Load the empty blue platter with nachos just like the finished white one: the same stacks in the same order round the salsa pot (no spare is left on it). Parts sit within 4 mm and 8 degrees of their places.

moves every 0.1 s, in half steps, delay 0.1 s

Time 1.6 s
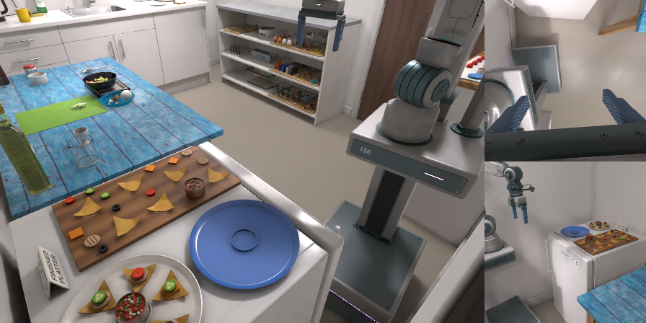C537 R558562479500600500426500567110e642487462

hold
B500500495
B500500481
B500500461
B500500443
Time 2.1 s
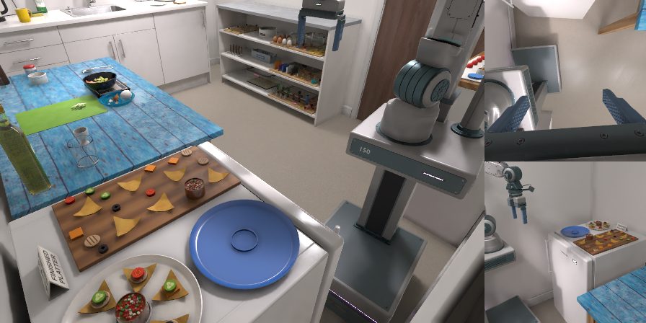C537 R559562482500600500429500570110e643487462

R500500502 B500500433
B500500432
B500500438
B500500451
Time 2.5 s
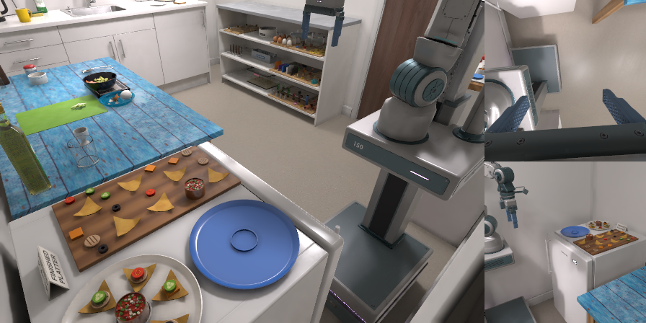C537 R564562497500600500443500582110e643487462

B500500470
B502500487
R500500498 B511500494
B526500488
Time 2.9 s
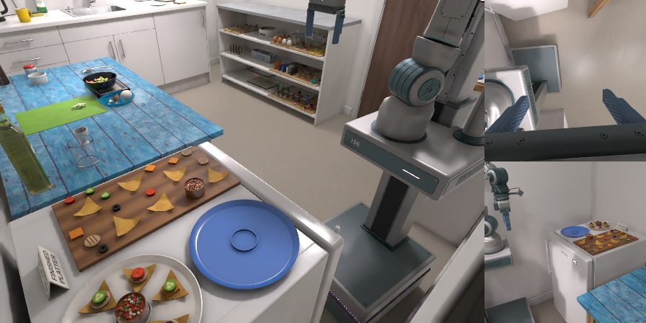C537 R566562500499600500448500585110e642487461

B542499478
B555498469
R498500500 B562498465
B564498465
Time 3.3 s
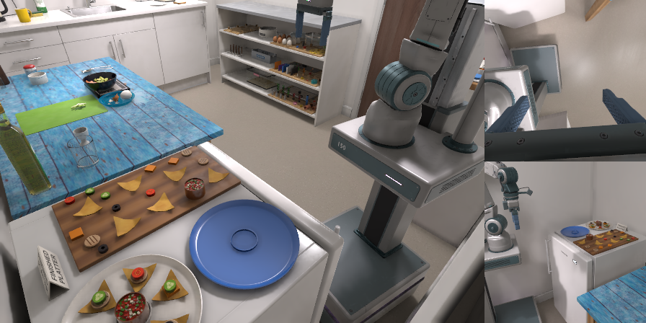C537 R554562496500600500453500589110e631487454

B560498467
B553498470
B541499478
B526499487
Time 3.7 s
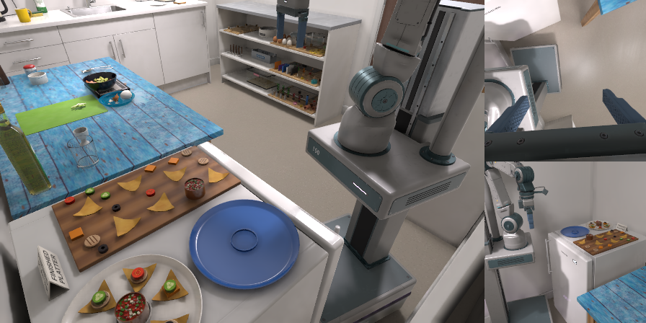C537 R536562492500600500462500593110e605487441

B511500498
R504500501 B505500512
B509500532
B516501551
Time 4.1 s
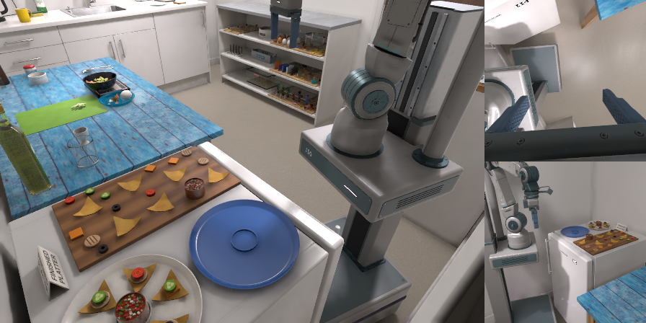C537 R532562489499600500460500592110e602487439

R494500497 B521501564
B522501569
B522501566
B519501558
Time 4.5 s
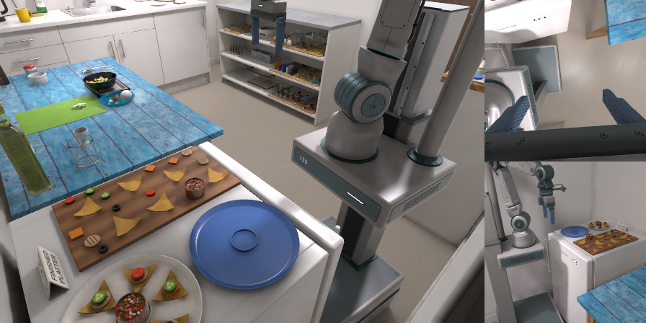C537 R516562472500600500445500583110e594487436

B514501542
R502500500 B507500521
R504500502
hold
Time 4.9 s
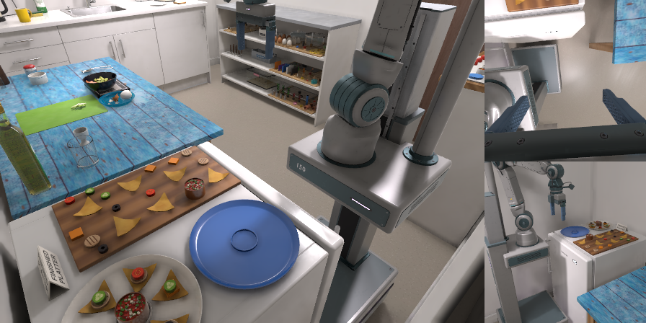C537 R510562464500600500438500578110e591487434

hold
hold
hold
hold
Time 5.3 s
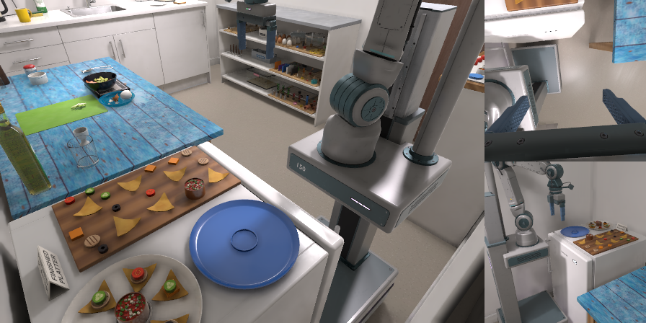C537 R510562464500600500438500579110e591487434

hold
R492504485
R484510468
R470520444
R462526427
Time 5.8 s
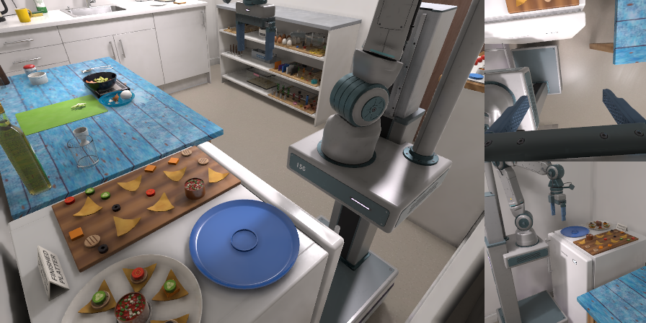C537 R508564460500600500438500579110e589487434

R456532412
R451536405
R449540403
R449542401
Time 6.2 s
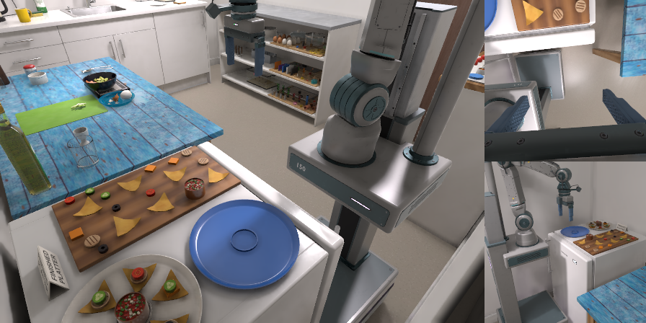C537 R499570443500600500438500579110e580486430

R451544401
R451546403
R451550405
R451552407
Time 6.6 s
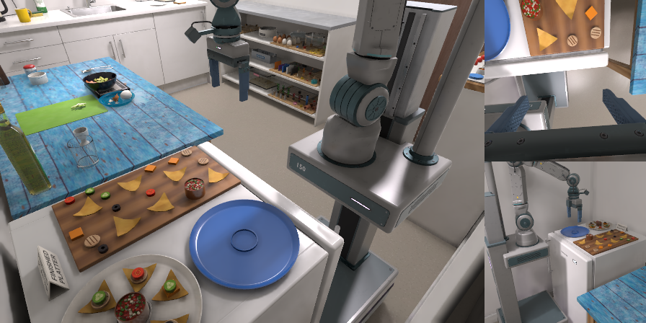C537 R489579424500600500438500579110e567485424

R453556408
R455560410
R456566414498498500500
R458570418
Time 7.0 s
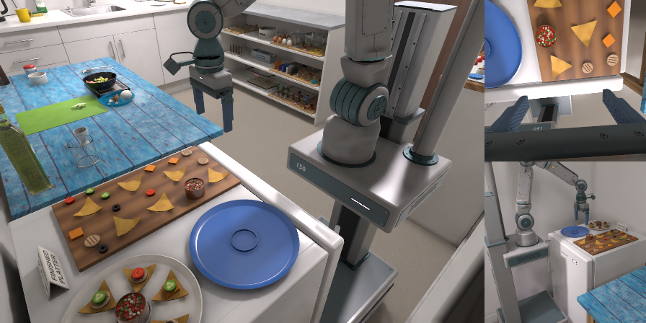C537 R480591406500600500438500579110e553488413

R461580427
R468586436
R477586457
R485574474
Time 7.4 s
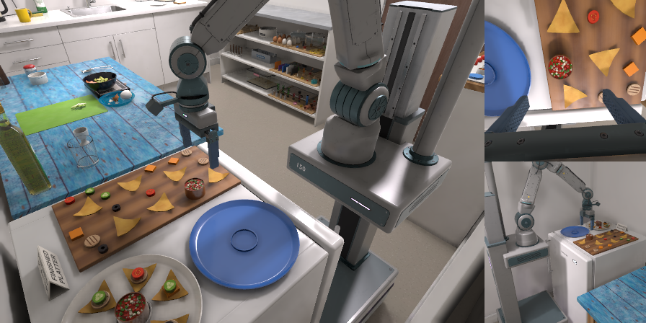C537 R472607391501600500438500578110e538495403

R493544491
R498516498
hold
hold
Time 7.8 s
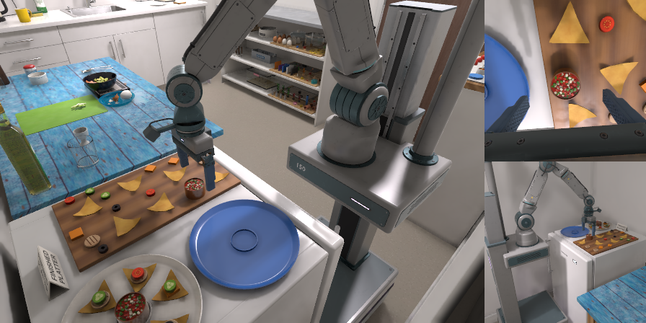C537 R471615389500600500438500578110e535497401

hold
R492514497
R487528492500500500460
R487538492502500500460
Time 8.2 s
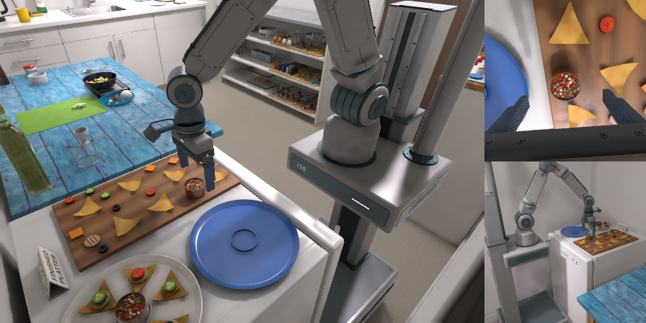C537 R470617389500600500438500578092e532498400

R491536495500500500470
R496530498
R498522500500500500500
R500514500
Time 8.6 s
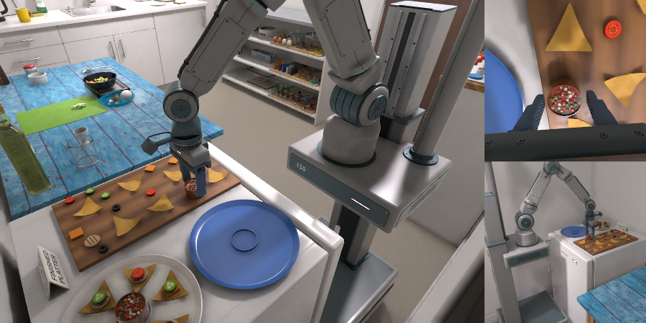C537 R468623388500600500438500578062e528501398

hold
hold
hold
R502498498500500500486
hold
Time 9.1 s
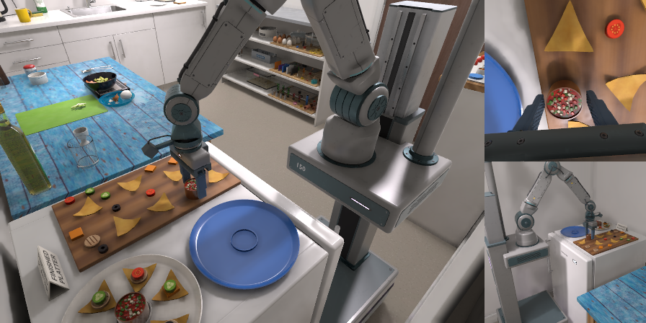C537 R468624388500600500438500578062e528502397

R500500500
hold
hold
hold
R502486496
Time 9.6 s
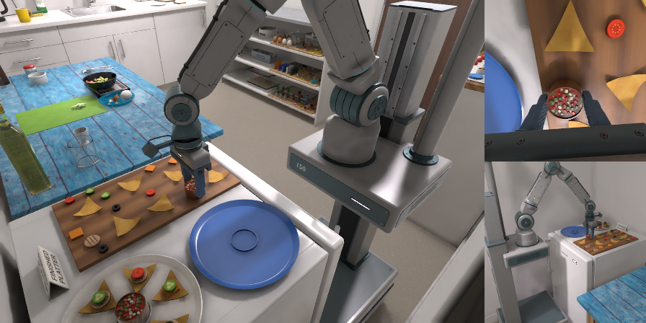C537 R469624388500600500438500578050e528502397

R507472491
R523468473
R542474453
R559482431
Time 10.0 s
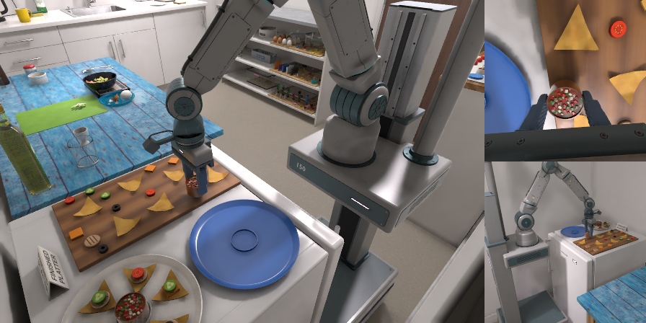C537 R473619383500600500438500578050e534499397

R566486421
R570494418
R570498418
R570502418
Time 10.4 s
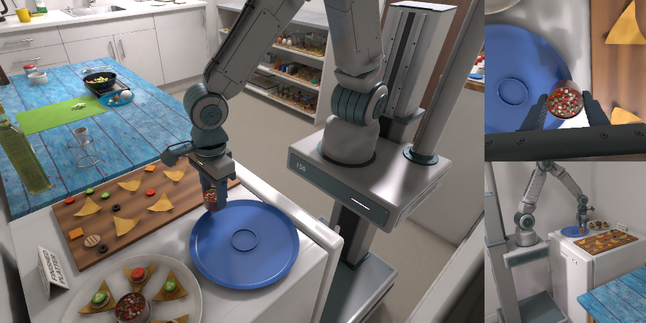C537 R486617367500600500438500578050e542496393

R568506420
R559512431
R547516447
R526512471
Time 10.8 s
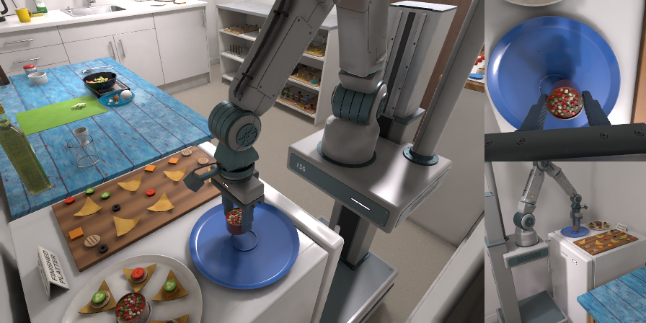C537 R497619354500600500438500578050e546496389

hold
R500500500500500500500
hold
hold
R500512500
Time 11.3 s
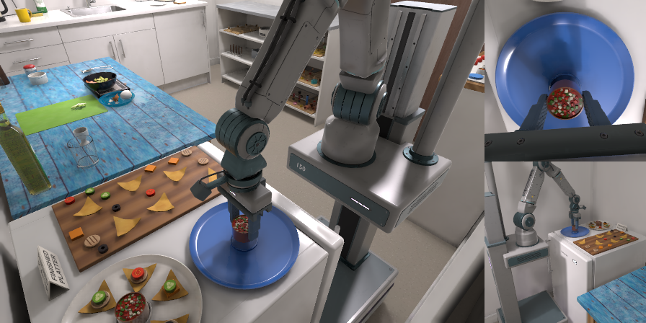C537 R499620351500600500438500578050e547497386

R500526500
R500528500
R500520500
R500510500
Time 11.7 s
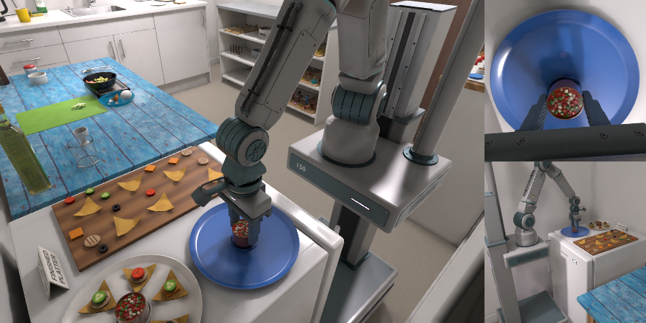C537 R499624351500600501438500578050e545499384

R500506500500500500508
hold
hold
hold
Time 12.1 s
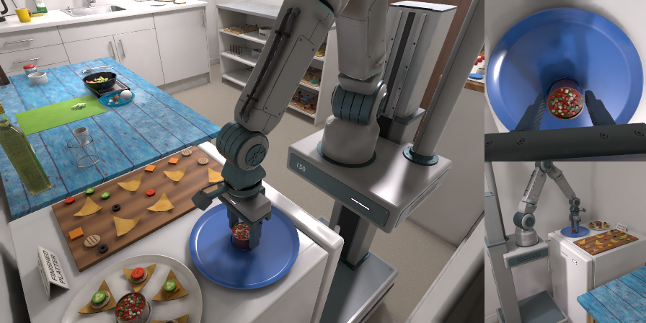C537 R499626351500600500438500578058e544499384

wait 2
R500484502
R498466502
R487444508
R472436517500502500516
R444446533500504500500
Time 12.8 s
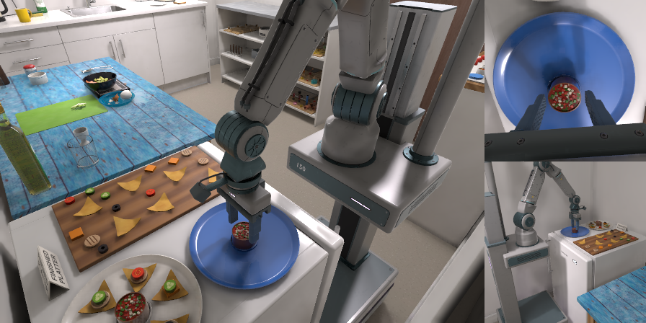C537 R498618352500600500438500578059e547496389

R420466547500506500500e480502514
R405488555500506498500
R402500557500506500500
R402510559500506500500
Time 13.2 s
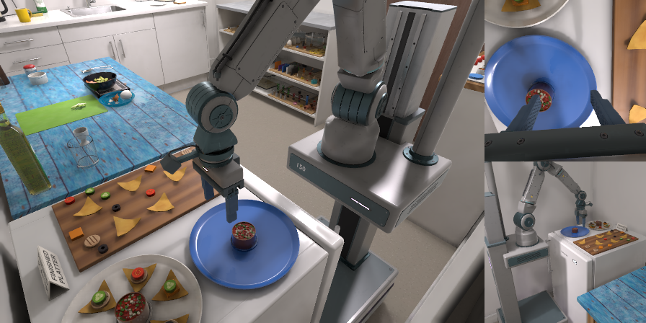C537 R482612362501600500441500580074e541498391

R404518559500506500500
R404526557500506500500
R409530553500506502500
R422532545500504502500
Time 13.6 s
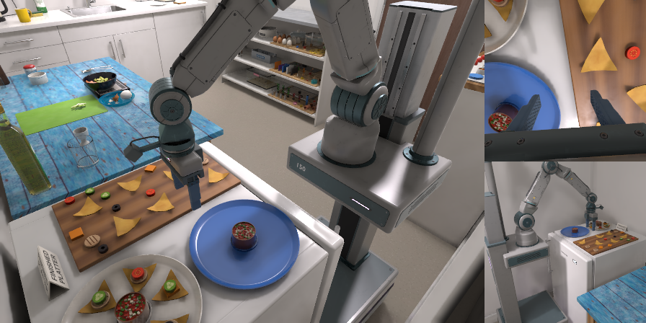C537 R463616373501600500444500583074e528504391

R441532535500504502500
R468522518
hold
R500500500
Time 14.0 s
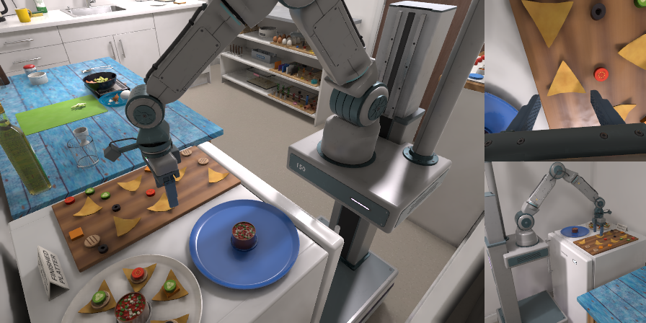C537 R453621379500600500446500584074e521509392

hold
hold
R500514500
R500526500
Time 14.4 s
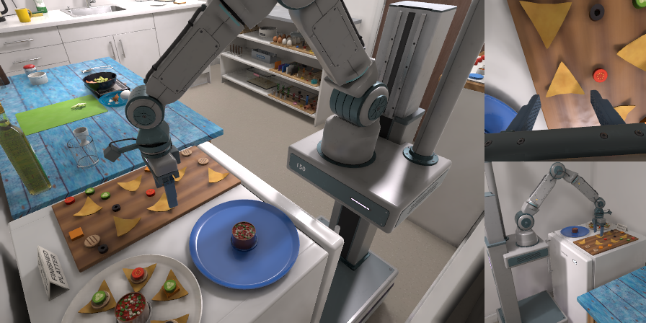C537 R453621379500600500446500584074e521509392

R500530500
R500520500
R500510500
R500504500
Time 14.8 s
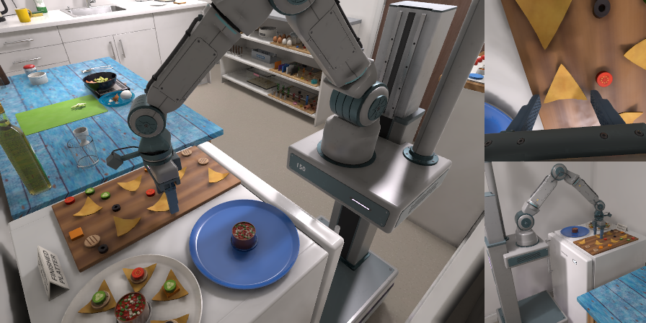C537 R453626379500600500446500584074e519511391

hold
hold
hold
R500500500500500500490
hold
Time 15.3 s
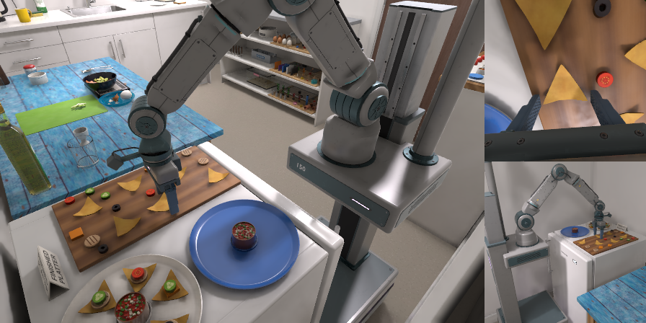C537 R453626379500600500446500584072e519511391

hold
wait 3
R500482500500502500500
R504462498500506500500
R519438490500516500500
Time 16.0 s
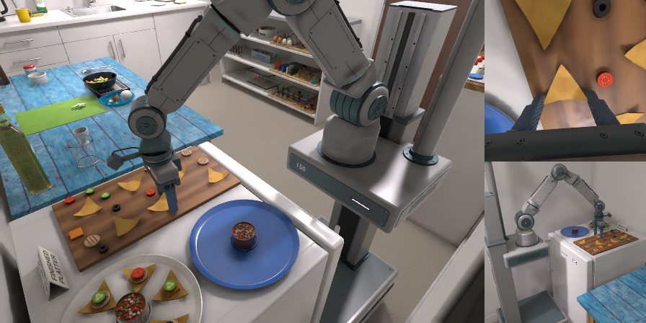C537 R453624379500600500447500585065e520509391

R539428480500526500500
R563430465500532500500
R582440456500534500500
R597458449500534498500
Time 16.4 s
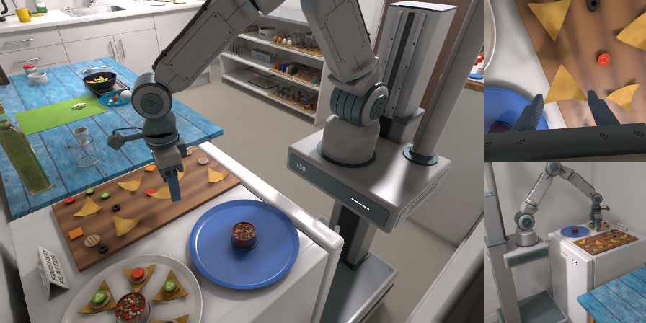C537 R462611374499600500463500593065e534501392

R601470446500534498500
R603482446502532498500
R605490444502532500500
R605498444500534500500
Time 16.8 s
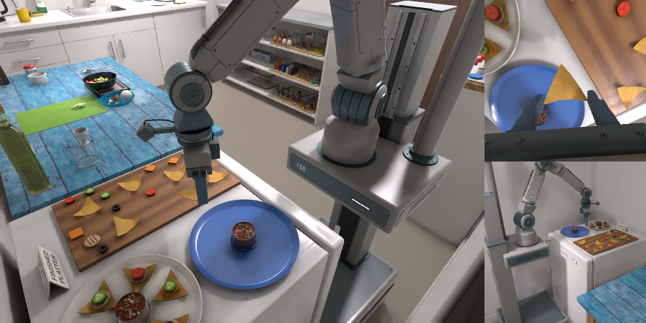C537 R482605364500600500485499599065e548494392

R603506444500534500500
R603516446500534498500
R601528446500532498500
R597542449500532500500
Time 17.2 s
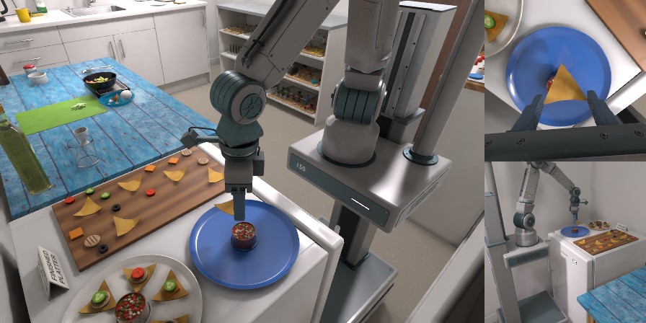C537 R503607352500600500508500600065e558492391

R586556456500534500500e529510457
R564566467500534500500e518518448
R539564480500532500500
R517542492500520500500
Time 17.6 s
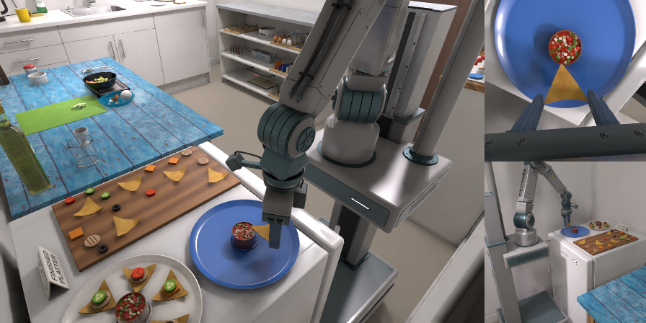C537 R517617345500600501528499596065e561494384

hold
hold
hold
hold
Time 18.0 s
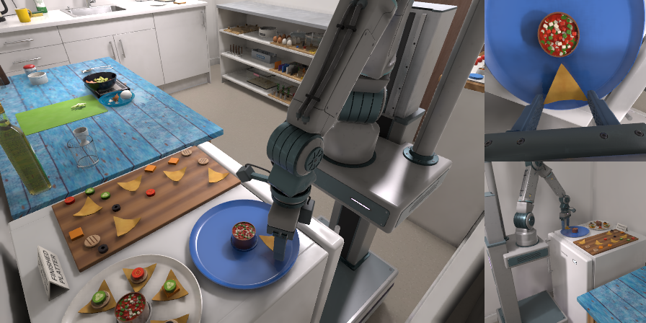C537 R519622344500600501537499593065e561496381

R500514500
R500526500500500502500
R500530500
R500520498
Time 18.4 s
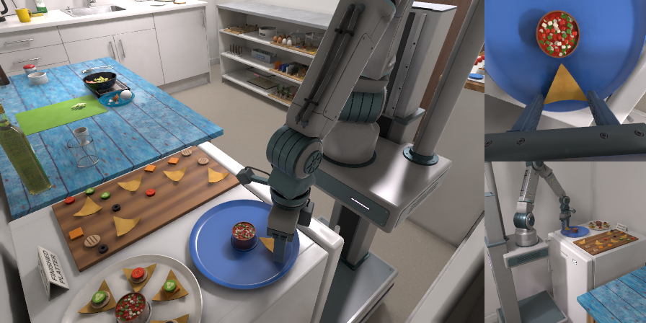C537 R519626343499600501537500593065e560498378

R500512500
R500506500500500500506
hold
hold
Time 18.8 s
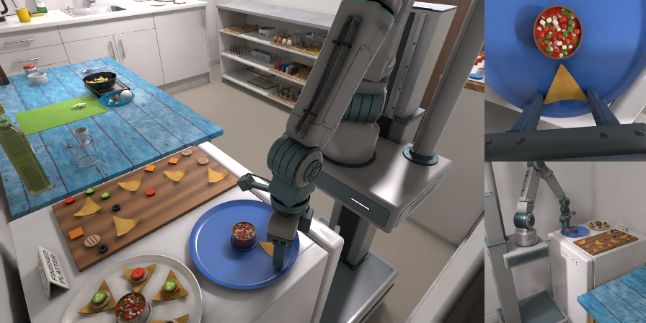C537 R519628343499600501537500593071e560499377

hold
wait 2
R498484502500498500500
R493468509500496500500
R476462531500490500500
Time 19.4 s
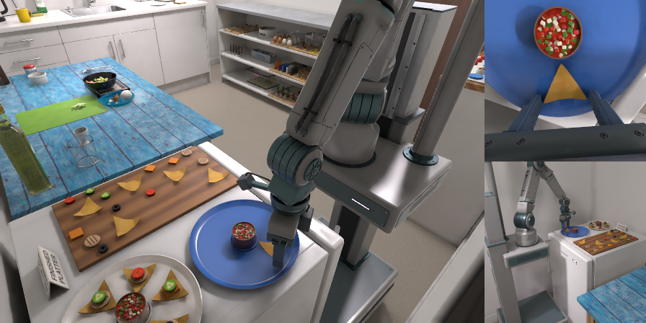C537 R519625344499600501535500594071e560497379

R459468557500484500503
R442476578500482500500
R437480587500482500500
R434486593500482498500
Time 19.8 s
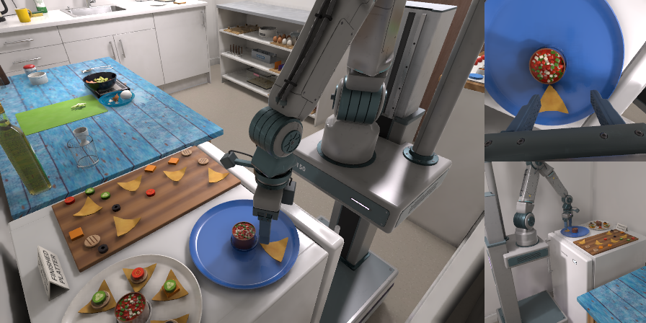C537 R509620358499600500524500597074e557494388

R434490593500480498500
R432492595500480500500
R432494593500480500500
R432496595500482500500
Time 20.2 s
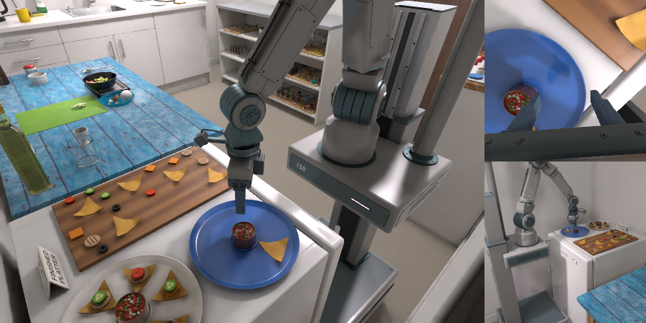C537 R496618376500600500511500599074e550493396

R432500593500482500500
R432502593500480500500
R435506591500480500500
R444514580500482500500
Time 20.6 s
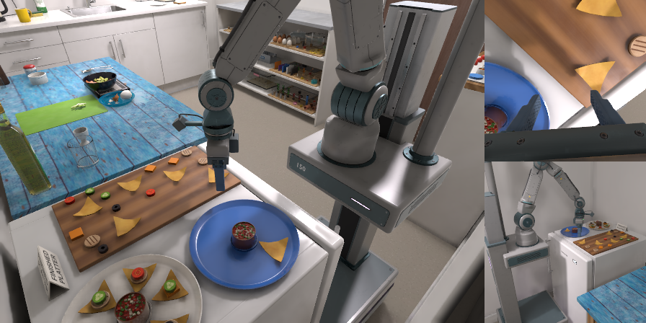C537 R483618395500600500497500600074e541494401

R456518561500482500500
R476514533
R490506513
hold
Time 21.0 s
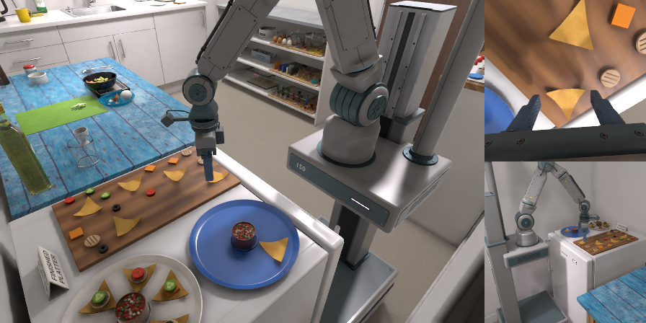C537 R477621403500600499489501599074e535496403

hold
R500514500
R502528500502498500500
R502532500
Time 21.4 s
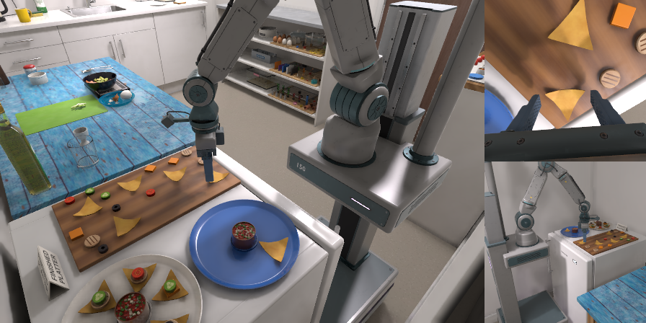C537 R477623404500600500489500599074e533497402

R500522500
hold
hold
R500500500
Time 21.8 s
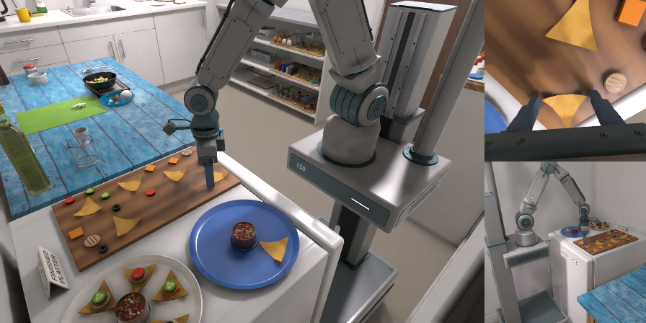C537 R477626404500600501489499599074e531499402

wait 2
R500500500498500500490
hold
R500500500500500500500
hold
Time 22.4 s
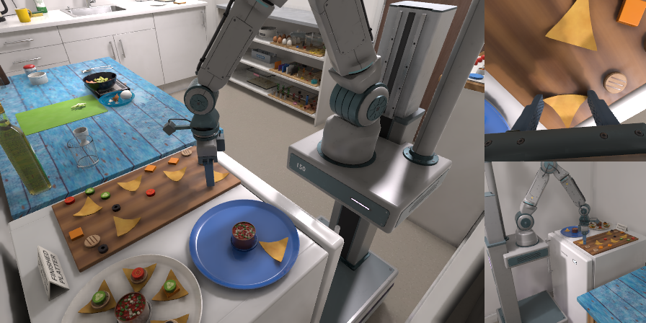C537 R477626404500600500489500599065e531499402

hold
hold
R500486498500502500500
R501474490500506500500
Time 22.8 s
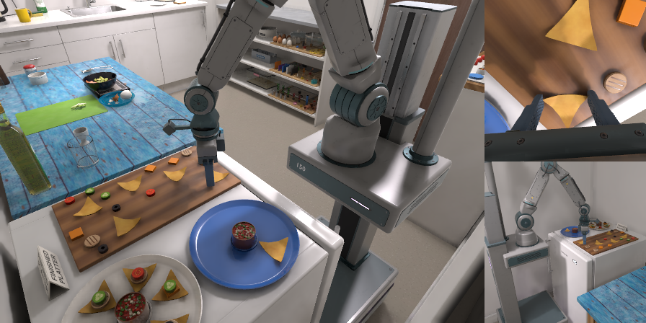C537 R477626403500600500489500599065e531498402

R502470466500514500500
R503476442500522500500
R504484418500526500500
R506488404500526500500
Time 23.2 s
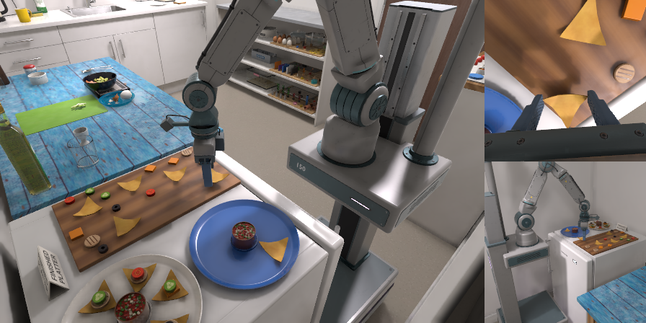C537 R478621393500600500502500600065e536497398

R506494398500526500500
R505498396500526500500
R506502398500526500500e511520439
R506506400500526500500e511522439
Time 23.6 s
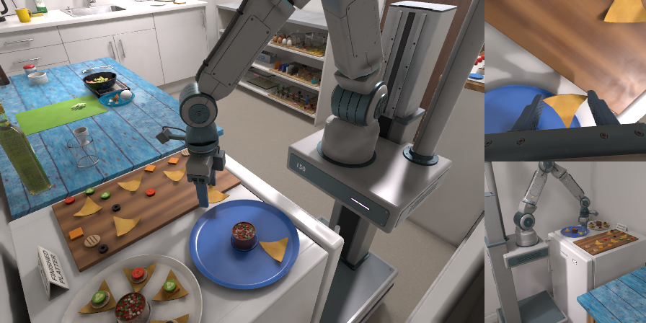C537 R478620373500600500520500598065e539500387

R506514414500526500500
R502518436500526500500
R500512466
R501504488500506500500
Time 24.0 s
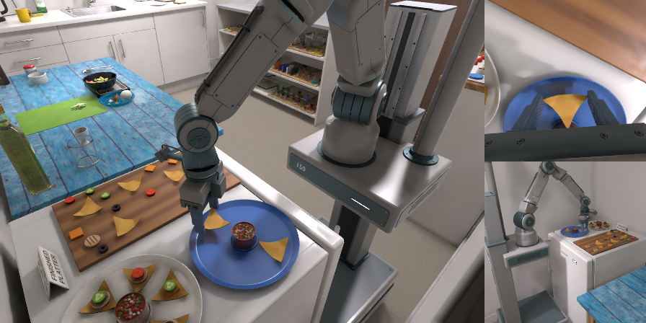C537 R479623359500600501536499593065e540504378

hold
hold
R498500500498500500500
hold
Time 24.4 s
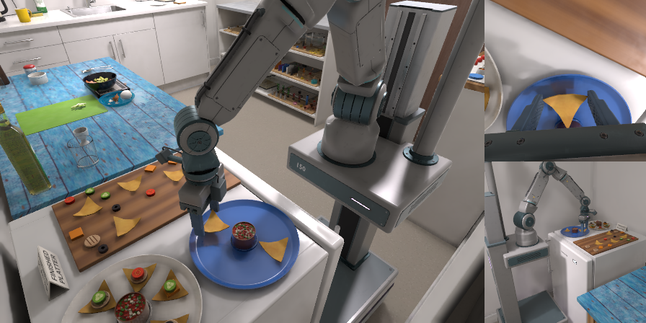C537 R479622359500600501536499593065e540504378

hold
R500514500
R500526502
R500528502
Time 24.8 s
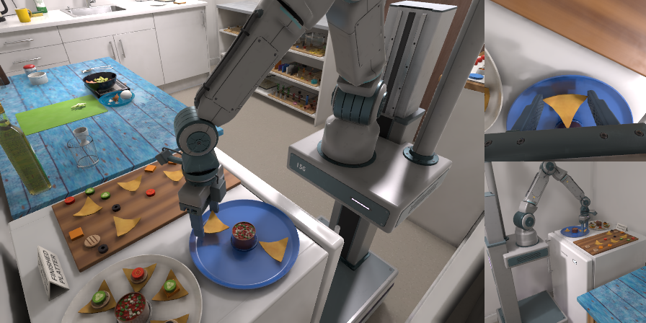C537 R479625359500600500536500593065e538505378

R498518500
R500510500
R500508500500498500506
hold
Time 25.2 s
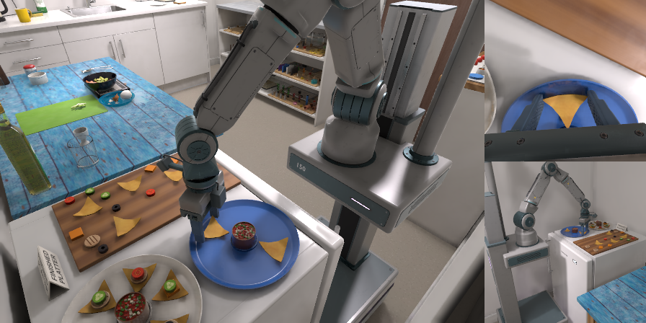C537 R479628359500600500536500593071e537506377

R500500500500500500500
hold
hold
R500500500
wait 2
R500484504
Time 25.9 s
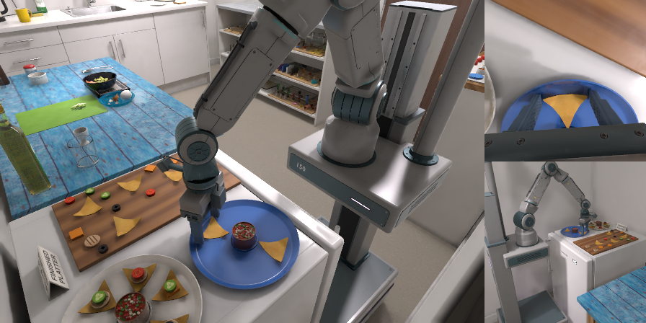C537 R479628359500600500536500593071e537506377

R495470511500498500500
R482462536500496500500
R468468563500494500503
R455476587500494500500
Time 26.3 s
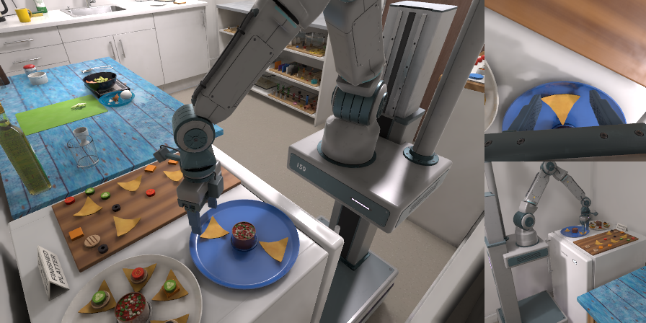C537 R476622366500600500533500594074e537503382

R452482599500494500500
R449488603500494500500
R449492605500494500500
R449496605500494500500
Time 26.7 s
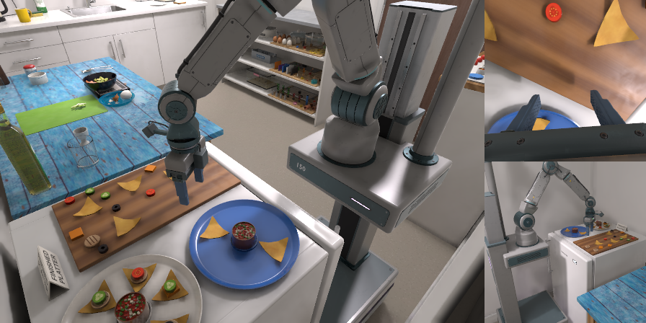C537 R466619386500600500529500596074e531502391

R450500601500492500500
R457508587500492500500
R466514568500494502500
R481512540
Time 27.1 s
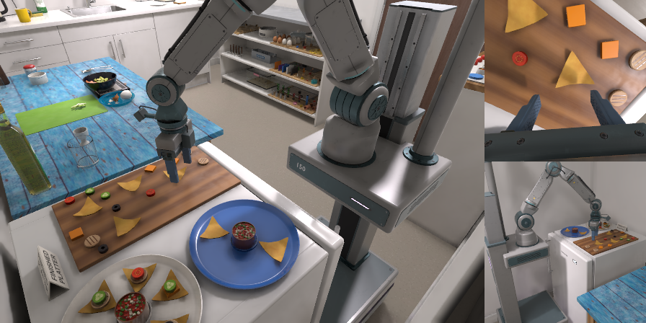C537 R457620404500600499525500597074e524504398

hold
hold
hold
hold
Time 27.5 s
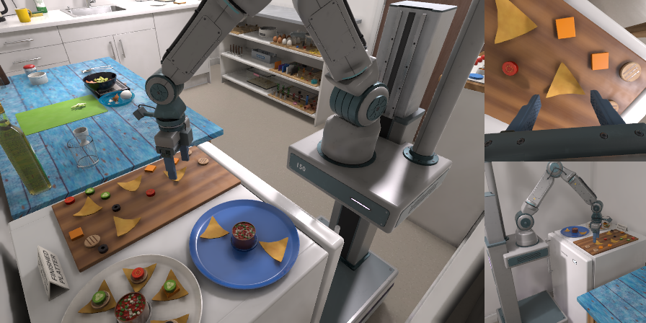C537 R457621405500600500524500597074e523505399

R500514500500498500500
R500528502
R500532502
R498522502
R500510500
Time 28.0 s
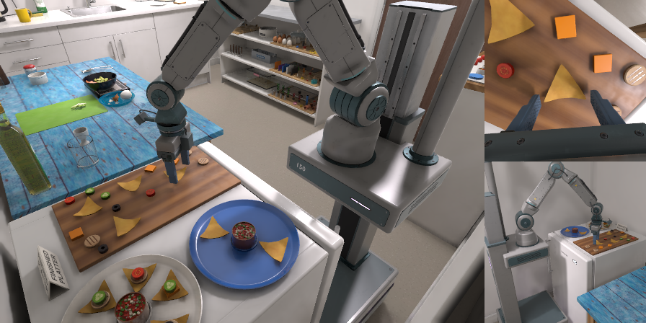C537 R456625406500600500523500597074e520507398

hold
hold
hold
R500500498500500500490
hold
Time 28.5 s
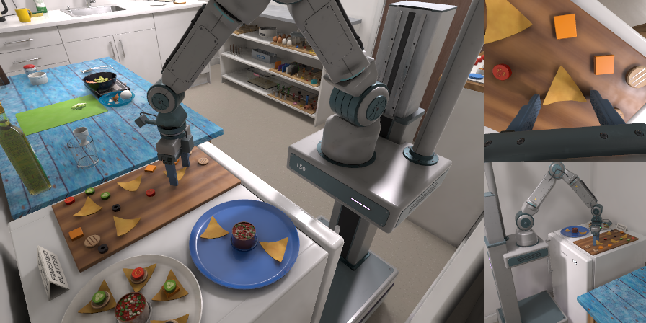C537 R456626406500600500523500597074e519507398

hold
hold
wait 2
R504484498500496500500
R513468492500490500500
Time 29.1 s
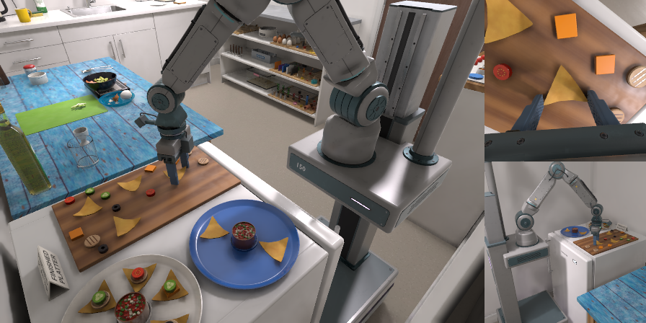C537 R457626405500600500523500597065e520507398

R535456474500480500500
R562456457500470498500
R579458443500464500500
R590464436500464500500
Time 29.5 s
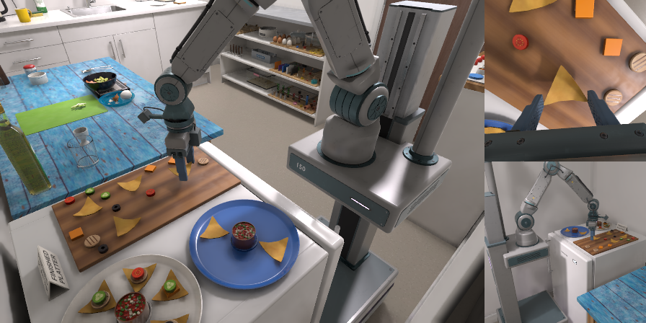C537 R467617398500600500504500600065e531499399

R595470433500464500500
R597476431500464498500
R597480431500464500500
R599486431500464500500
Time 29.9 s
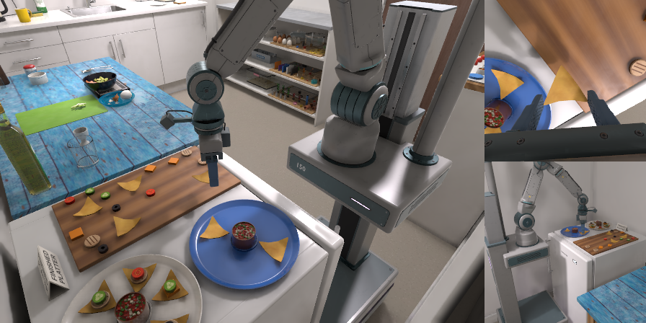C537 R486612384500600500480500598065e547492401

R599494429500464500500
R599504429500466498500
R597518431500466498500
R590532438500464498500
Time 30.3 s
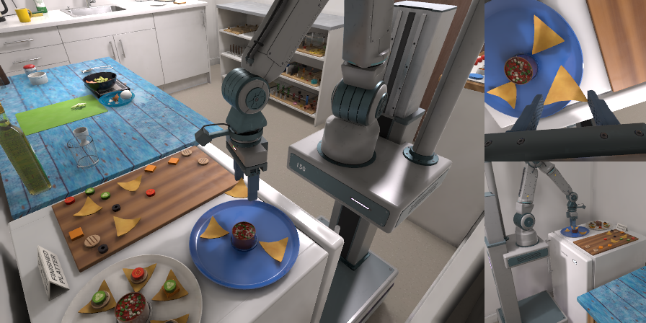C537 R506612370500600500456500590065e556489402

R568550454500464500500
R542558471500466500500
R518542486498478500500
hold
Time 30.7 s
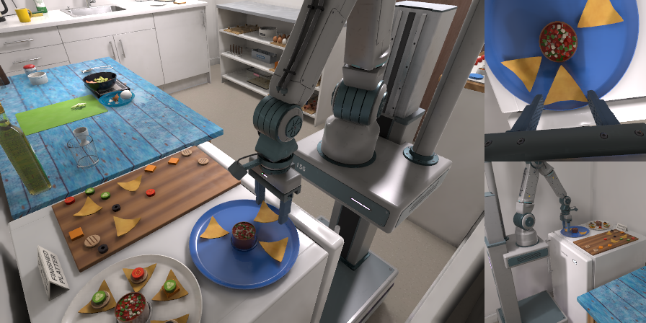C537 R515622363500600500438500578065e554492396

hold
hold
hold
R501500508502500496500
R504500515
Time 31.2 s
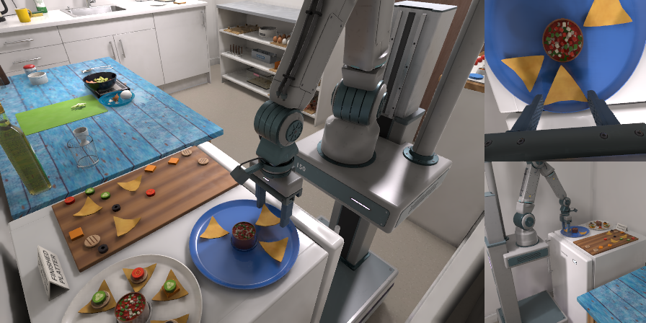C537 R516622363500600499438500578065e554492396

R503500512502500496500
R501500506
hold
hold
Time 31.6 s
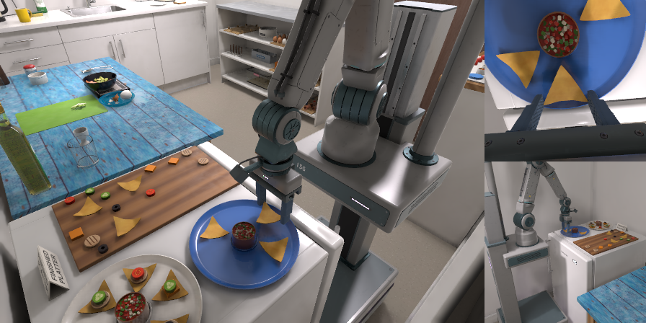C537 R516622365502600501438501578065e553492396

hold
R500514500
R500526500
R500528500
R500520500
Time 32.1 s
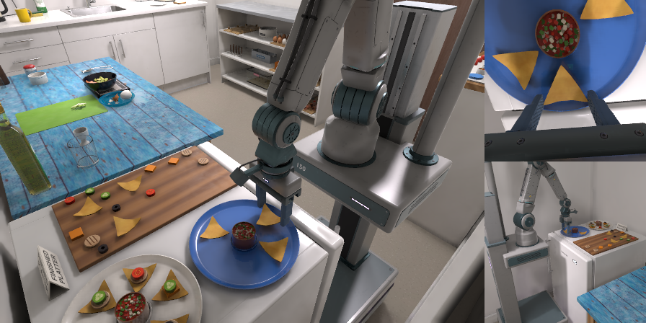C537 R516626365502600501438501578065e551493393

R500512502
R500506502500500500506
R500502500
hold
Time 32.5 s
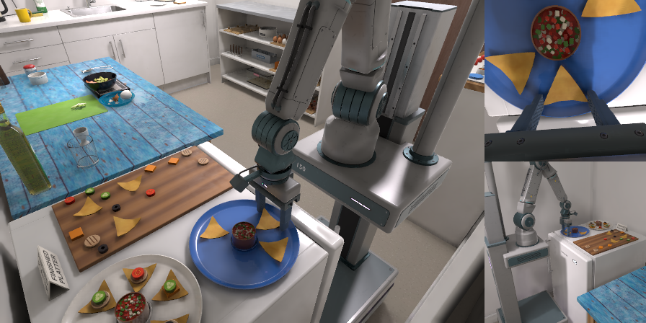C537 R516628365502600501438501578071e550494392

hold
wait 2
R498484500
R488468501
R460460497500504502500e510492513
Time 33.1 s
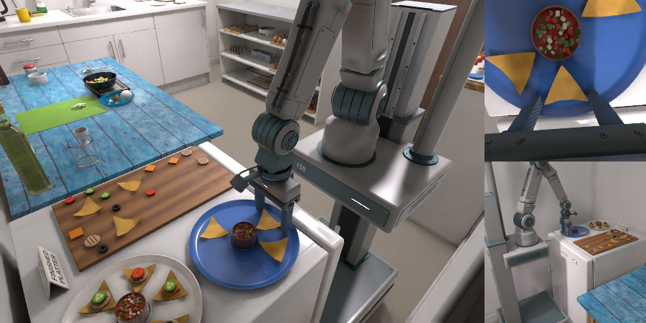C537 R516626365502600501438501578071e551493394

R426464495500506502503e492502501
R400472492500508500500e471512488
R386478492500508500500
R382484492500508500500
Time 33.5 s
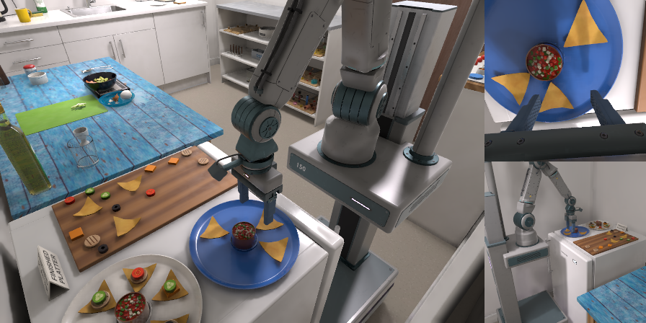C537 R501619364502600501441500581074e547494393

R382488492500508500500
R380490492500508502500
R380492494500508502500
R380494492500508502500
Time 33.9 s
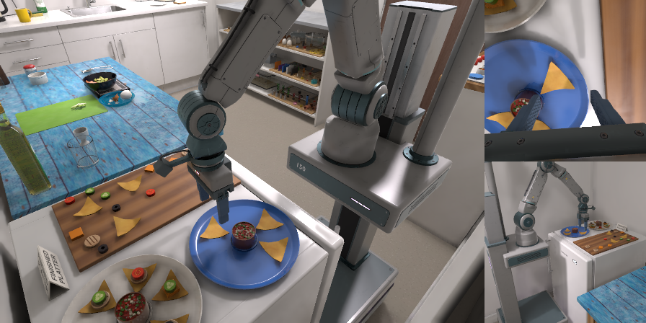C537 R477617363501600501445500584074e535501388

R382496492498506502500
R382500492498506502500
R382502494500508502500
R380508492500508502500
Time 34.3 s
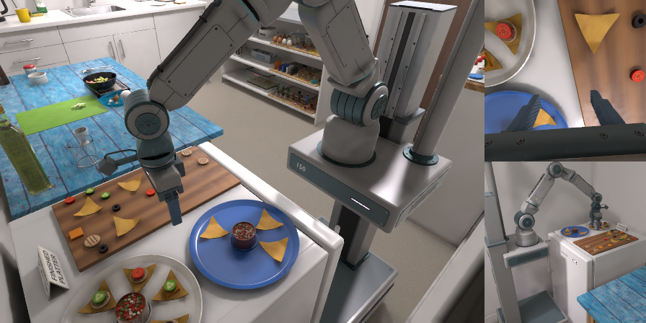C537 R453616361501600500449500586074e520512385

R384512492500508502500
R402522494498508502500
R426528495498508502500
R460520497
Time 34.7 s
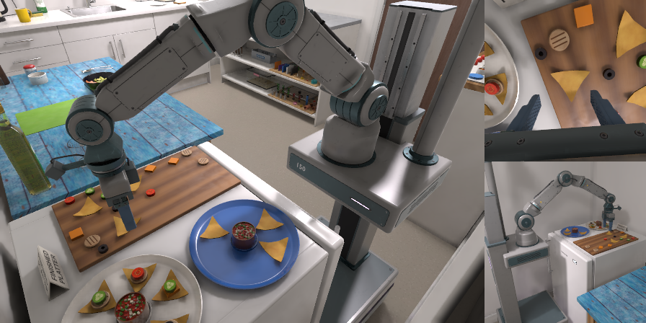C537 R432619360501600500454500589074e507527383

R484508498
hold
hold
hold
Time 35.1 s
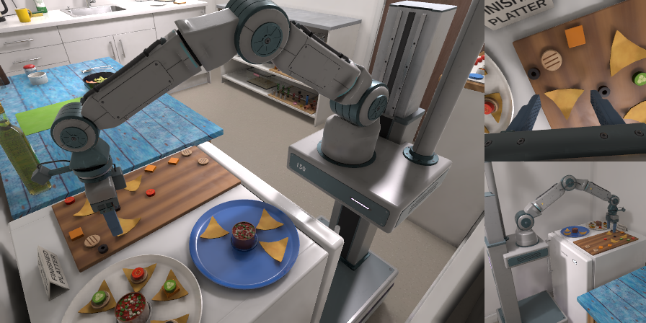C537 R428621360500600500456500590074e506529383

R502514500
R502528498
R502532498
R500520498
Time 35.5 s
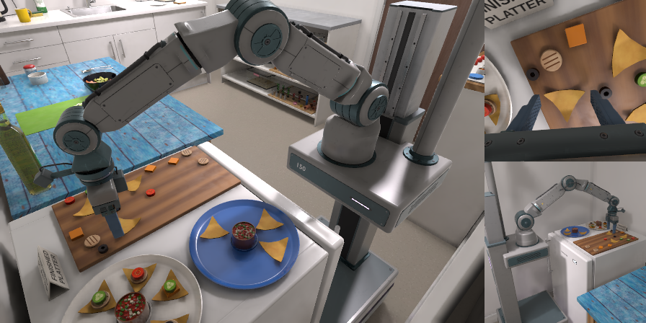C537 R428624360500600500456500590074e505530383

R500508500
R500504500
hold
hold
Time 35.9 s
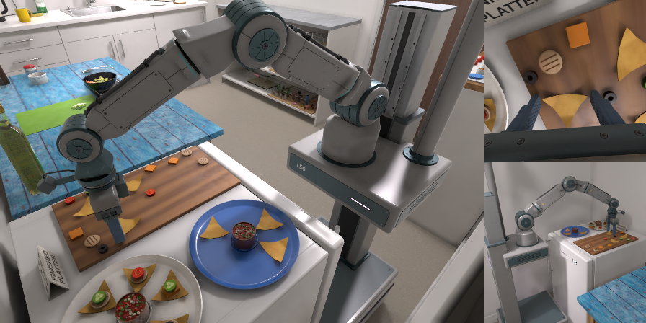C537 R428626359500600500456500590074e504531383

hold
R500500500502500500490
hold
hold
hold
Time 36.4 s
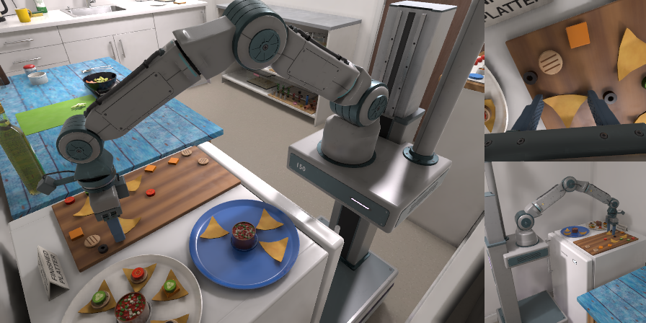C537 R428626359500600501456499590065e505531382

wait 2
R504486498500498500500
R511472495
R534466486500494500500
R561474477500490500500
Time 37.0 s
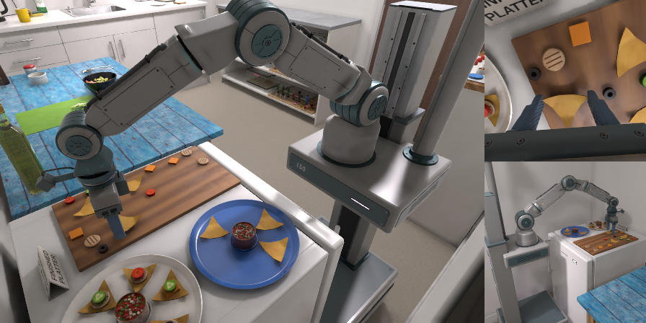C537 R431622358500600501454499589065e507527382

R585482466500488500500
R595486461500490500500
R602490458500490500500
R602494460500490500500
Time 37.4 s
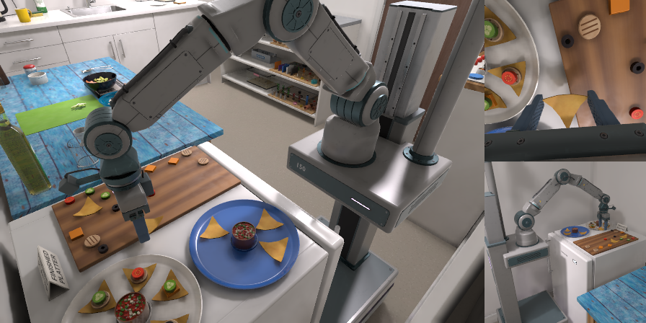C537 R449619351499600500447499585065e519516380

R602498460500488498500
R602502460500488498500
R602506460502488498500
R600508460502490500500e556476483
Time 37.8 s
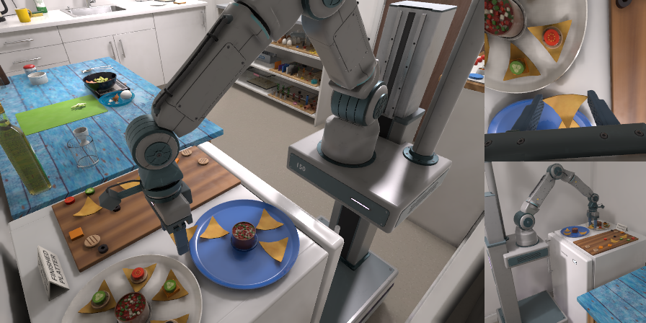C537 R469620343500600500441499581065e530509379

R585514466500490500500e546484483
R565518476500490500500
R536512488
hold
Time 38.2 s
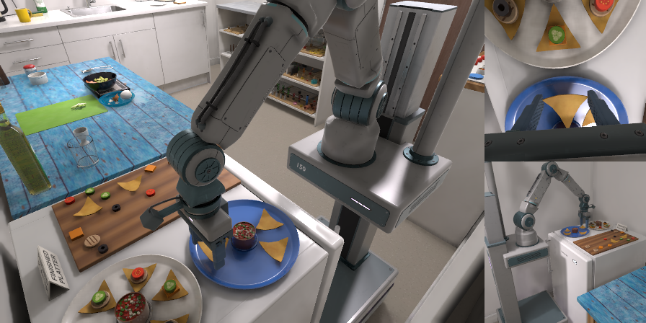C537 R483623338499600501436499577065e537507376

hold
hold
hold
hold
R498514500500500498500
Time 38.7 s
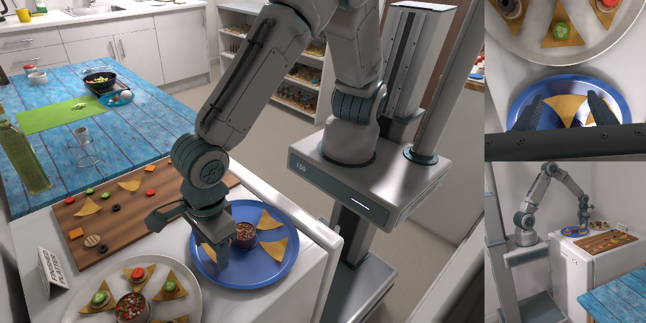C537 R483622337499600501436499577065e537507376

R498528500500498496500
R498530500
R500520500
R500510500
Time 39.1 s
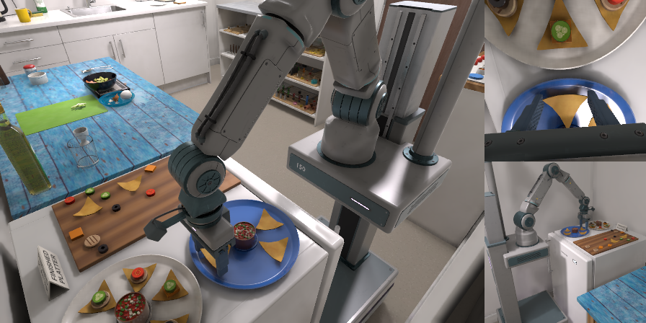C537 R483627337501600501435500576065e534509374

R500506500500500500506
hold
hold
R500500500
hold
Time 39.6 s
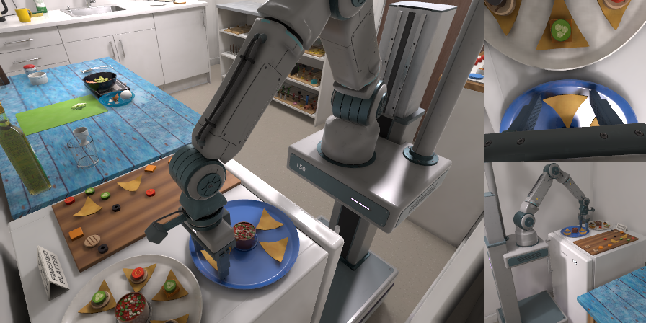C537 R483628337501600501435500576071e534510374

hold
R498484502
R495470505500494500500
R479464520500482500500
R465470538500468500503
R447478554500462500500
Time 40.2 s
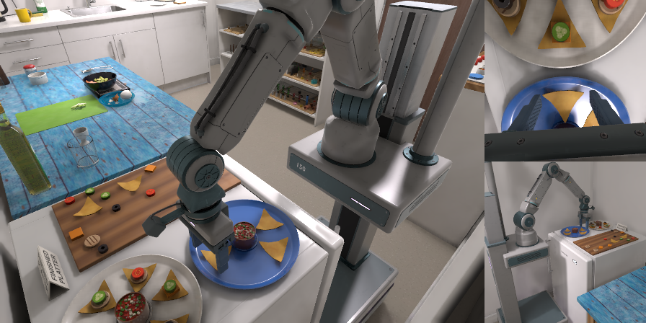C537 R480623340501600501429500571072e534507378

R440480563498460500500
R436484567498460500500
R436488567498460500500
R436492567500460500500
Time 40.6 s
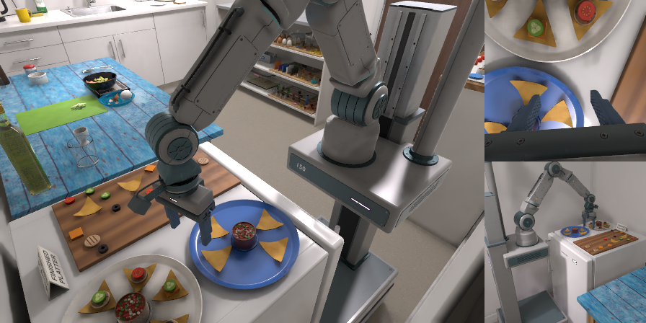C537 R470619351501600501414500552074e529507385

R436494567500462500500
R433494568500462500500
R435494569498460500500
R436496567498460500500
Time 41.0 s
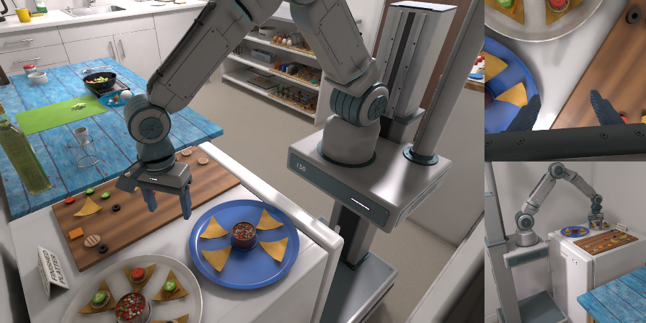C537 R455618366501600501403501523074e519509395

R436498567500460502500
R436500567500460502500
R436500567500460502500
R433500568498462500500
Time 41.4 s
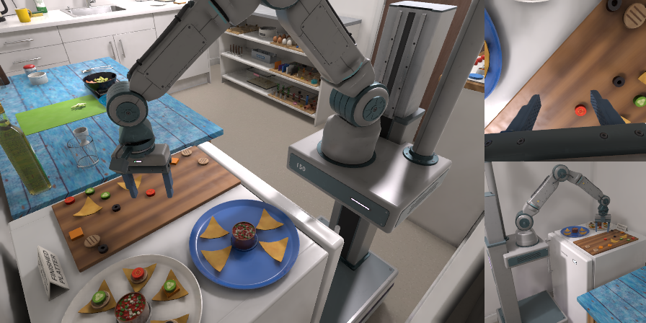C537 R443617379500600501400500495074e512512403

R436502567498462500500
R435506569500462500500
R438510565500460502500
R447514554500460502500
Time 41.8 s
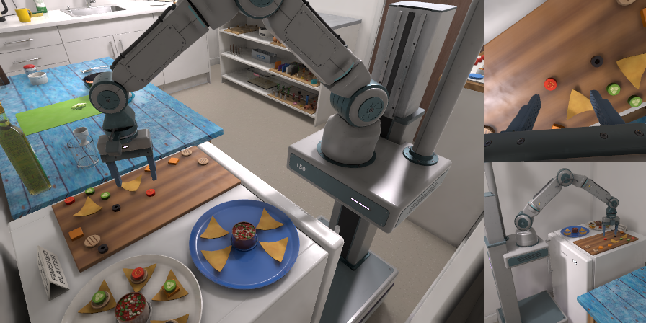C537 R430618393501600501405501469074e503519411

R461516540498464502500
R479512522500476500500
R493506507500490500500
hold
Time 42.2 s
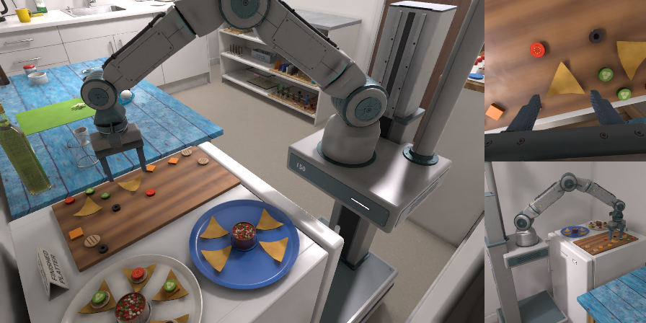C537 R423621400501600500414501449074e499523415

hold
hold
R502514500
R504528498
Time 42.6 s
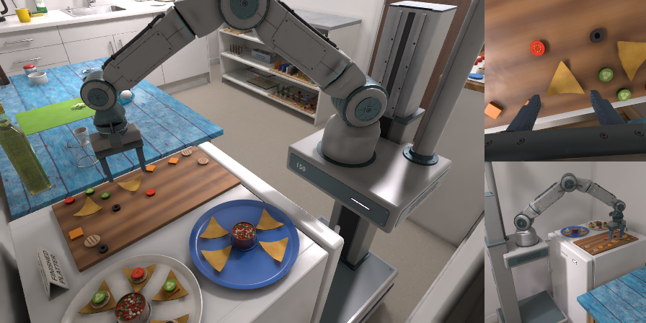C537 R423621400500600500414500449074e499523415

R504532498
R500522498
R500510500
hold
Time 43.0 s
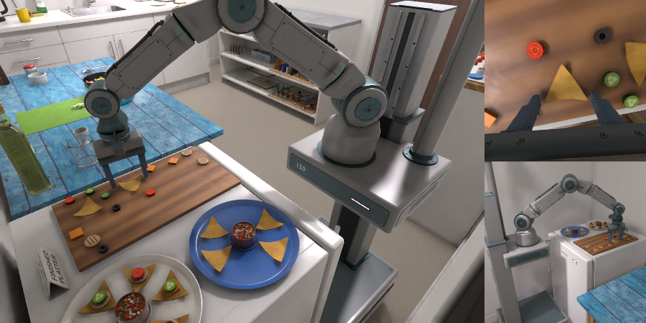C537 R423626400500600500414500449074e498525415

hold
R502498500500500500490
hold
R500500500
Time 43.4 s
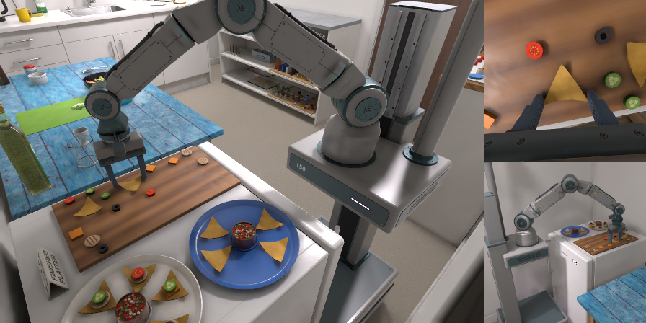C537 R424626400500600500414500449065e498525415

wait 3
R504484498
R515470496500502500500
R542464485500508500500e538454486
R572472472500512500500
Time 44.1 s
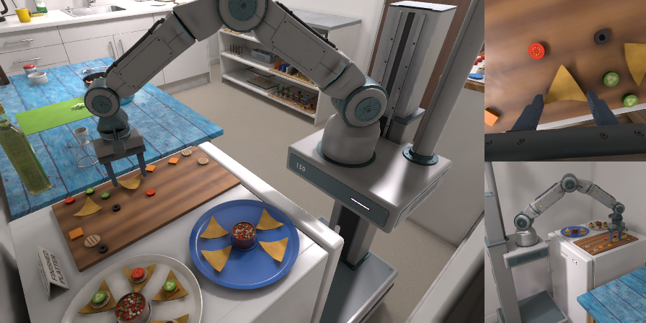C537 R425623399500600500413500450065e501520414

R595478461500514500500
R607484461500514500500
R611490461500514500500
R610494459500514498500
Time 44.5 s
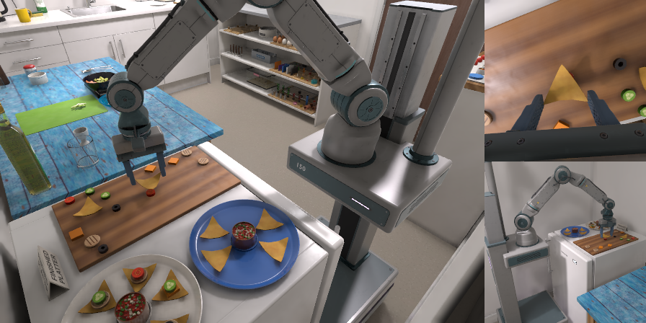C537 R444619392499600500409499459065e515508410

R610498459500514498500
R610500459500514498500
R612500459500514498500
R612502459500514498500
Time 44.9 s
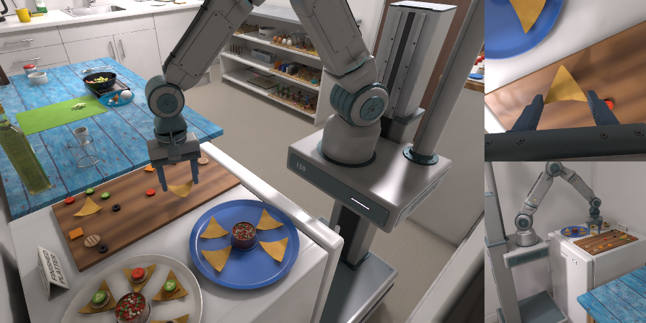C537 R466618384500600500405500468065e527499407

R612506459502514500500
R608510461502514500500
R593516465500514498500
R572520474500514498500
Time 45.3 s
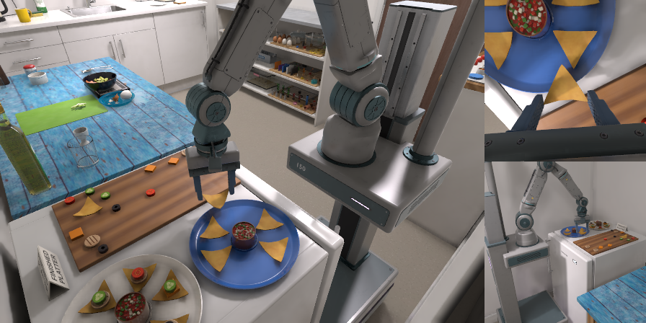C537 R488620375499600501403500478065e538495403

R540516485
hold
R502500500
hold
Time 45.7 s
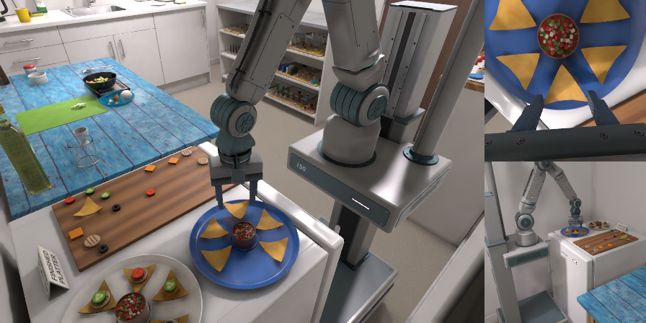C537 R495622372500600501402500483065e540494402

R500500500
R500508500
R502522500
R502528502
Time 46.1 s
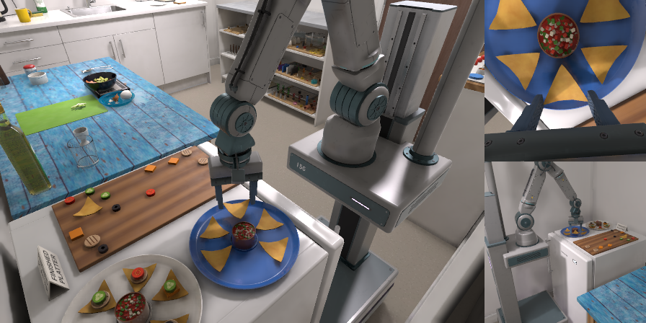C537 R495623373500600501402500483065e538495401

R502524500
R500514500
R500508500
R500504502500500500506
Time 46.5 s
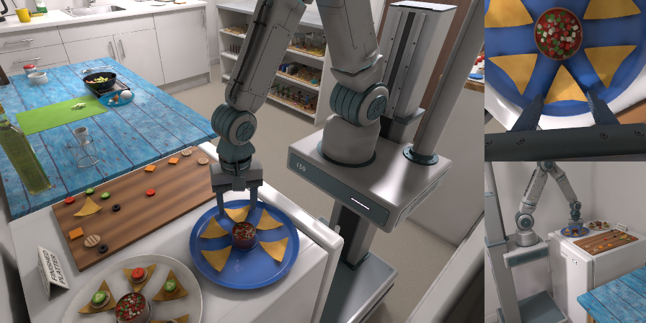C537 R496628373500600501402500482065e536497400

R500502502
hold
hold
hold
hold
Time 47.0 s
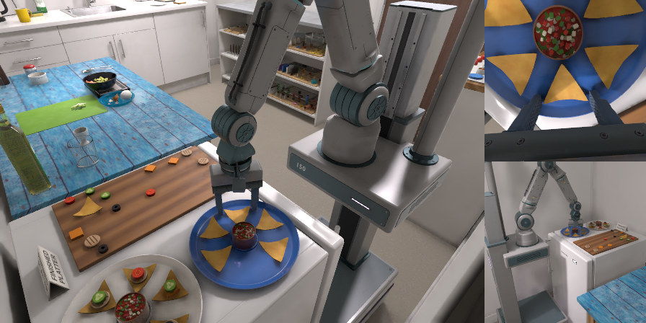C537 R496628373500600501402500482071e536497400

R498484500500502500500
R492470499500508500500
R478466501500520502500
R460474501500532502500
R441480501500540504500
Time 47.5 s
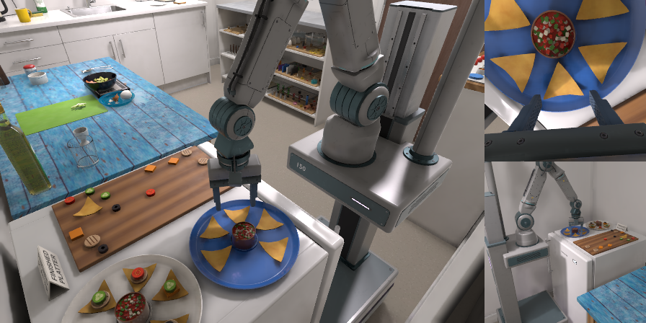C537 R493623373500600500400500491071e538495401

R429484502500542504500
R423486501500540504500
R421488503500540502500
R423490503500542502500
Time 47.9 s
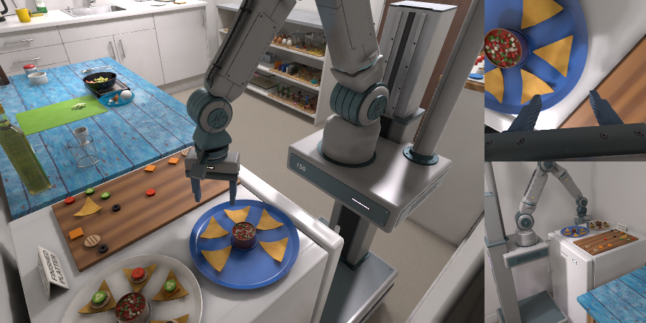C537 R479620373498600500402497520071e533498399

R423492503500542504500
R423494501500540504500
R421496501500540504500
R421496503500540504500
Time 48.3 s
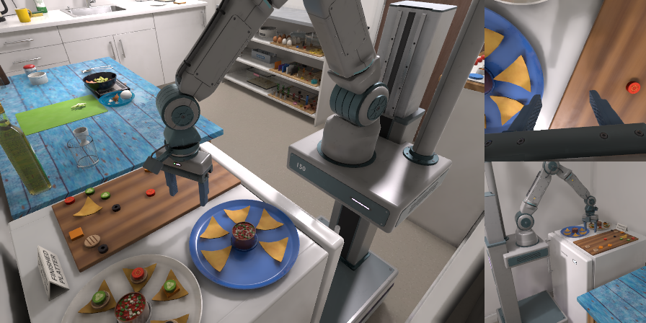C537 R464618374496600501412496547071e527503396

R423496503498540504500
R423496503498540504500
R421498503498542504500
R421500501498542504500
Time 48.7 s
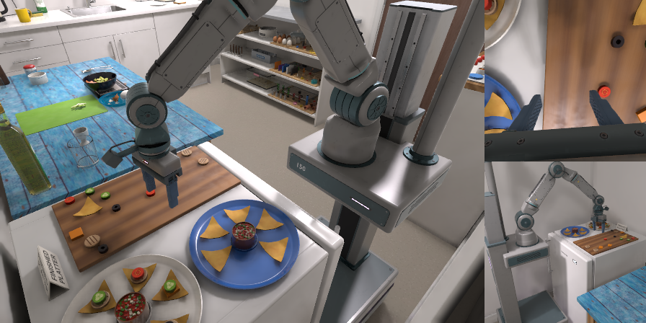C537 R448617374494600501428495570071e519509393

R421500501498540504500
R423500503497540506500
R423500503497540506500
R423500501496540503500
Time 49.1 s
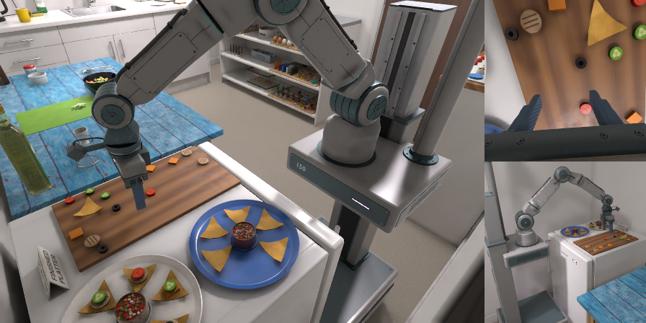C537 R432617375492600502451495587071e511518390

R421502503496540503500
R421504503496540503500
R423506503497540506500
R425508501497540506500
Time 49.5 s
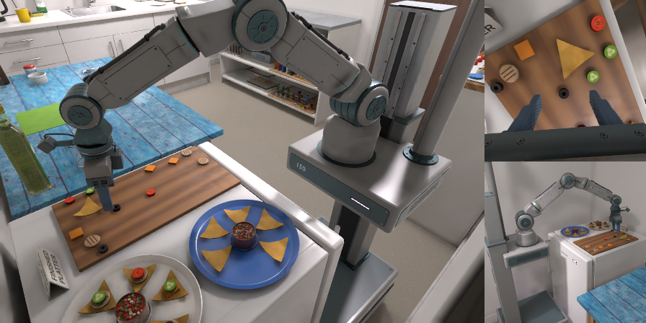C537 R417617375490600501477496597071e502530389

R429510502496542503500
R441512503494542503500
R457516503496538503500
R478510499498524504500
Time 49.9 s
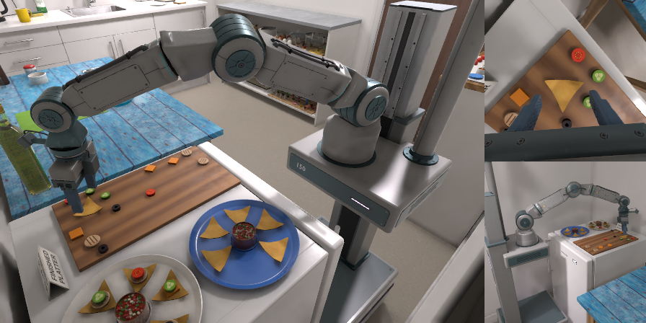C537 R404619376488599502506499600071e494542389

R492504499
hold
hold
hold
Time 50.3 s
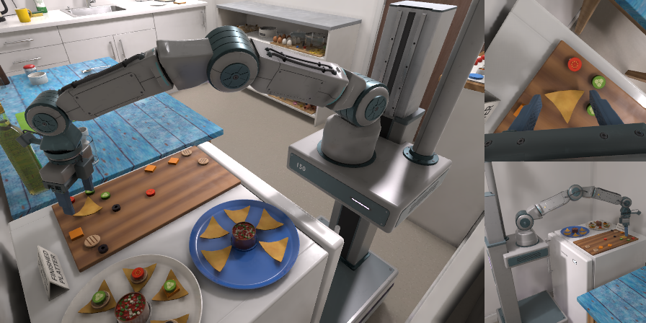C537 R402620376487599502513500599071e494544389

R500516498
R500528498
R500532498
R498518500
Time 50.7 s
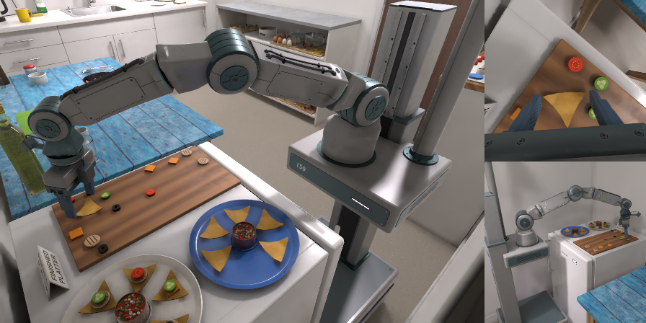C537 R402625375487599502513500599071e493546388

R500508500
hold
hold
hold
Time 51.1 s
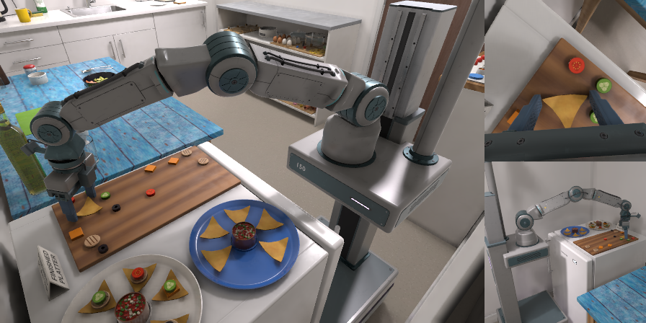C537 R402626375487599502513500599071e493546388

R500500500500500500493
hold
hold
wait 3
R504486498500496500500
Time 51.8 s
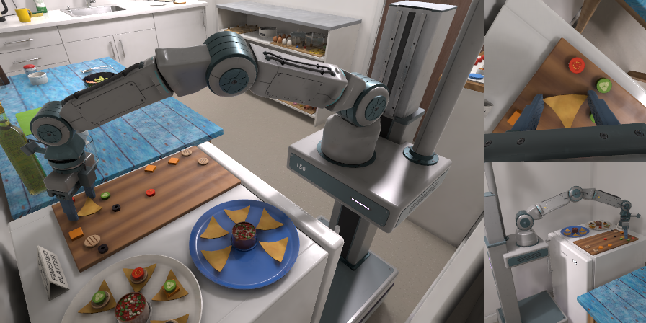C537 R402626375487599502513500599065e493546388

R511472495500488500500
R528462487500476498500
R549466480502466496500
R566470470502462496500e547434481
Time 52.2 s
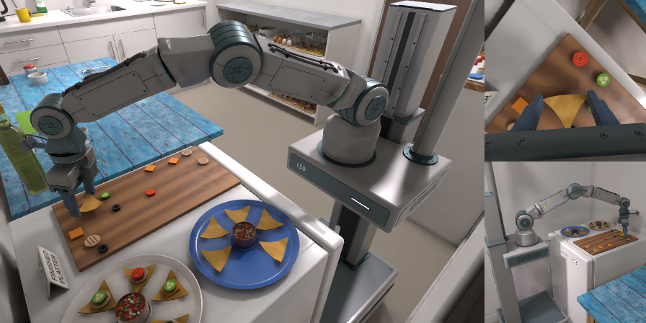C537 R407620373488599501499499600065e497538388

R579474465500460496500
R585476462500460496500
R585478464502458498500
R585480462500458498500
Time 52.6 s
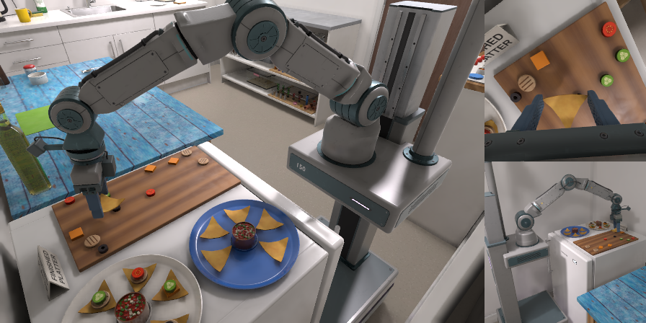C537 R423615366490599498471499596065e508524385

R585484462500460496500
R585484464500460496500
R585486462500460498500
R585488462500460498500
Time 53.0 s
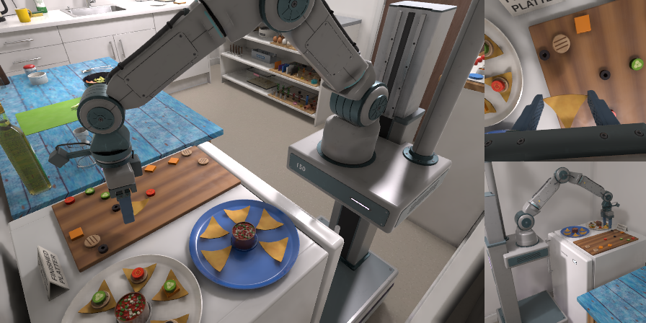C537 R440612358492600496445499584065e518514386

R587490462500460498500
R587492462500460498500
R587492462498460498500
R587494462498460498500
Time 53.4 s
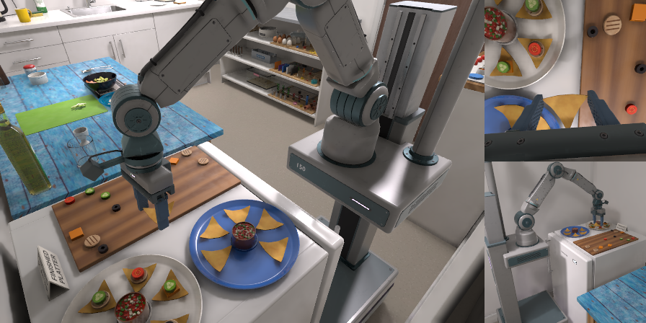C537 R457611351494600494424500565065e527506388

R585496462498460498500
R587498462498460500500
R587500462498460500500
R587504462498460500500
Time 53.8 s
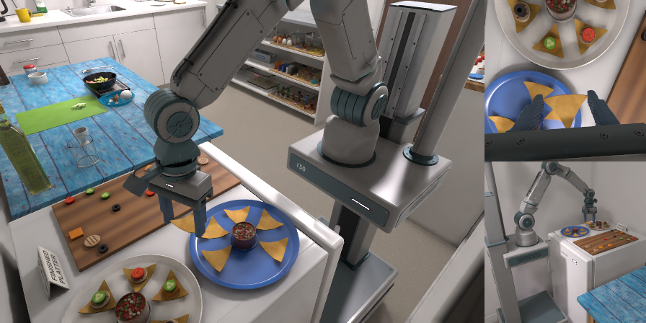C537 R475610343497600492409501542065e534501389

R585506462498460500500
R585512462498460500500
R585518464498460500500
R581530465498460500500
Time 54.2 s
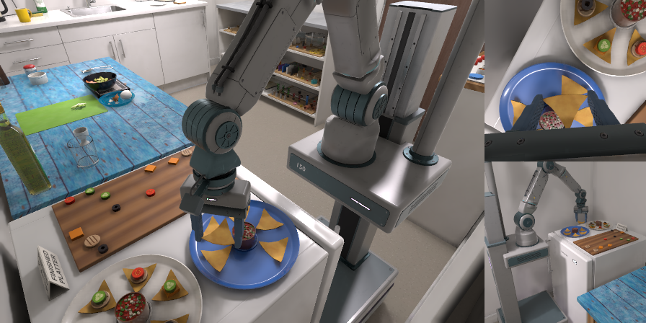C537 R492613335499599490401501515065e540499389

R572538468496460500500
R553544476496460500500
R532544486496462502500
R513530495498474502500
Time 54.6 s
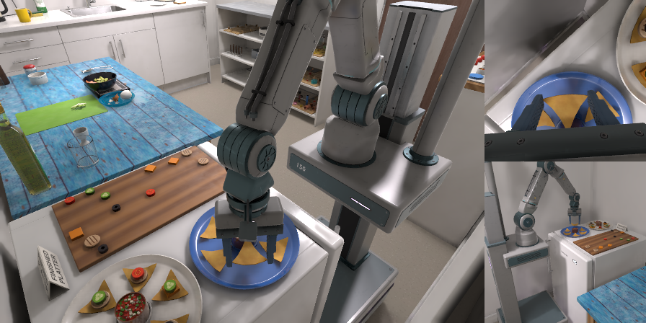C537 R502620330502599488400500490065e540500387

R504512498498490500500
hold
hold
hold
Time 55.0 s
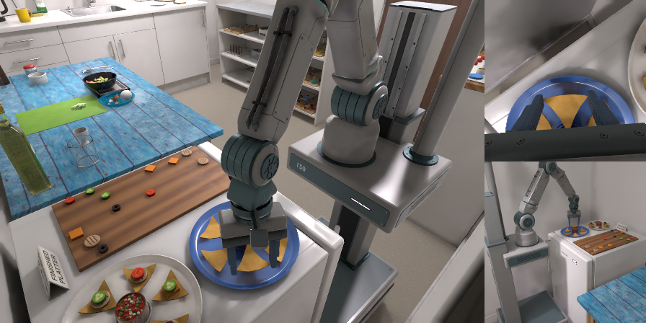C537 R503623330502599487402500483065e537501386

R498514502502500500500
R498526502506500501500
R498528500
R500520498
R500512500
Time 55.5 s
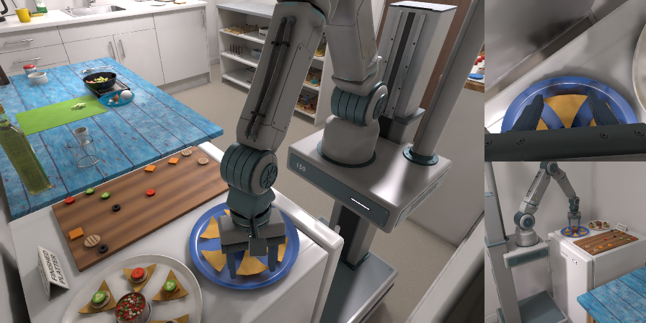C537 R503627330502599490402500483065e536503383

R500506500500500500506
hold
hold
hold
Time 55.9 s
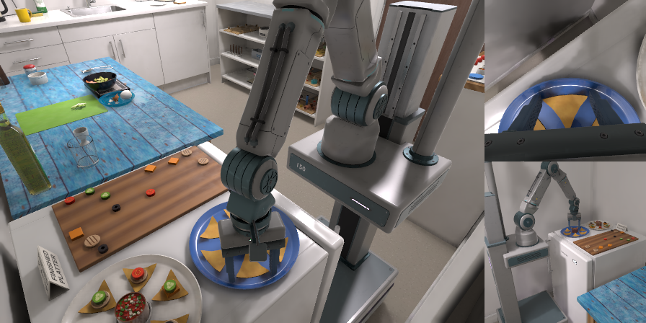C537 R503628330502599490402500483071e535504383

R496484502500502500500
R487468505500506500500
R460462511500516502500
R429468518500526502463
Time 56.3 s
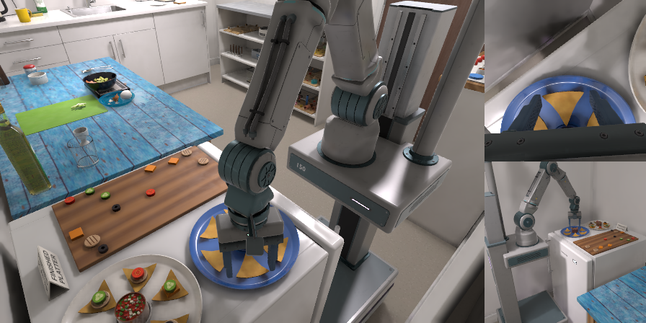C537 R500623331501599490401500487071e537502385

R402476524502534500500
R390480527500536500500e472514501
R388486529500536502500
R386490528500534502500
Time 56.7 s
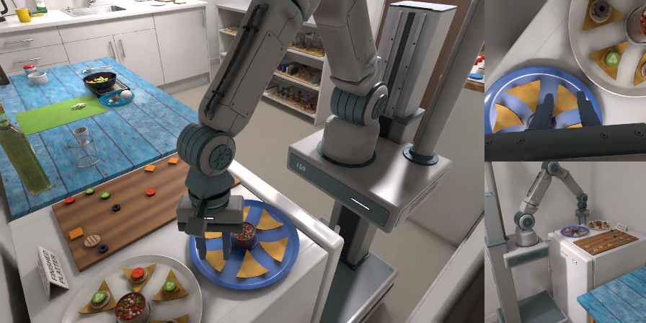C537 R479619336498599490401499511034e531504386

R386492530500534502500
R384494530500534502500
R386494528498534502500
R386496528498536502500
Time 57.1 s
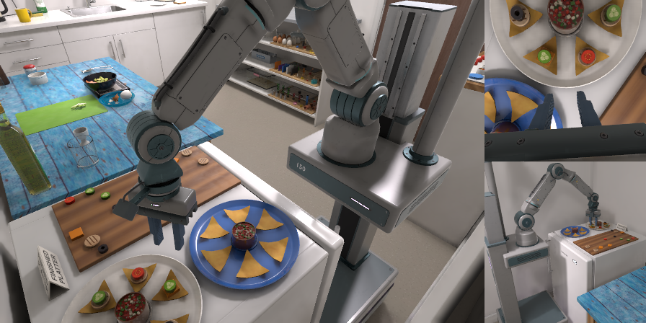C537 R459617341495599491405499531034e525509385

R386498530498536502500
R386500530498534502500
R386502528498534502500
R386504528498534502500
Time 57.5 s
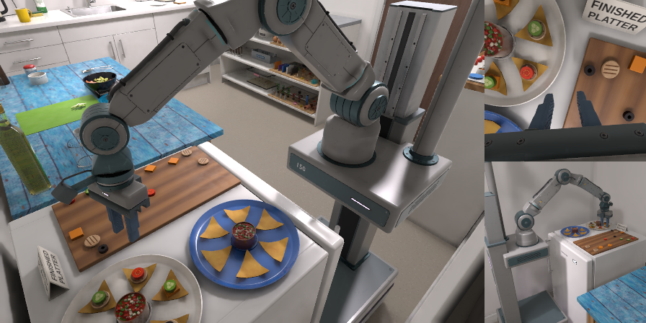C537 R434617348492599491417499556034e511521385

R386506528498534502500
R388508529496534502500
R402514526496534503500
R425518521496532503500
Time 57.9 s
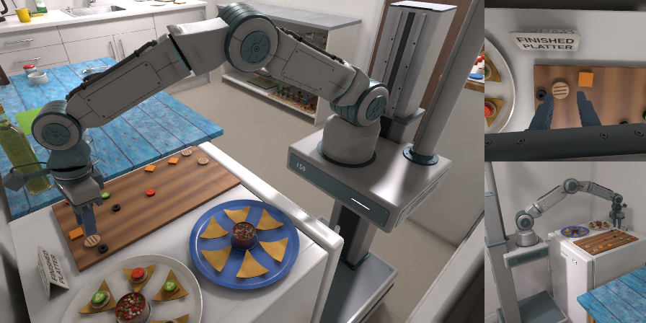C537 R414618353490599491431500572034e501533386

R459514509498522502500
hold
R498500500
hold
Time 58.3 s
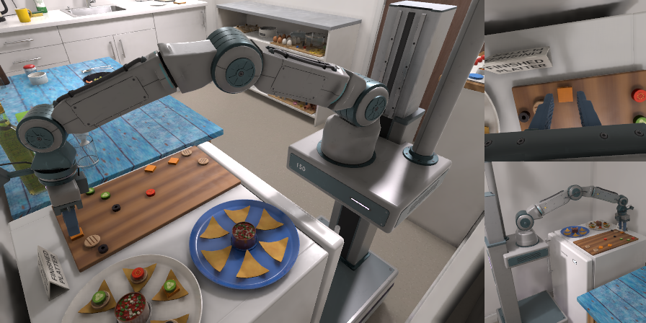C537 R407620355488599491440500580034e495543386

hold
hold
R500516500
R500530500
R500534500
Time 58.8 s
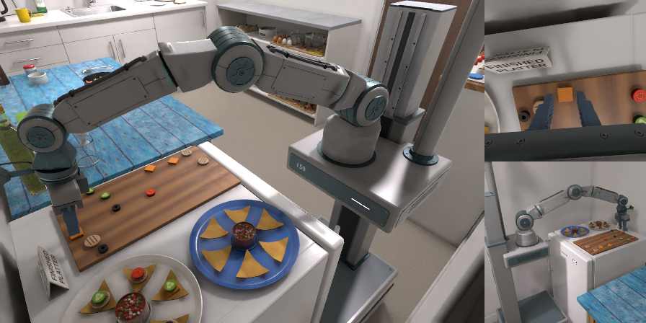C537 R407622355488599491440500580034e495544386

R500522500
R502510500
hold
hold
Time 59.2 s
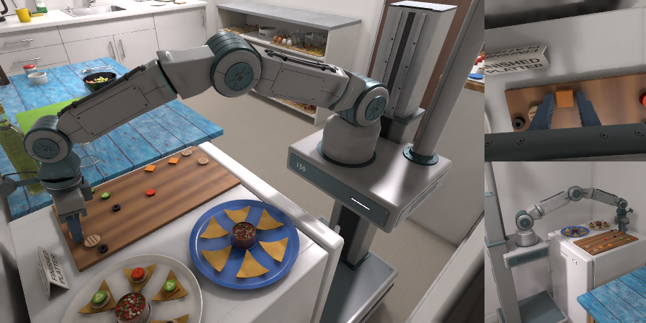C537 R407626355488599491440500580034e494545386

hold
hold
R500500500500500500489
hold
hold
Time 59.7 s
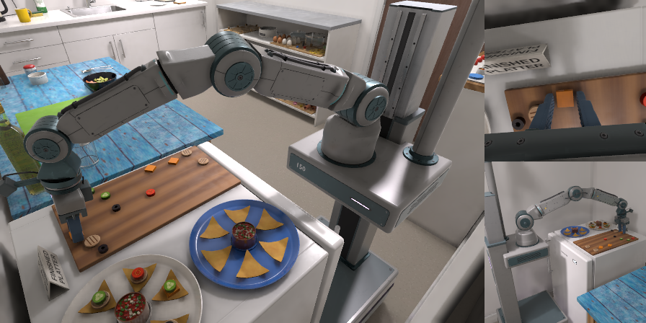C537 R407626355488599491440500580025e494545386

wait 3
R504486498500498500500
R512470497500492500500
R541464491500482500500
R572472485502472498500
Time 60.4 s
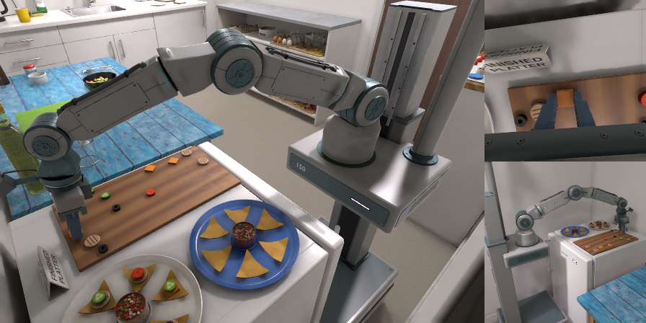C537 R408623355488599491437500578024e497540386

R595478477502466498500
R606482476502466498500
R612488475500466498500
R614490475502466498500
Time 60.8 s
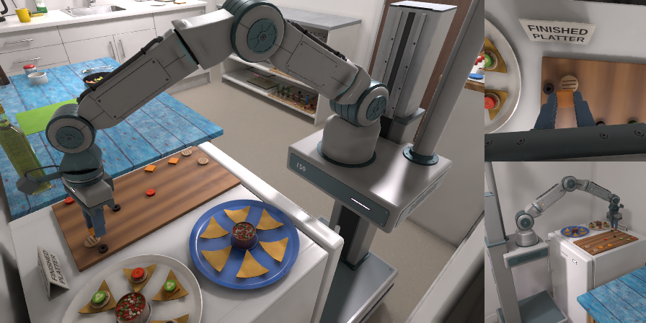C537 R427619351491599489422499562024e508523387

R614494474502466498500
R614494475500466498500
R614498475500466498500
R614498477500466500500e556454503
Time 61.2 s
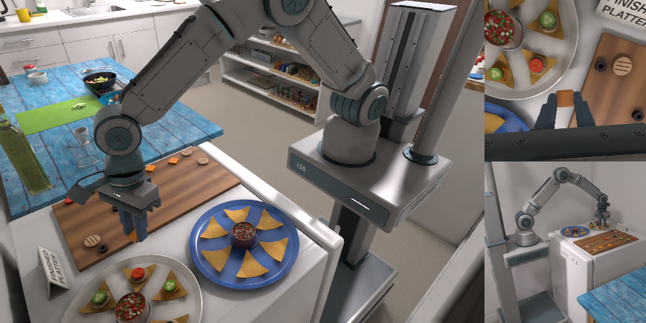C537 R450618345494599488409500542024e519511388

R614500476500466500500
R614500475500466498500
R614504476500466498500
R612506475498466498500
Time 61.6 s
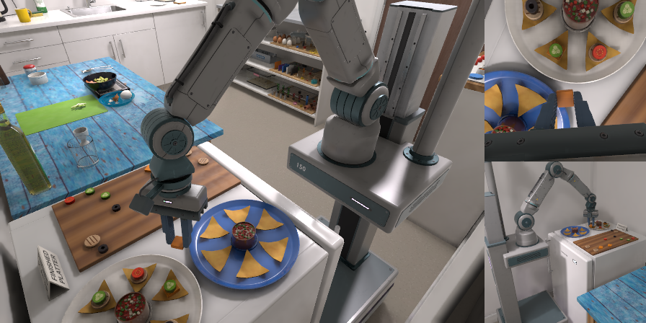C537 R472618340497599487402500519024e530504389

R614508474498466500500
R610510477498466500500
R595516479498466500500
R572520485498468500500
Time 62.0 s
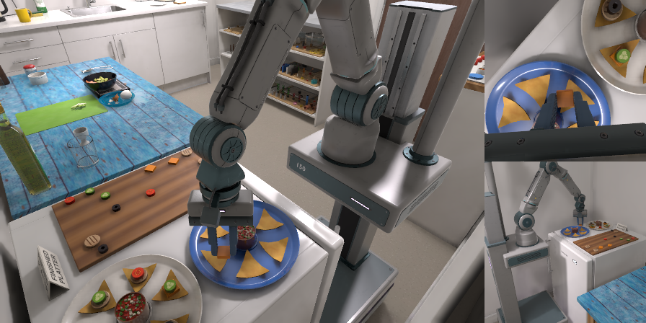C537 R495620335500599485400500495024e537500389

R541514491498480500500
hold
R502500500500498498500
hold
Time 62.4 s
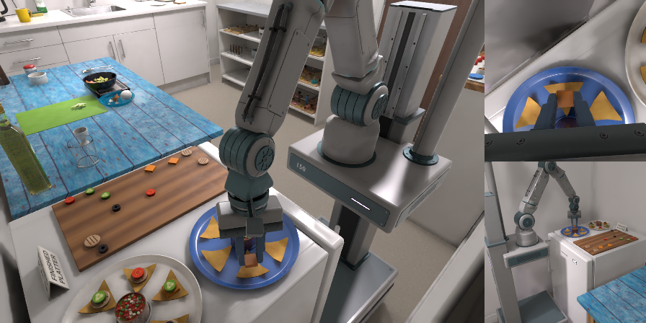C537 R502622334502599485401499484024e537500389

hold
hold
R500514502
R500526502500502500500
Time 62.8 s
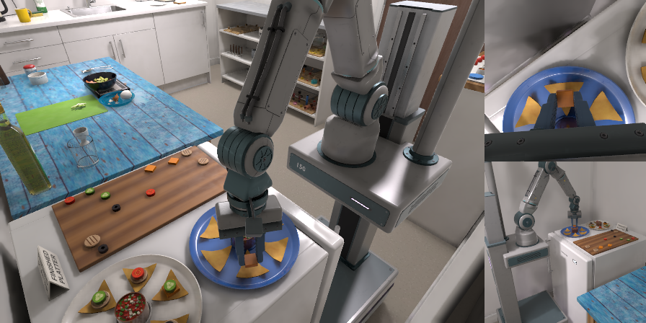C537 R502623334503599485401500483024e537500389

R502528502
R502520500
R500510500
R500506500500500500504
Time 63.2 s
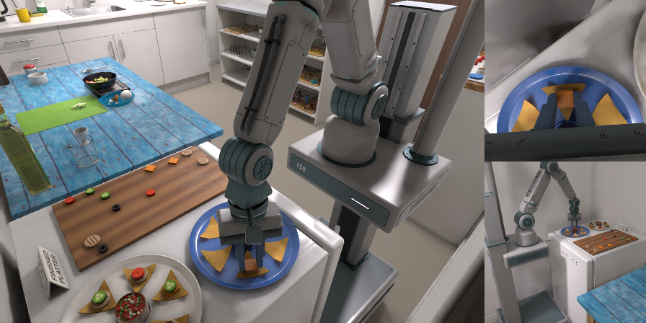C537 R502627334503599485401500484024e534502387

hold
hold
hold
R498484502
R495468507500502500500
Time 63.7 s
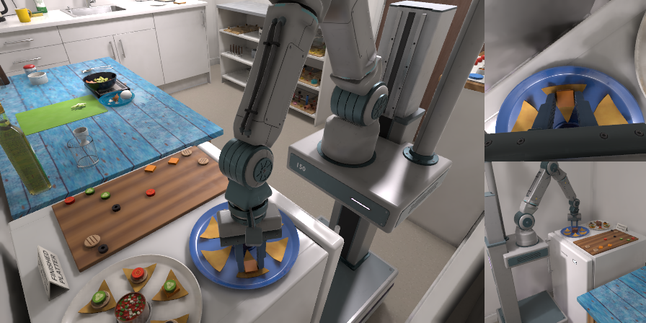C537 R502627334503599485401500484028e535502387

R488458531502508500500
R479462558504514498513
R468468583506516499500
R462474596506516499500
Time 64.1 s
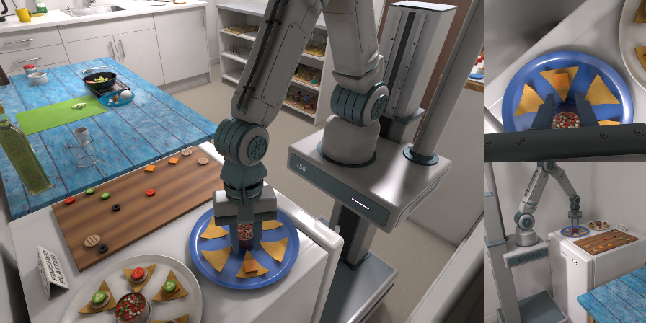C537 R498619344502599487400501492041e539497394

R461480604504516498500
R461484606504516498500
R459488606506516499500
R459492604506516499500
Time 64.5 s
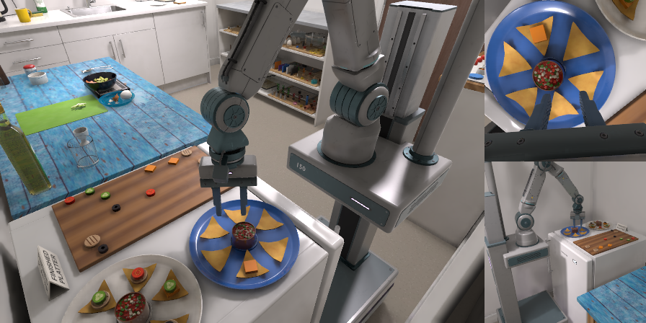C537 R491616365502599490400502503041e540494404

R459494604506516499500
R461496606506516499500
R459498604506516501500
R459502604506516501500
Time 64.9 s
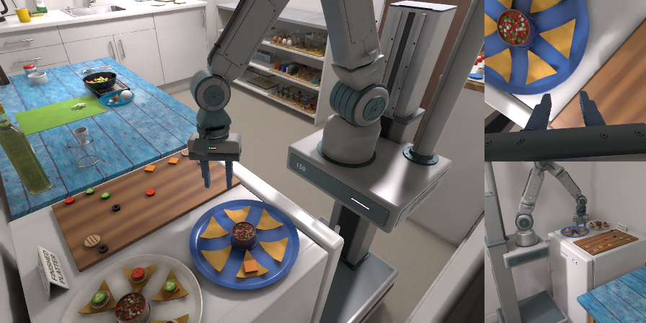C537 R483615386501600493401502514041e539493410

R459504604506516501500
R461506606506516501500
R461510604506518501500
R461516602506518501500e470514515
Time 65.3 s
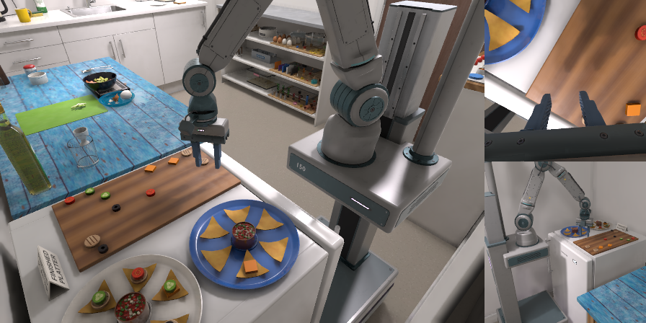C537 R475616407500600497403501525041e535494415

R468524585506516501500
R476528562506514501500
R486518535504510500500
R494508513
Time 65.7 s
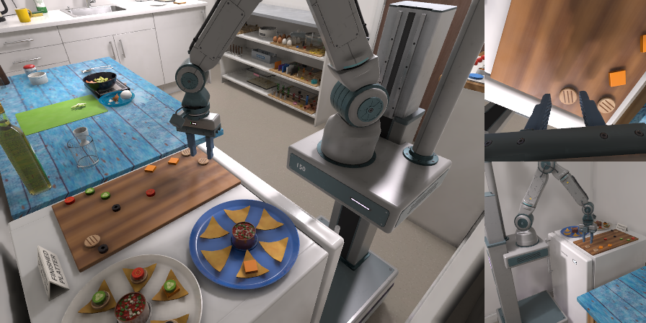C537 R470621420500600500406500535041e529497417

hold
hold
hold
R500516500
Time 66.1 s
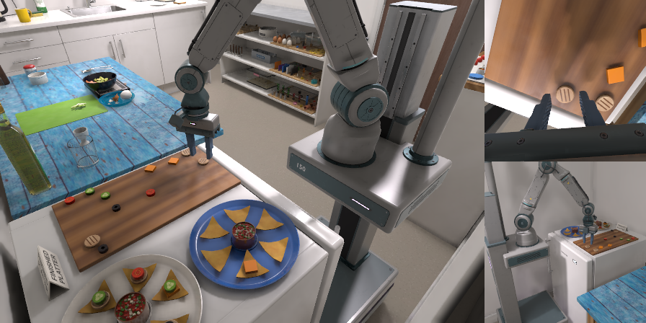C537 R470621420500600500406500535041e529497417

R500530498
R502534498
R500524498
hold
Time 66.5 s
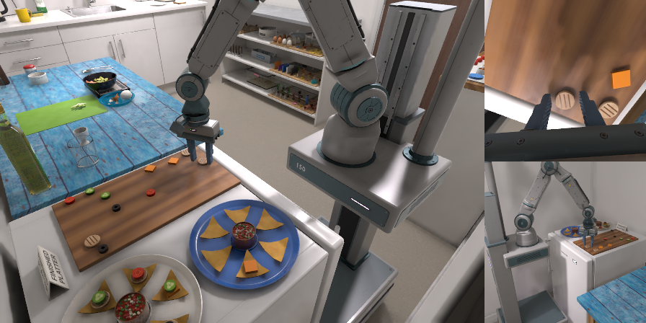C537 R470626420500600500406500535041e525500416

R500504500
hold
hold
R500500500500500500488
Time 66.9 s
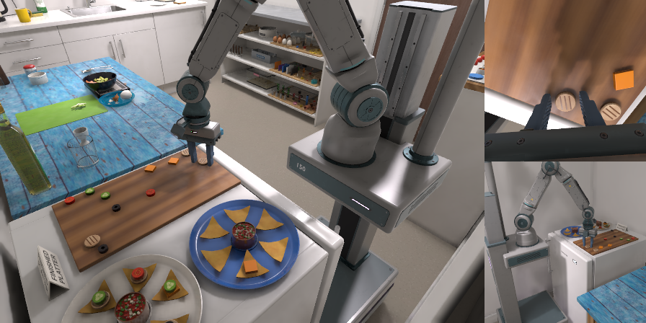C537 R470627420500600500406500535041e525500416

hold
hold
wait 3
R500486496500498500500
R505472491500496500500
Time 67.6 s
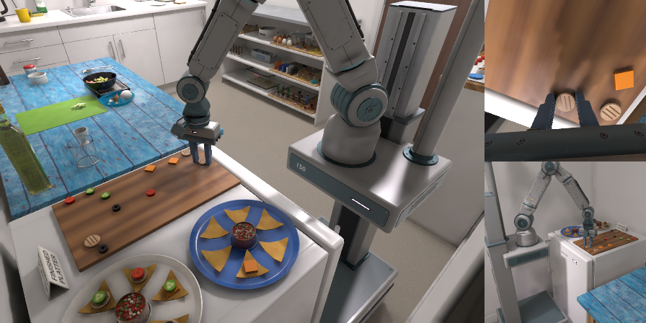C537 R470627420500600500406500535030e525500416

R516466468500488500500
R531474443500480500500
R540482420500476500500
R547486409500476500500
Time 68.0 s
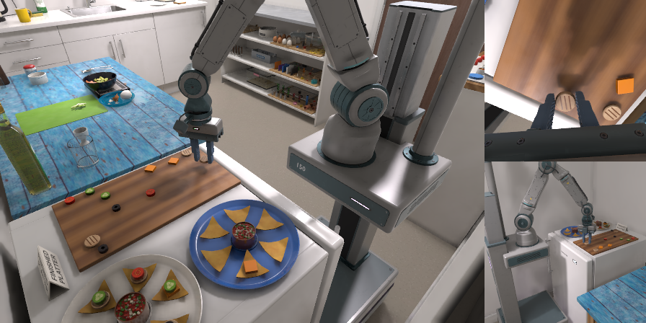C537 R474621412500600500403500526030e532496414

R550490403500474500500
R550494403500474500500
R550498403500476500500
R550500405500476498500
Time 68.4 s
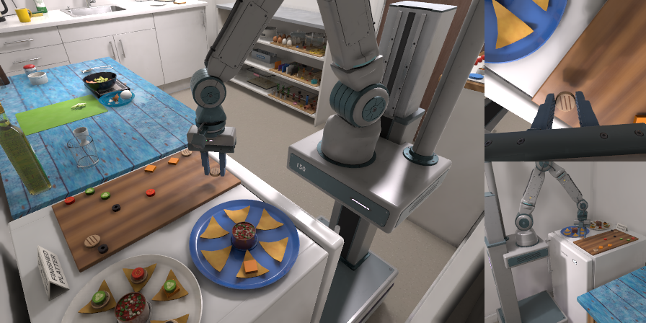C537 R484619393499600501400499508030e539494408

R550504403500476498500
R548508407500476500500
R542514420498476500500
R534518440498476500500
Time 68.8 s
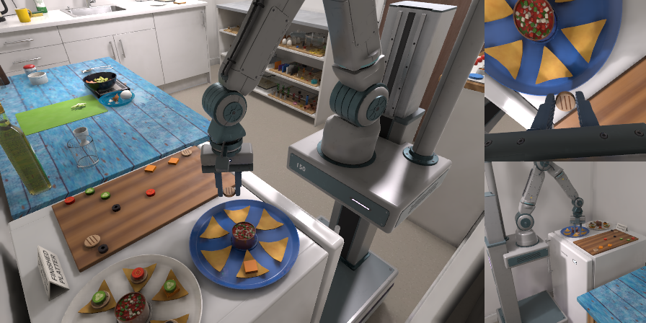C537 R493620374500600501400500492030e541494402

R518514466500484500500
R506506487500494500500
hold
hold
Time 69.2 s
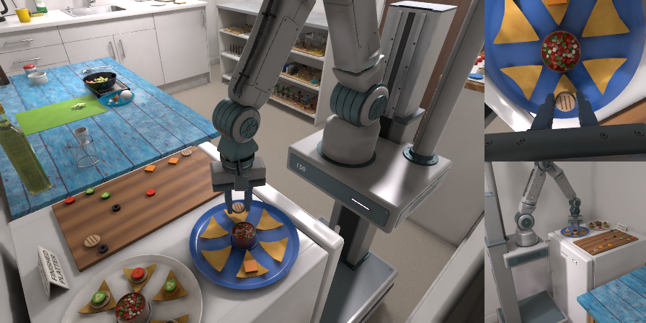C537 R496623368500600501401500483030e540495399

hold
R502512498
R502524498
R502528500
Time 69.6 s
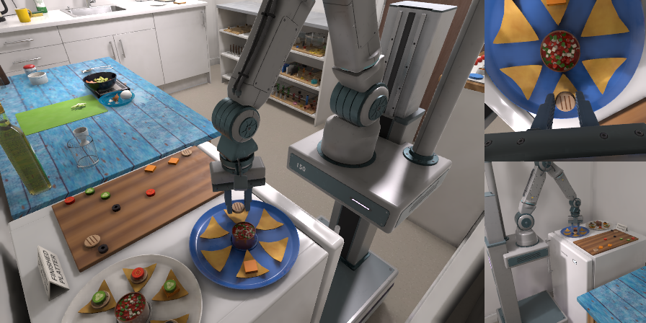C537 R497624368500600501401500483030e539496398

R500520500
R500512502
R500506500500500500505
R500502500
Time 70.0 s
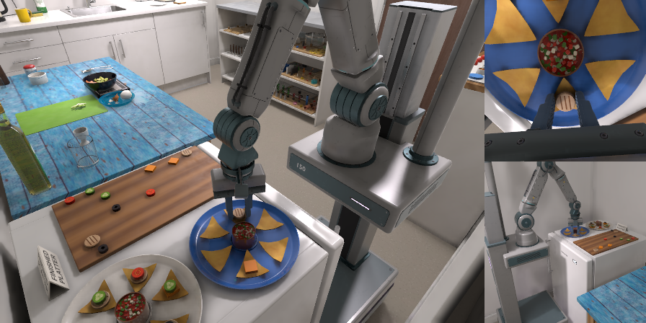C537 R497628368500600501401500483030e537497397

hold
hold
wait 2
R498484504
R491470509500502500500
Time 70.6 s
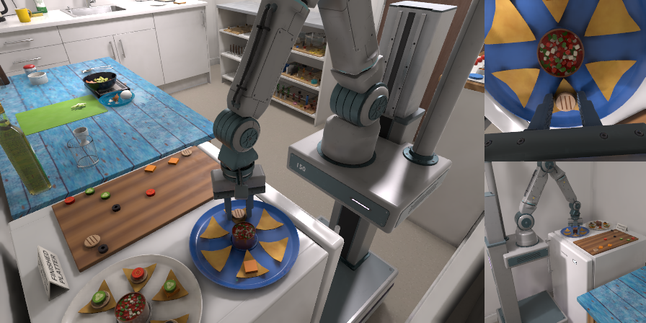C537 R497627368500600501401500483035e537497398

R472464529500508500500
R456470551500514500500
R437476571500516500500
R428480582500516500500
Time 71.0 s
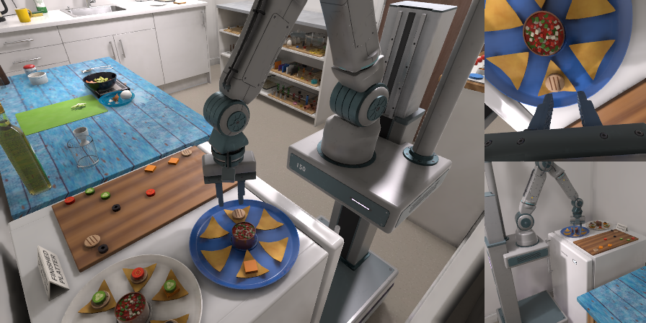C537 R489621377500600500400500491035e538495403

R425486586500516500500
R423490585500516500500
R425494586500516500500
R425494586500516500500
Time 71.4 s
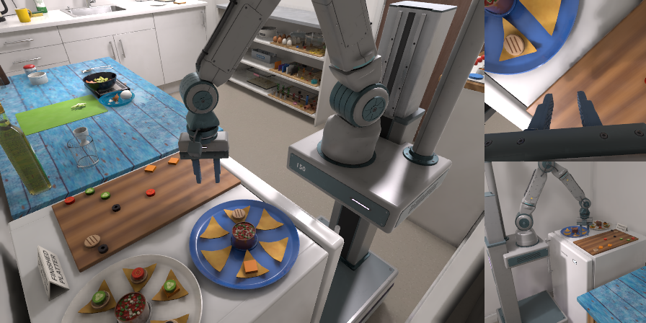C537 R474618394500600500400500502035e532497410

R425496586500516500500
R423498585500516502500e459520521
R423504585500516502500
R428506582500514500500
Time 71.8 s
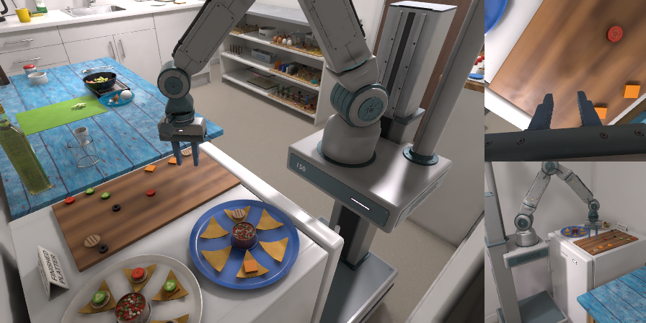C537 R459618411500600500401500513035e524501415

R437512573500516500500
R451516557500514500500
R472514531500510502500
R491506511
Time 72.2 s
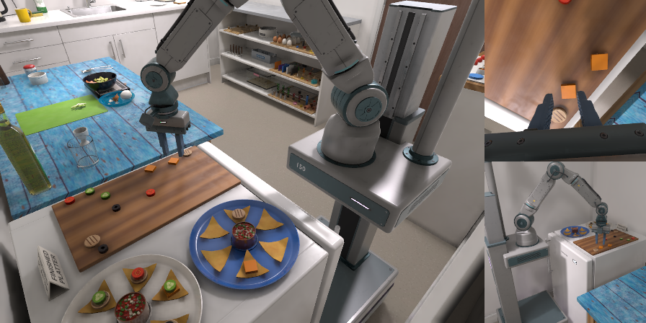C537 R449621423500600500402501522035e516506419

hold
hold
hold
R500516500
R500530500
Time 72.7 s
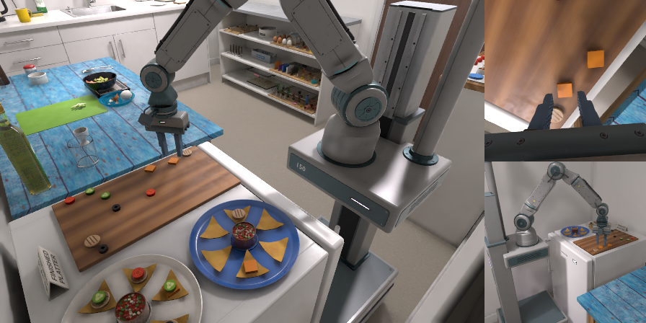C537 R449621423500600500402500522035e516506419

R500534500
R500522500
R502510500
hold
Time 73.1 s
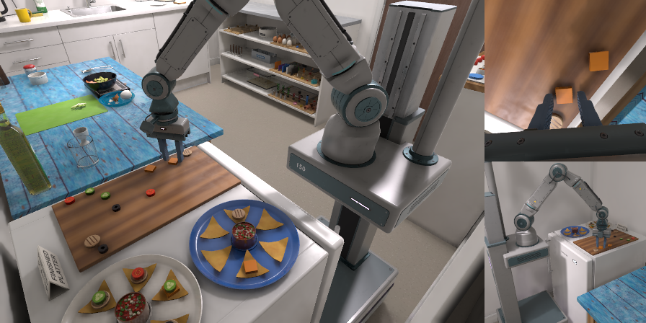C537 R449626423500600500402500522035e513508419

hold
hold
R500500500502500500488
hold
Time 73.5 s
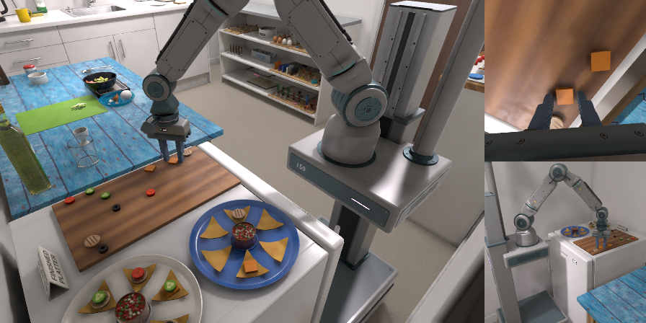C537 R449627423500600500402500522025e513508419

hold
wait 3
R502484496500504500500
R508470487500506500500
R519464458500512500500
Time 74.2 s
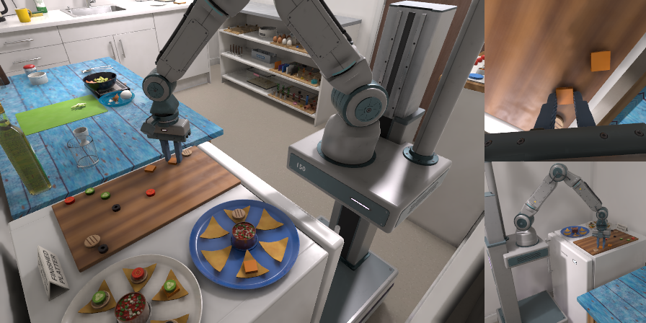C537 R449626423500600500403500523025e513508418

R533470427500518500500
R544478403500522498500
R549484395500522498500
R549488391500522500500
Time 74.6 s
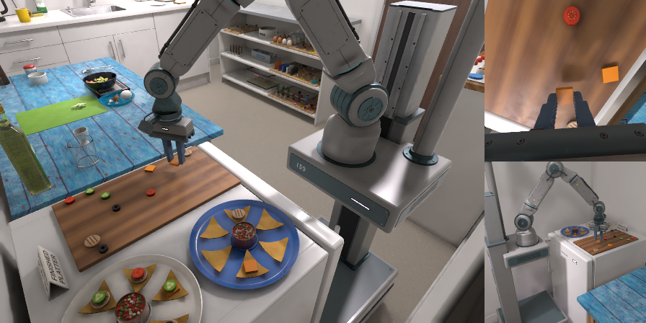C537 R456619408500600500407500535025e522502410

R552492389500524500500
R552494389500524500500
R551498391500522500500
R549500391500522500500
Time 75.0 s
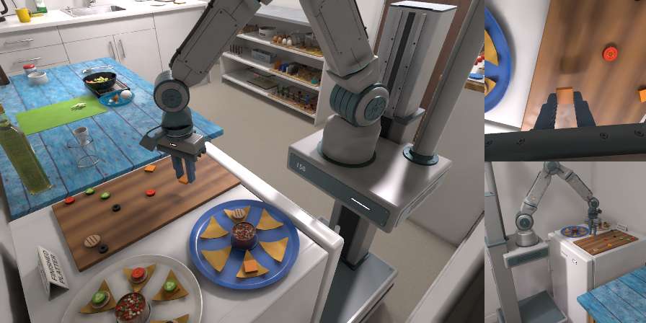C537 R466618386500600501414499550025e529500400

R551500391500522500500
R550502389500522498500
R552504389500522498500
R550508389500522500500
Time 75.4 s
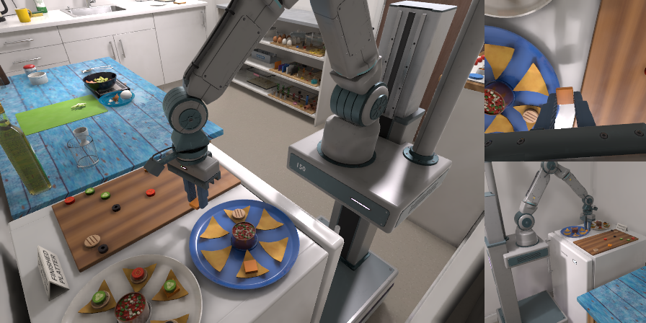C537 R476618364500600501422499563025e535501390

R551512393500522500500e527514441
R543518409500522500500
R533522429500522500500
R517516460
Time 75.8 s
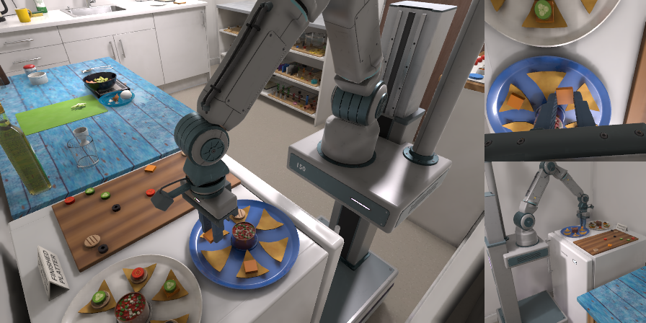C537 R485621344500600501433499574025e539504379

R506506485498506500500
hold
R500500502
hold
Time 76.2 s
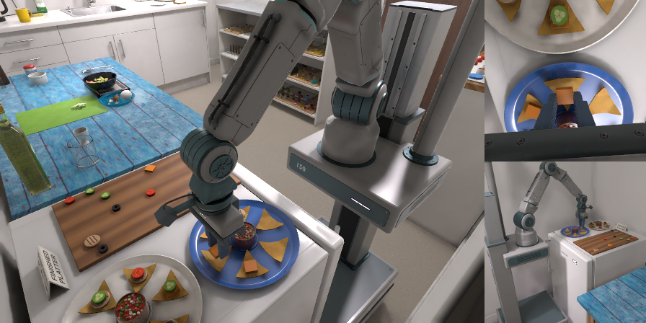C537 R486622341500600501436500577025e539505378

R500508502
R500520502
R500526502
R500524500
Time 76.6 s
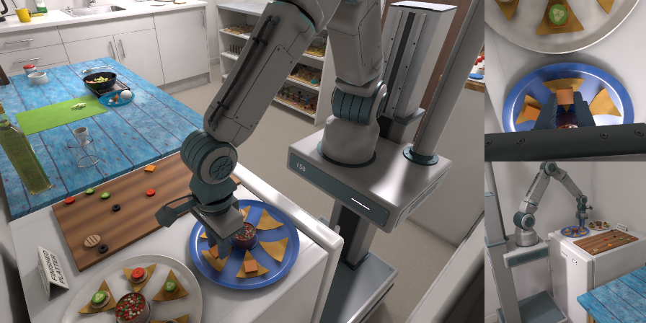C537 R486625341500600501436500577025e538506377

R500514500
R500508500
R500504500500502500504
hold
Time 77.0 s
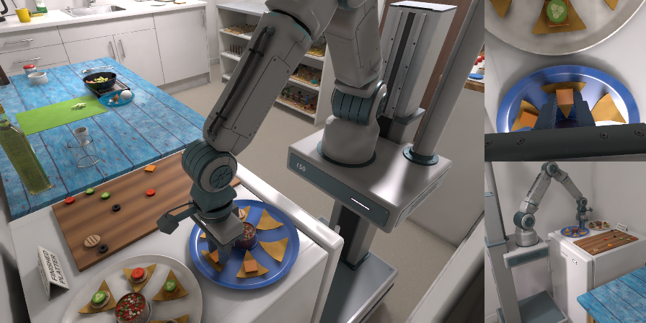C537 R486628341500600501436500577025e537507376

hold
hold
hold
hold
R498484504500496500500
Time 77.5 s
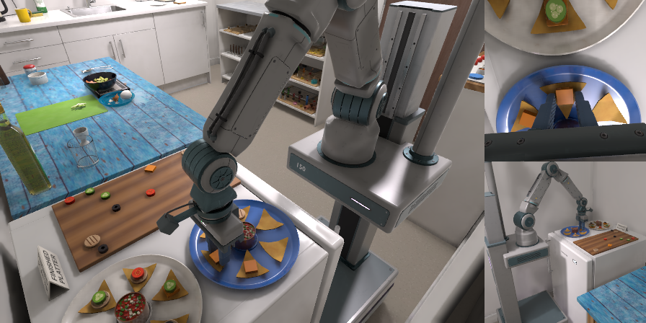C537 R486628341500600501437500578029e537507376

R493468511500494500500
R474460535500488500500
R454468561500482500506
R438474581500476500500
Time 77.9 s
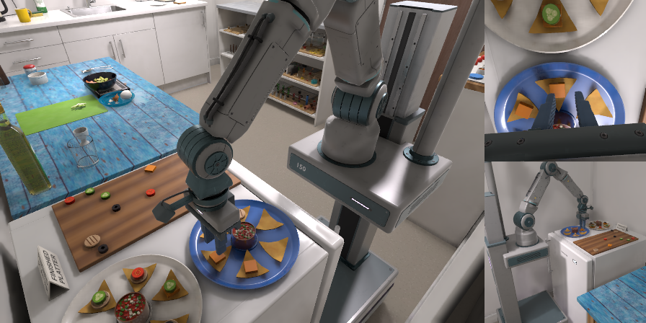C537 R482621347500600501431499572034e536504381

R433480591500476500500
R428484594500476500500
R428490596500476500500
R428492596500476500500
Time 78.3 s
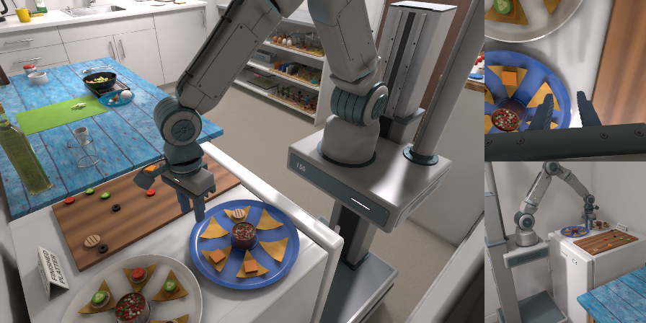C537 R468618366500600501420500559035e529503391

R428494596500476500500
R428496596500478500500
R428498596500478500500
R428500596500476502500
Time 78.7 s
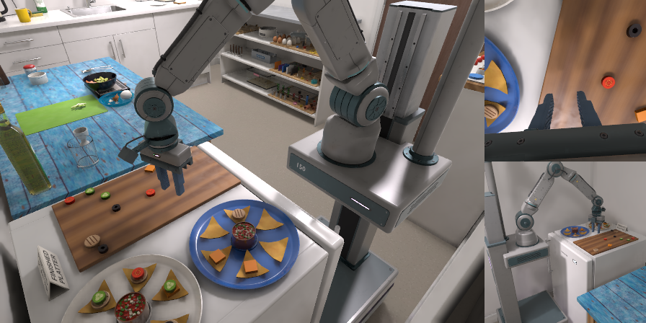C537 R454617385500600500411500546035e521505401

R428502596500476502500
R428504596500476500500
R430508592500476500500e453532541
R440516581500476500500e457532535
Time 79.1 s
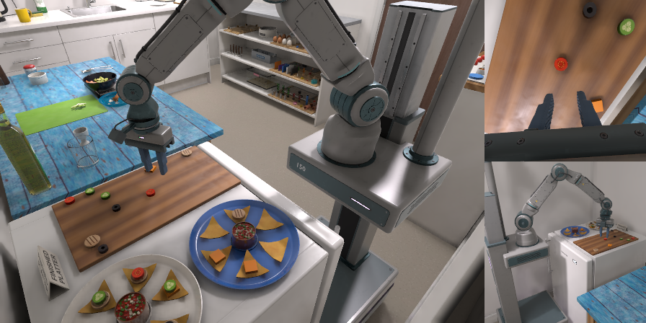C537 R441618402500600500405500532035e514509408

R454520563500478502500
R474514535
hold
R500500500500500500500
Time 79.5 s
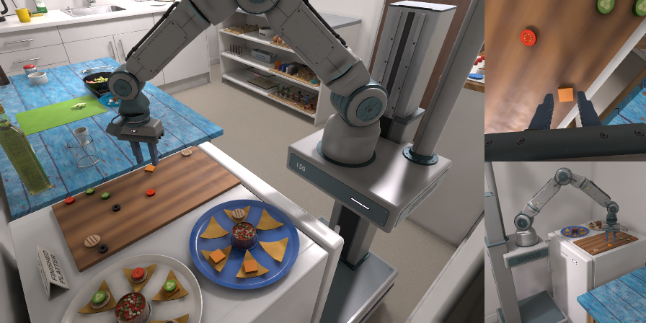C537 R433621413500600500402500520035e507514414

hold
hold
R500516500
R500530500500498500500
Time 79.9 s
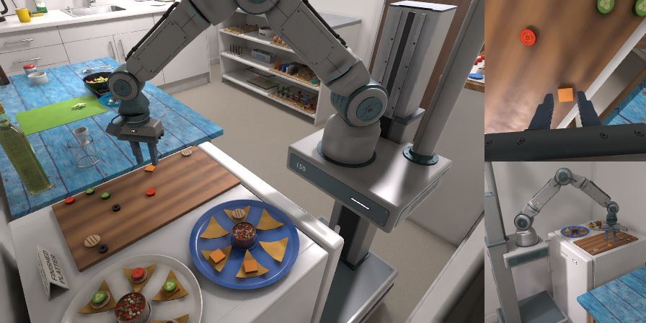C537 R433621412500600500402500520035e506515414

R500534500
R500522500
hold
hold
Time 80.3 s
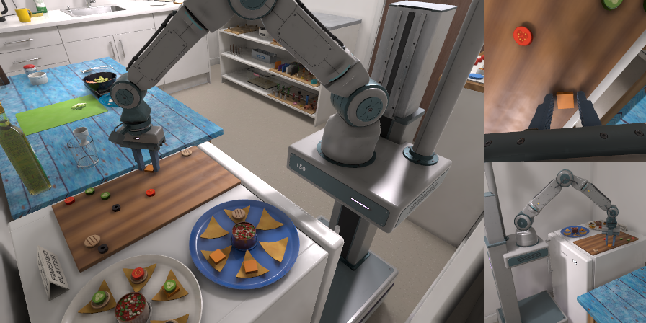C537 R433627413500600500402500519035e504517414

R500500500
hold
hold
R500500500500500500489
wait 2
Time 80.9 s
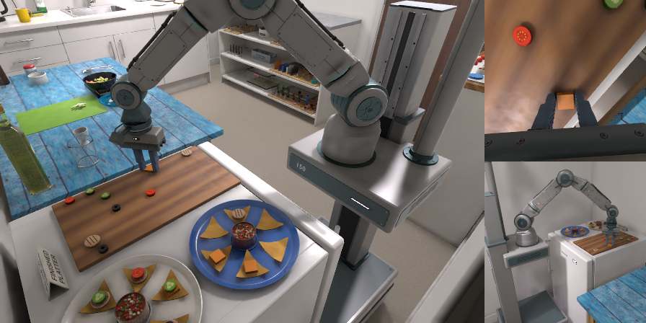C537 R433627413500600500402500519025e504517414

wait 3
R502486496500502500500
R511472493500506500500
R533464480500512500500
R557470465500516500500
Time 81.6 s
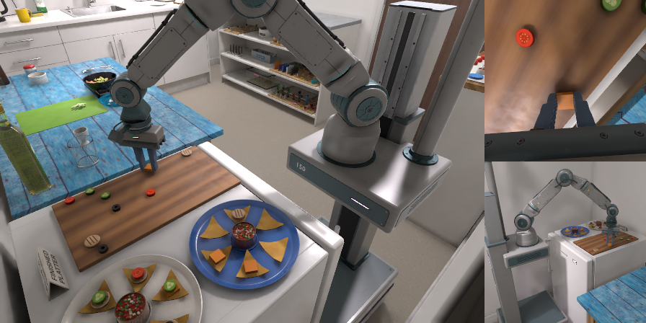C537 R435623412500600500402500522025e508514413

R578478451500520500500
R589484444500522500500
R594488441500522500500
R594490441500520498500
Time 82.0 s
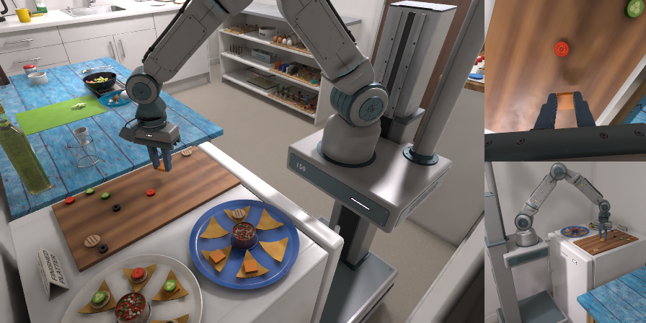C537 R450619402499600500407499536025e520504408

R596494441500520498500
R596496441500520498500
R594498441502520500500
R594498441502520500500
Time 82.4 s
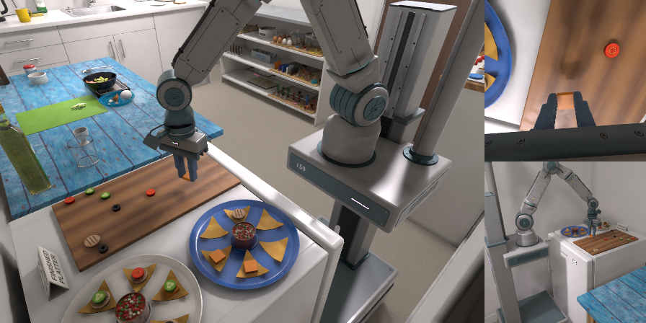C537 R469618390500600500412500548025e532498403

R594500441500522498500
R596500441498522498500
R594504441500522498500
R594506441500520500500
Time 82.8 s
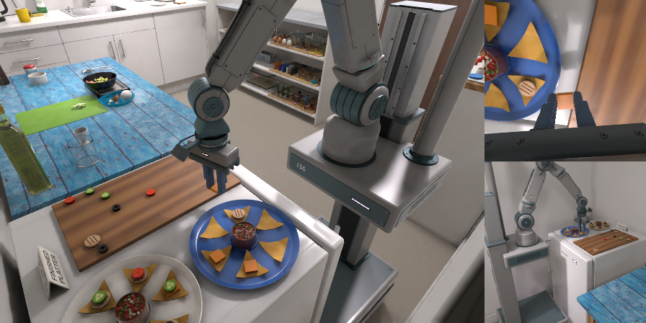C537 R488618378500600500421500561025e543494400

R594508441500520500500
R592510443500520500500
R578516451500522498500
R561520463500520498500
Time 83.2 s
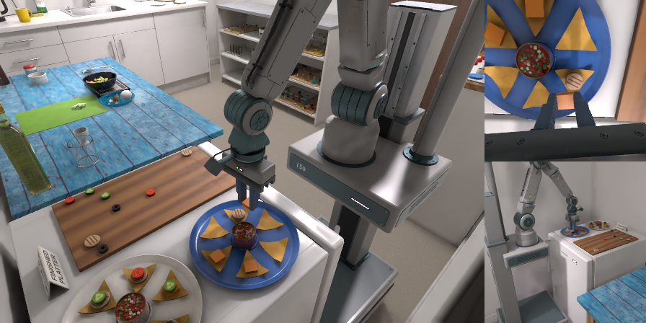C537 R506620366500600500430499572025e551492396

R535516480
R513506494500504500500
hold
hold
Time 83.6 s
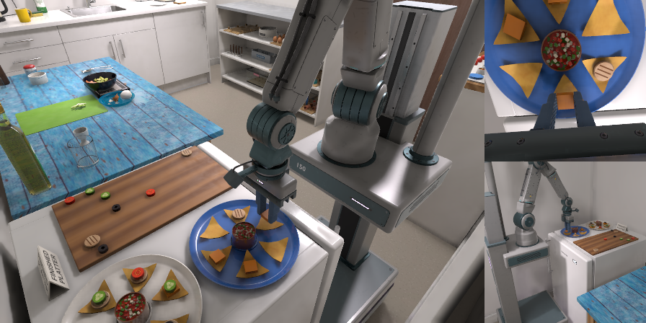C537 R512623362500600501436499577025e552493394

R500500500
R500508500
R502520500498502500500
R502526500
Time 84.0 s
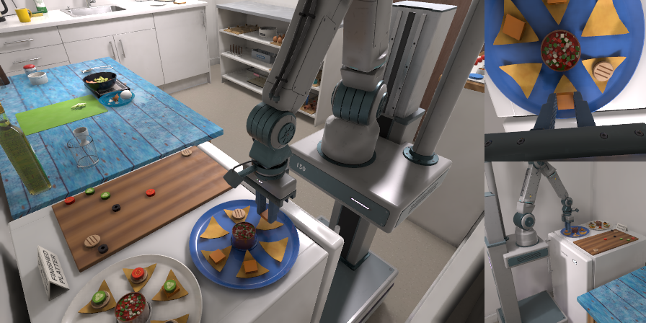C537 R512623362500600501436500577025e551493394

R502522500
R500514500
R500508500
R500504500500500500504
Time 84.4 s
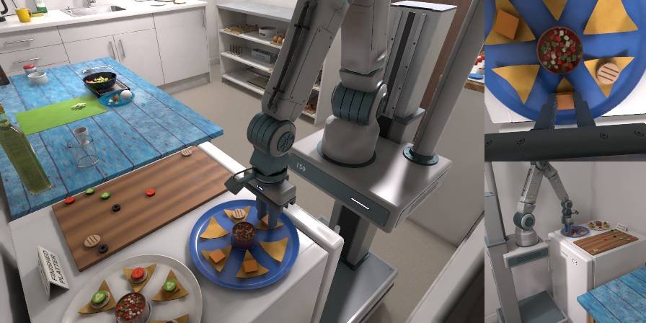C537 R513628362500600500436500577025e548495391

hold
hold
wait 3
R496484500
R488468499500502500500
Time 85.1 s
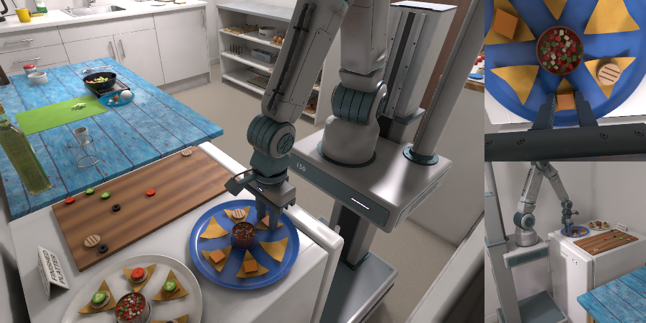C537 R513628362500600500436500577029e549494392

R462458495500508502500
R432460492500512502513
R405468486500516502500
R391474485500516500500
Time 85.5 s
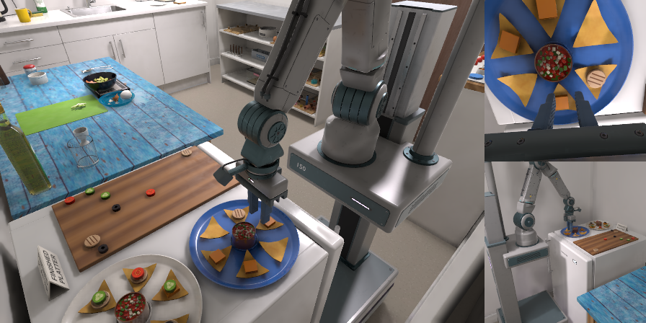C537 R503620361499600500441500581041e548494393

R387482484500516502500
R385486484500514502500
R385490484500514502500e448536467
R383492484500516502500
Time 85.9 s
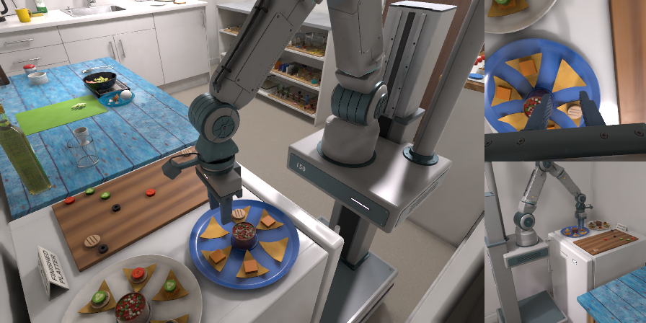C537 R481616358499600500450499587042e537500388

R385494484498516502500
R385496486498516502500
R383498486498514504500
R383502484500514504500
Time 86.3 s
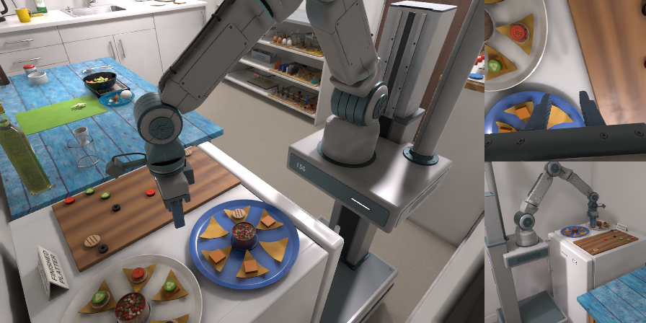C537 R458615355498600499460500592042e525510383

R385504484500516502500
R385506484500516502500
R385510484498516502500
R389516485498514504500
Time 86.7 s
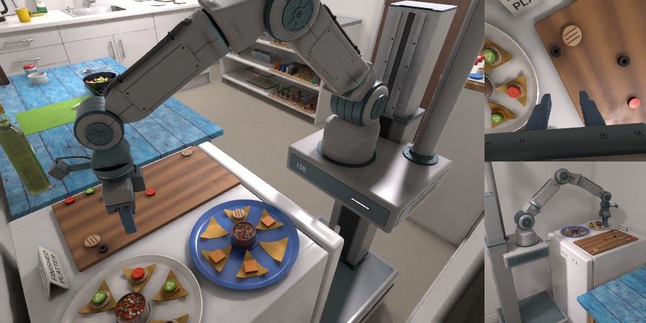C537 R434615352497600500470499595042e510525380

R405524486498514504500
R429528489498514504500
R460520495498510502500
hold
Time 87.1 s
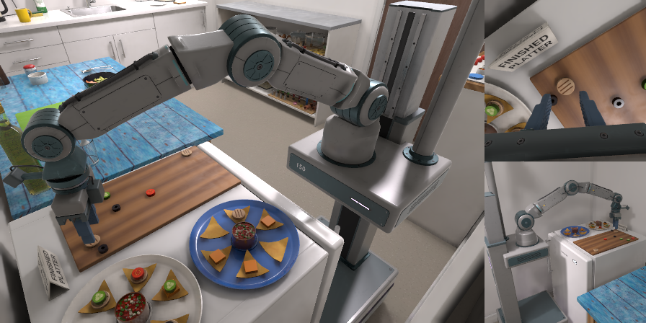C537 R417620350495600499479500598042e500541379

R498500500
hold
hold
R500516500
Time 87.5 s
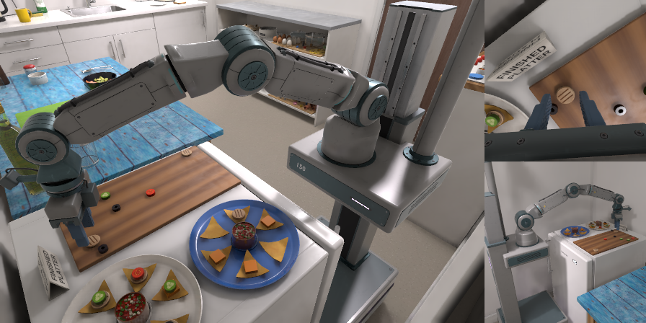C537 R416621350495600499480500598042e500542379

R500530500
R500534500
R498522500
hold
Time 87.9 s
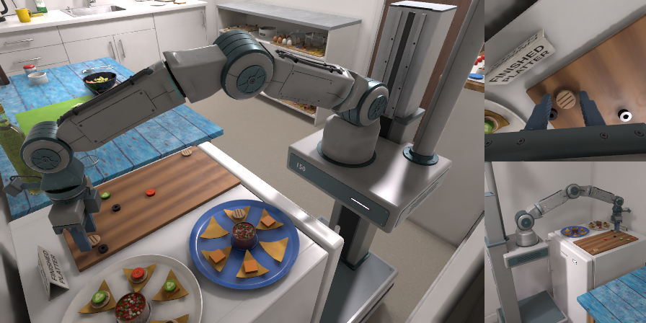C537 R416626350495600499480500598042e499544379

hold
R500500500
hold
hold
R500500500500500500488
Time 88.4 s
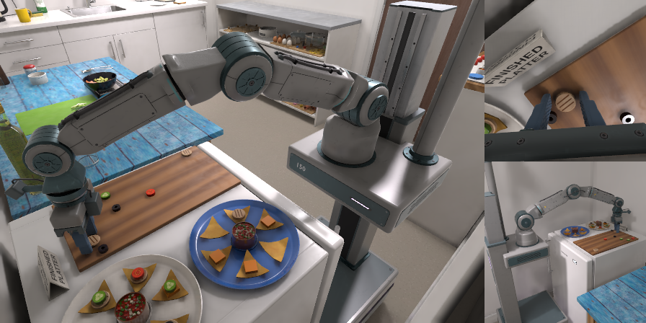C537 R416626350495600499480500598042e499544379

hold
hold
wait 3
R504482500500498500500
R512464501500494500500
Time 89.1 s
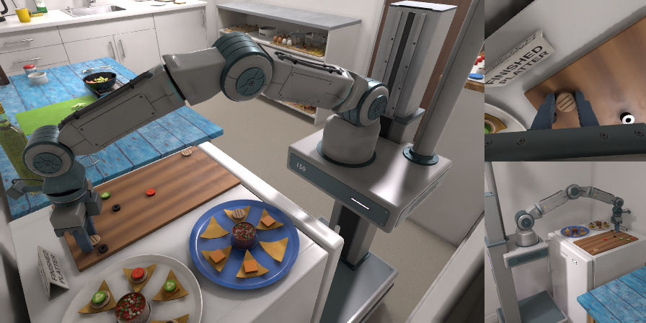C537 R416626350495600499480500598030e499544379

R540452503500488500500
R572456507500482500500
R600468510500478500500
R615478514500478500500
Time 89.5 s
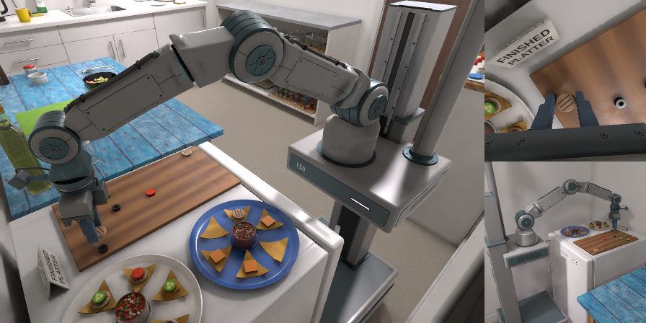C537 R426618351495600498471500596030e508527380

R621490515502478500500
R621496513502478498500
R621504513500476498500
R621508515500478498500
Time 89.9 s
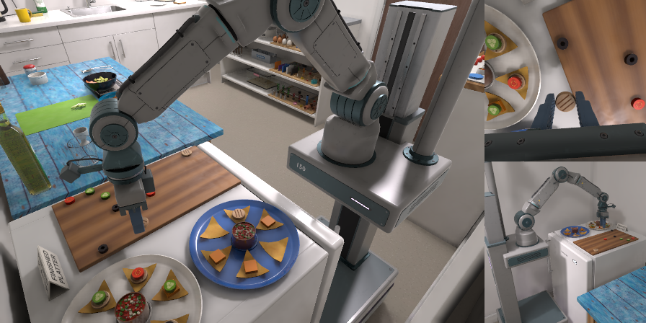C537 R450616353495600498456500590030e523511384

R621512517500478498500
R617516514500478500500
R601524512500478500500
R579526510500478498500
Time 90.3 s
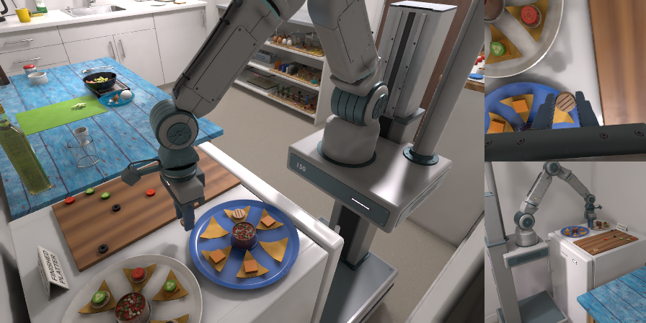C537 R473619356495600496443500582030e534501388

R546518504500486498500
hold
hold
hold
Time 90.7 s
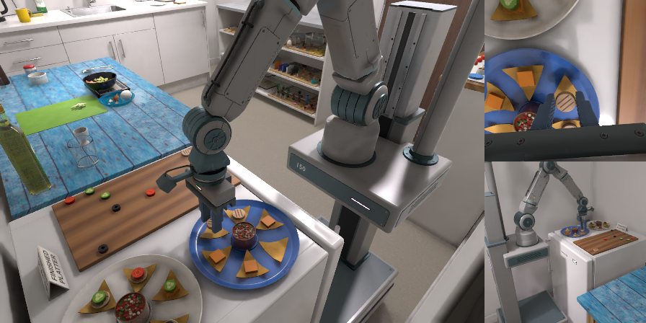C537 R482622357496600496436501577030e536500389

hold
R500514502
R500526502
R500528502
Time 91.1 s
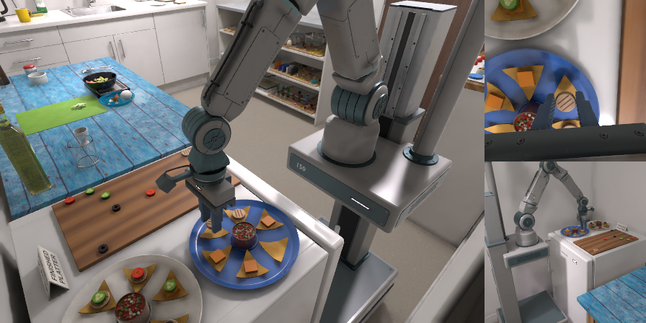C537 R482624357496600496436501577030e535501388

R500518500
R500510500
R500506500500500500505
hold
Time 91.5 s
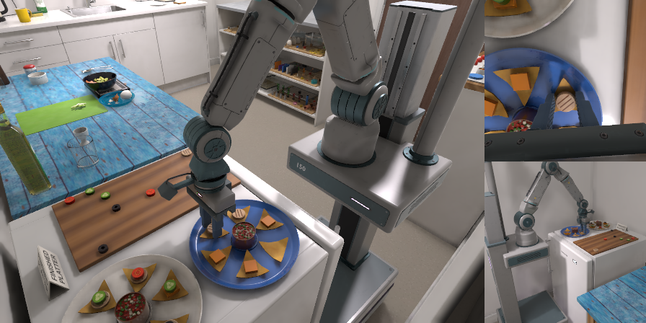C537 R481628357496600496436501577030e533503387

hold
hold
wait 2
R500484504500504500500
R496470514500508500500
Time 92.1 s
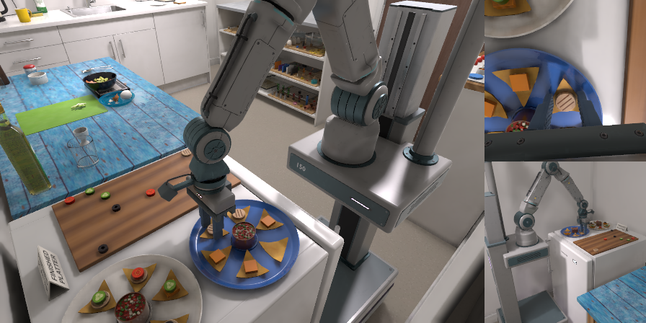C537 R481627357496600496437501578035e534502387

R487462543500520500500e520482521
R475468576500530498506
R468474601500536496500
R464480611500536496500
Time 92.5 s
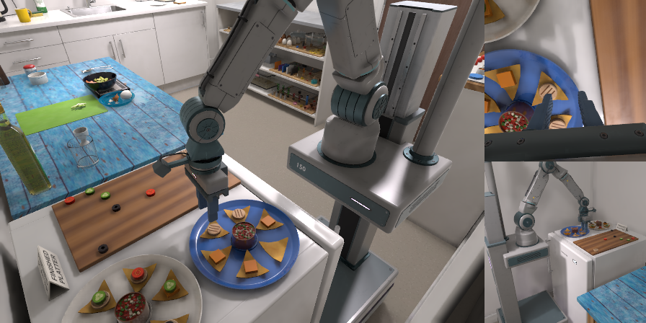C537 R477620370497600497452501588041e536499393

R462486614500536498500
R462490614502536498500
R462494616502538498500
R464494618502538498500
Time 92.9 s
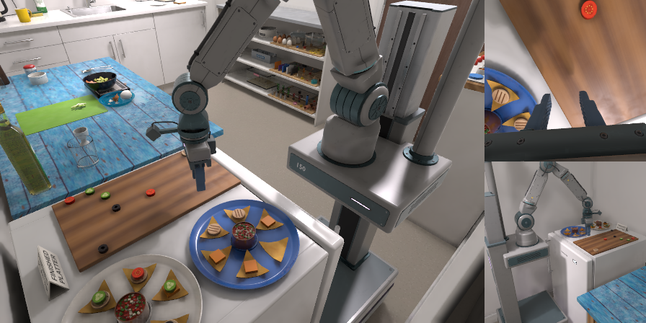C537 R470618393498600498476501597041e533498401

R464498616500536498500
R462500616500536498500
R462504616502536496500
R462506612502538498500
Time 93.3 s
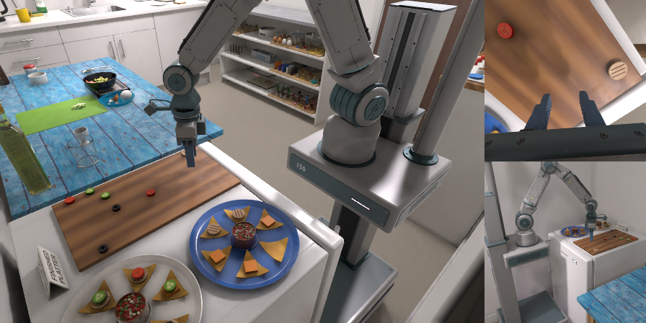C537 R463618416499600499501501600041e527500407

R470514597502538498500
R476518578502534498500
R487514545502522500500
R494506517
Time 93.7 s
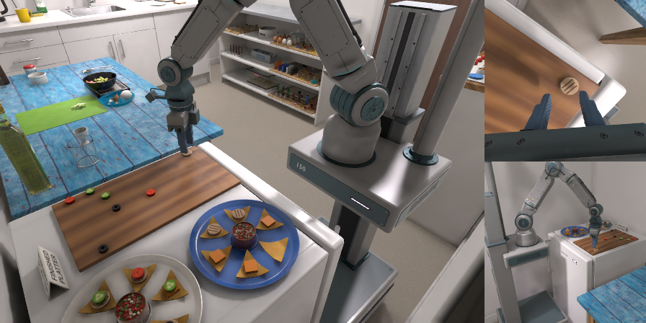C537 R458621432500600500523500597041e520504411

hold
hold
hold
R500516500
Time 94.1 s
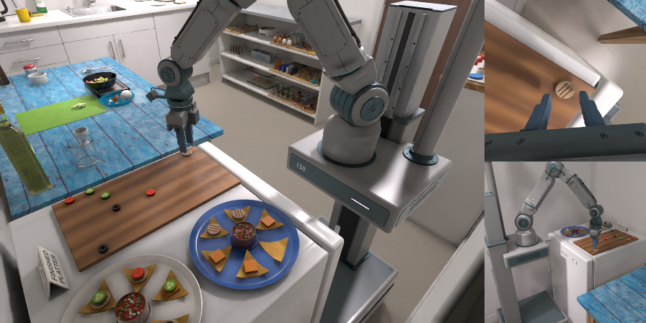C537 R458621432500600500524500597041e520504411

R502530500
R500534500
R500522500
R500510498
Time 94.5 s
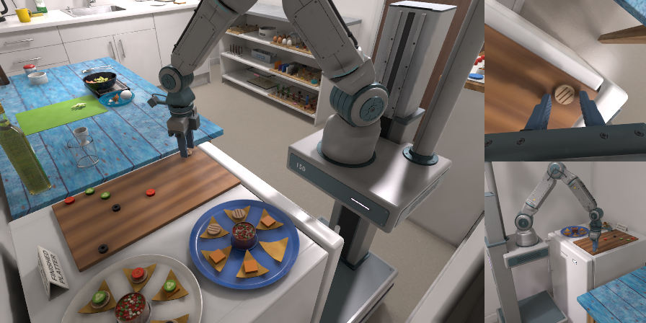C537 R458626433500600500524500597041e517506411

hold
hold
hold
R502500500500500498488
hold
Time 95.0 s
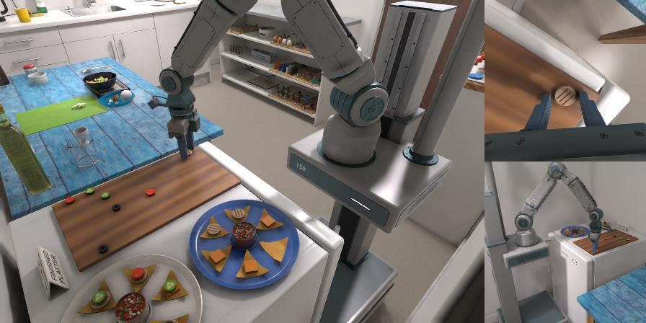C537 R458627432500600500524500597031e516506411

R500500500500500500500
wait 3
R502486496500498500500
R507472489500494500500
R522464468500486500500
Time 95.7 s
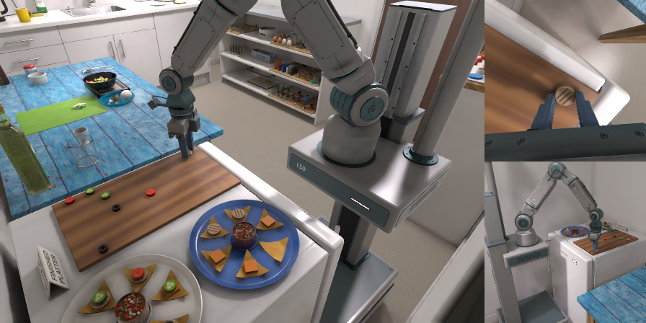C537 R458625432500600500523500597030e518505411

R539470444500480500500
R554476424500474500500
R561482413500474500500
R563484409500474500500
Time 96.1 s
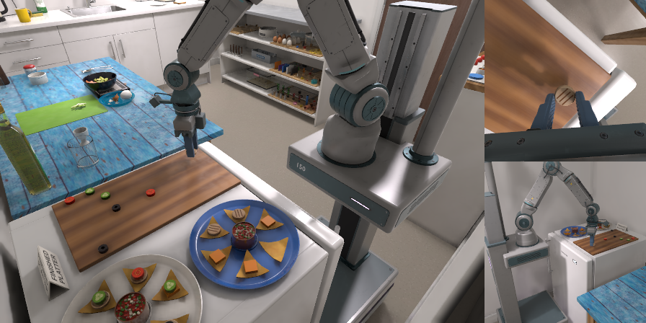C537 R466619420500600500508500600030e529498408

R563488409500474498500
R563490409500474498500
R563494409500474500500
R564494407500474500500
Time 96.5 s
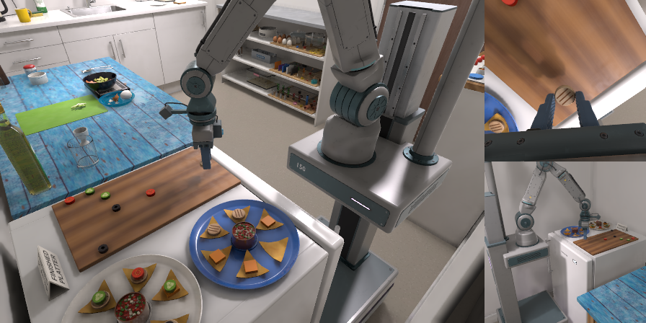C537 R479617402500600500490500600030e540494404

R564496407500474500500
R564498407498474498500
R563498409498474498500
R565500409500474500500
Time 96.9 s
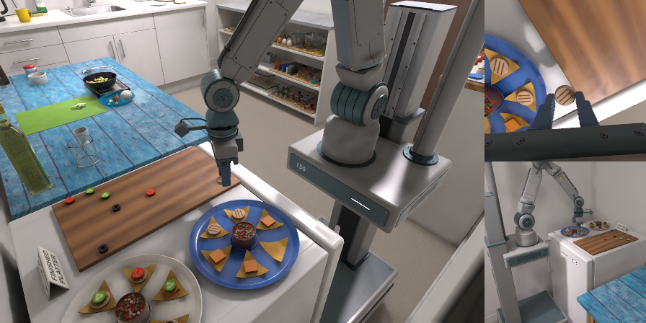C537 R491617383500600500472500596030e547492401

R566502407500474500500
R566504407500474500500
R561506409498474500500
R563510409498474500500
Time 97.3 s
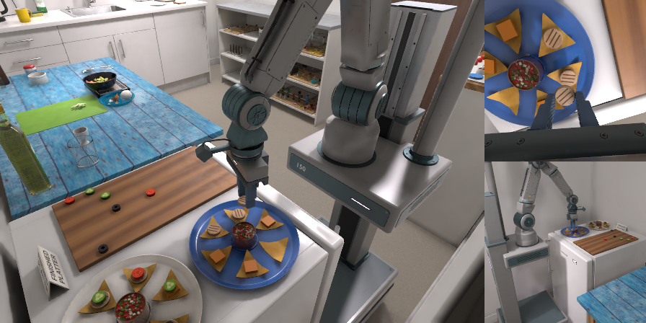C537 R504617365500600501456499590030e552492396

R561514413500474498500e515510458
R553522426500474498500
R539526442500476500500
R522520470498486500500
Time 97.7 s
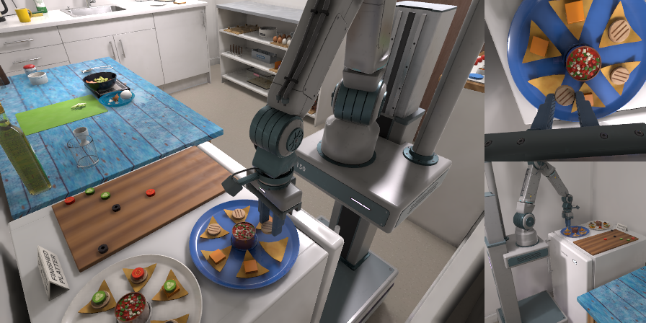C537 R515621348500600501440500580030e554495388

R507508489498494500500
hold
hold
R498512500
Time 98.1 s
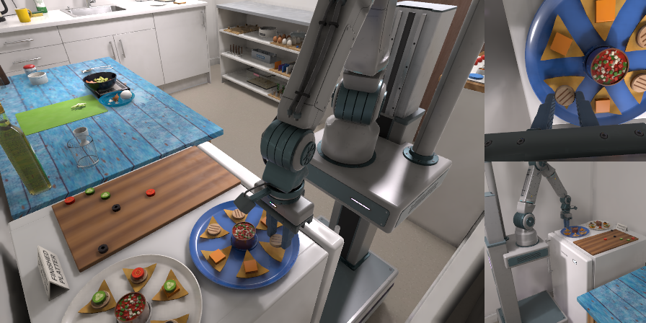C537 R517622346500600500437500577030e553495387

R498524500
R500528500
R500520500
R500512500
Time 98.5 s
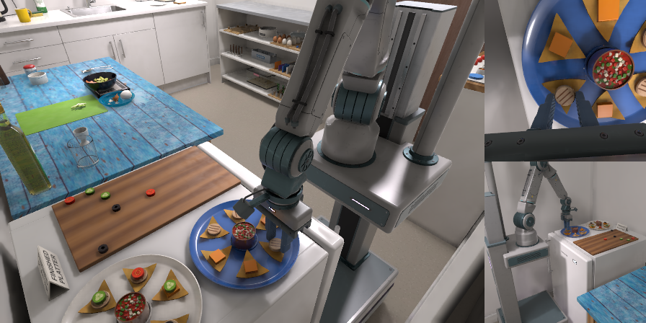C537 R517627346500600500437500577030e551497384

R500506500500500500505
hold
hold
hold
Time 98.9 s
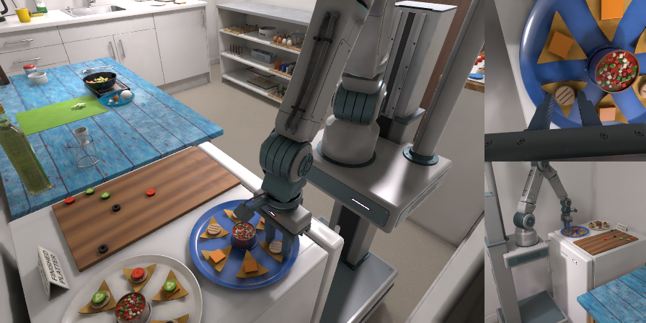C537 R517628346500600500437500577035e551497383

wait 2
R498484500
R494466499
R472450501
R448446500500500500493
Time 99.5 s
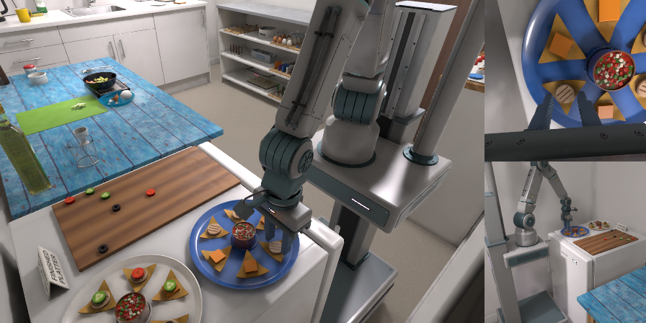C537 R516623346500600500437500577035e552495386

R418454498
R402464498
R389478499
R387484498
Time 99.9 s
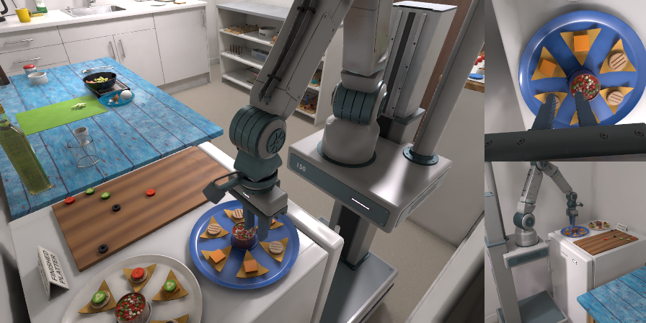C537 R500615345500600500437500577028e546497387

R385492500
R385496500
R385500498
R387502498
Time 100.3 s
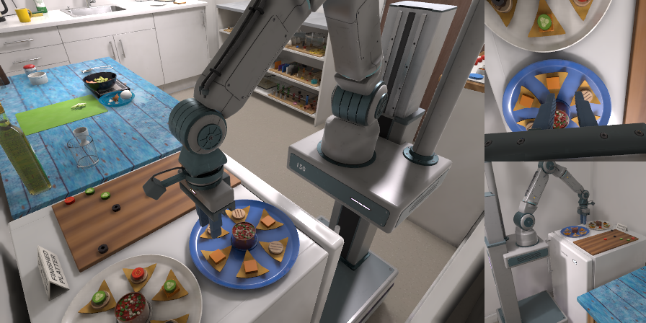C537 R477613346500600500437500577028e534504384

R387506498
R387508498
R387512498498502500500
R387512498
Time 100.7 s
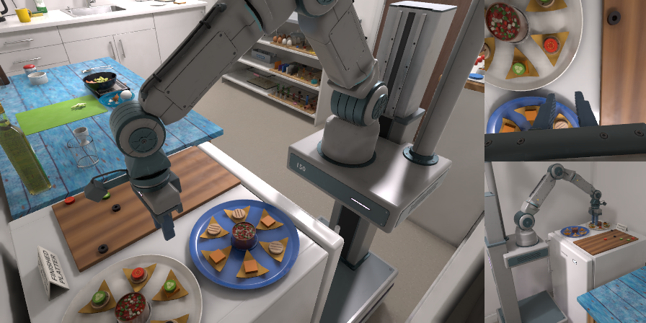C537 R454614345500600501437500577028e520515381

R385516500
R389520499
R407526499
R430528500
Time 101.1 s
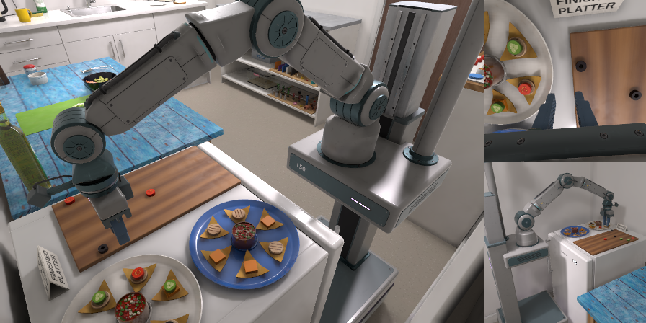C537 R432617345501600500437501578028e505532380

R462518499
R484508500
hold
hold
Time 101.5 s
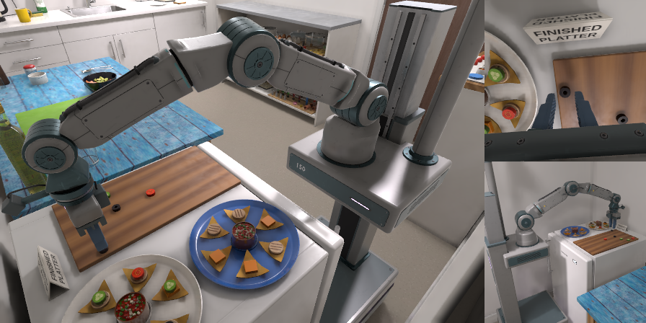C537 R425620345501600500437500578028e502538380

hold
R502516498
R502530500
R500536500
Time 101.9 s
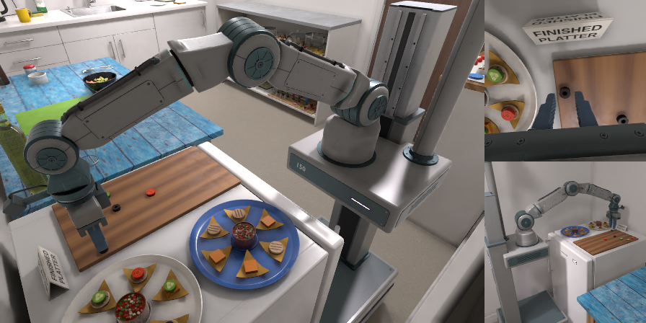C537 R425623345500600500437500578028e501539379

R500524500
R500512500
hold
hold
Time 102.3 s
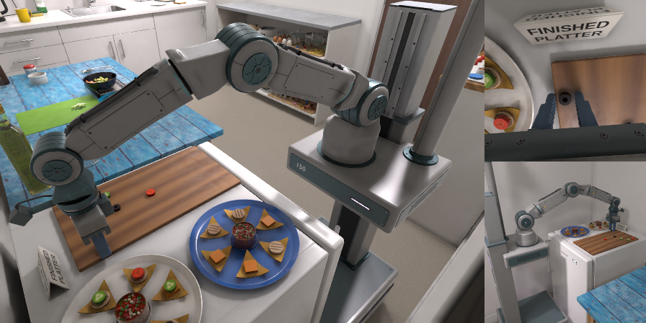C537 R425627345500600500437500578028e501540379

hold
R500500500500500502488
hold
hold
hold
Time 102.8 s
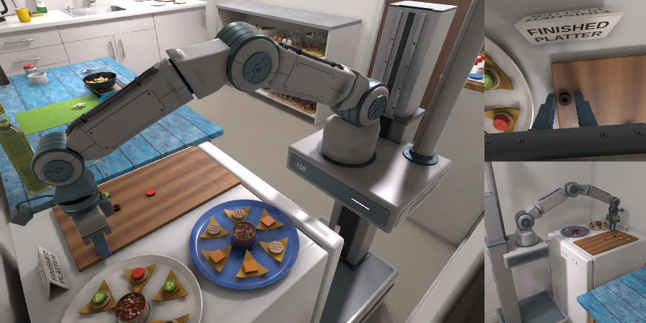C537 R425627345500600500437500578028e501540379

hold
hold
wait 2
R506484501
R516468500
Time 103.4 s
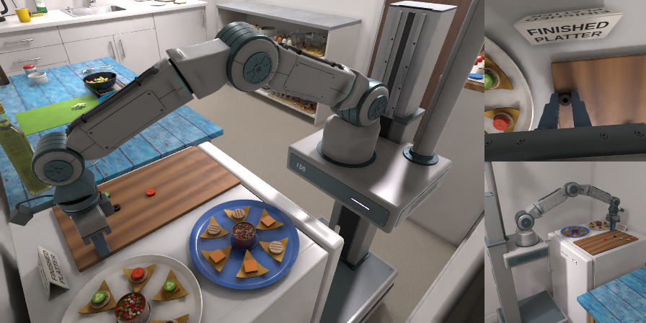C537 R425627345500600500437500578018e501540379

R546462500
R579468499
R605474501
R617478500
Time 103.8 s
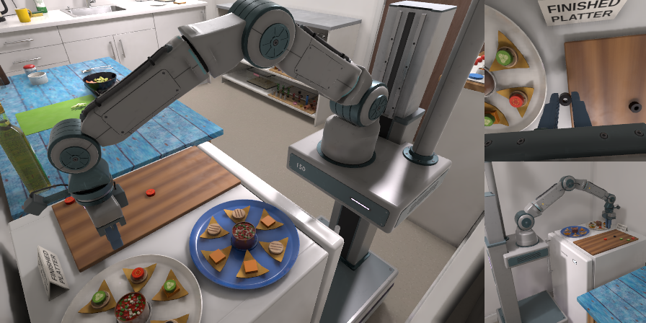C537 R439619345499600500437500578018e511525380

R621486501
R621490501e578432501
R621492501
R621494501
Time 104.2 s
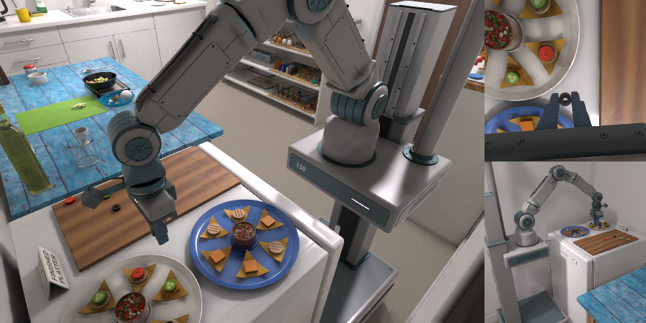C537 R463617345499600499437500578018e527510381

R621496501
R621498501
R621498501
R621500501
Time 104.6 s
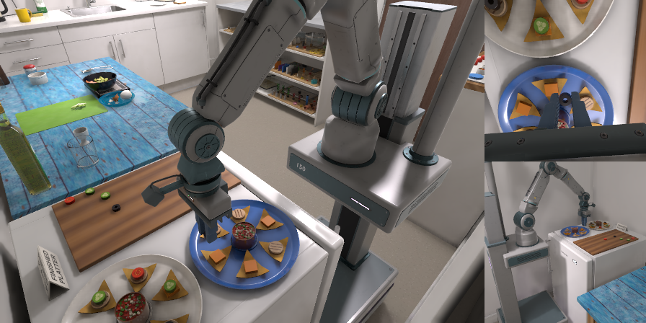C537 R487617345499600499437500578018e541501384

R621504501
R619510500
R603516500
R580520502
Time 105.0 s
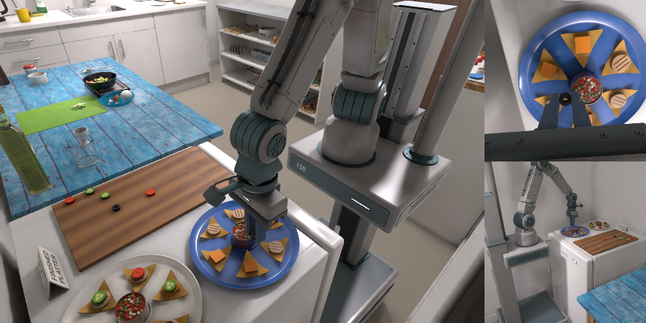C537 R510619345499600499437500578018e552495387

R544514501
R516506500
hold
R500500500
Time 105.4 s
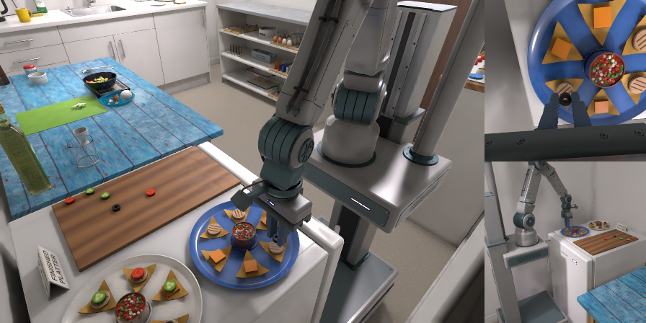C537 R516621345500600499437500578018e554495387

hold
R500506500
R500520500502500500500
R500528500
R500524500
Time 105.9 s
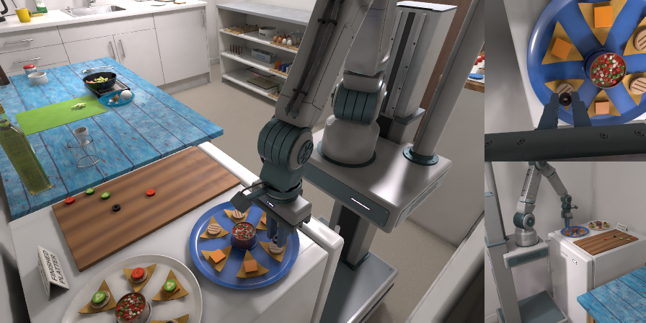C537 R516623345500600500437500578018e552496385

R500514502
R500508502
R500504500500500500505
hold
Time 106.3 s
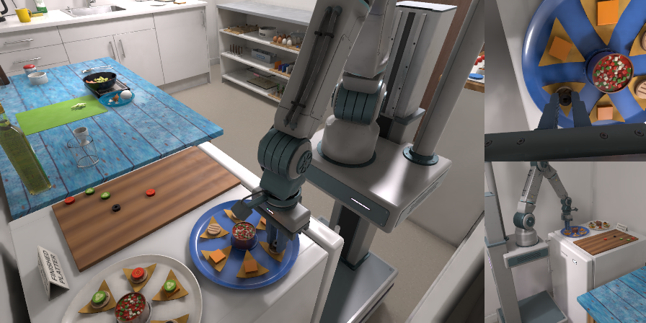C537 R516626345500600500437500578020e551497383

R500500500
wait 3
R498482502
R490466503
R464454514
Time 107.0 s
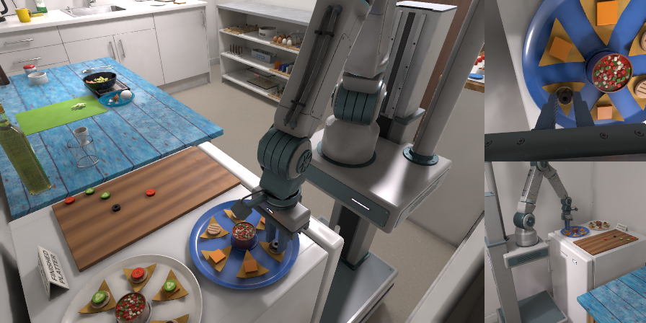C537 R515623345500600500437500578023e553496385

R434458526500500500508
R407466535
R394476540
R388486543
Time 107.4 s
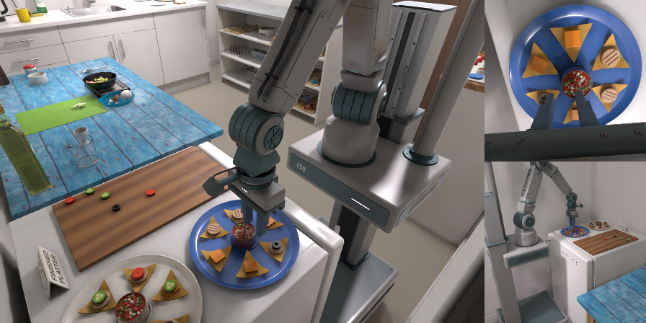C537 R499616351500600500437500578031e548495390

R388490543
R388494545
R388496543
R388498543
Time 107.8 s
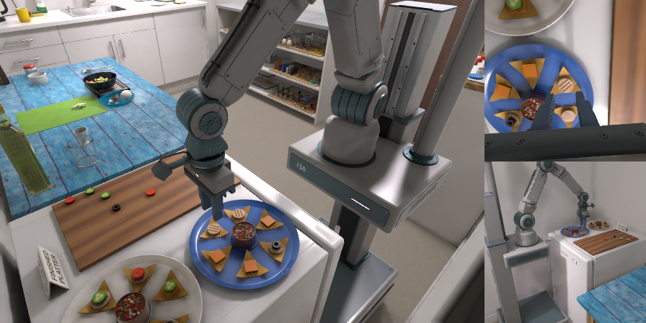C537 R477614360500600500437500578031e537499391

R386500543
R388502545498500500500
R388504545
R388504543
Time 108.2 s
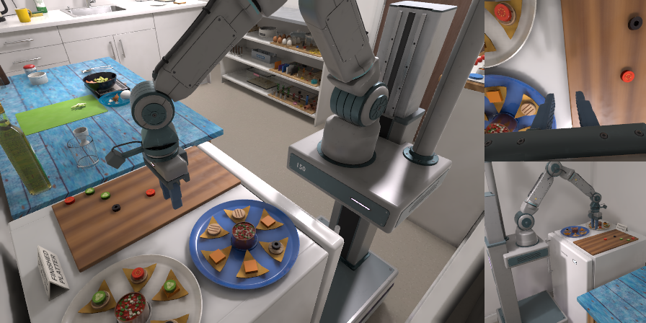C537 R454614369501600500437501578031e523507392

R388506541
R388508543
R388510545
R388514543
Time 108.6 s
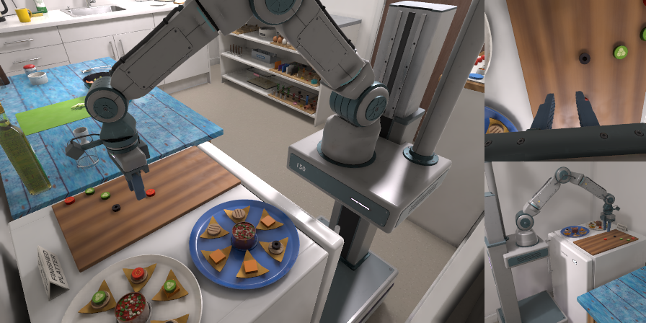C537 R432616378501600500437500578031e508518395

R392518541
R407522535
R428522530
R460516515
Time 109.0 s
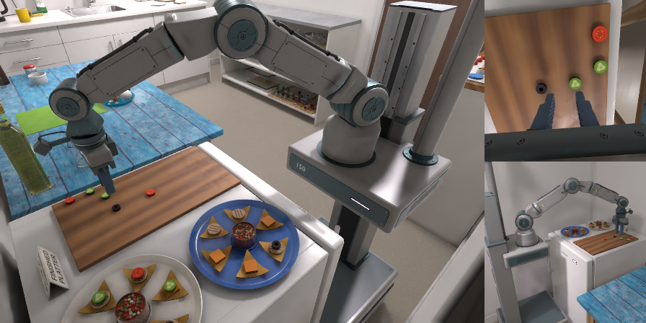C537 R413619385501600500437500578031e495534398

R483508506
R498500500
hold
hold
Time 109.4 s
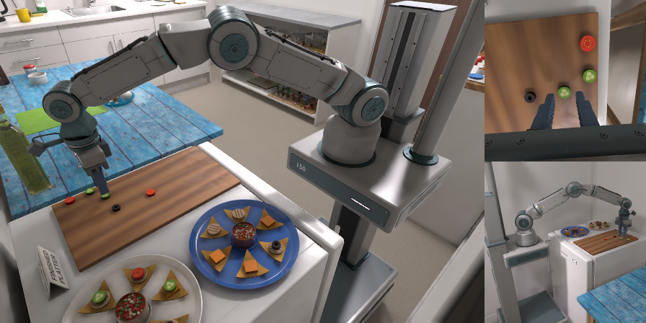C537 R411620386500600500437500578031e494536399

R502516498
R502532498
R502536498500502500500
R500524500
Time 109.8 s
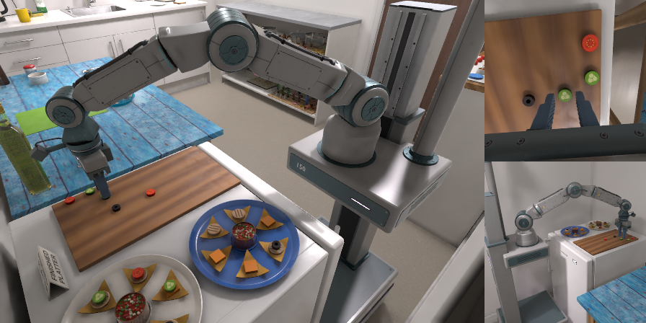C537 R411625386500600500437500578031e493538398

R500510500
R500504500
hold
hold
R500500500500500500488
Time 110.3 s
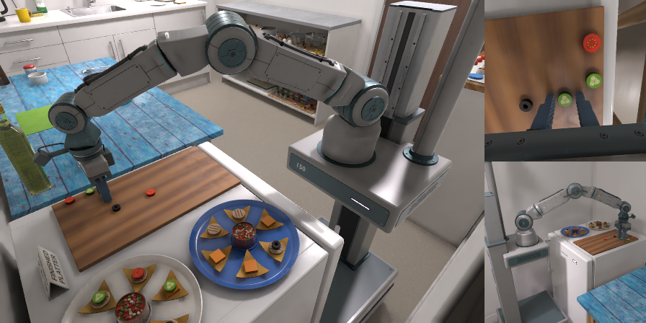C537 R411627386500600500438500578031e493538398

hold
hold
hold
hold
hold
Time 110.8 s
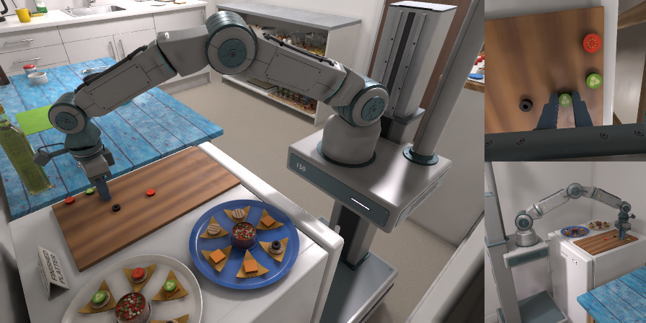C537 R411627386500600500438500578020e493539398

R506484499
R515470496
R540462483e534448484
R570470472e551432476
R593474461
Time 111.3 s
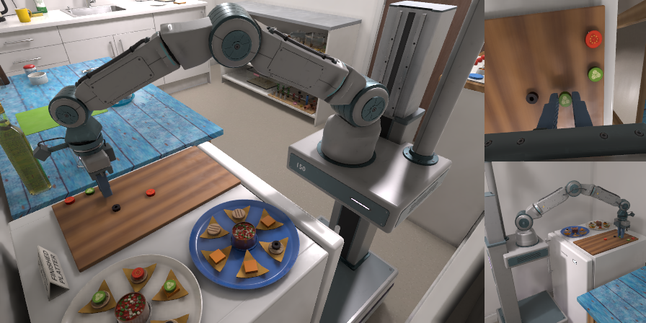C537 R416621384500600500438500578019e499529396

R604480458
R608484457
R610490457
R610492457
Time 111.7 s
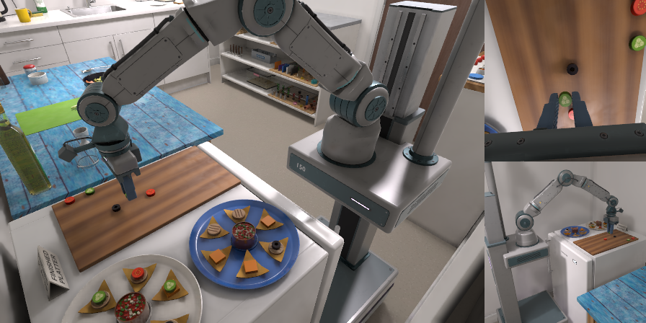C537 R437618375499600500438500578019e513515392

R610494457
R610498457
R610500457
R610502457
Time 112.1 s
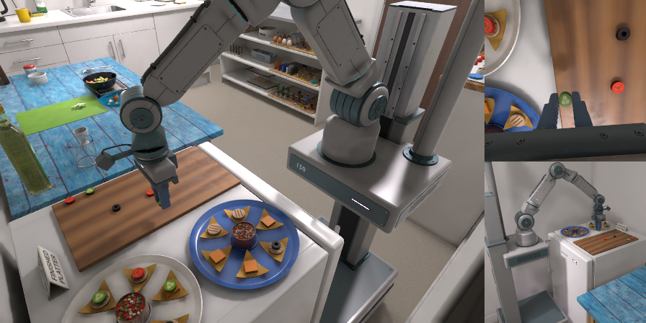C537 R459617367499600500438500578019e527505390

R606506458
R593514463
R572518472
R540514485
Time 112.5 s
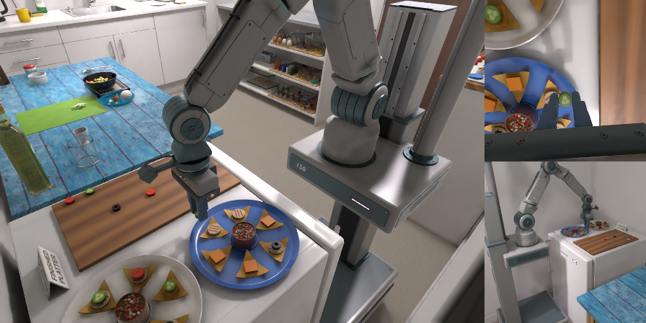C537 R479619359499600499438500578019e536501388

R515504494
hold
hold
hold
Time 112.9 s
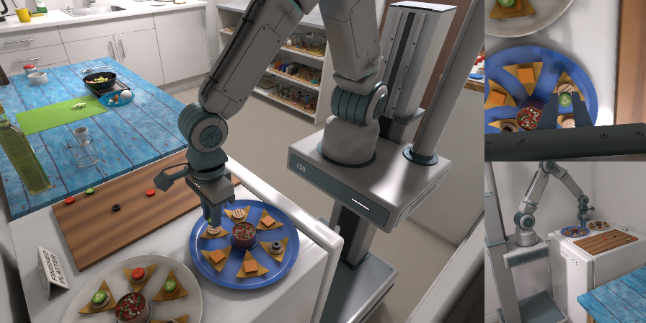C537 R482620357500600500438500578019e537500388

R500514502
R500528502
R502530502
R500520500
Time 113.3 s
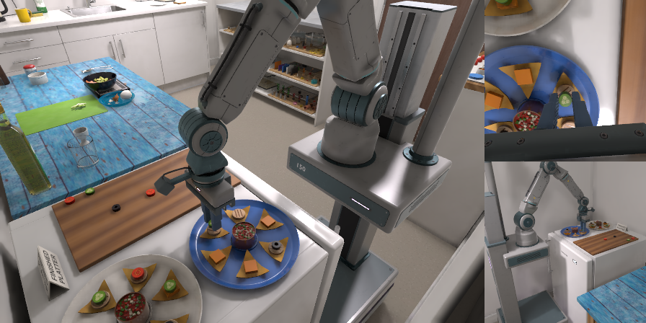C537 R482624358500600500438500578019e535502387

R500510500
R500506500500498500507
hold
hold
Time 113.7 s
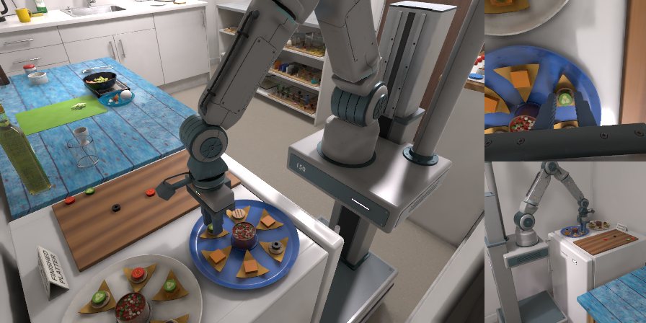C537 R482626358500600500437500578026e534503386

hold
R496484502
R487470505
R460462515500502502500
R430468526498502502505
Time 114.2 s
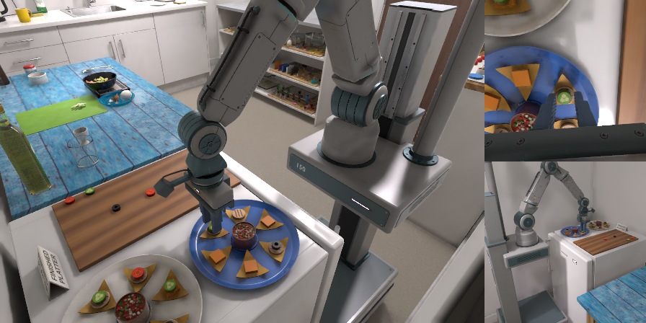C537 R481622358500600500437500578026e535501388

R405478537498500504500
R394484542
R390488543498500504500
R388492543
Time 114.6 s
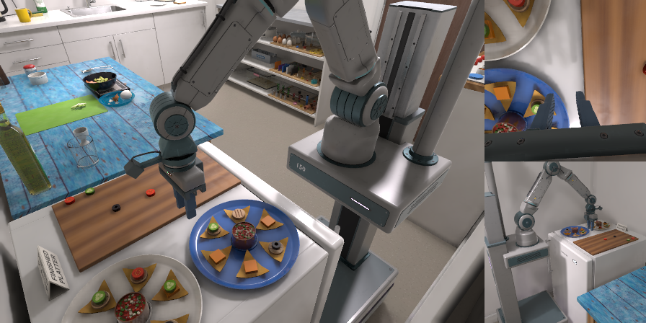C537 R462617366498600498437500578031e526505391

R388494545498500504500
R390496543498500504500
R390498543498500504500
R390500543498500504500
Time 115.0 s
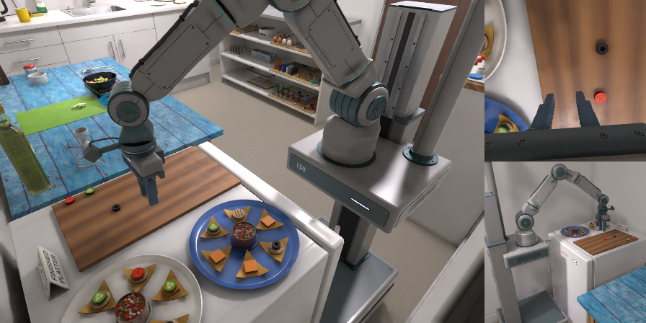C537 R440616374496600497438500578031e513514395

R388502543498500504500
R390504543498500504500
R390508543498500504500
R392512541498500504500
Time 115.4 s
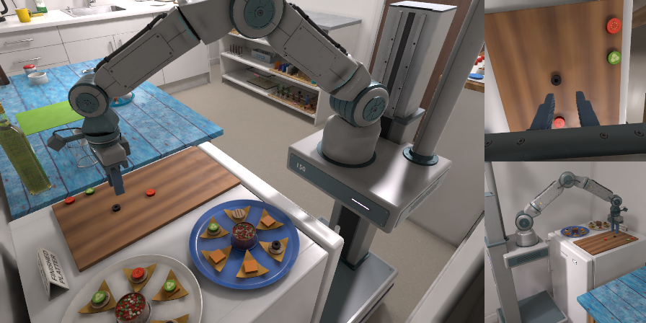C537 R418617383495600495437500578031e499527400

R407516537498500504500
R426520529497500506500
R458514515
hold
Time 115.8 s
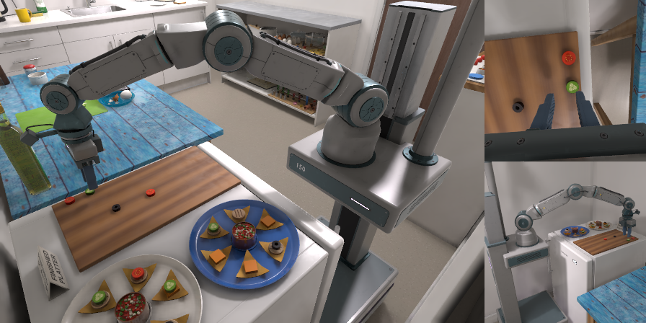C537 R401620390492600494437500578031e490543404

hold
hold
R500500500
R500510500
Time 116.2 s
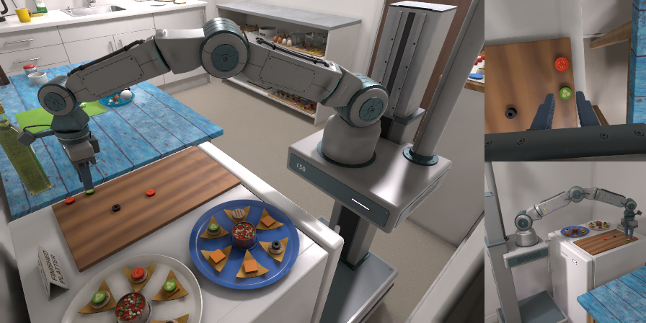C537 R400620390492599494437500578031e490542404

R500526500
R500536500
R500530500
R500516502
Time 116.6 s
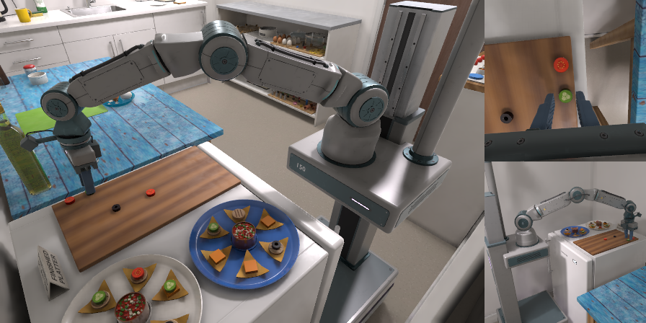C537 R400625390492599494437500578031e489545404

hold
R500502500
hold
hold
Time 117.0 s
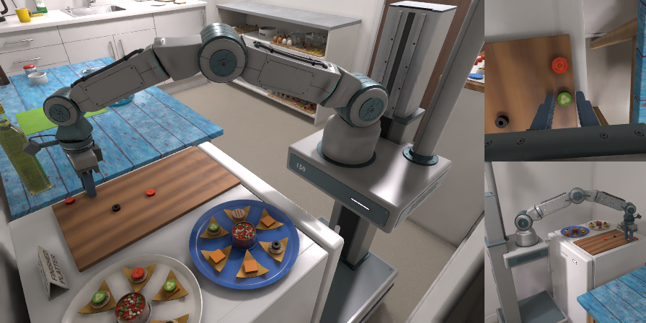C537 R400627390492599494437500578031e489545404

R500500500500500500487
hold
hold
hold
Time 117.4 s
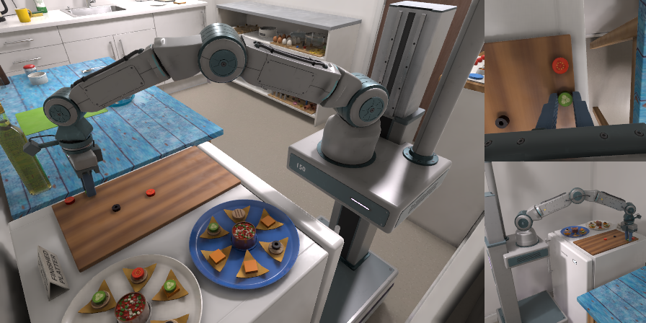C537 R400627390492599494437500578020e489545404

hold
hold
R506484499
R517470496
R548462488e536432484
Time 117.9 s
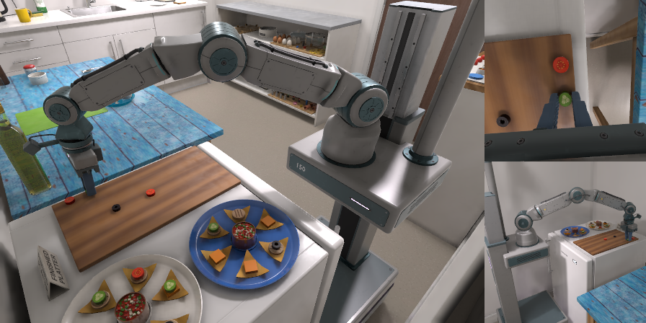C537 R401624390492599494437500578019e490542404

R579470481e555408478
R604476474e569396478
R614480473e575402483
R618486472
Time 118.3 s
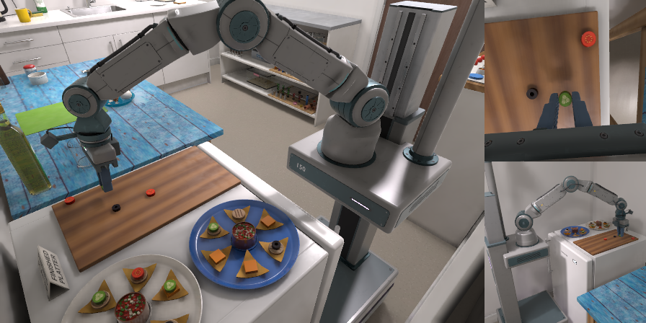C537 R419619385491599493437499578019e503523400

R618490472
R620492472
R618492472
R620494472
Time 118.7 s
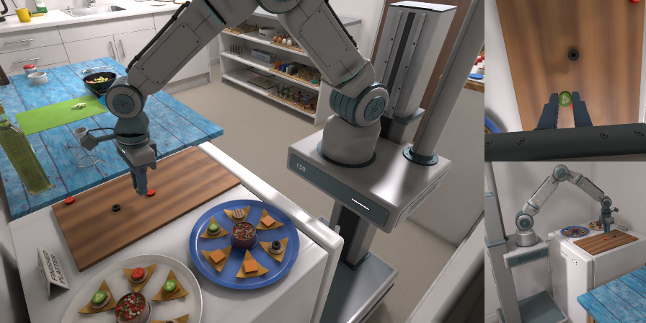C537 R443617380491599493437499578019e518508398

R618494472
R618496474
R618498472
R620500472502500498500
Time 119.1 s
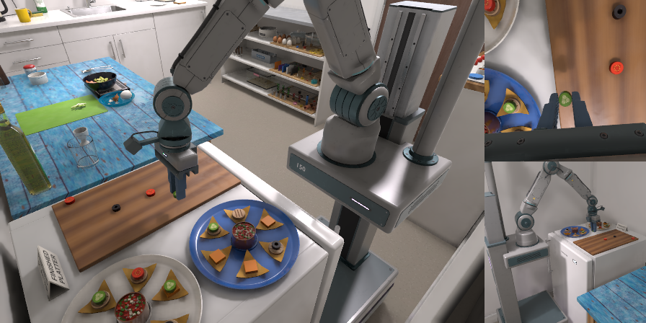C537 R467617374491599493438500578019e533499398

R620500472
R618500472
R618502474
R618506472
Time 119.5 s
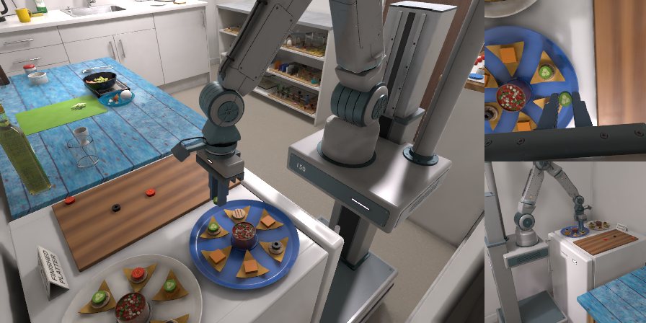C537 R491617368491599494438499578019e547493399

R616510474
R602514476
R579518481
R546514489
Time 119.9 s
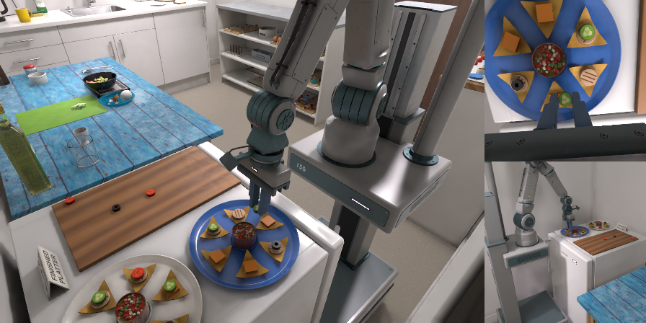C537 R511620363491599494438499578019e556490399

hold
hold
hold
hold
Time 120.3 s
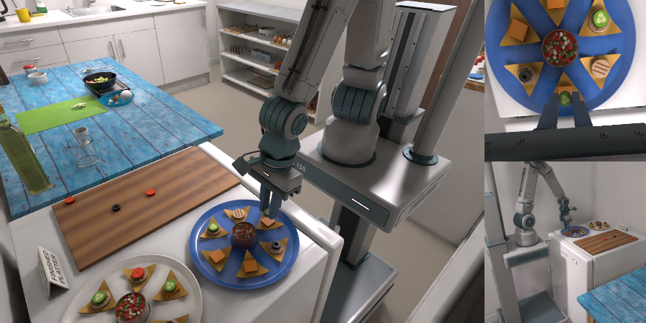C537 R513621363492599494438500578019e556490399

R502514500
R502526500
R502528500
R502520500
R502512500
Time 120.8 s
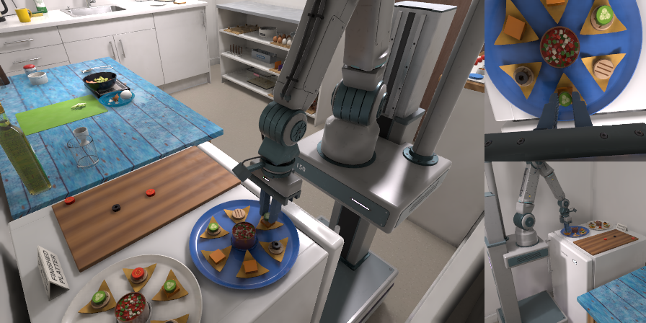C537 R513625363492599494438500578019e553492395

R500506500500500500507
hold
hold
R500500500
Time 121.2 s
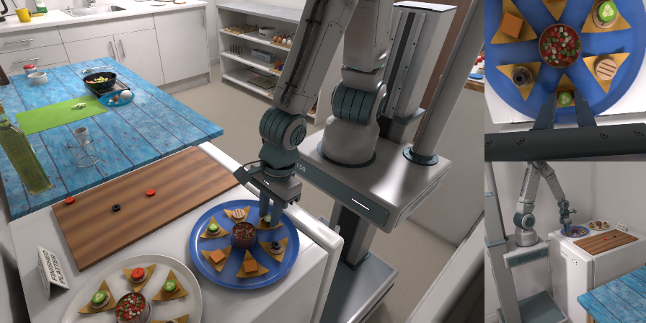C537 R513626363492599494438500578026e553492395

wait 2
R498486502
R490470503
R463464504
R435470508502500498503
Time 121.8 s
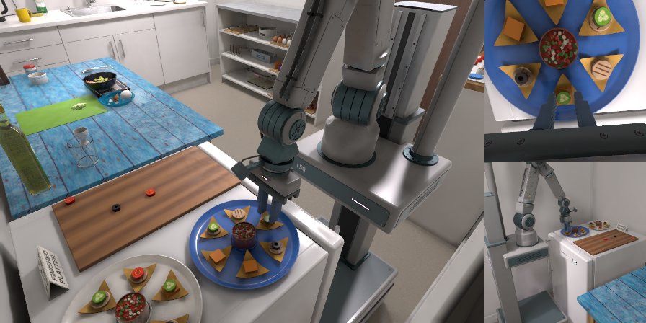C537 R512622363492599494438500578026e554491397

R408478509502500496500
R398482512502500496500
R391488515
R389492515502500498500
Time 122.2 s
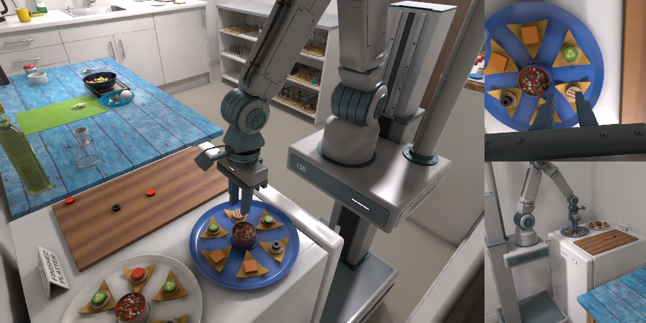C537 R492618366494600496437500578029e546494397

R389494515
R390494513502500498500
R392496513502500498500
R390498513
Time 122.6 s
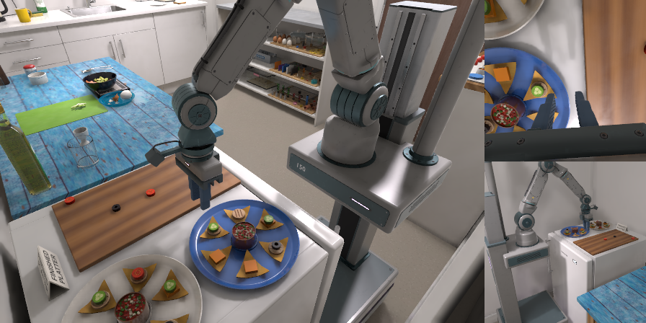C537 R470616369496600497437500578029e533500395

R390500513500500498500
R391502515500500498500
R391504515502500498500
R392506513502500498500e431560488
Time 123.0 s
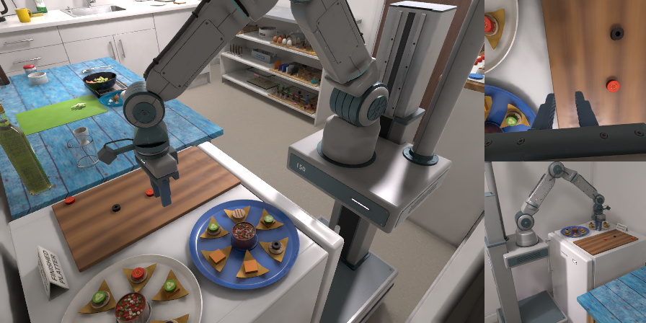C537 R448616372498600498437500578029e519509393

R390508513
R394512513500500498500
R410516513502502498500
R430520510
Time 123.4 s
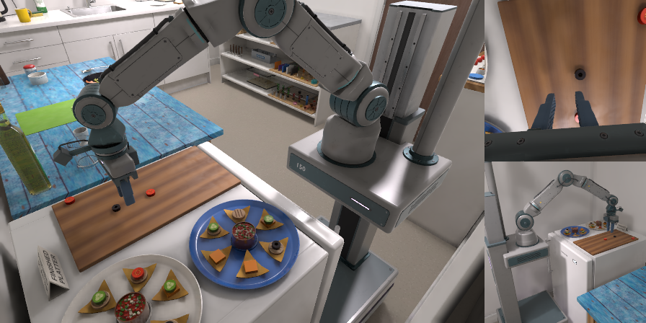C537 R427619374500600499438500578029e505524392

R461514503502500500500
hold
hold
hold
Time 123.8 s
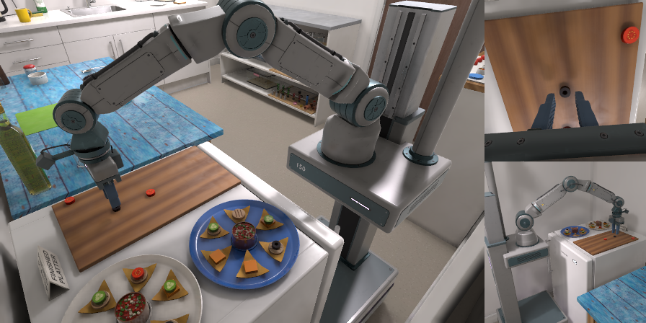C537 R422620375500600500438500578029e501529392

R500500500
R500510500
R500526500
R500536500
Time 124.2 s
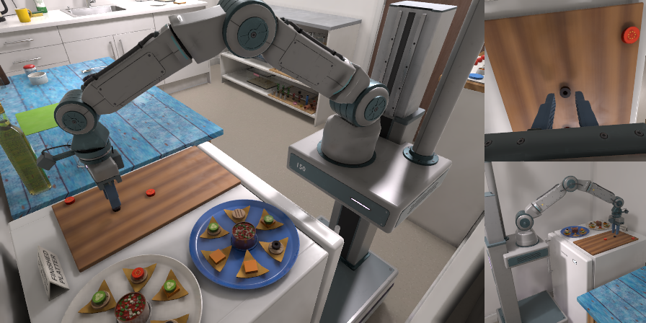C537 R422622375500600500438500578029e501529392

R500530502
R500516502
hold
R500502500
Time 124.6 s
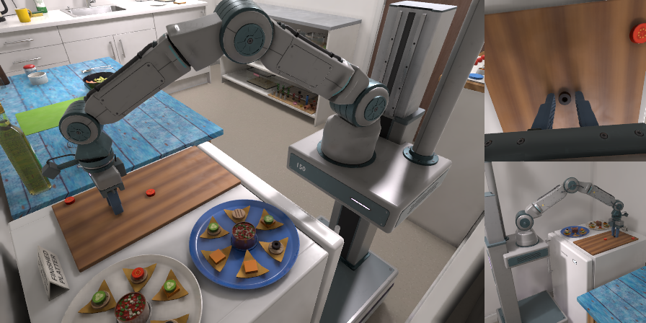C537 R422627375500600500438500578029e500531392

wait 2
R500500500498500500487
hold
R500500500500500500500
hold
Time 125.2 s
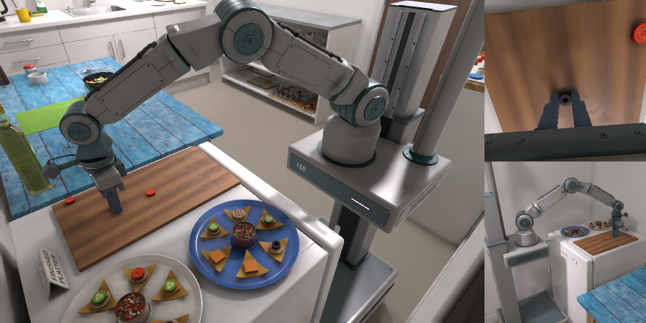C537 R422627375500600500438500578018e500531392

hold
hold
R504484498
R513470493
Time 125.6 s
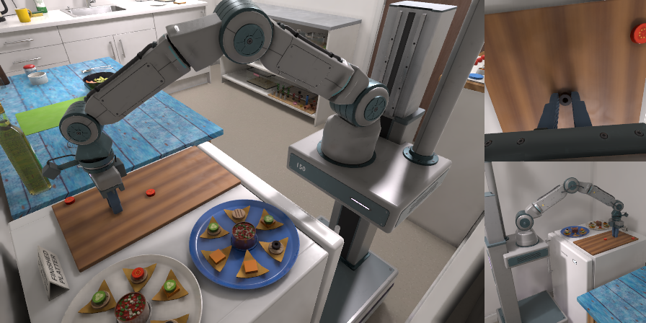C537 R422626375500600500438500578018e500531392

R537464480
R560470467
R582476454
R593480449
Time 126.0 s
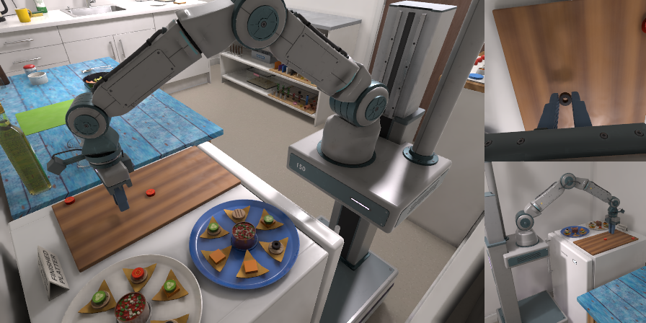C537 R433620369500600500438500578018e508521390

R599486446
R599490446
R599494446
R599494448
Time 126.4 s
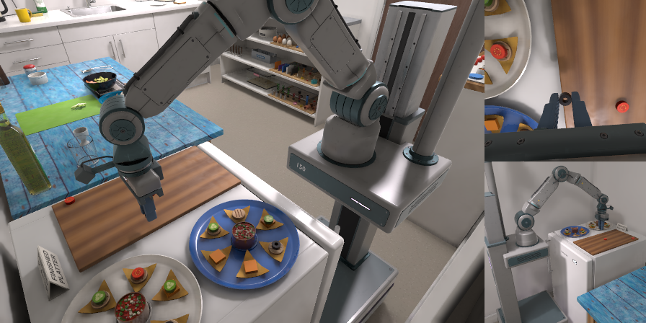C537 R452618358499600500438500578018e521512386

R599496446
R599500446
R599504446
R597506447
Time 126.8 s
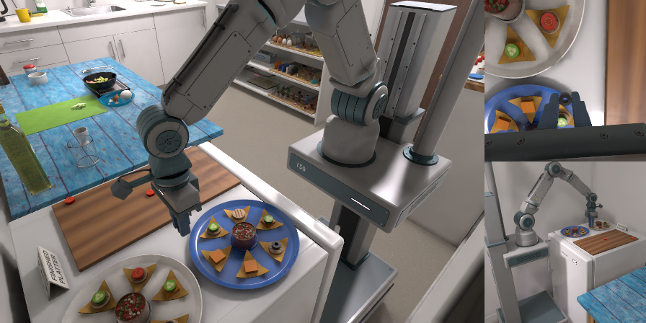C537 R472618347500600500438500578018e532506383

R584512456
R565516466
R535514480
R513506492
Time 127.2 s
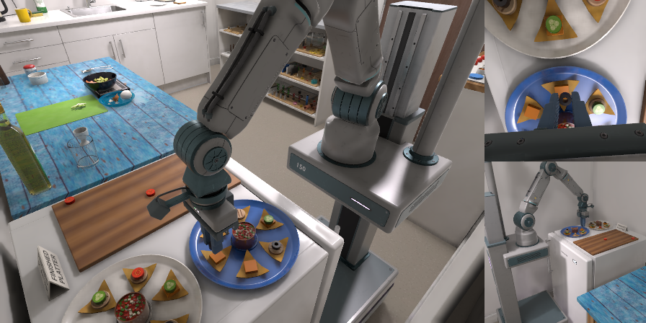C537 R485620340500600500438500578018e538504380

hold
hold
R500514502
R500526502
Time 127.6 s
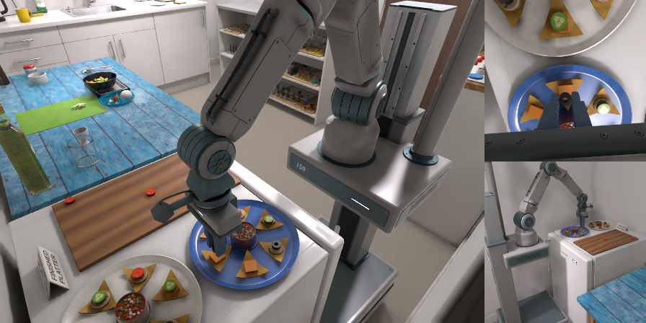C537 R485621340500600500438500578018e538504379

R500530502
R500520500
R500510500
R500506500500500500505
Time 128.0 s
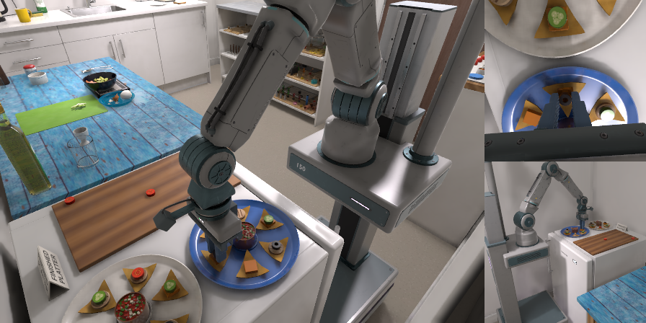C537 R485626340500600500438500578018e536506378

hold
hold
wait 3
R496484503
R489468511
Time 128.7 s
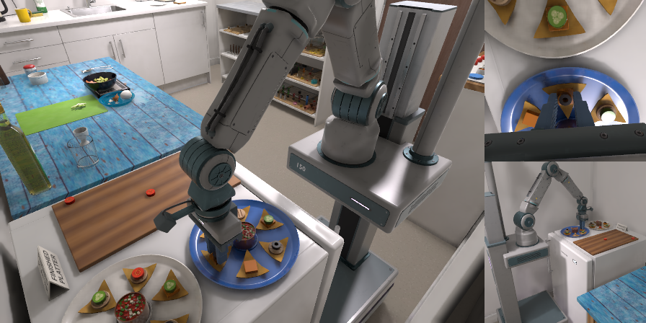C537 R485625340500600500437500578023e536506378

R468462532
R447470556500500500508e491490527
R426478576
R419484583
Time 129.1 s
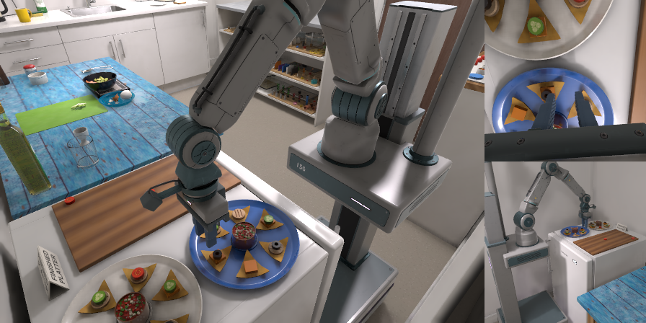C537 R476619350500600500437500578031e534504383

R417490587
R415494588
R417498587
R415498586
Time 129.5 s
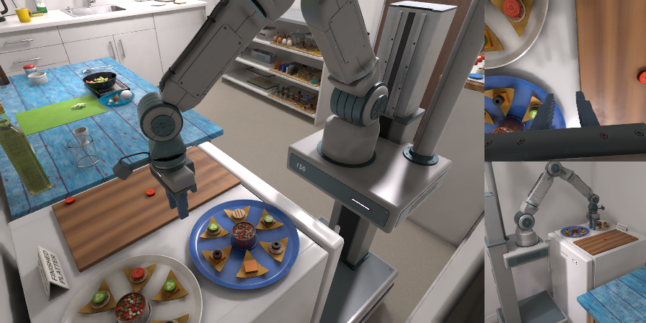C537 R461617365500600500438500578031e528505389

R417502587
R417506585
R429514574
R444518560
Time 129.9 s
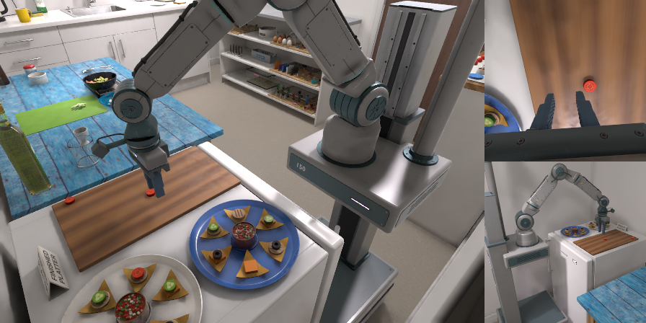C537 R443619384500600500438500578031e515511397

R470514535
R488506513
hold
hold
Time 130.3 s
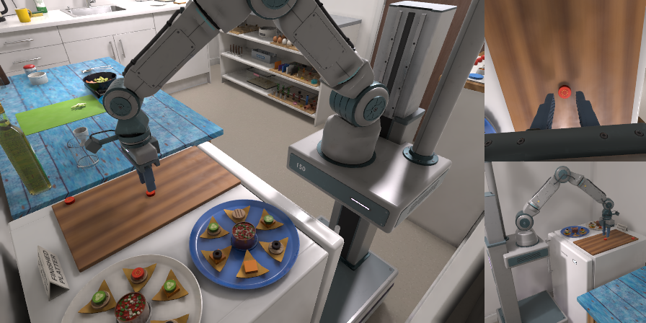C537 R440620388500600500437500578031e512514398

hold
R500516500
R502532500
R502536500
R500526502
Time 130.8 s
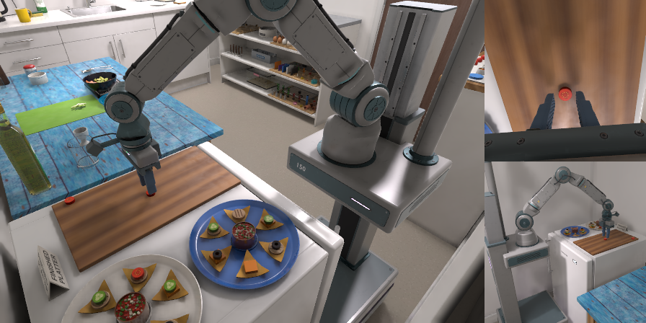C537 R440624388500600500437500578031e510515398

hold
R500504500
hold
hold
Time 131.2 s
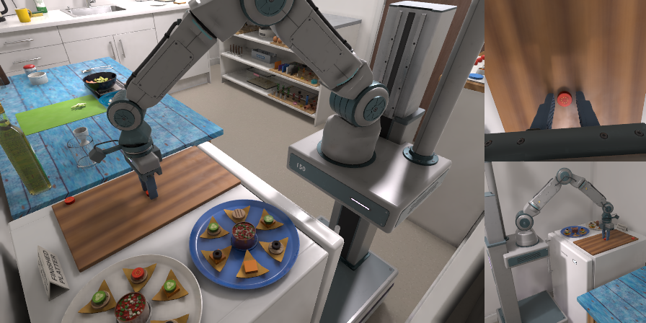C537 R440627388500600500438500578031e509516398

R500500500500500500487
hold
hold
hold
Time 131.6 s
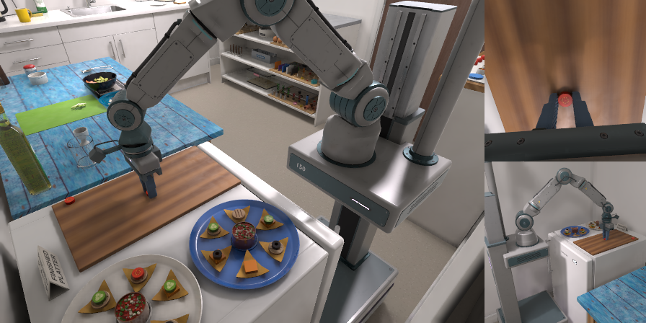C537 R440627388500600500438500578020e509516398

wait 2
R504486498
R512472497
R538466488
R563470479
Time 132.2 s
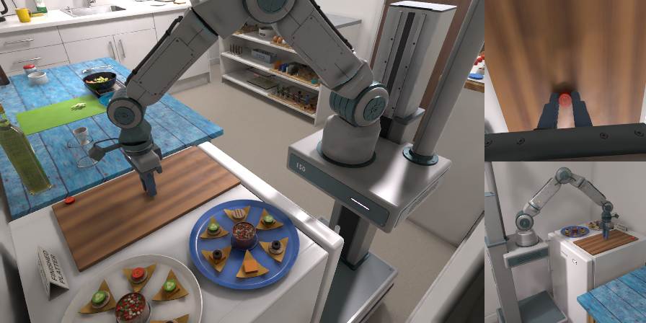C537 R441623388500600500438500578019e513513398

R586476470
R597482467
R605488466
R605490464
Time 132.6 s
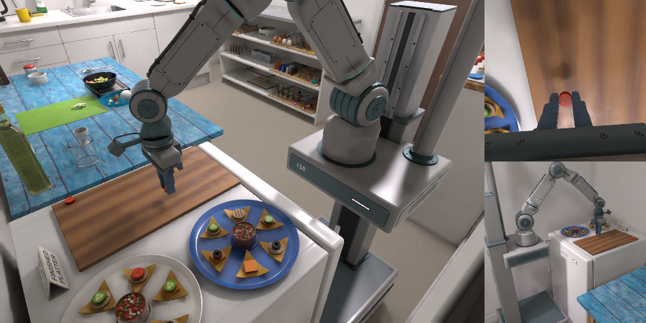C537 R458619382500600500438500578019e526503397

R605492464
R605496464
R605500464
R601504466
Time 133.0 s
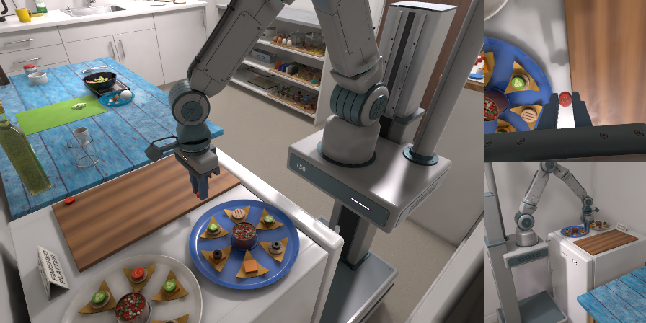C537 R479618375500600500438500578019e538497397

R586510470
R567514478
R540512489
hold
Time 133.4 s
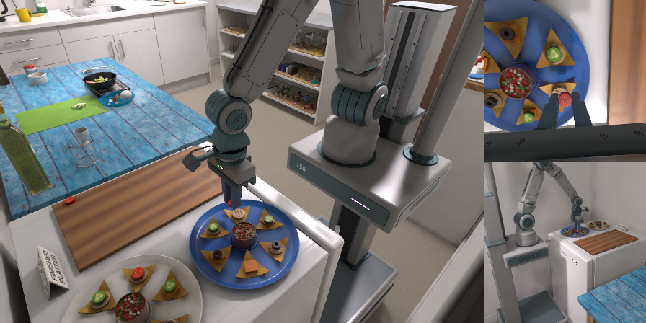C537 R495620369500600500438500578019e545494396

hold
R498500500
hold
R500508500
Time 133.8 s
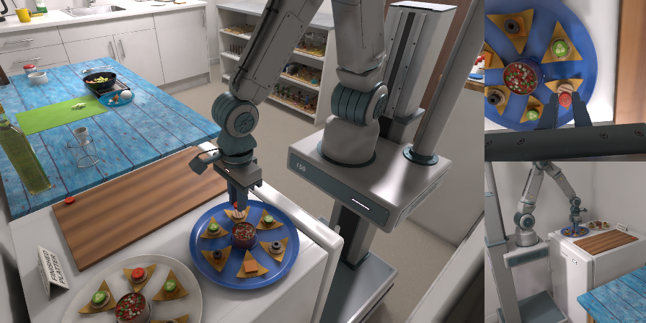C537 R496621369500600500438500578019e545494396

R502520500
R502528500
R502524500
R500516500
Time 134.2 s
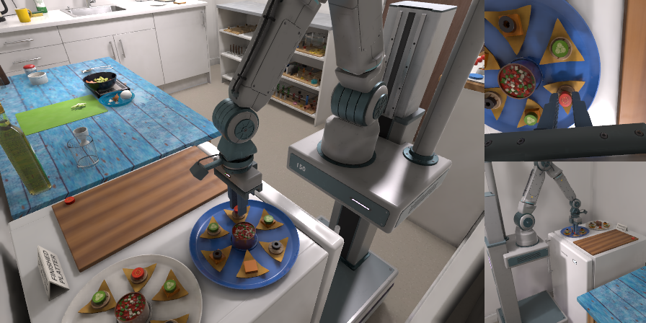C537 R496625369500600500438500578019e542496394

R500508500
R500504500502500500507
hold
R500500500500500500500
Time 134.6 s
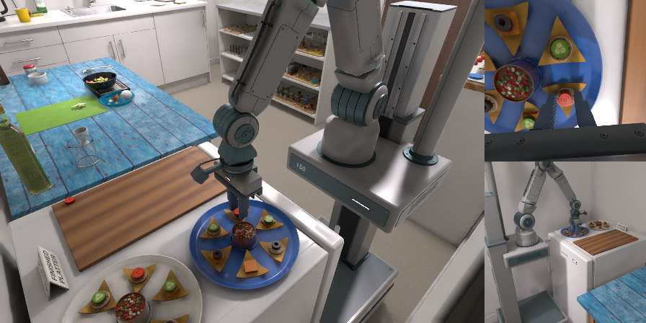C537 R496626369500600501438500578026e541496393

hold
hold
hold
R496486502
R488472503
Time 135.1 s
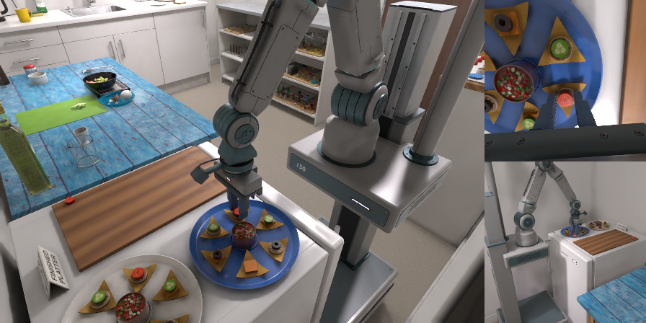C537 R496626369500600500438500578026e542496394

R461466505498502504500
R433470508497504506505
R406478511497506506500
R392482511497506506500
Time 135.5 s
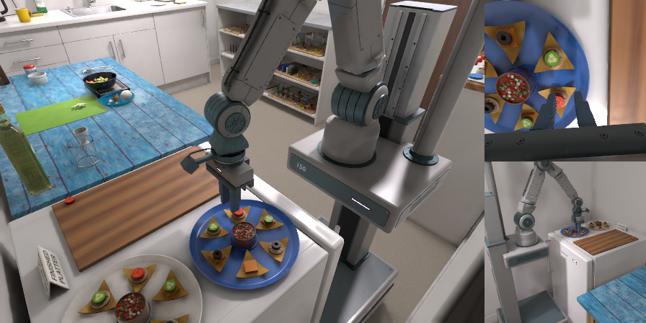C537 R487620370498600499439499579031e540496396

R388488513495506505500
R388490513495504505500e449528492
R388494513497504506500
R386494512497504508500
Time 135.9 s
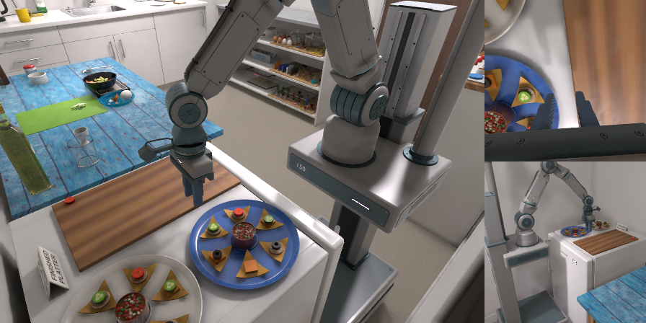C537 R465617373494600496442500581031e529502394

R387496515495506507500
R387496515495506507500
R388498513495506505500
R386500510497504506500
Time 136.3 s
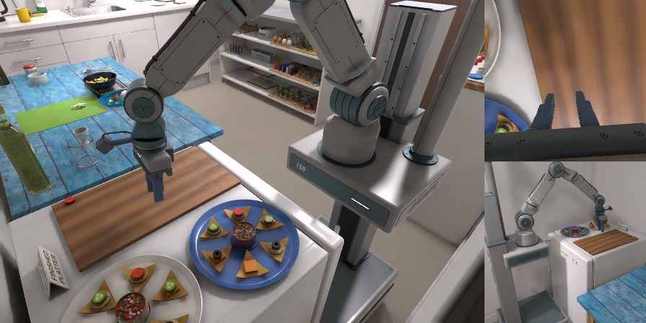C537 R442616376490599494445499583031e517510395

R385500514497504508500
R387502515495504507500
R390502513495506507500
R388506513495506505500
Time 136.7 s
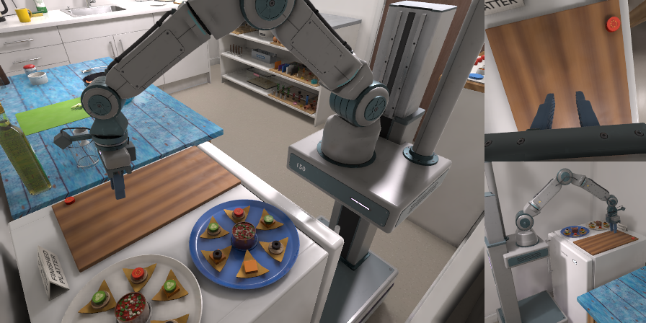C537 R422616378486599493447499585031e507519396

R388508513495506505500
R390510513495504507500
R406514513495504507500
R427518507495504507500
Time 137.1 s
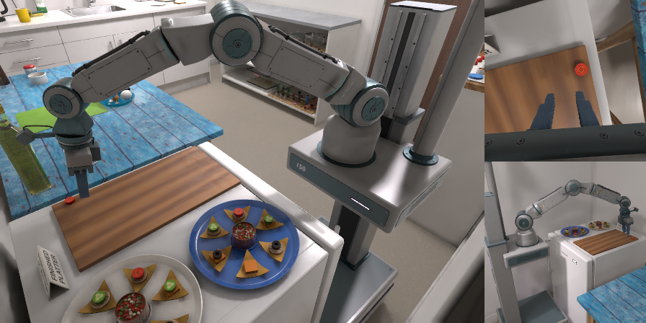C537 R398618381482598490450500587031e491542400

R459514505
R484506502
R498498500
hold
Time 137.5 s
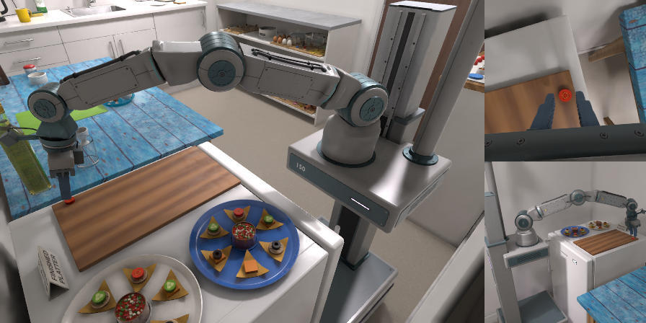C537 R390620382480597489452500588031e488549401

hold
R500516500
R500532500
R502536500
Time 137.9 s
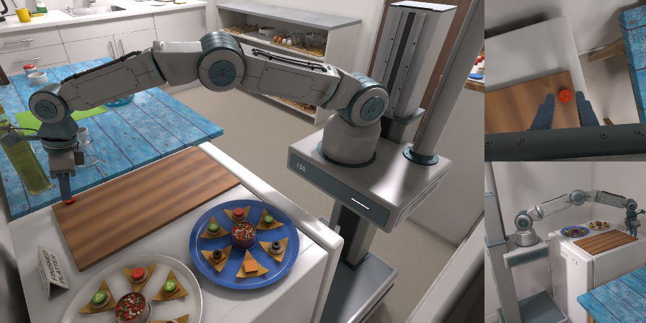C537 R390623382480597489452500588031e488550401

R500524500
R502512500
hold
R500500500
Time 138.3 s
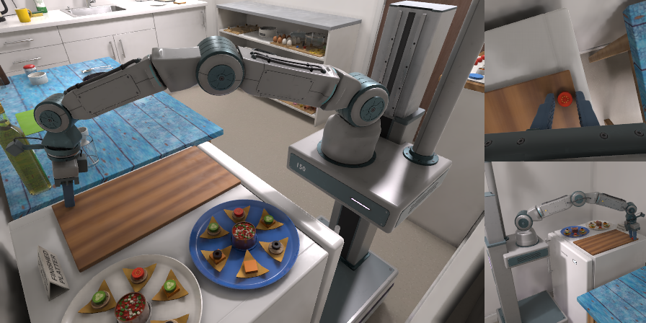C537 R390626382480597489452500588031e487550401

hold
hold
R500500500500502500488
hold
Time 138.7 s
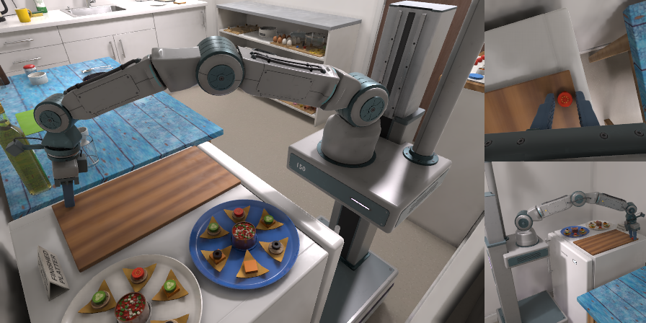C537 R390626382479597489452500588026e487551401

R500500500500500500500
hold
hold
hold
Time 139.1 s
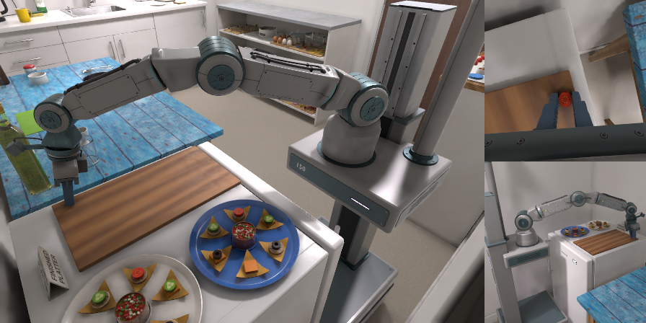C537 R390626382479597489452500588020e487551401

R506486499
R515472494500498500500
R539464480500492500500
R566470470500488500500
R591476461502486500500
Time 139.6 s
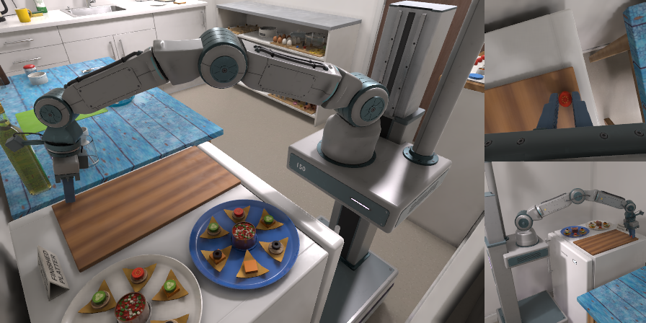C537 R395622380480597488449500586020e492540399

R604480456502486498500
R606486454500486498500
R606490456500488498500
R608492455500488498500
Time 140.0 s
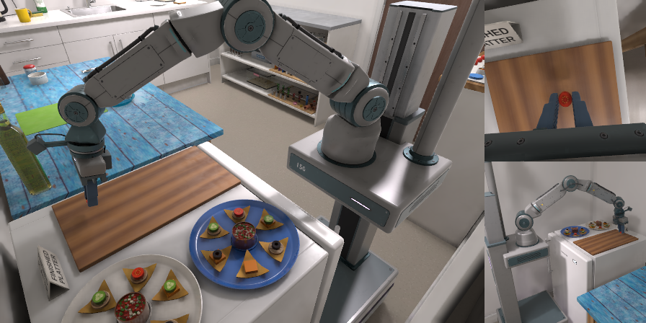C537 R413618372481597487442500582020e502525396

R608492453502486498500
R606494454500486500500
R606496456500486500500
R608496455500486498500
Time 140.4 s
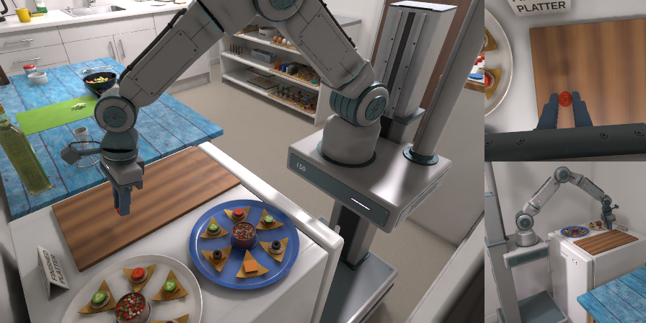C537 R437617362482597485434499575020e518510394

R608496453500486498500
R606498454500486498500
R606498456500488500500
R606500454500488500500
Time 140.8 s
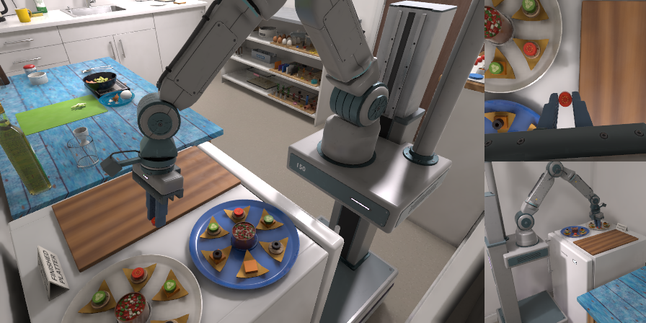C537 R458617353484597484427500569020e529503392

R608502455500486500500
R606502454500486498500
R606504454500486498500
R606506454500486500500
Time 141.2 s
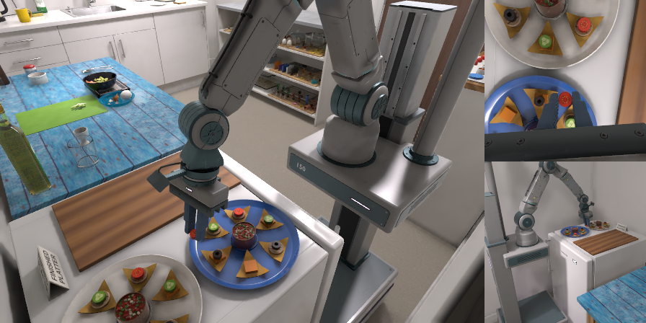C537 R479617343486597482421500562020e539498391

R606510456500486500500
R591514463500486500500
R570518470500488500500
R540514483
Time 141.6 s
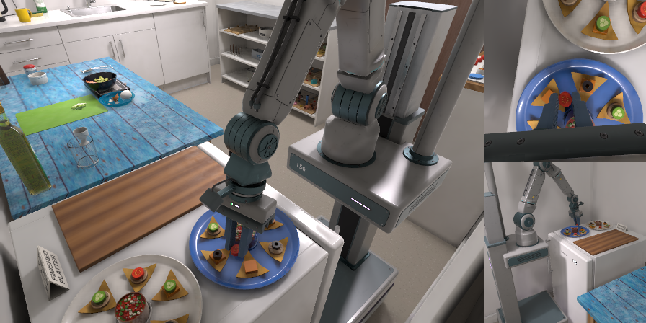C537 R499619335487597481416499554020e547497388

hold
hold
hold
hold
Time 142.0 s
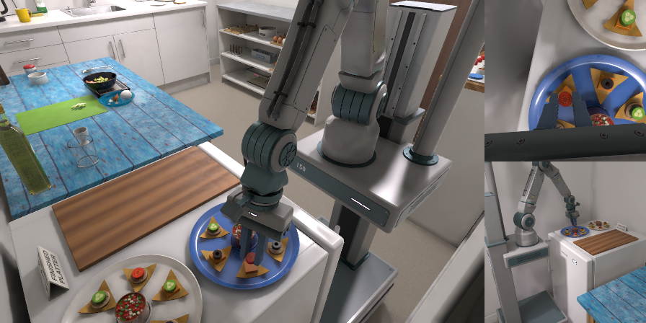C537 R502621333487597481415499552020e547497387

R500514500
R500526500
R500528500
R500520500
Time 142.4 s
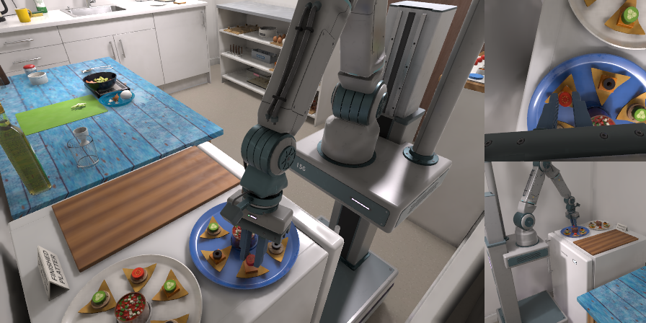C537 R502624333488597481415500552020e545498385

R500512502
R500506502500498500506
hold
R500500500500500500500
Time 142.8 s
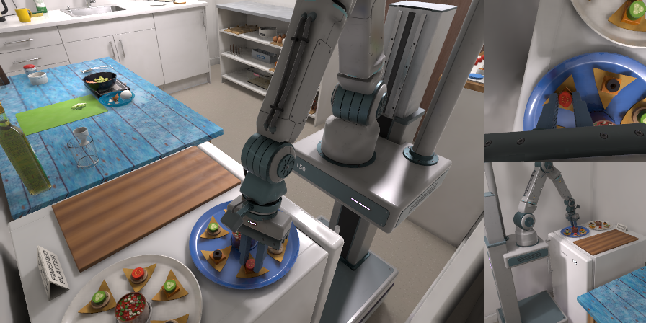C537 R502626334488597481414500552026e544499384

hold
hold
hold
R500486502e514494504
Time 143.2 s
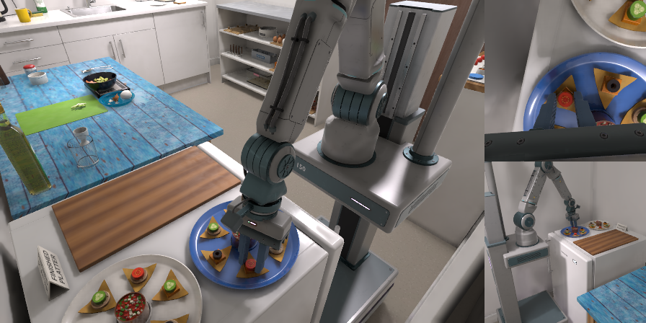C537 R502626333488597481415500552026e544499384

R501470506502500498500
R502452520506500497500
R503442541511500493540
R503432559513500492540
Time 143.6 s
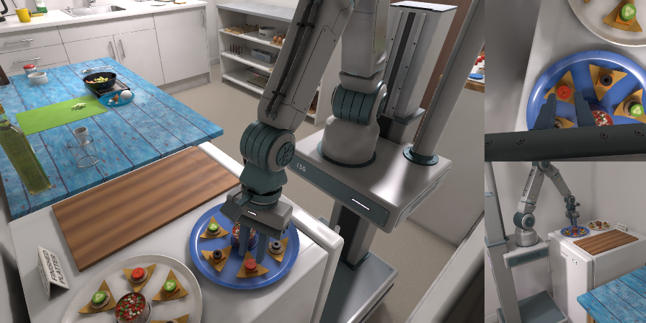C537 R503618337490598484415499552035e549495389

R504426569515500492540
R505426575515500492536
R505430577515500490500
R504444571515500490500
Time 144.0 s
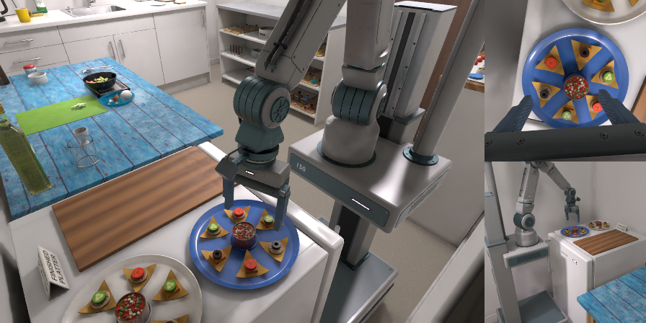C537 R504604352496600494415500552100e556490401

R503460559513500492500
R502480534509500495500
hold
hold
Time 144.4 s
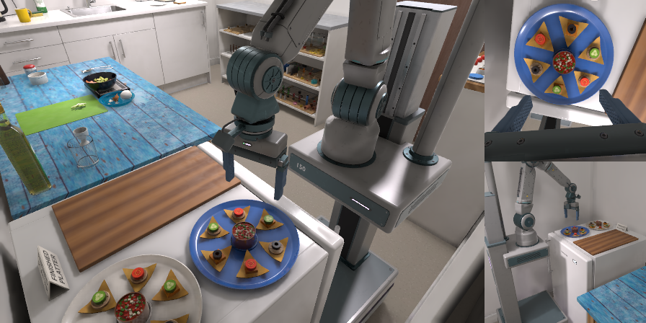C537 R504598360500600499415500552100e559488405

hold
hold
hold
hold
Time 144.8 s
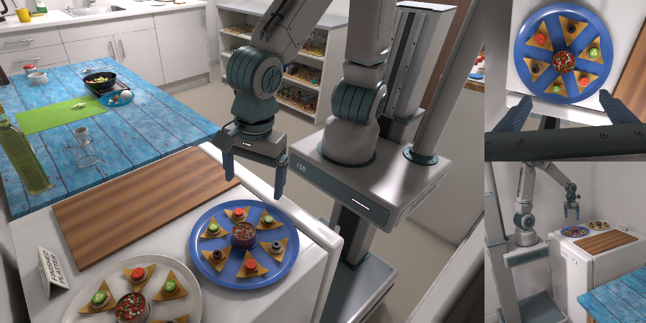C537 R504598360500600500415500552100e559488405

hold
hold
hold
hold
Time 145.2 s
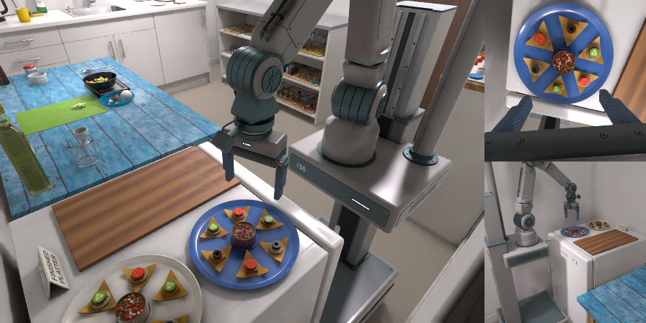C537 R504598360500600500415500552100e559488405

done
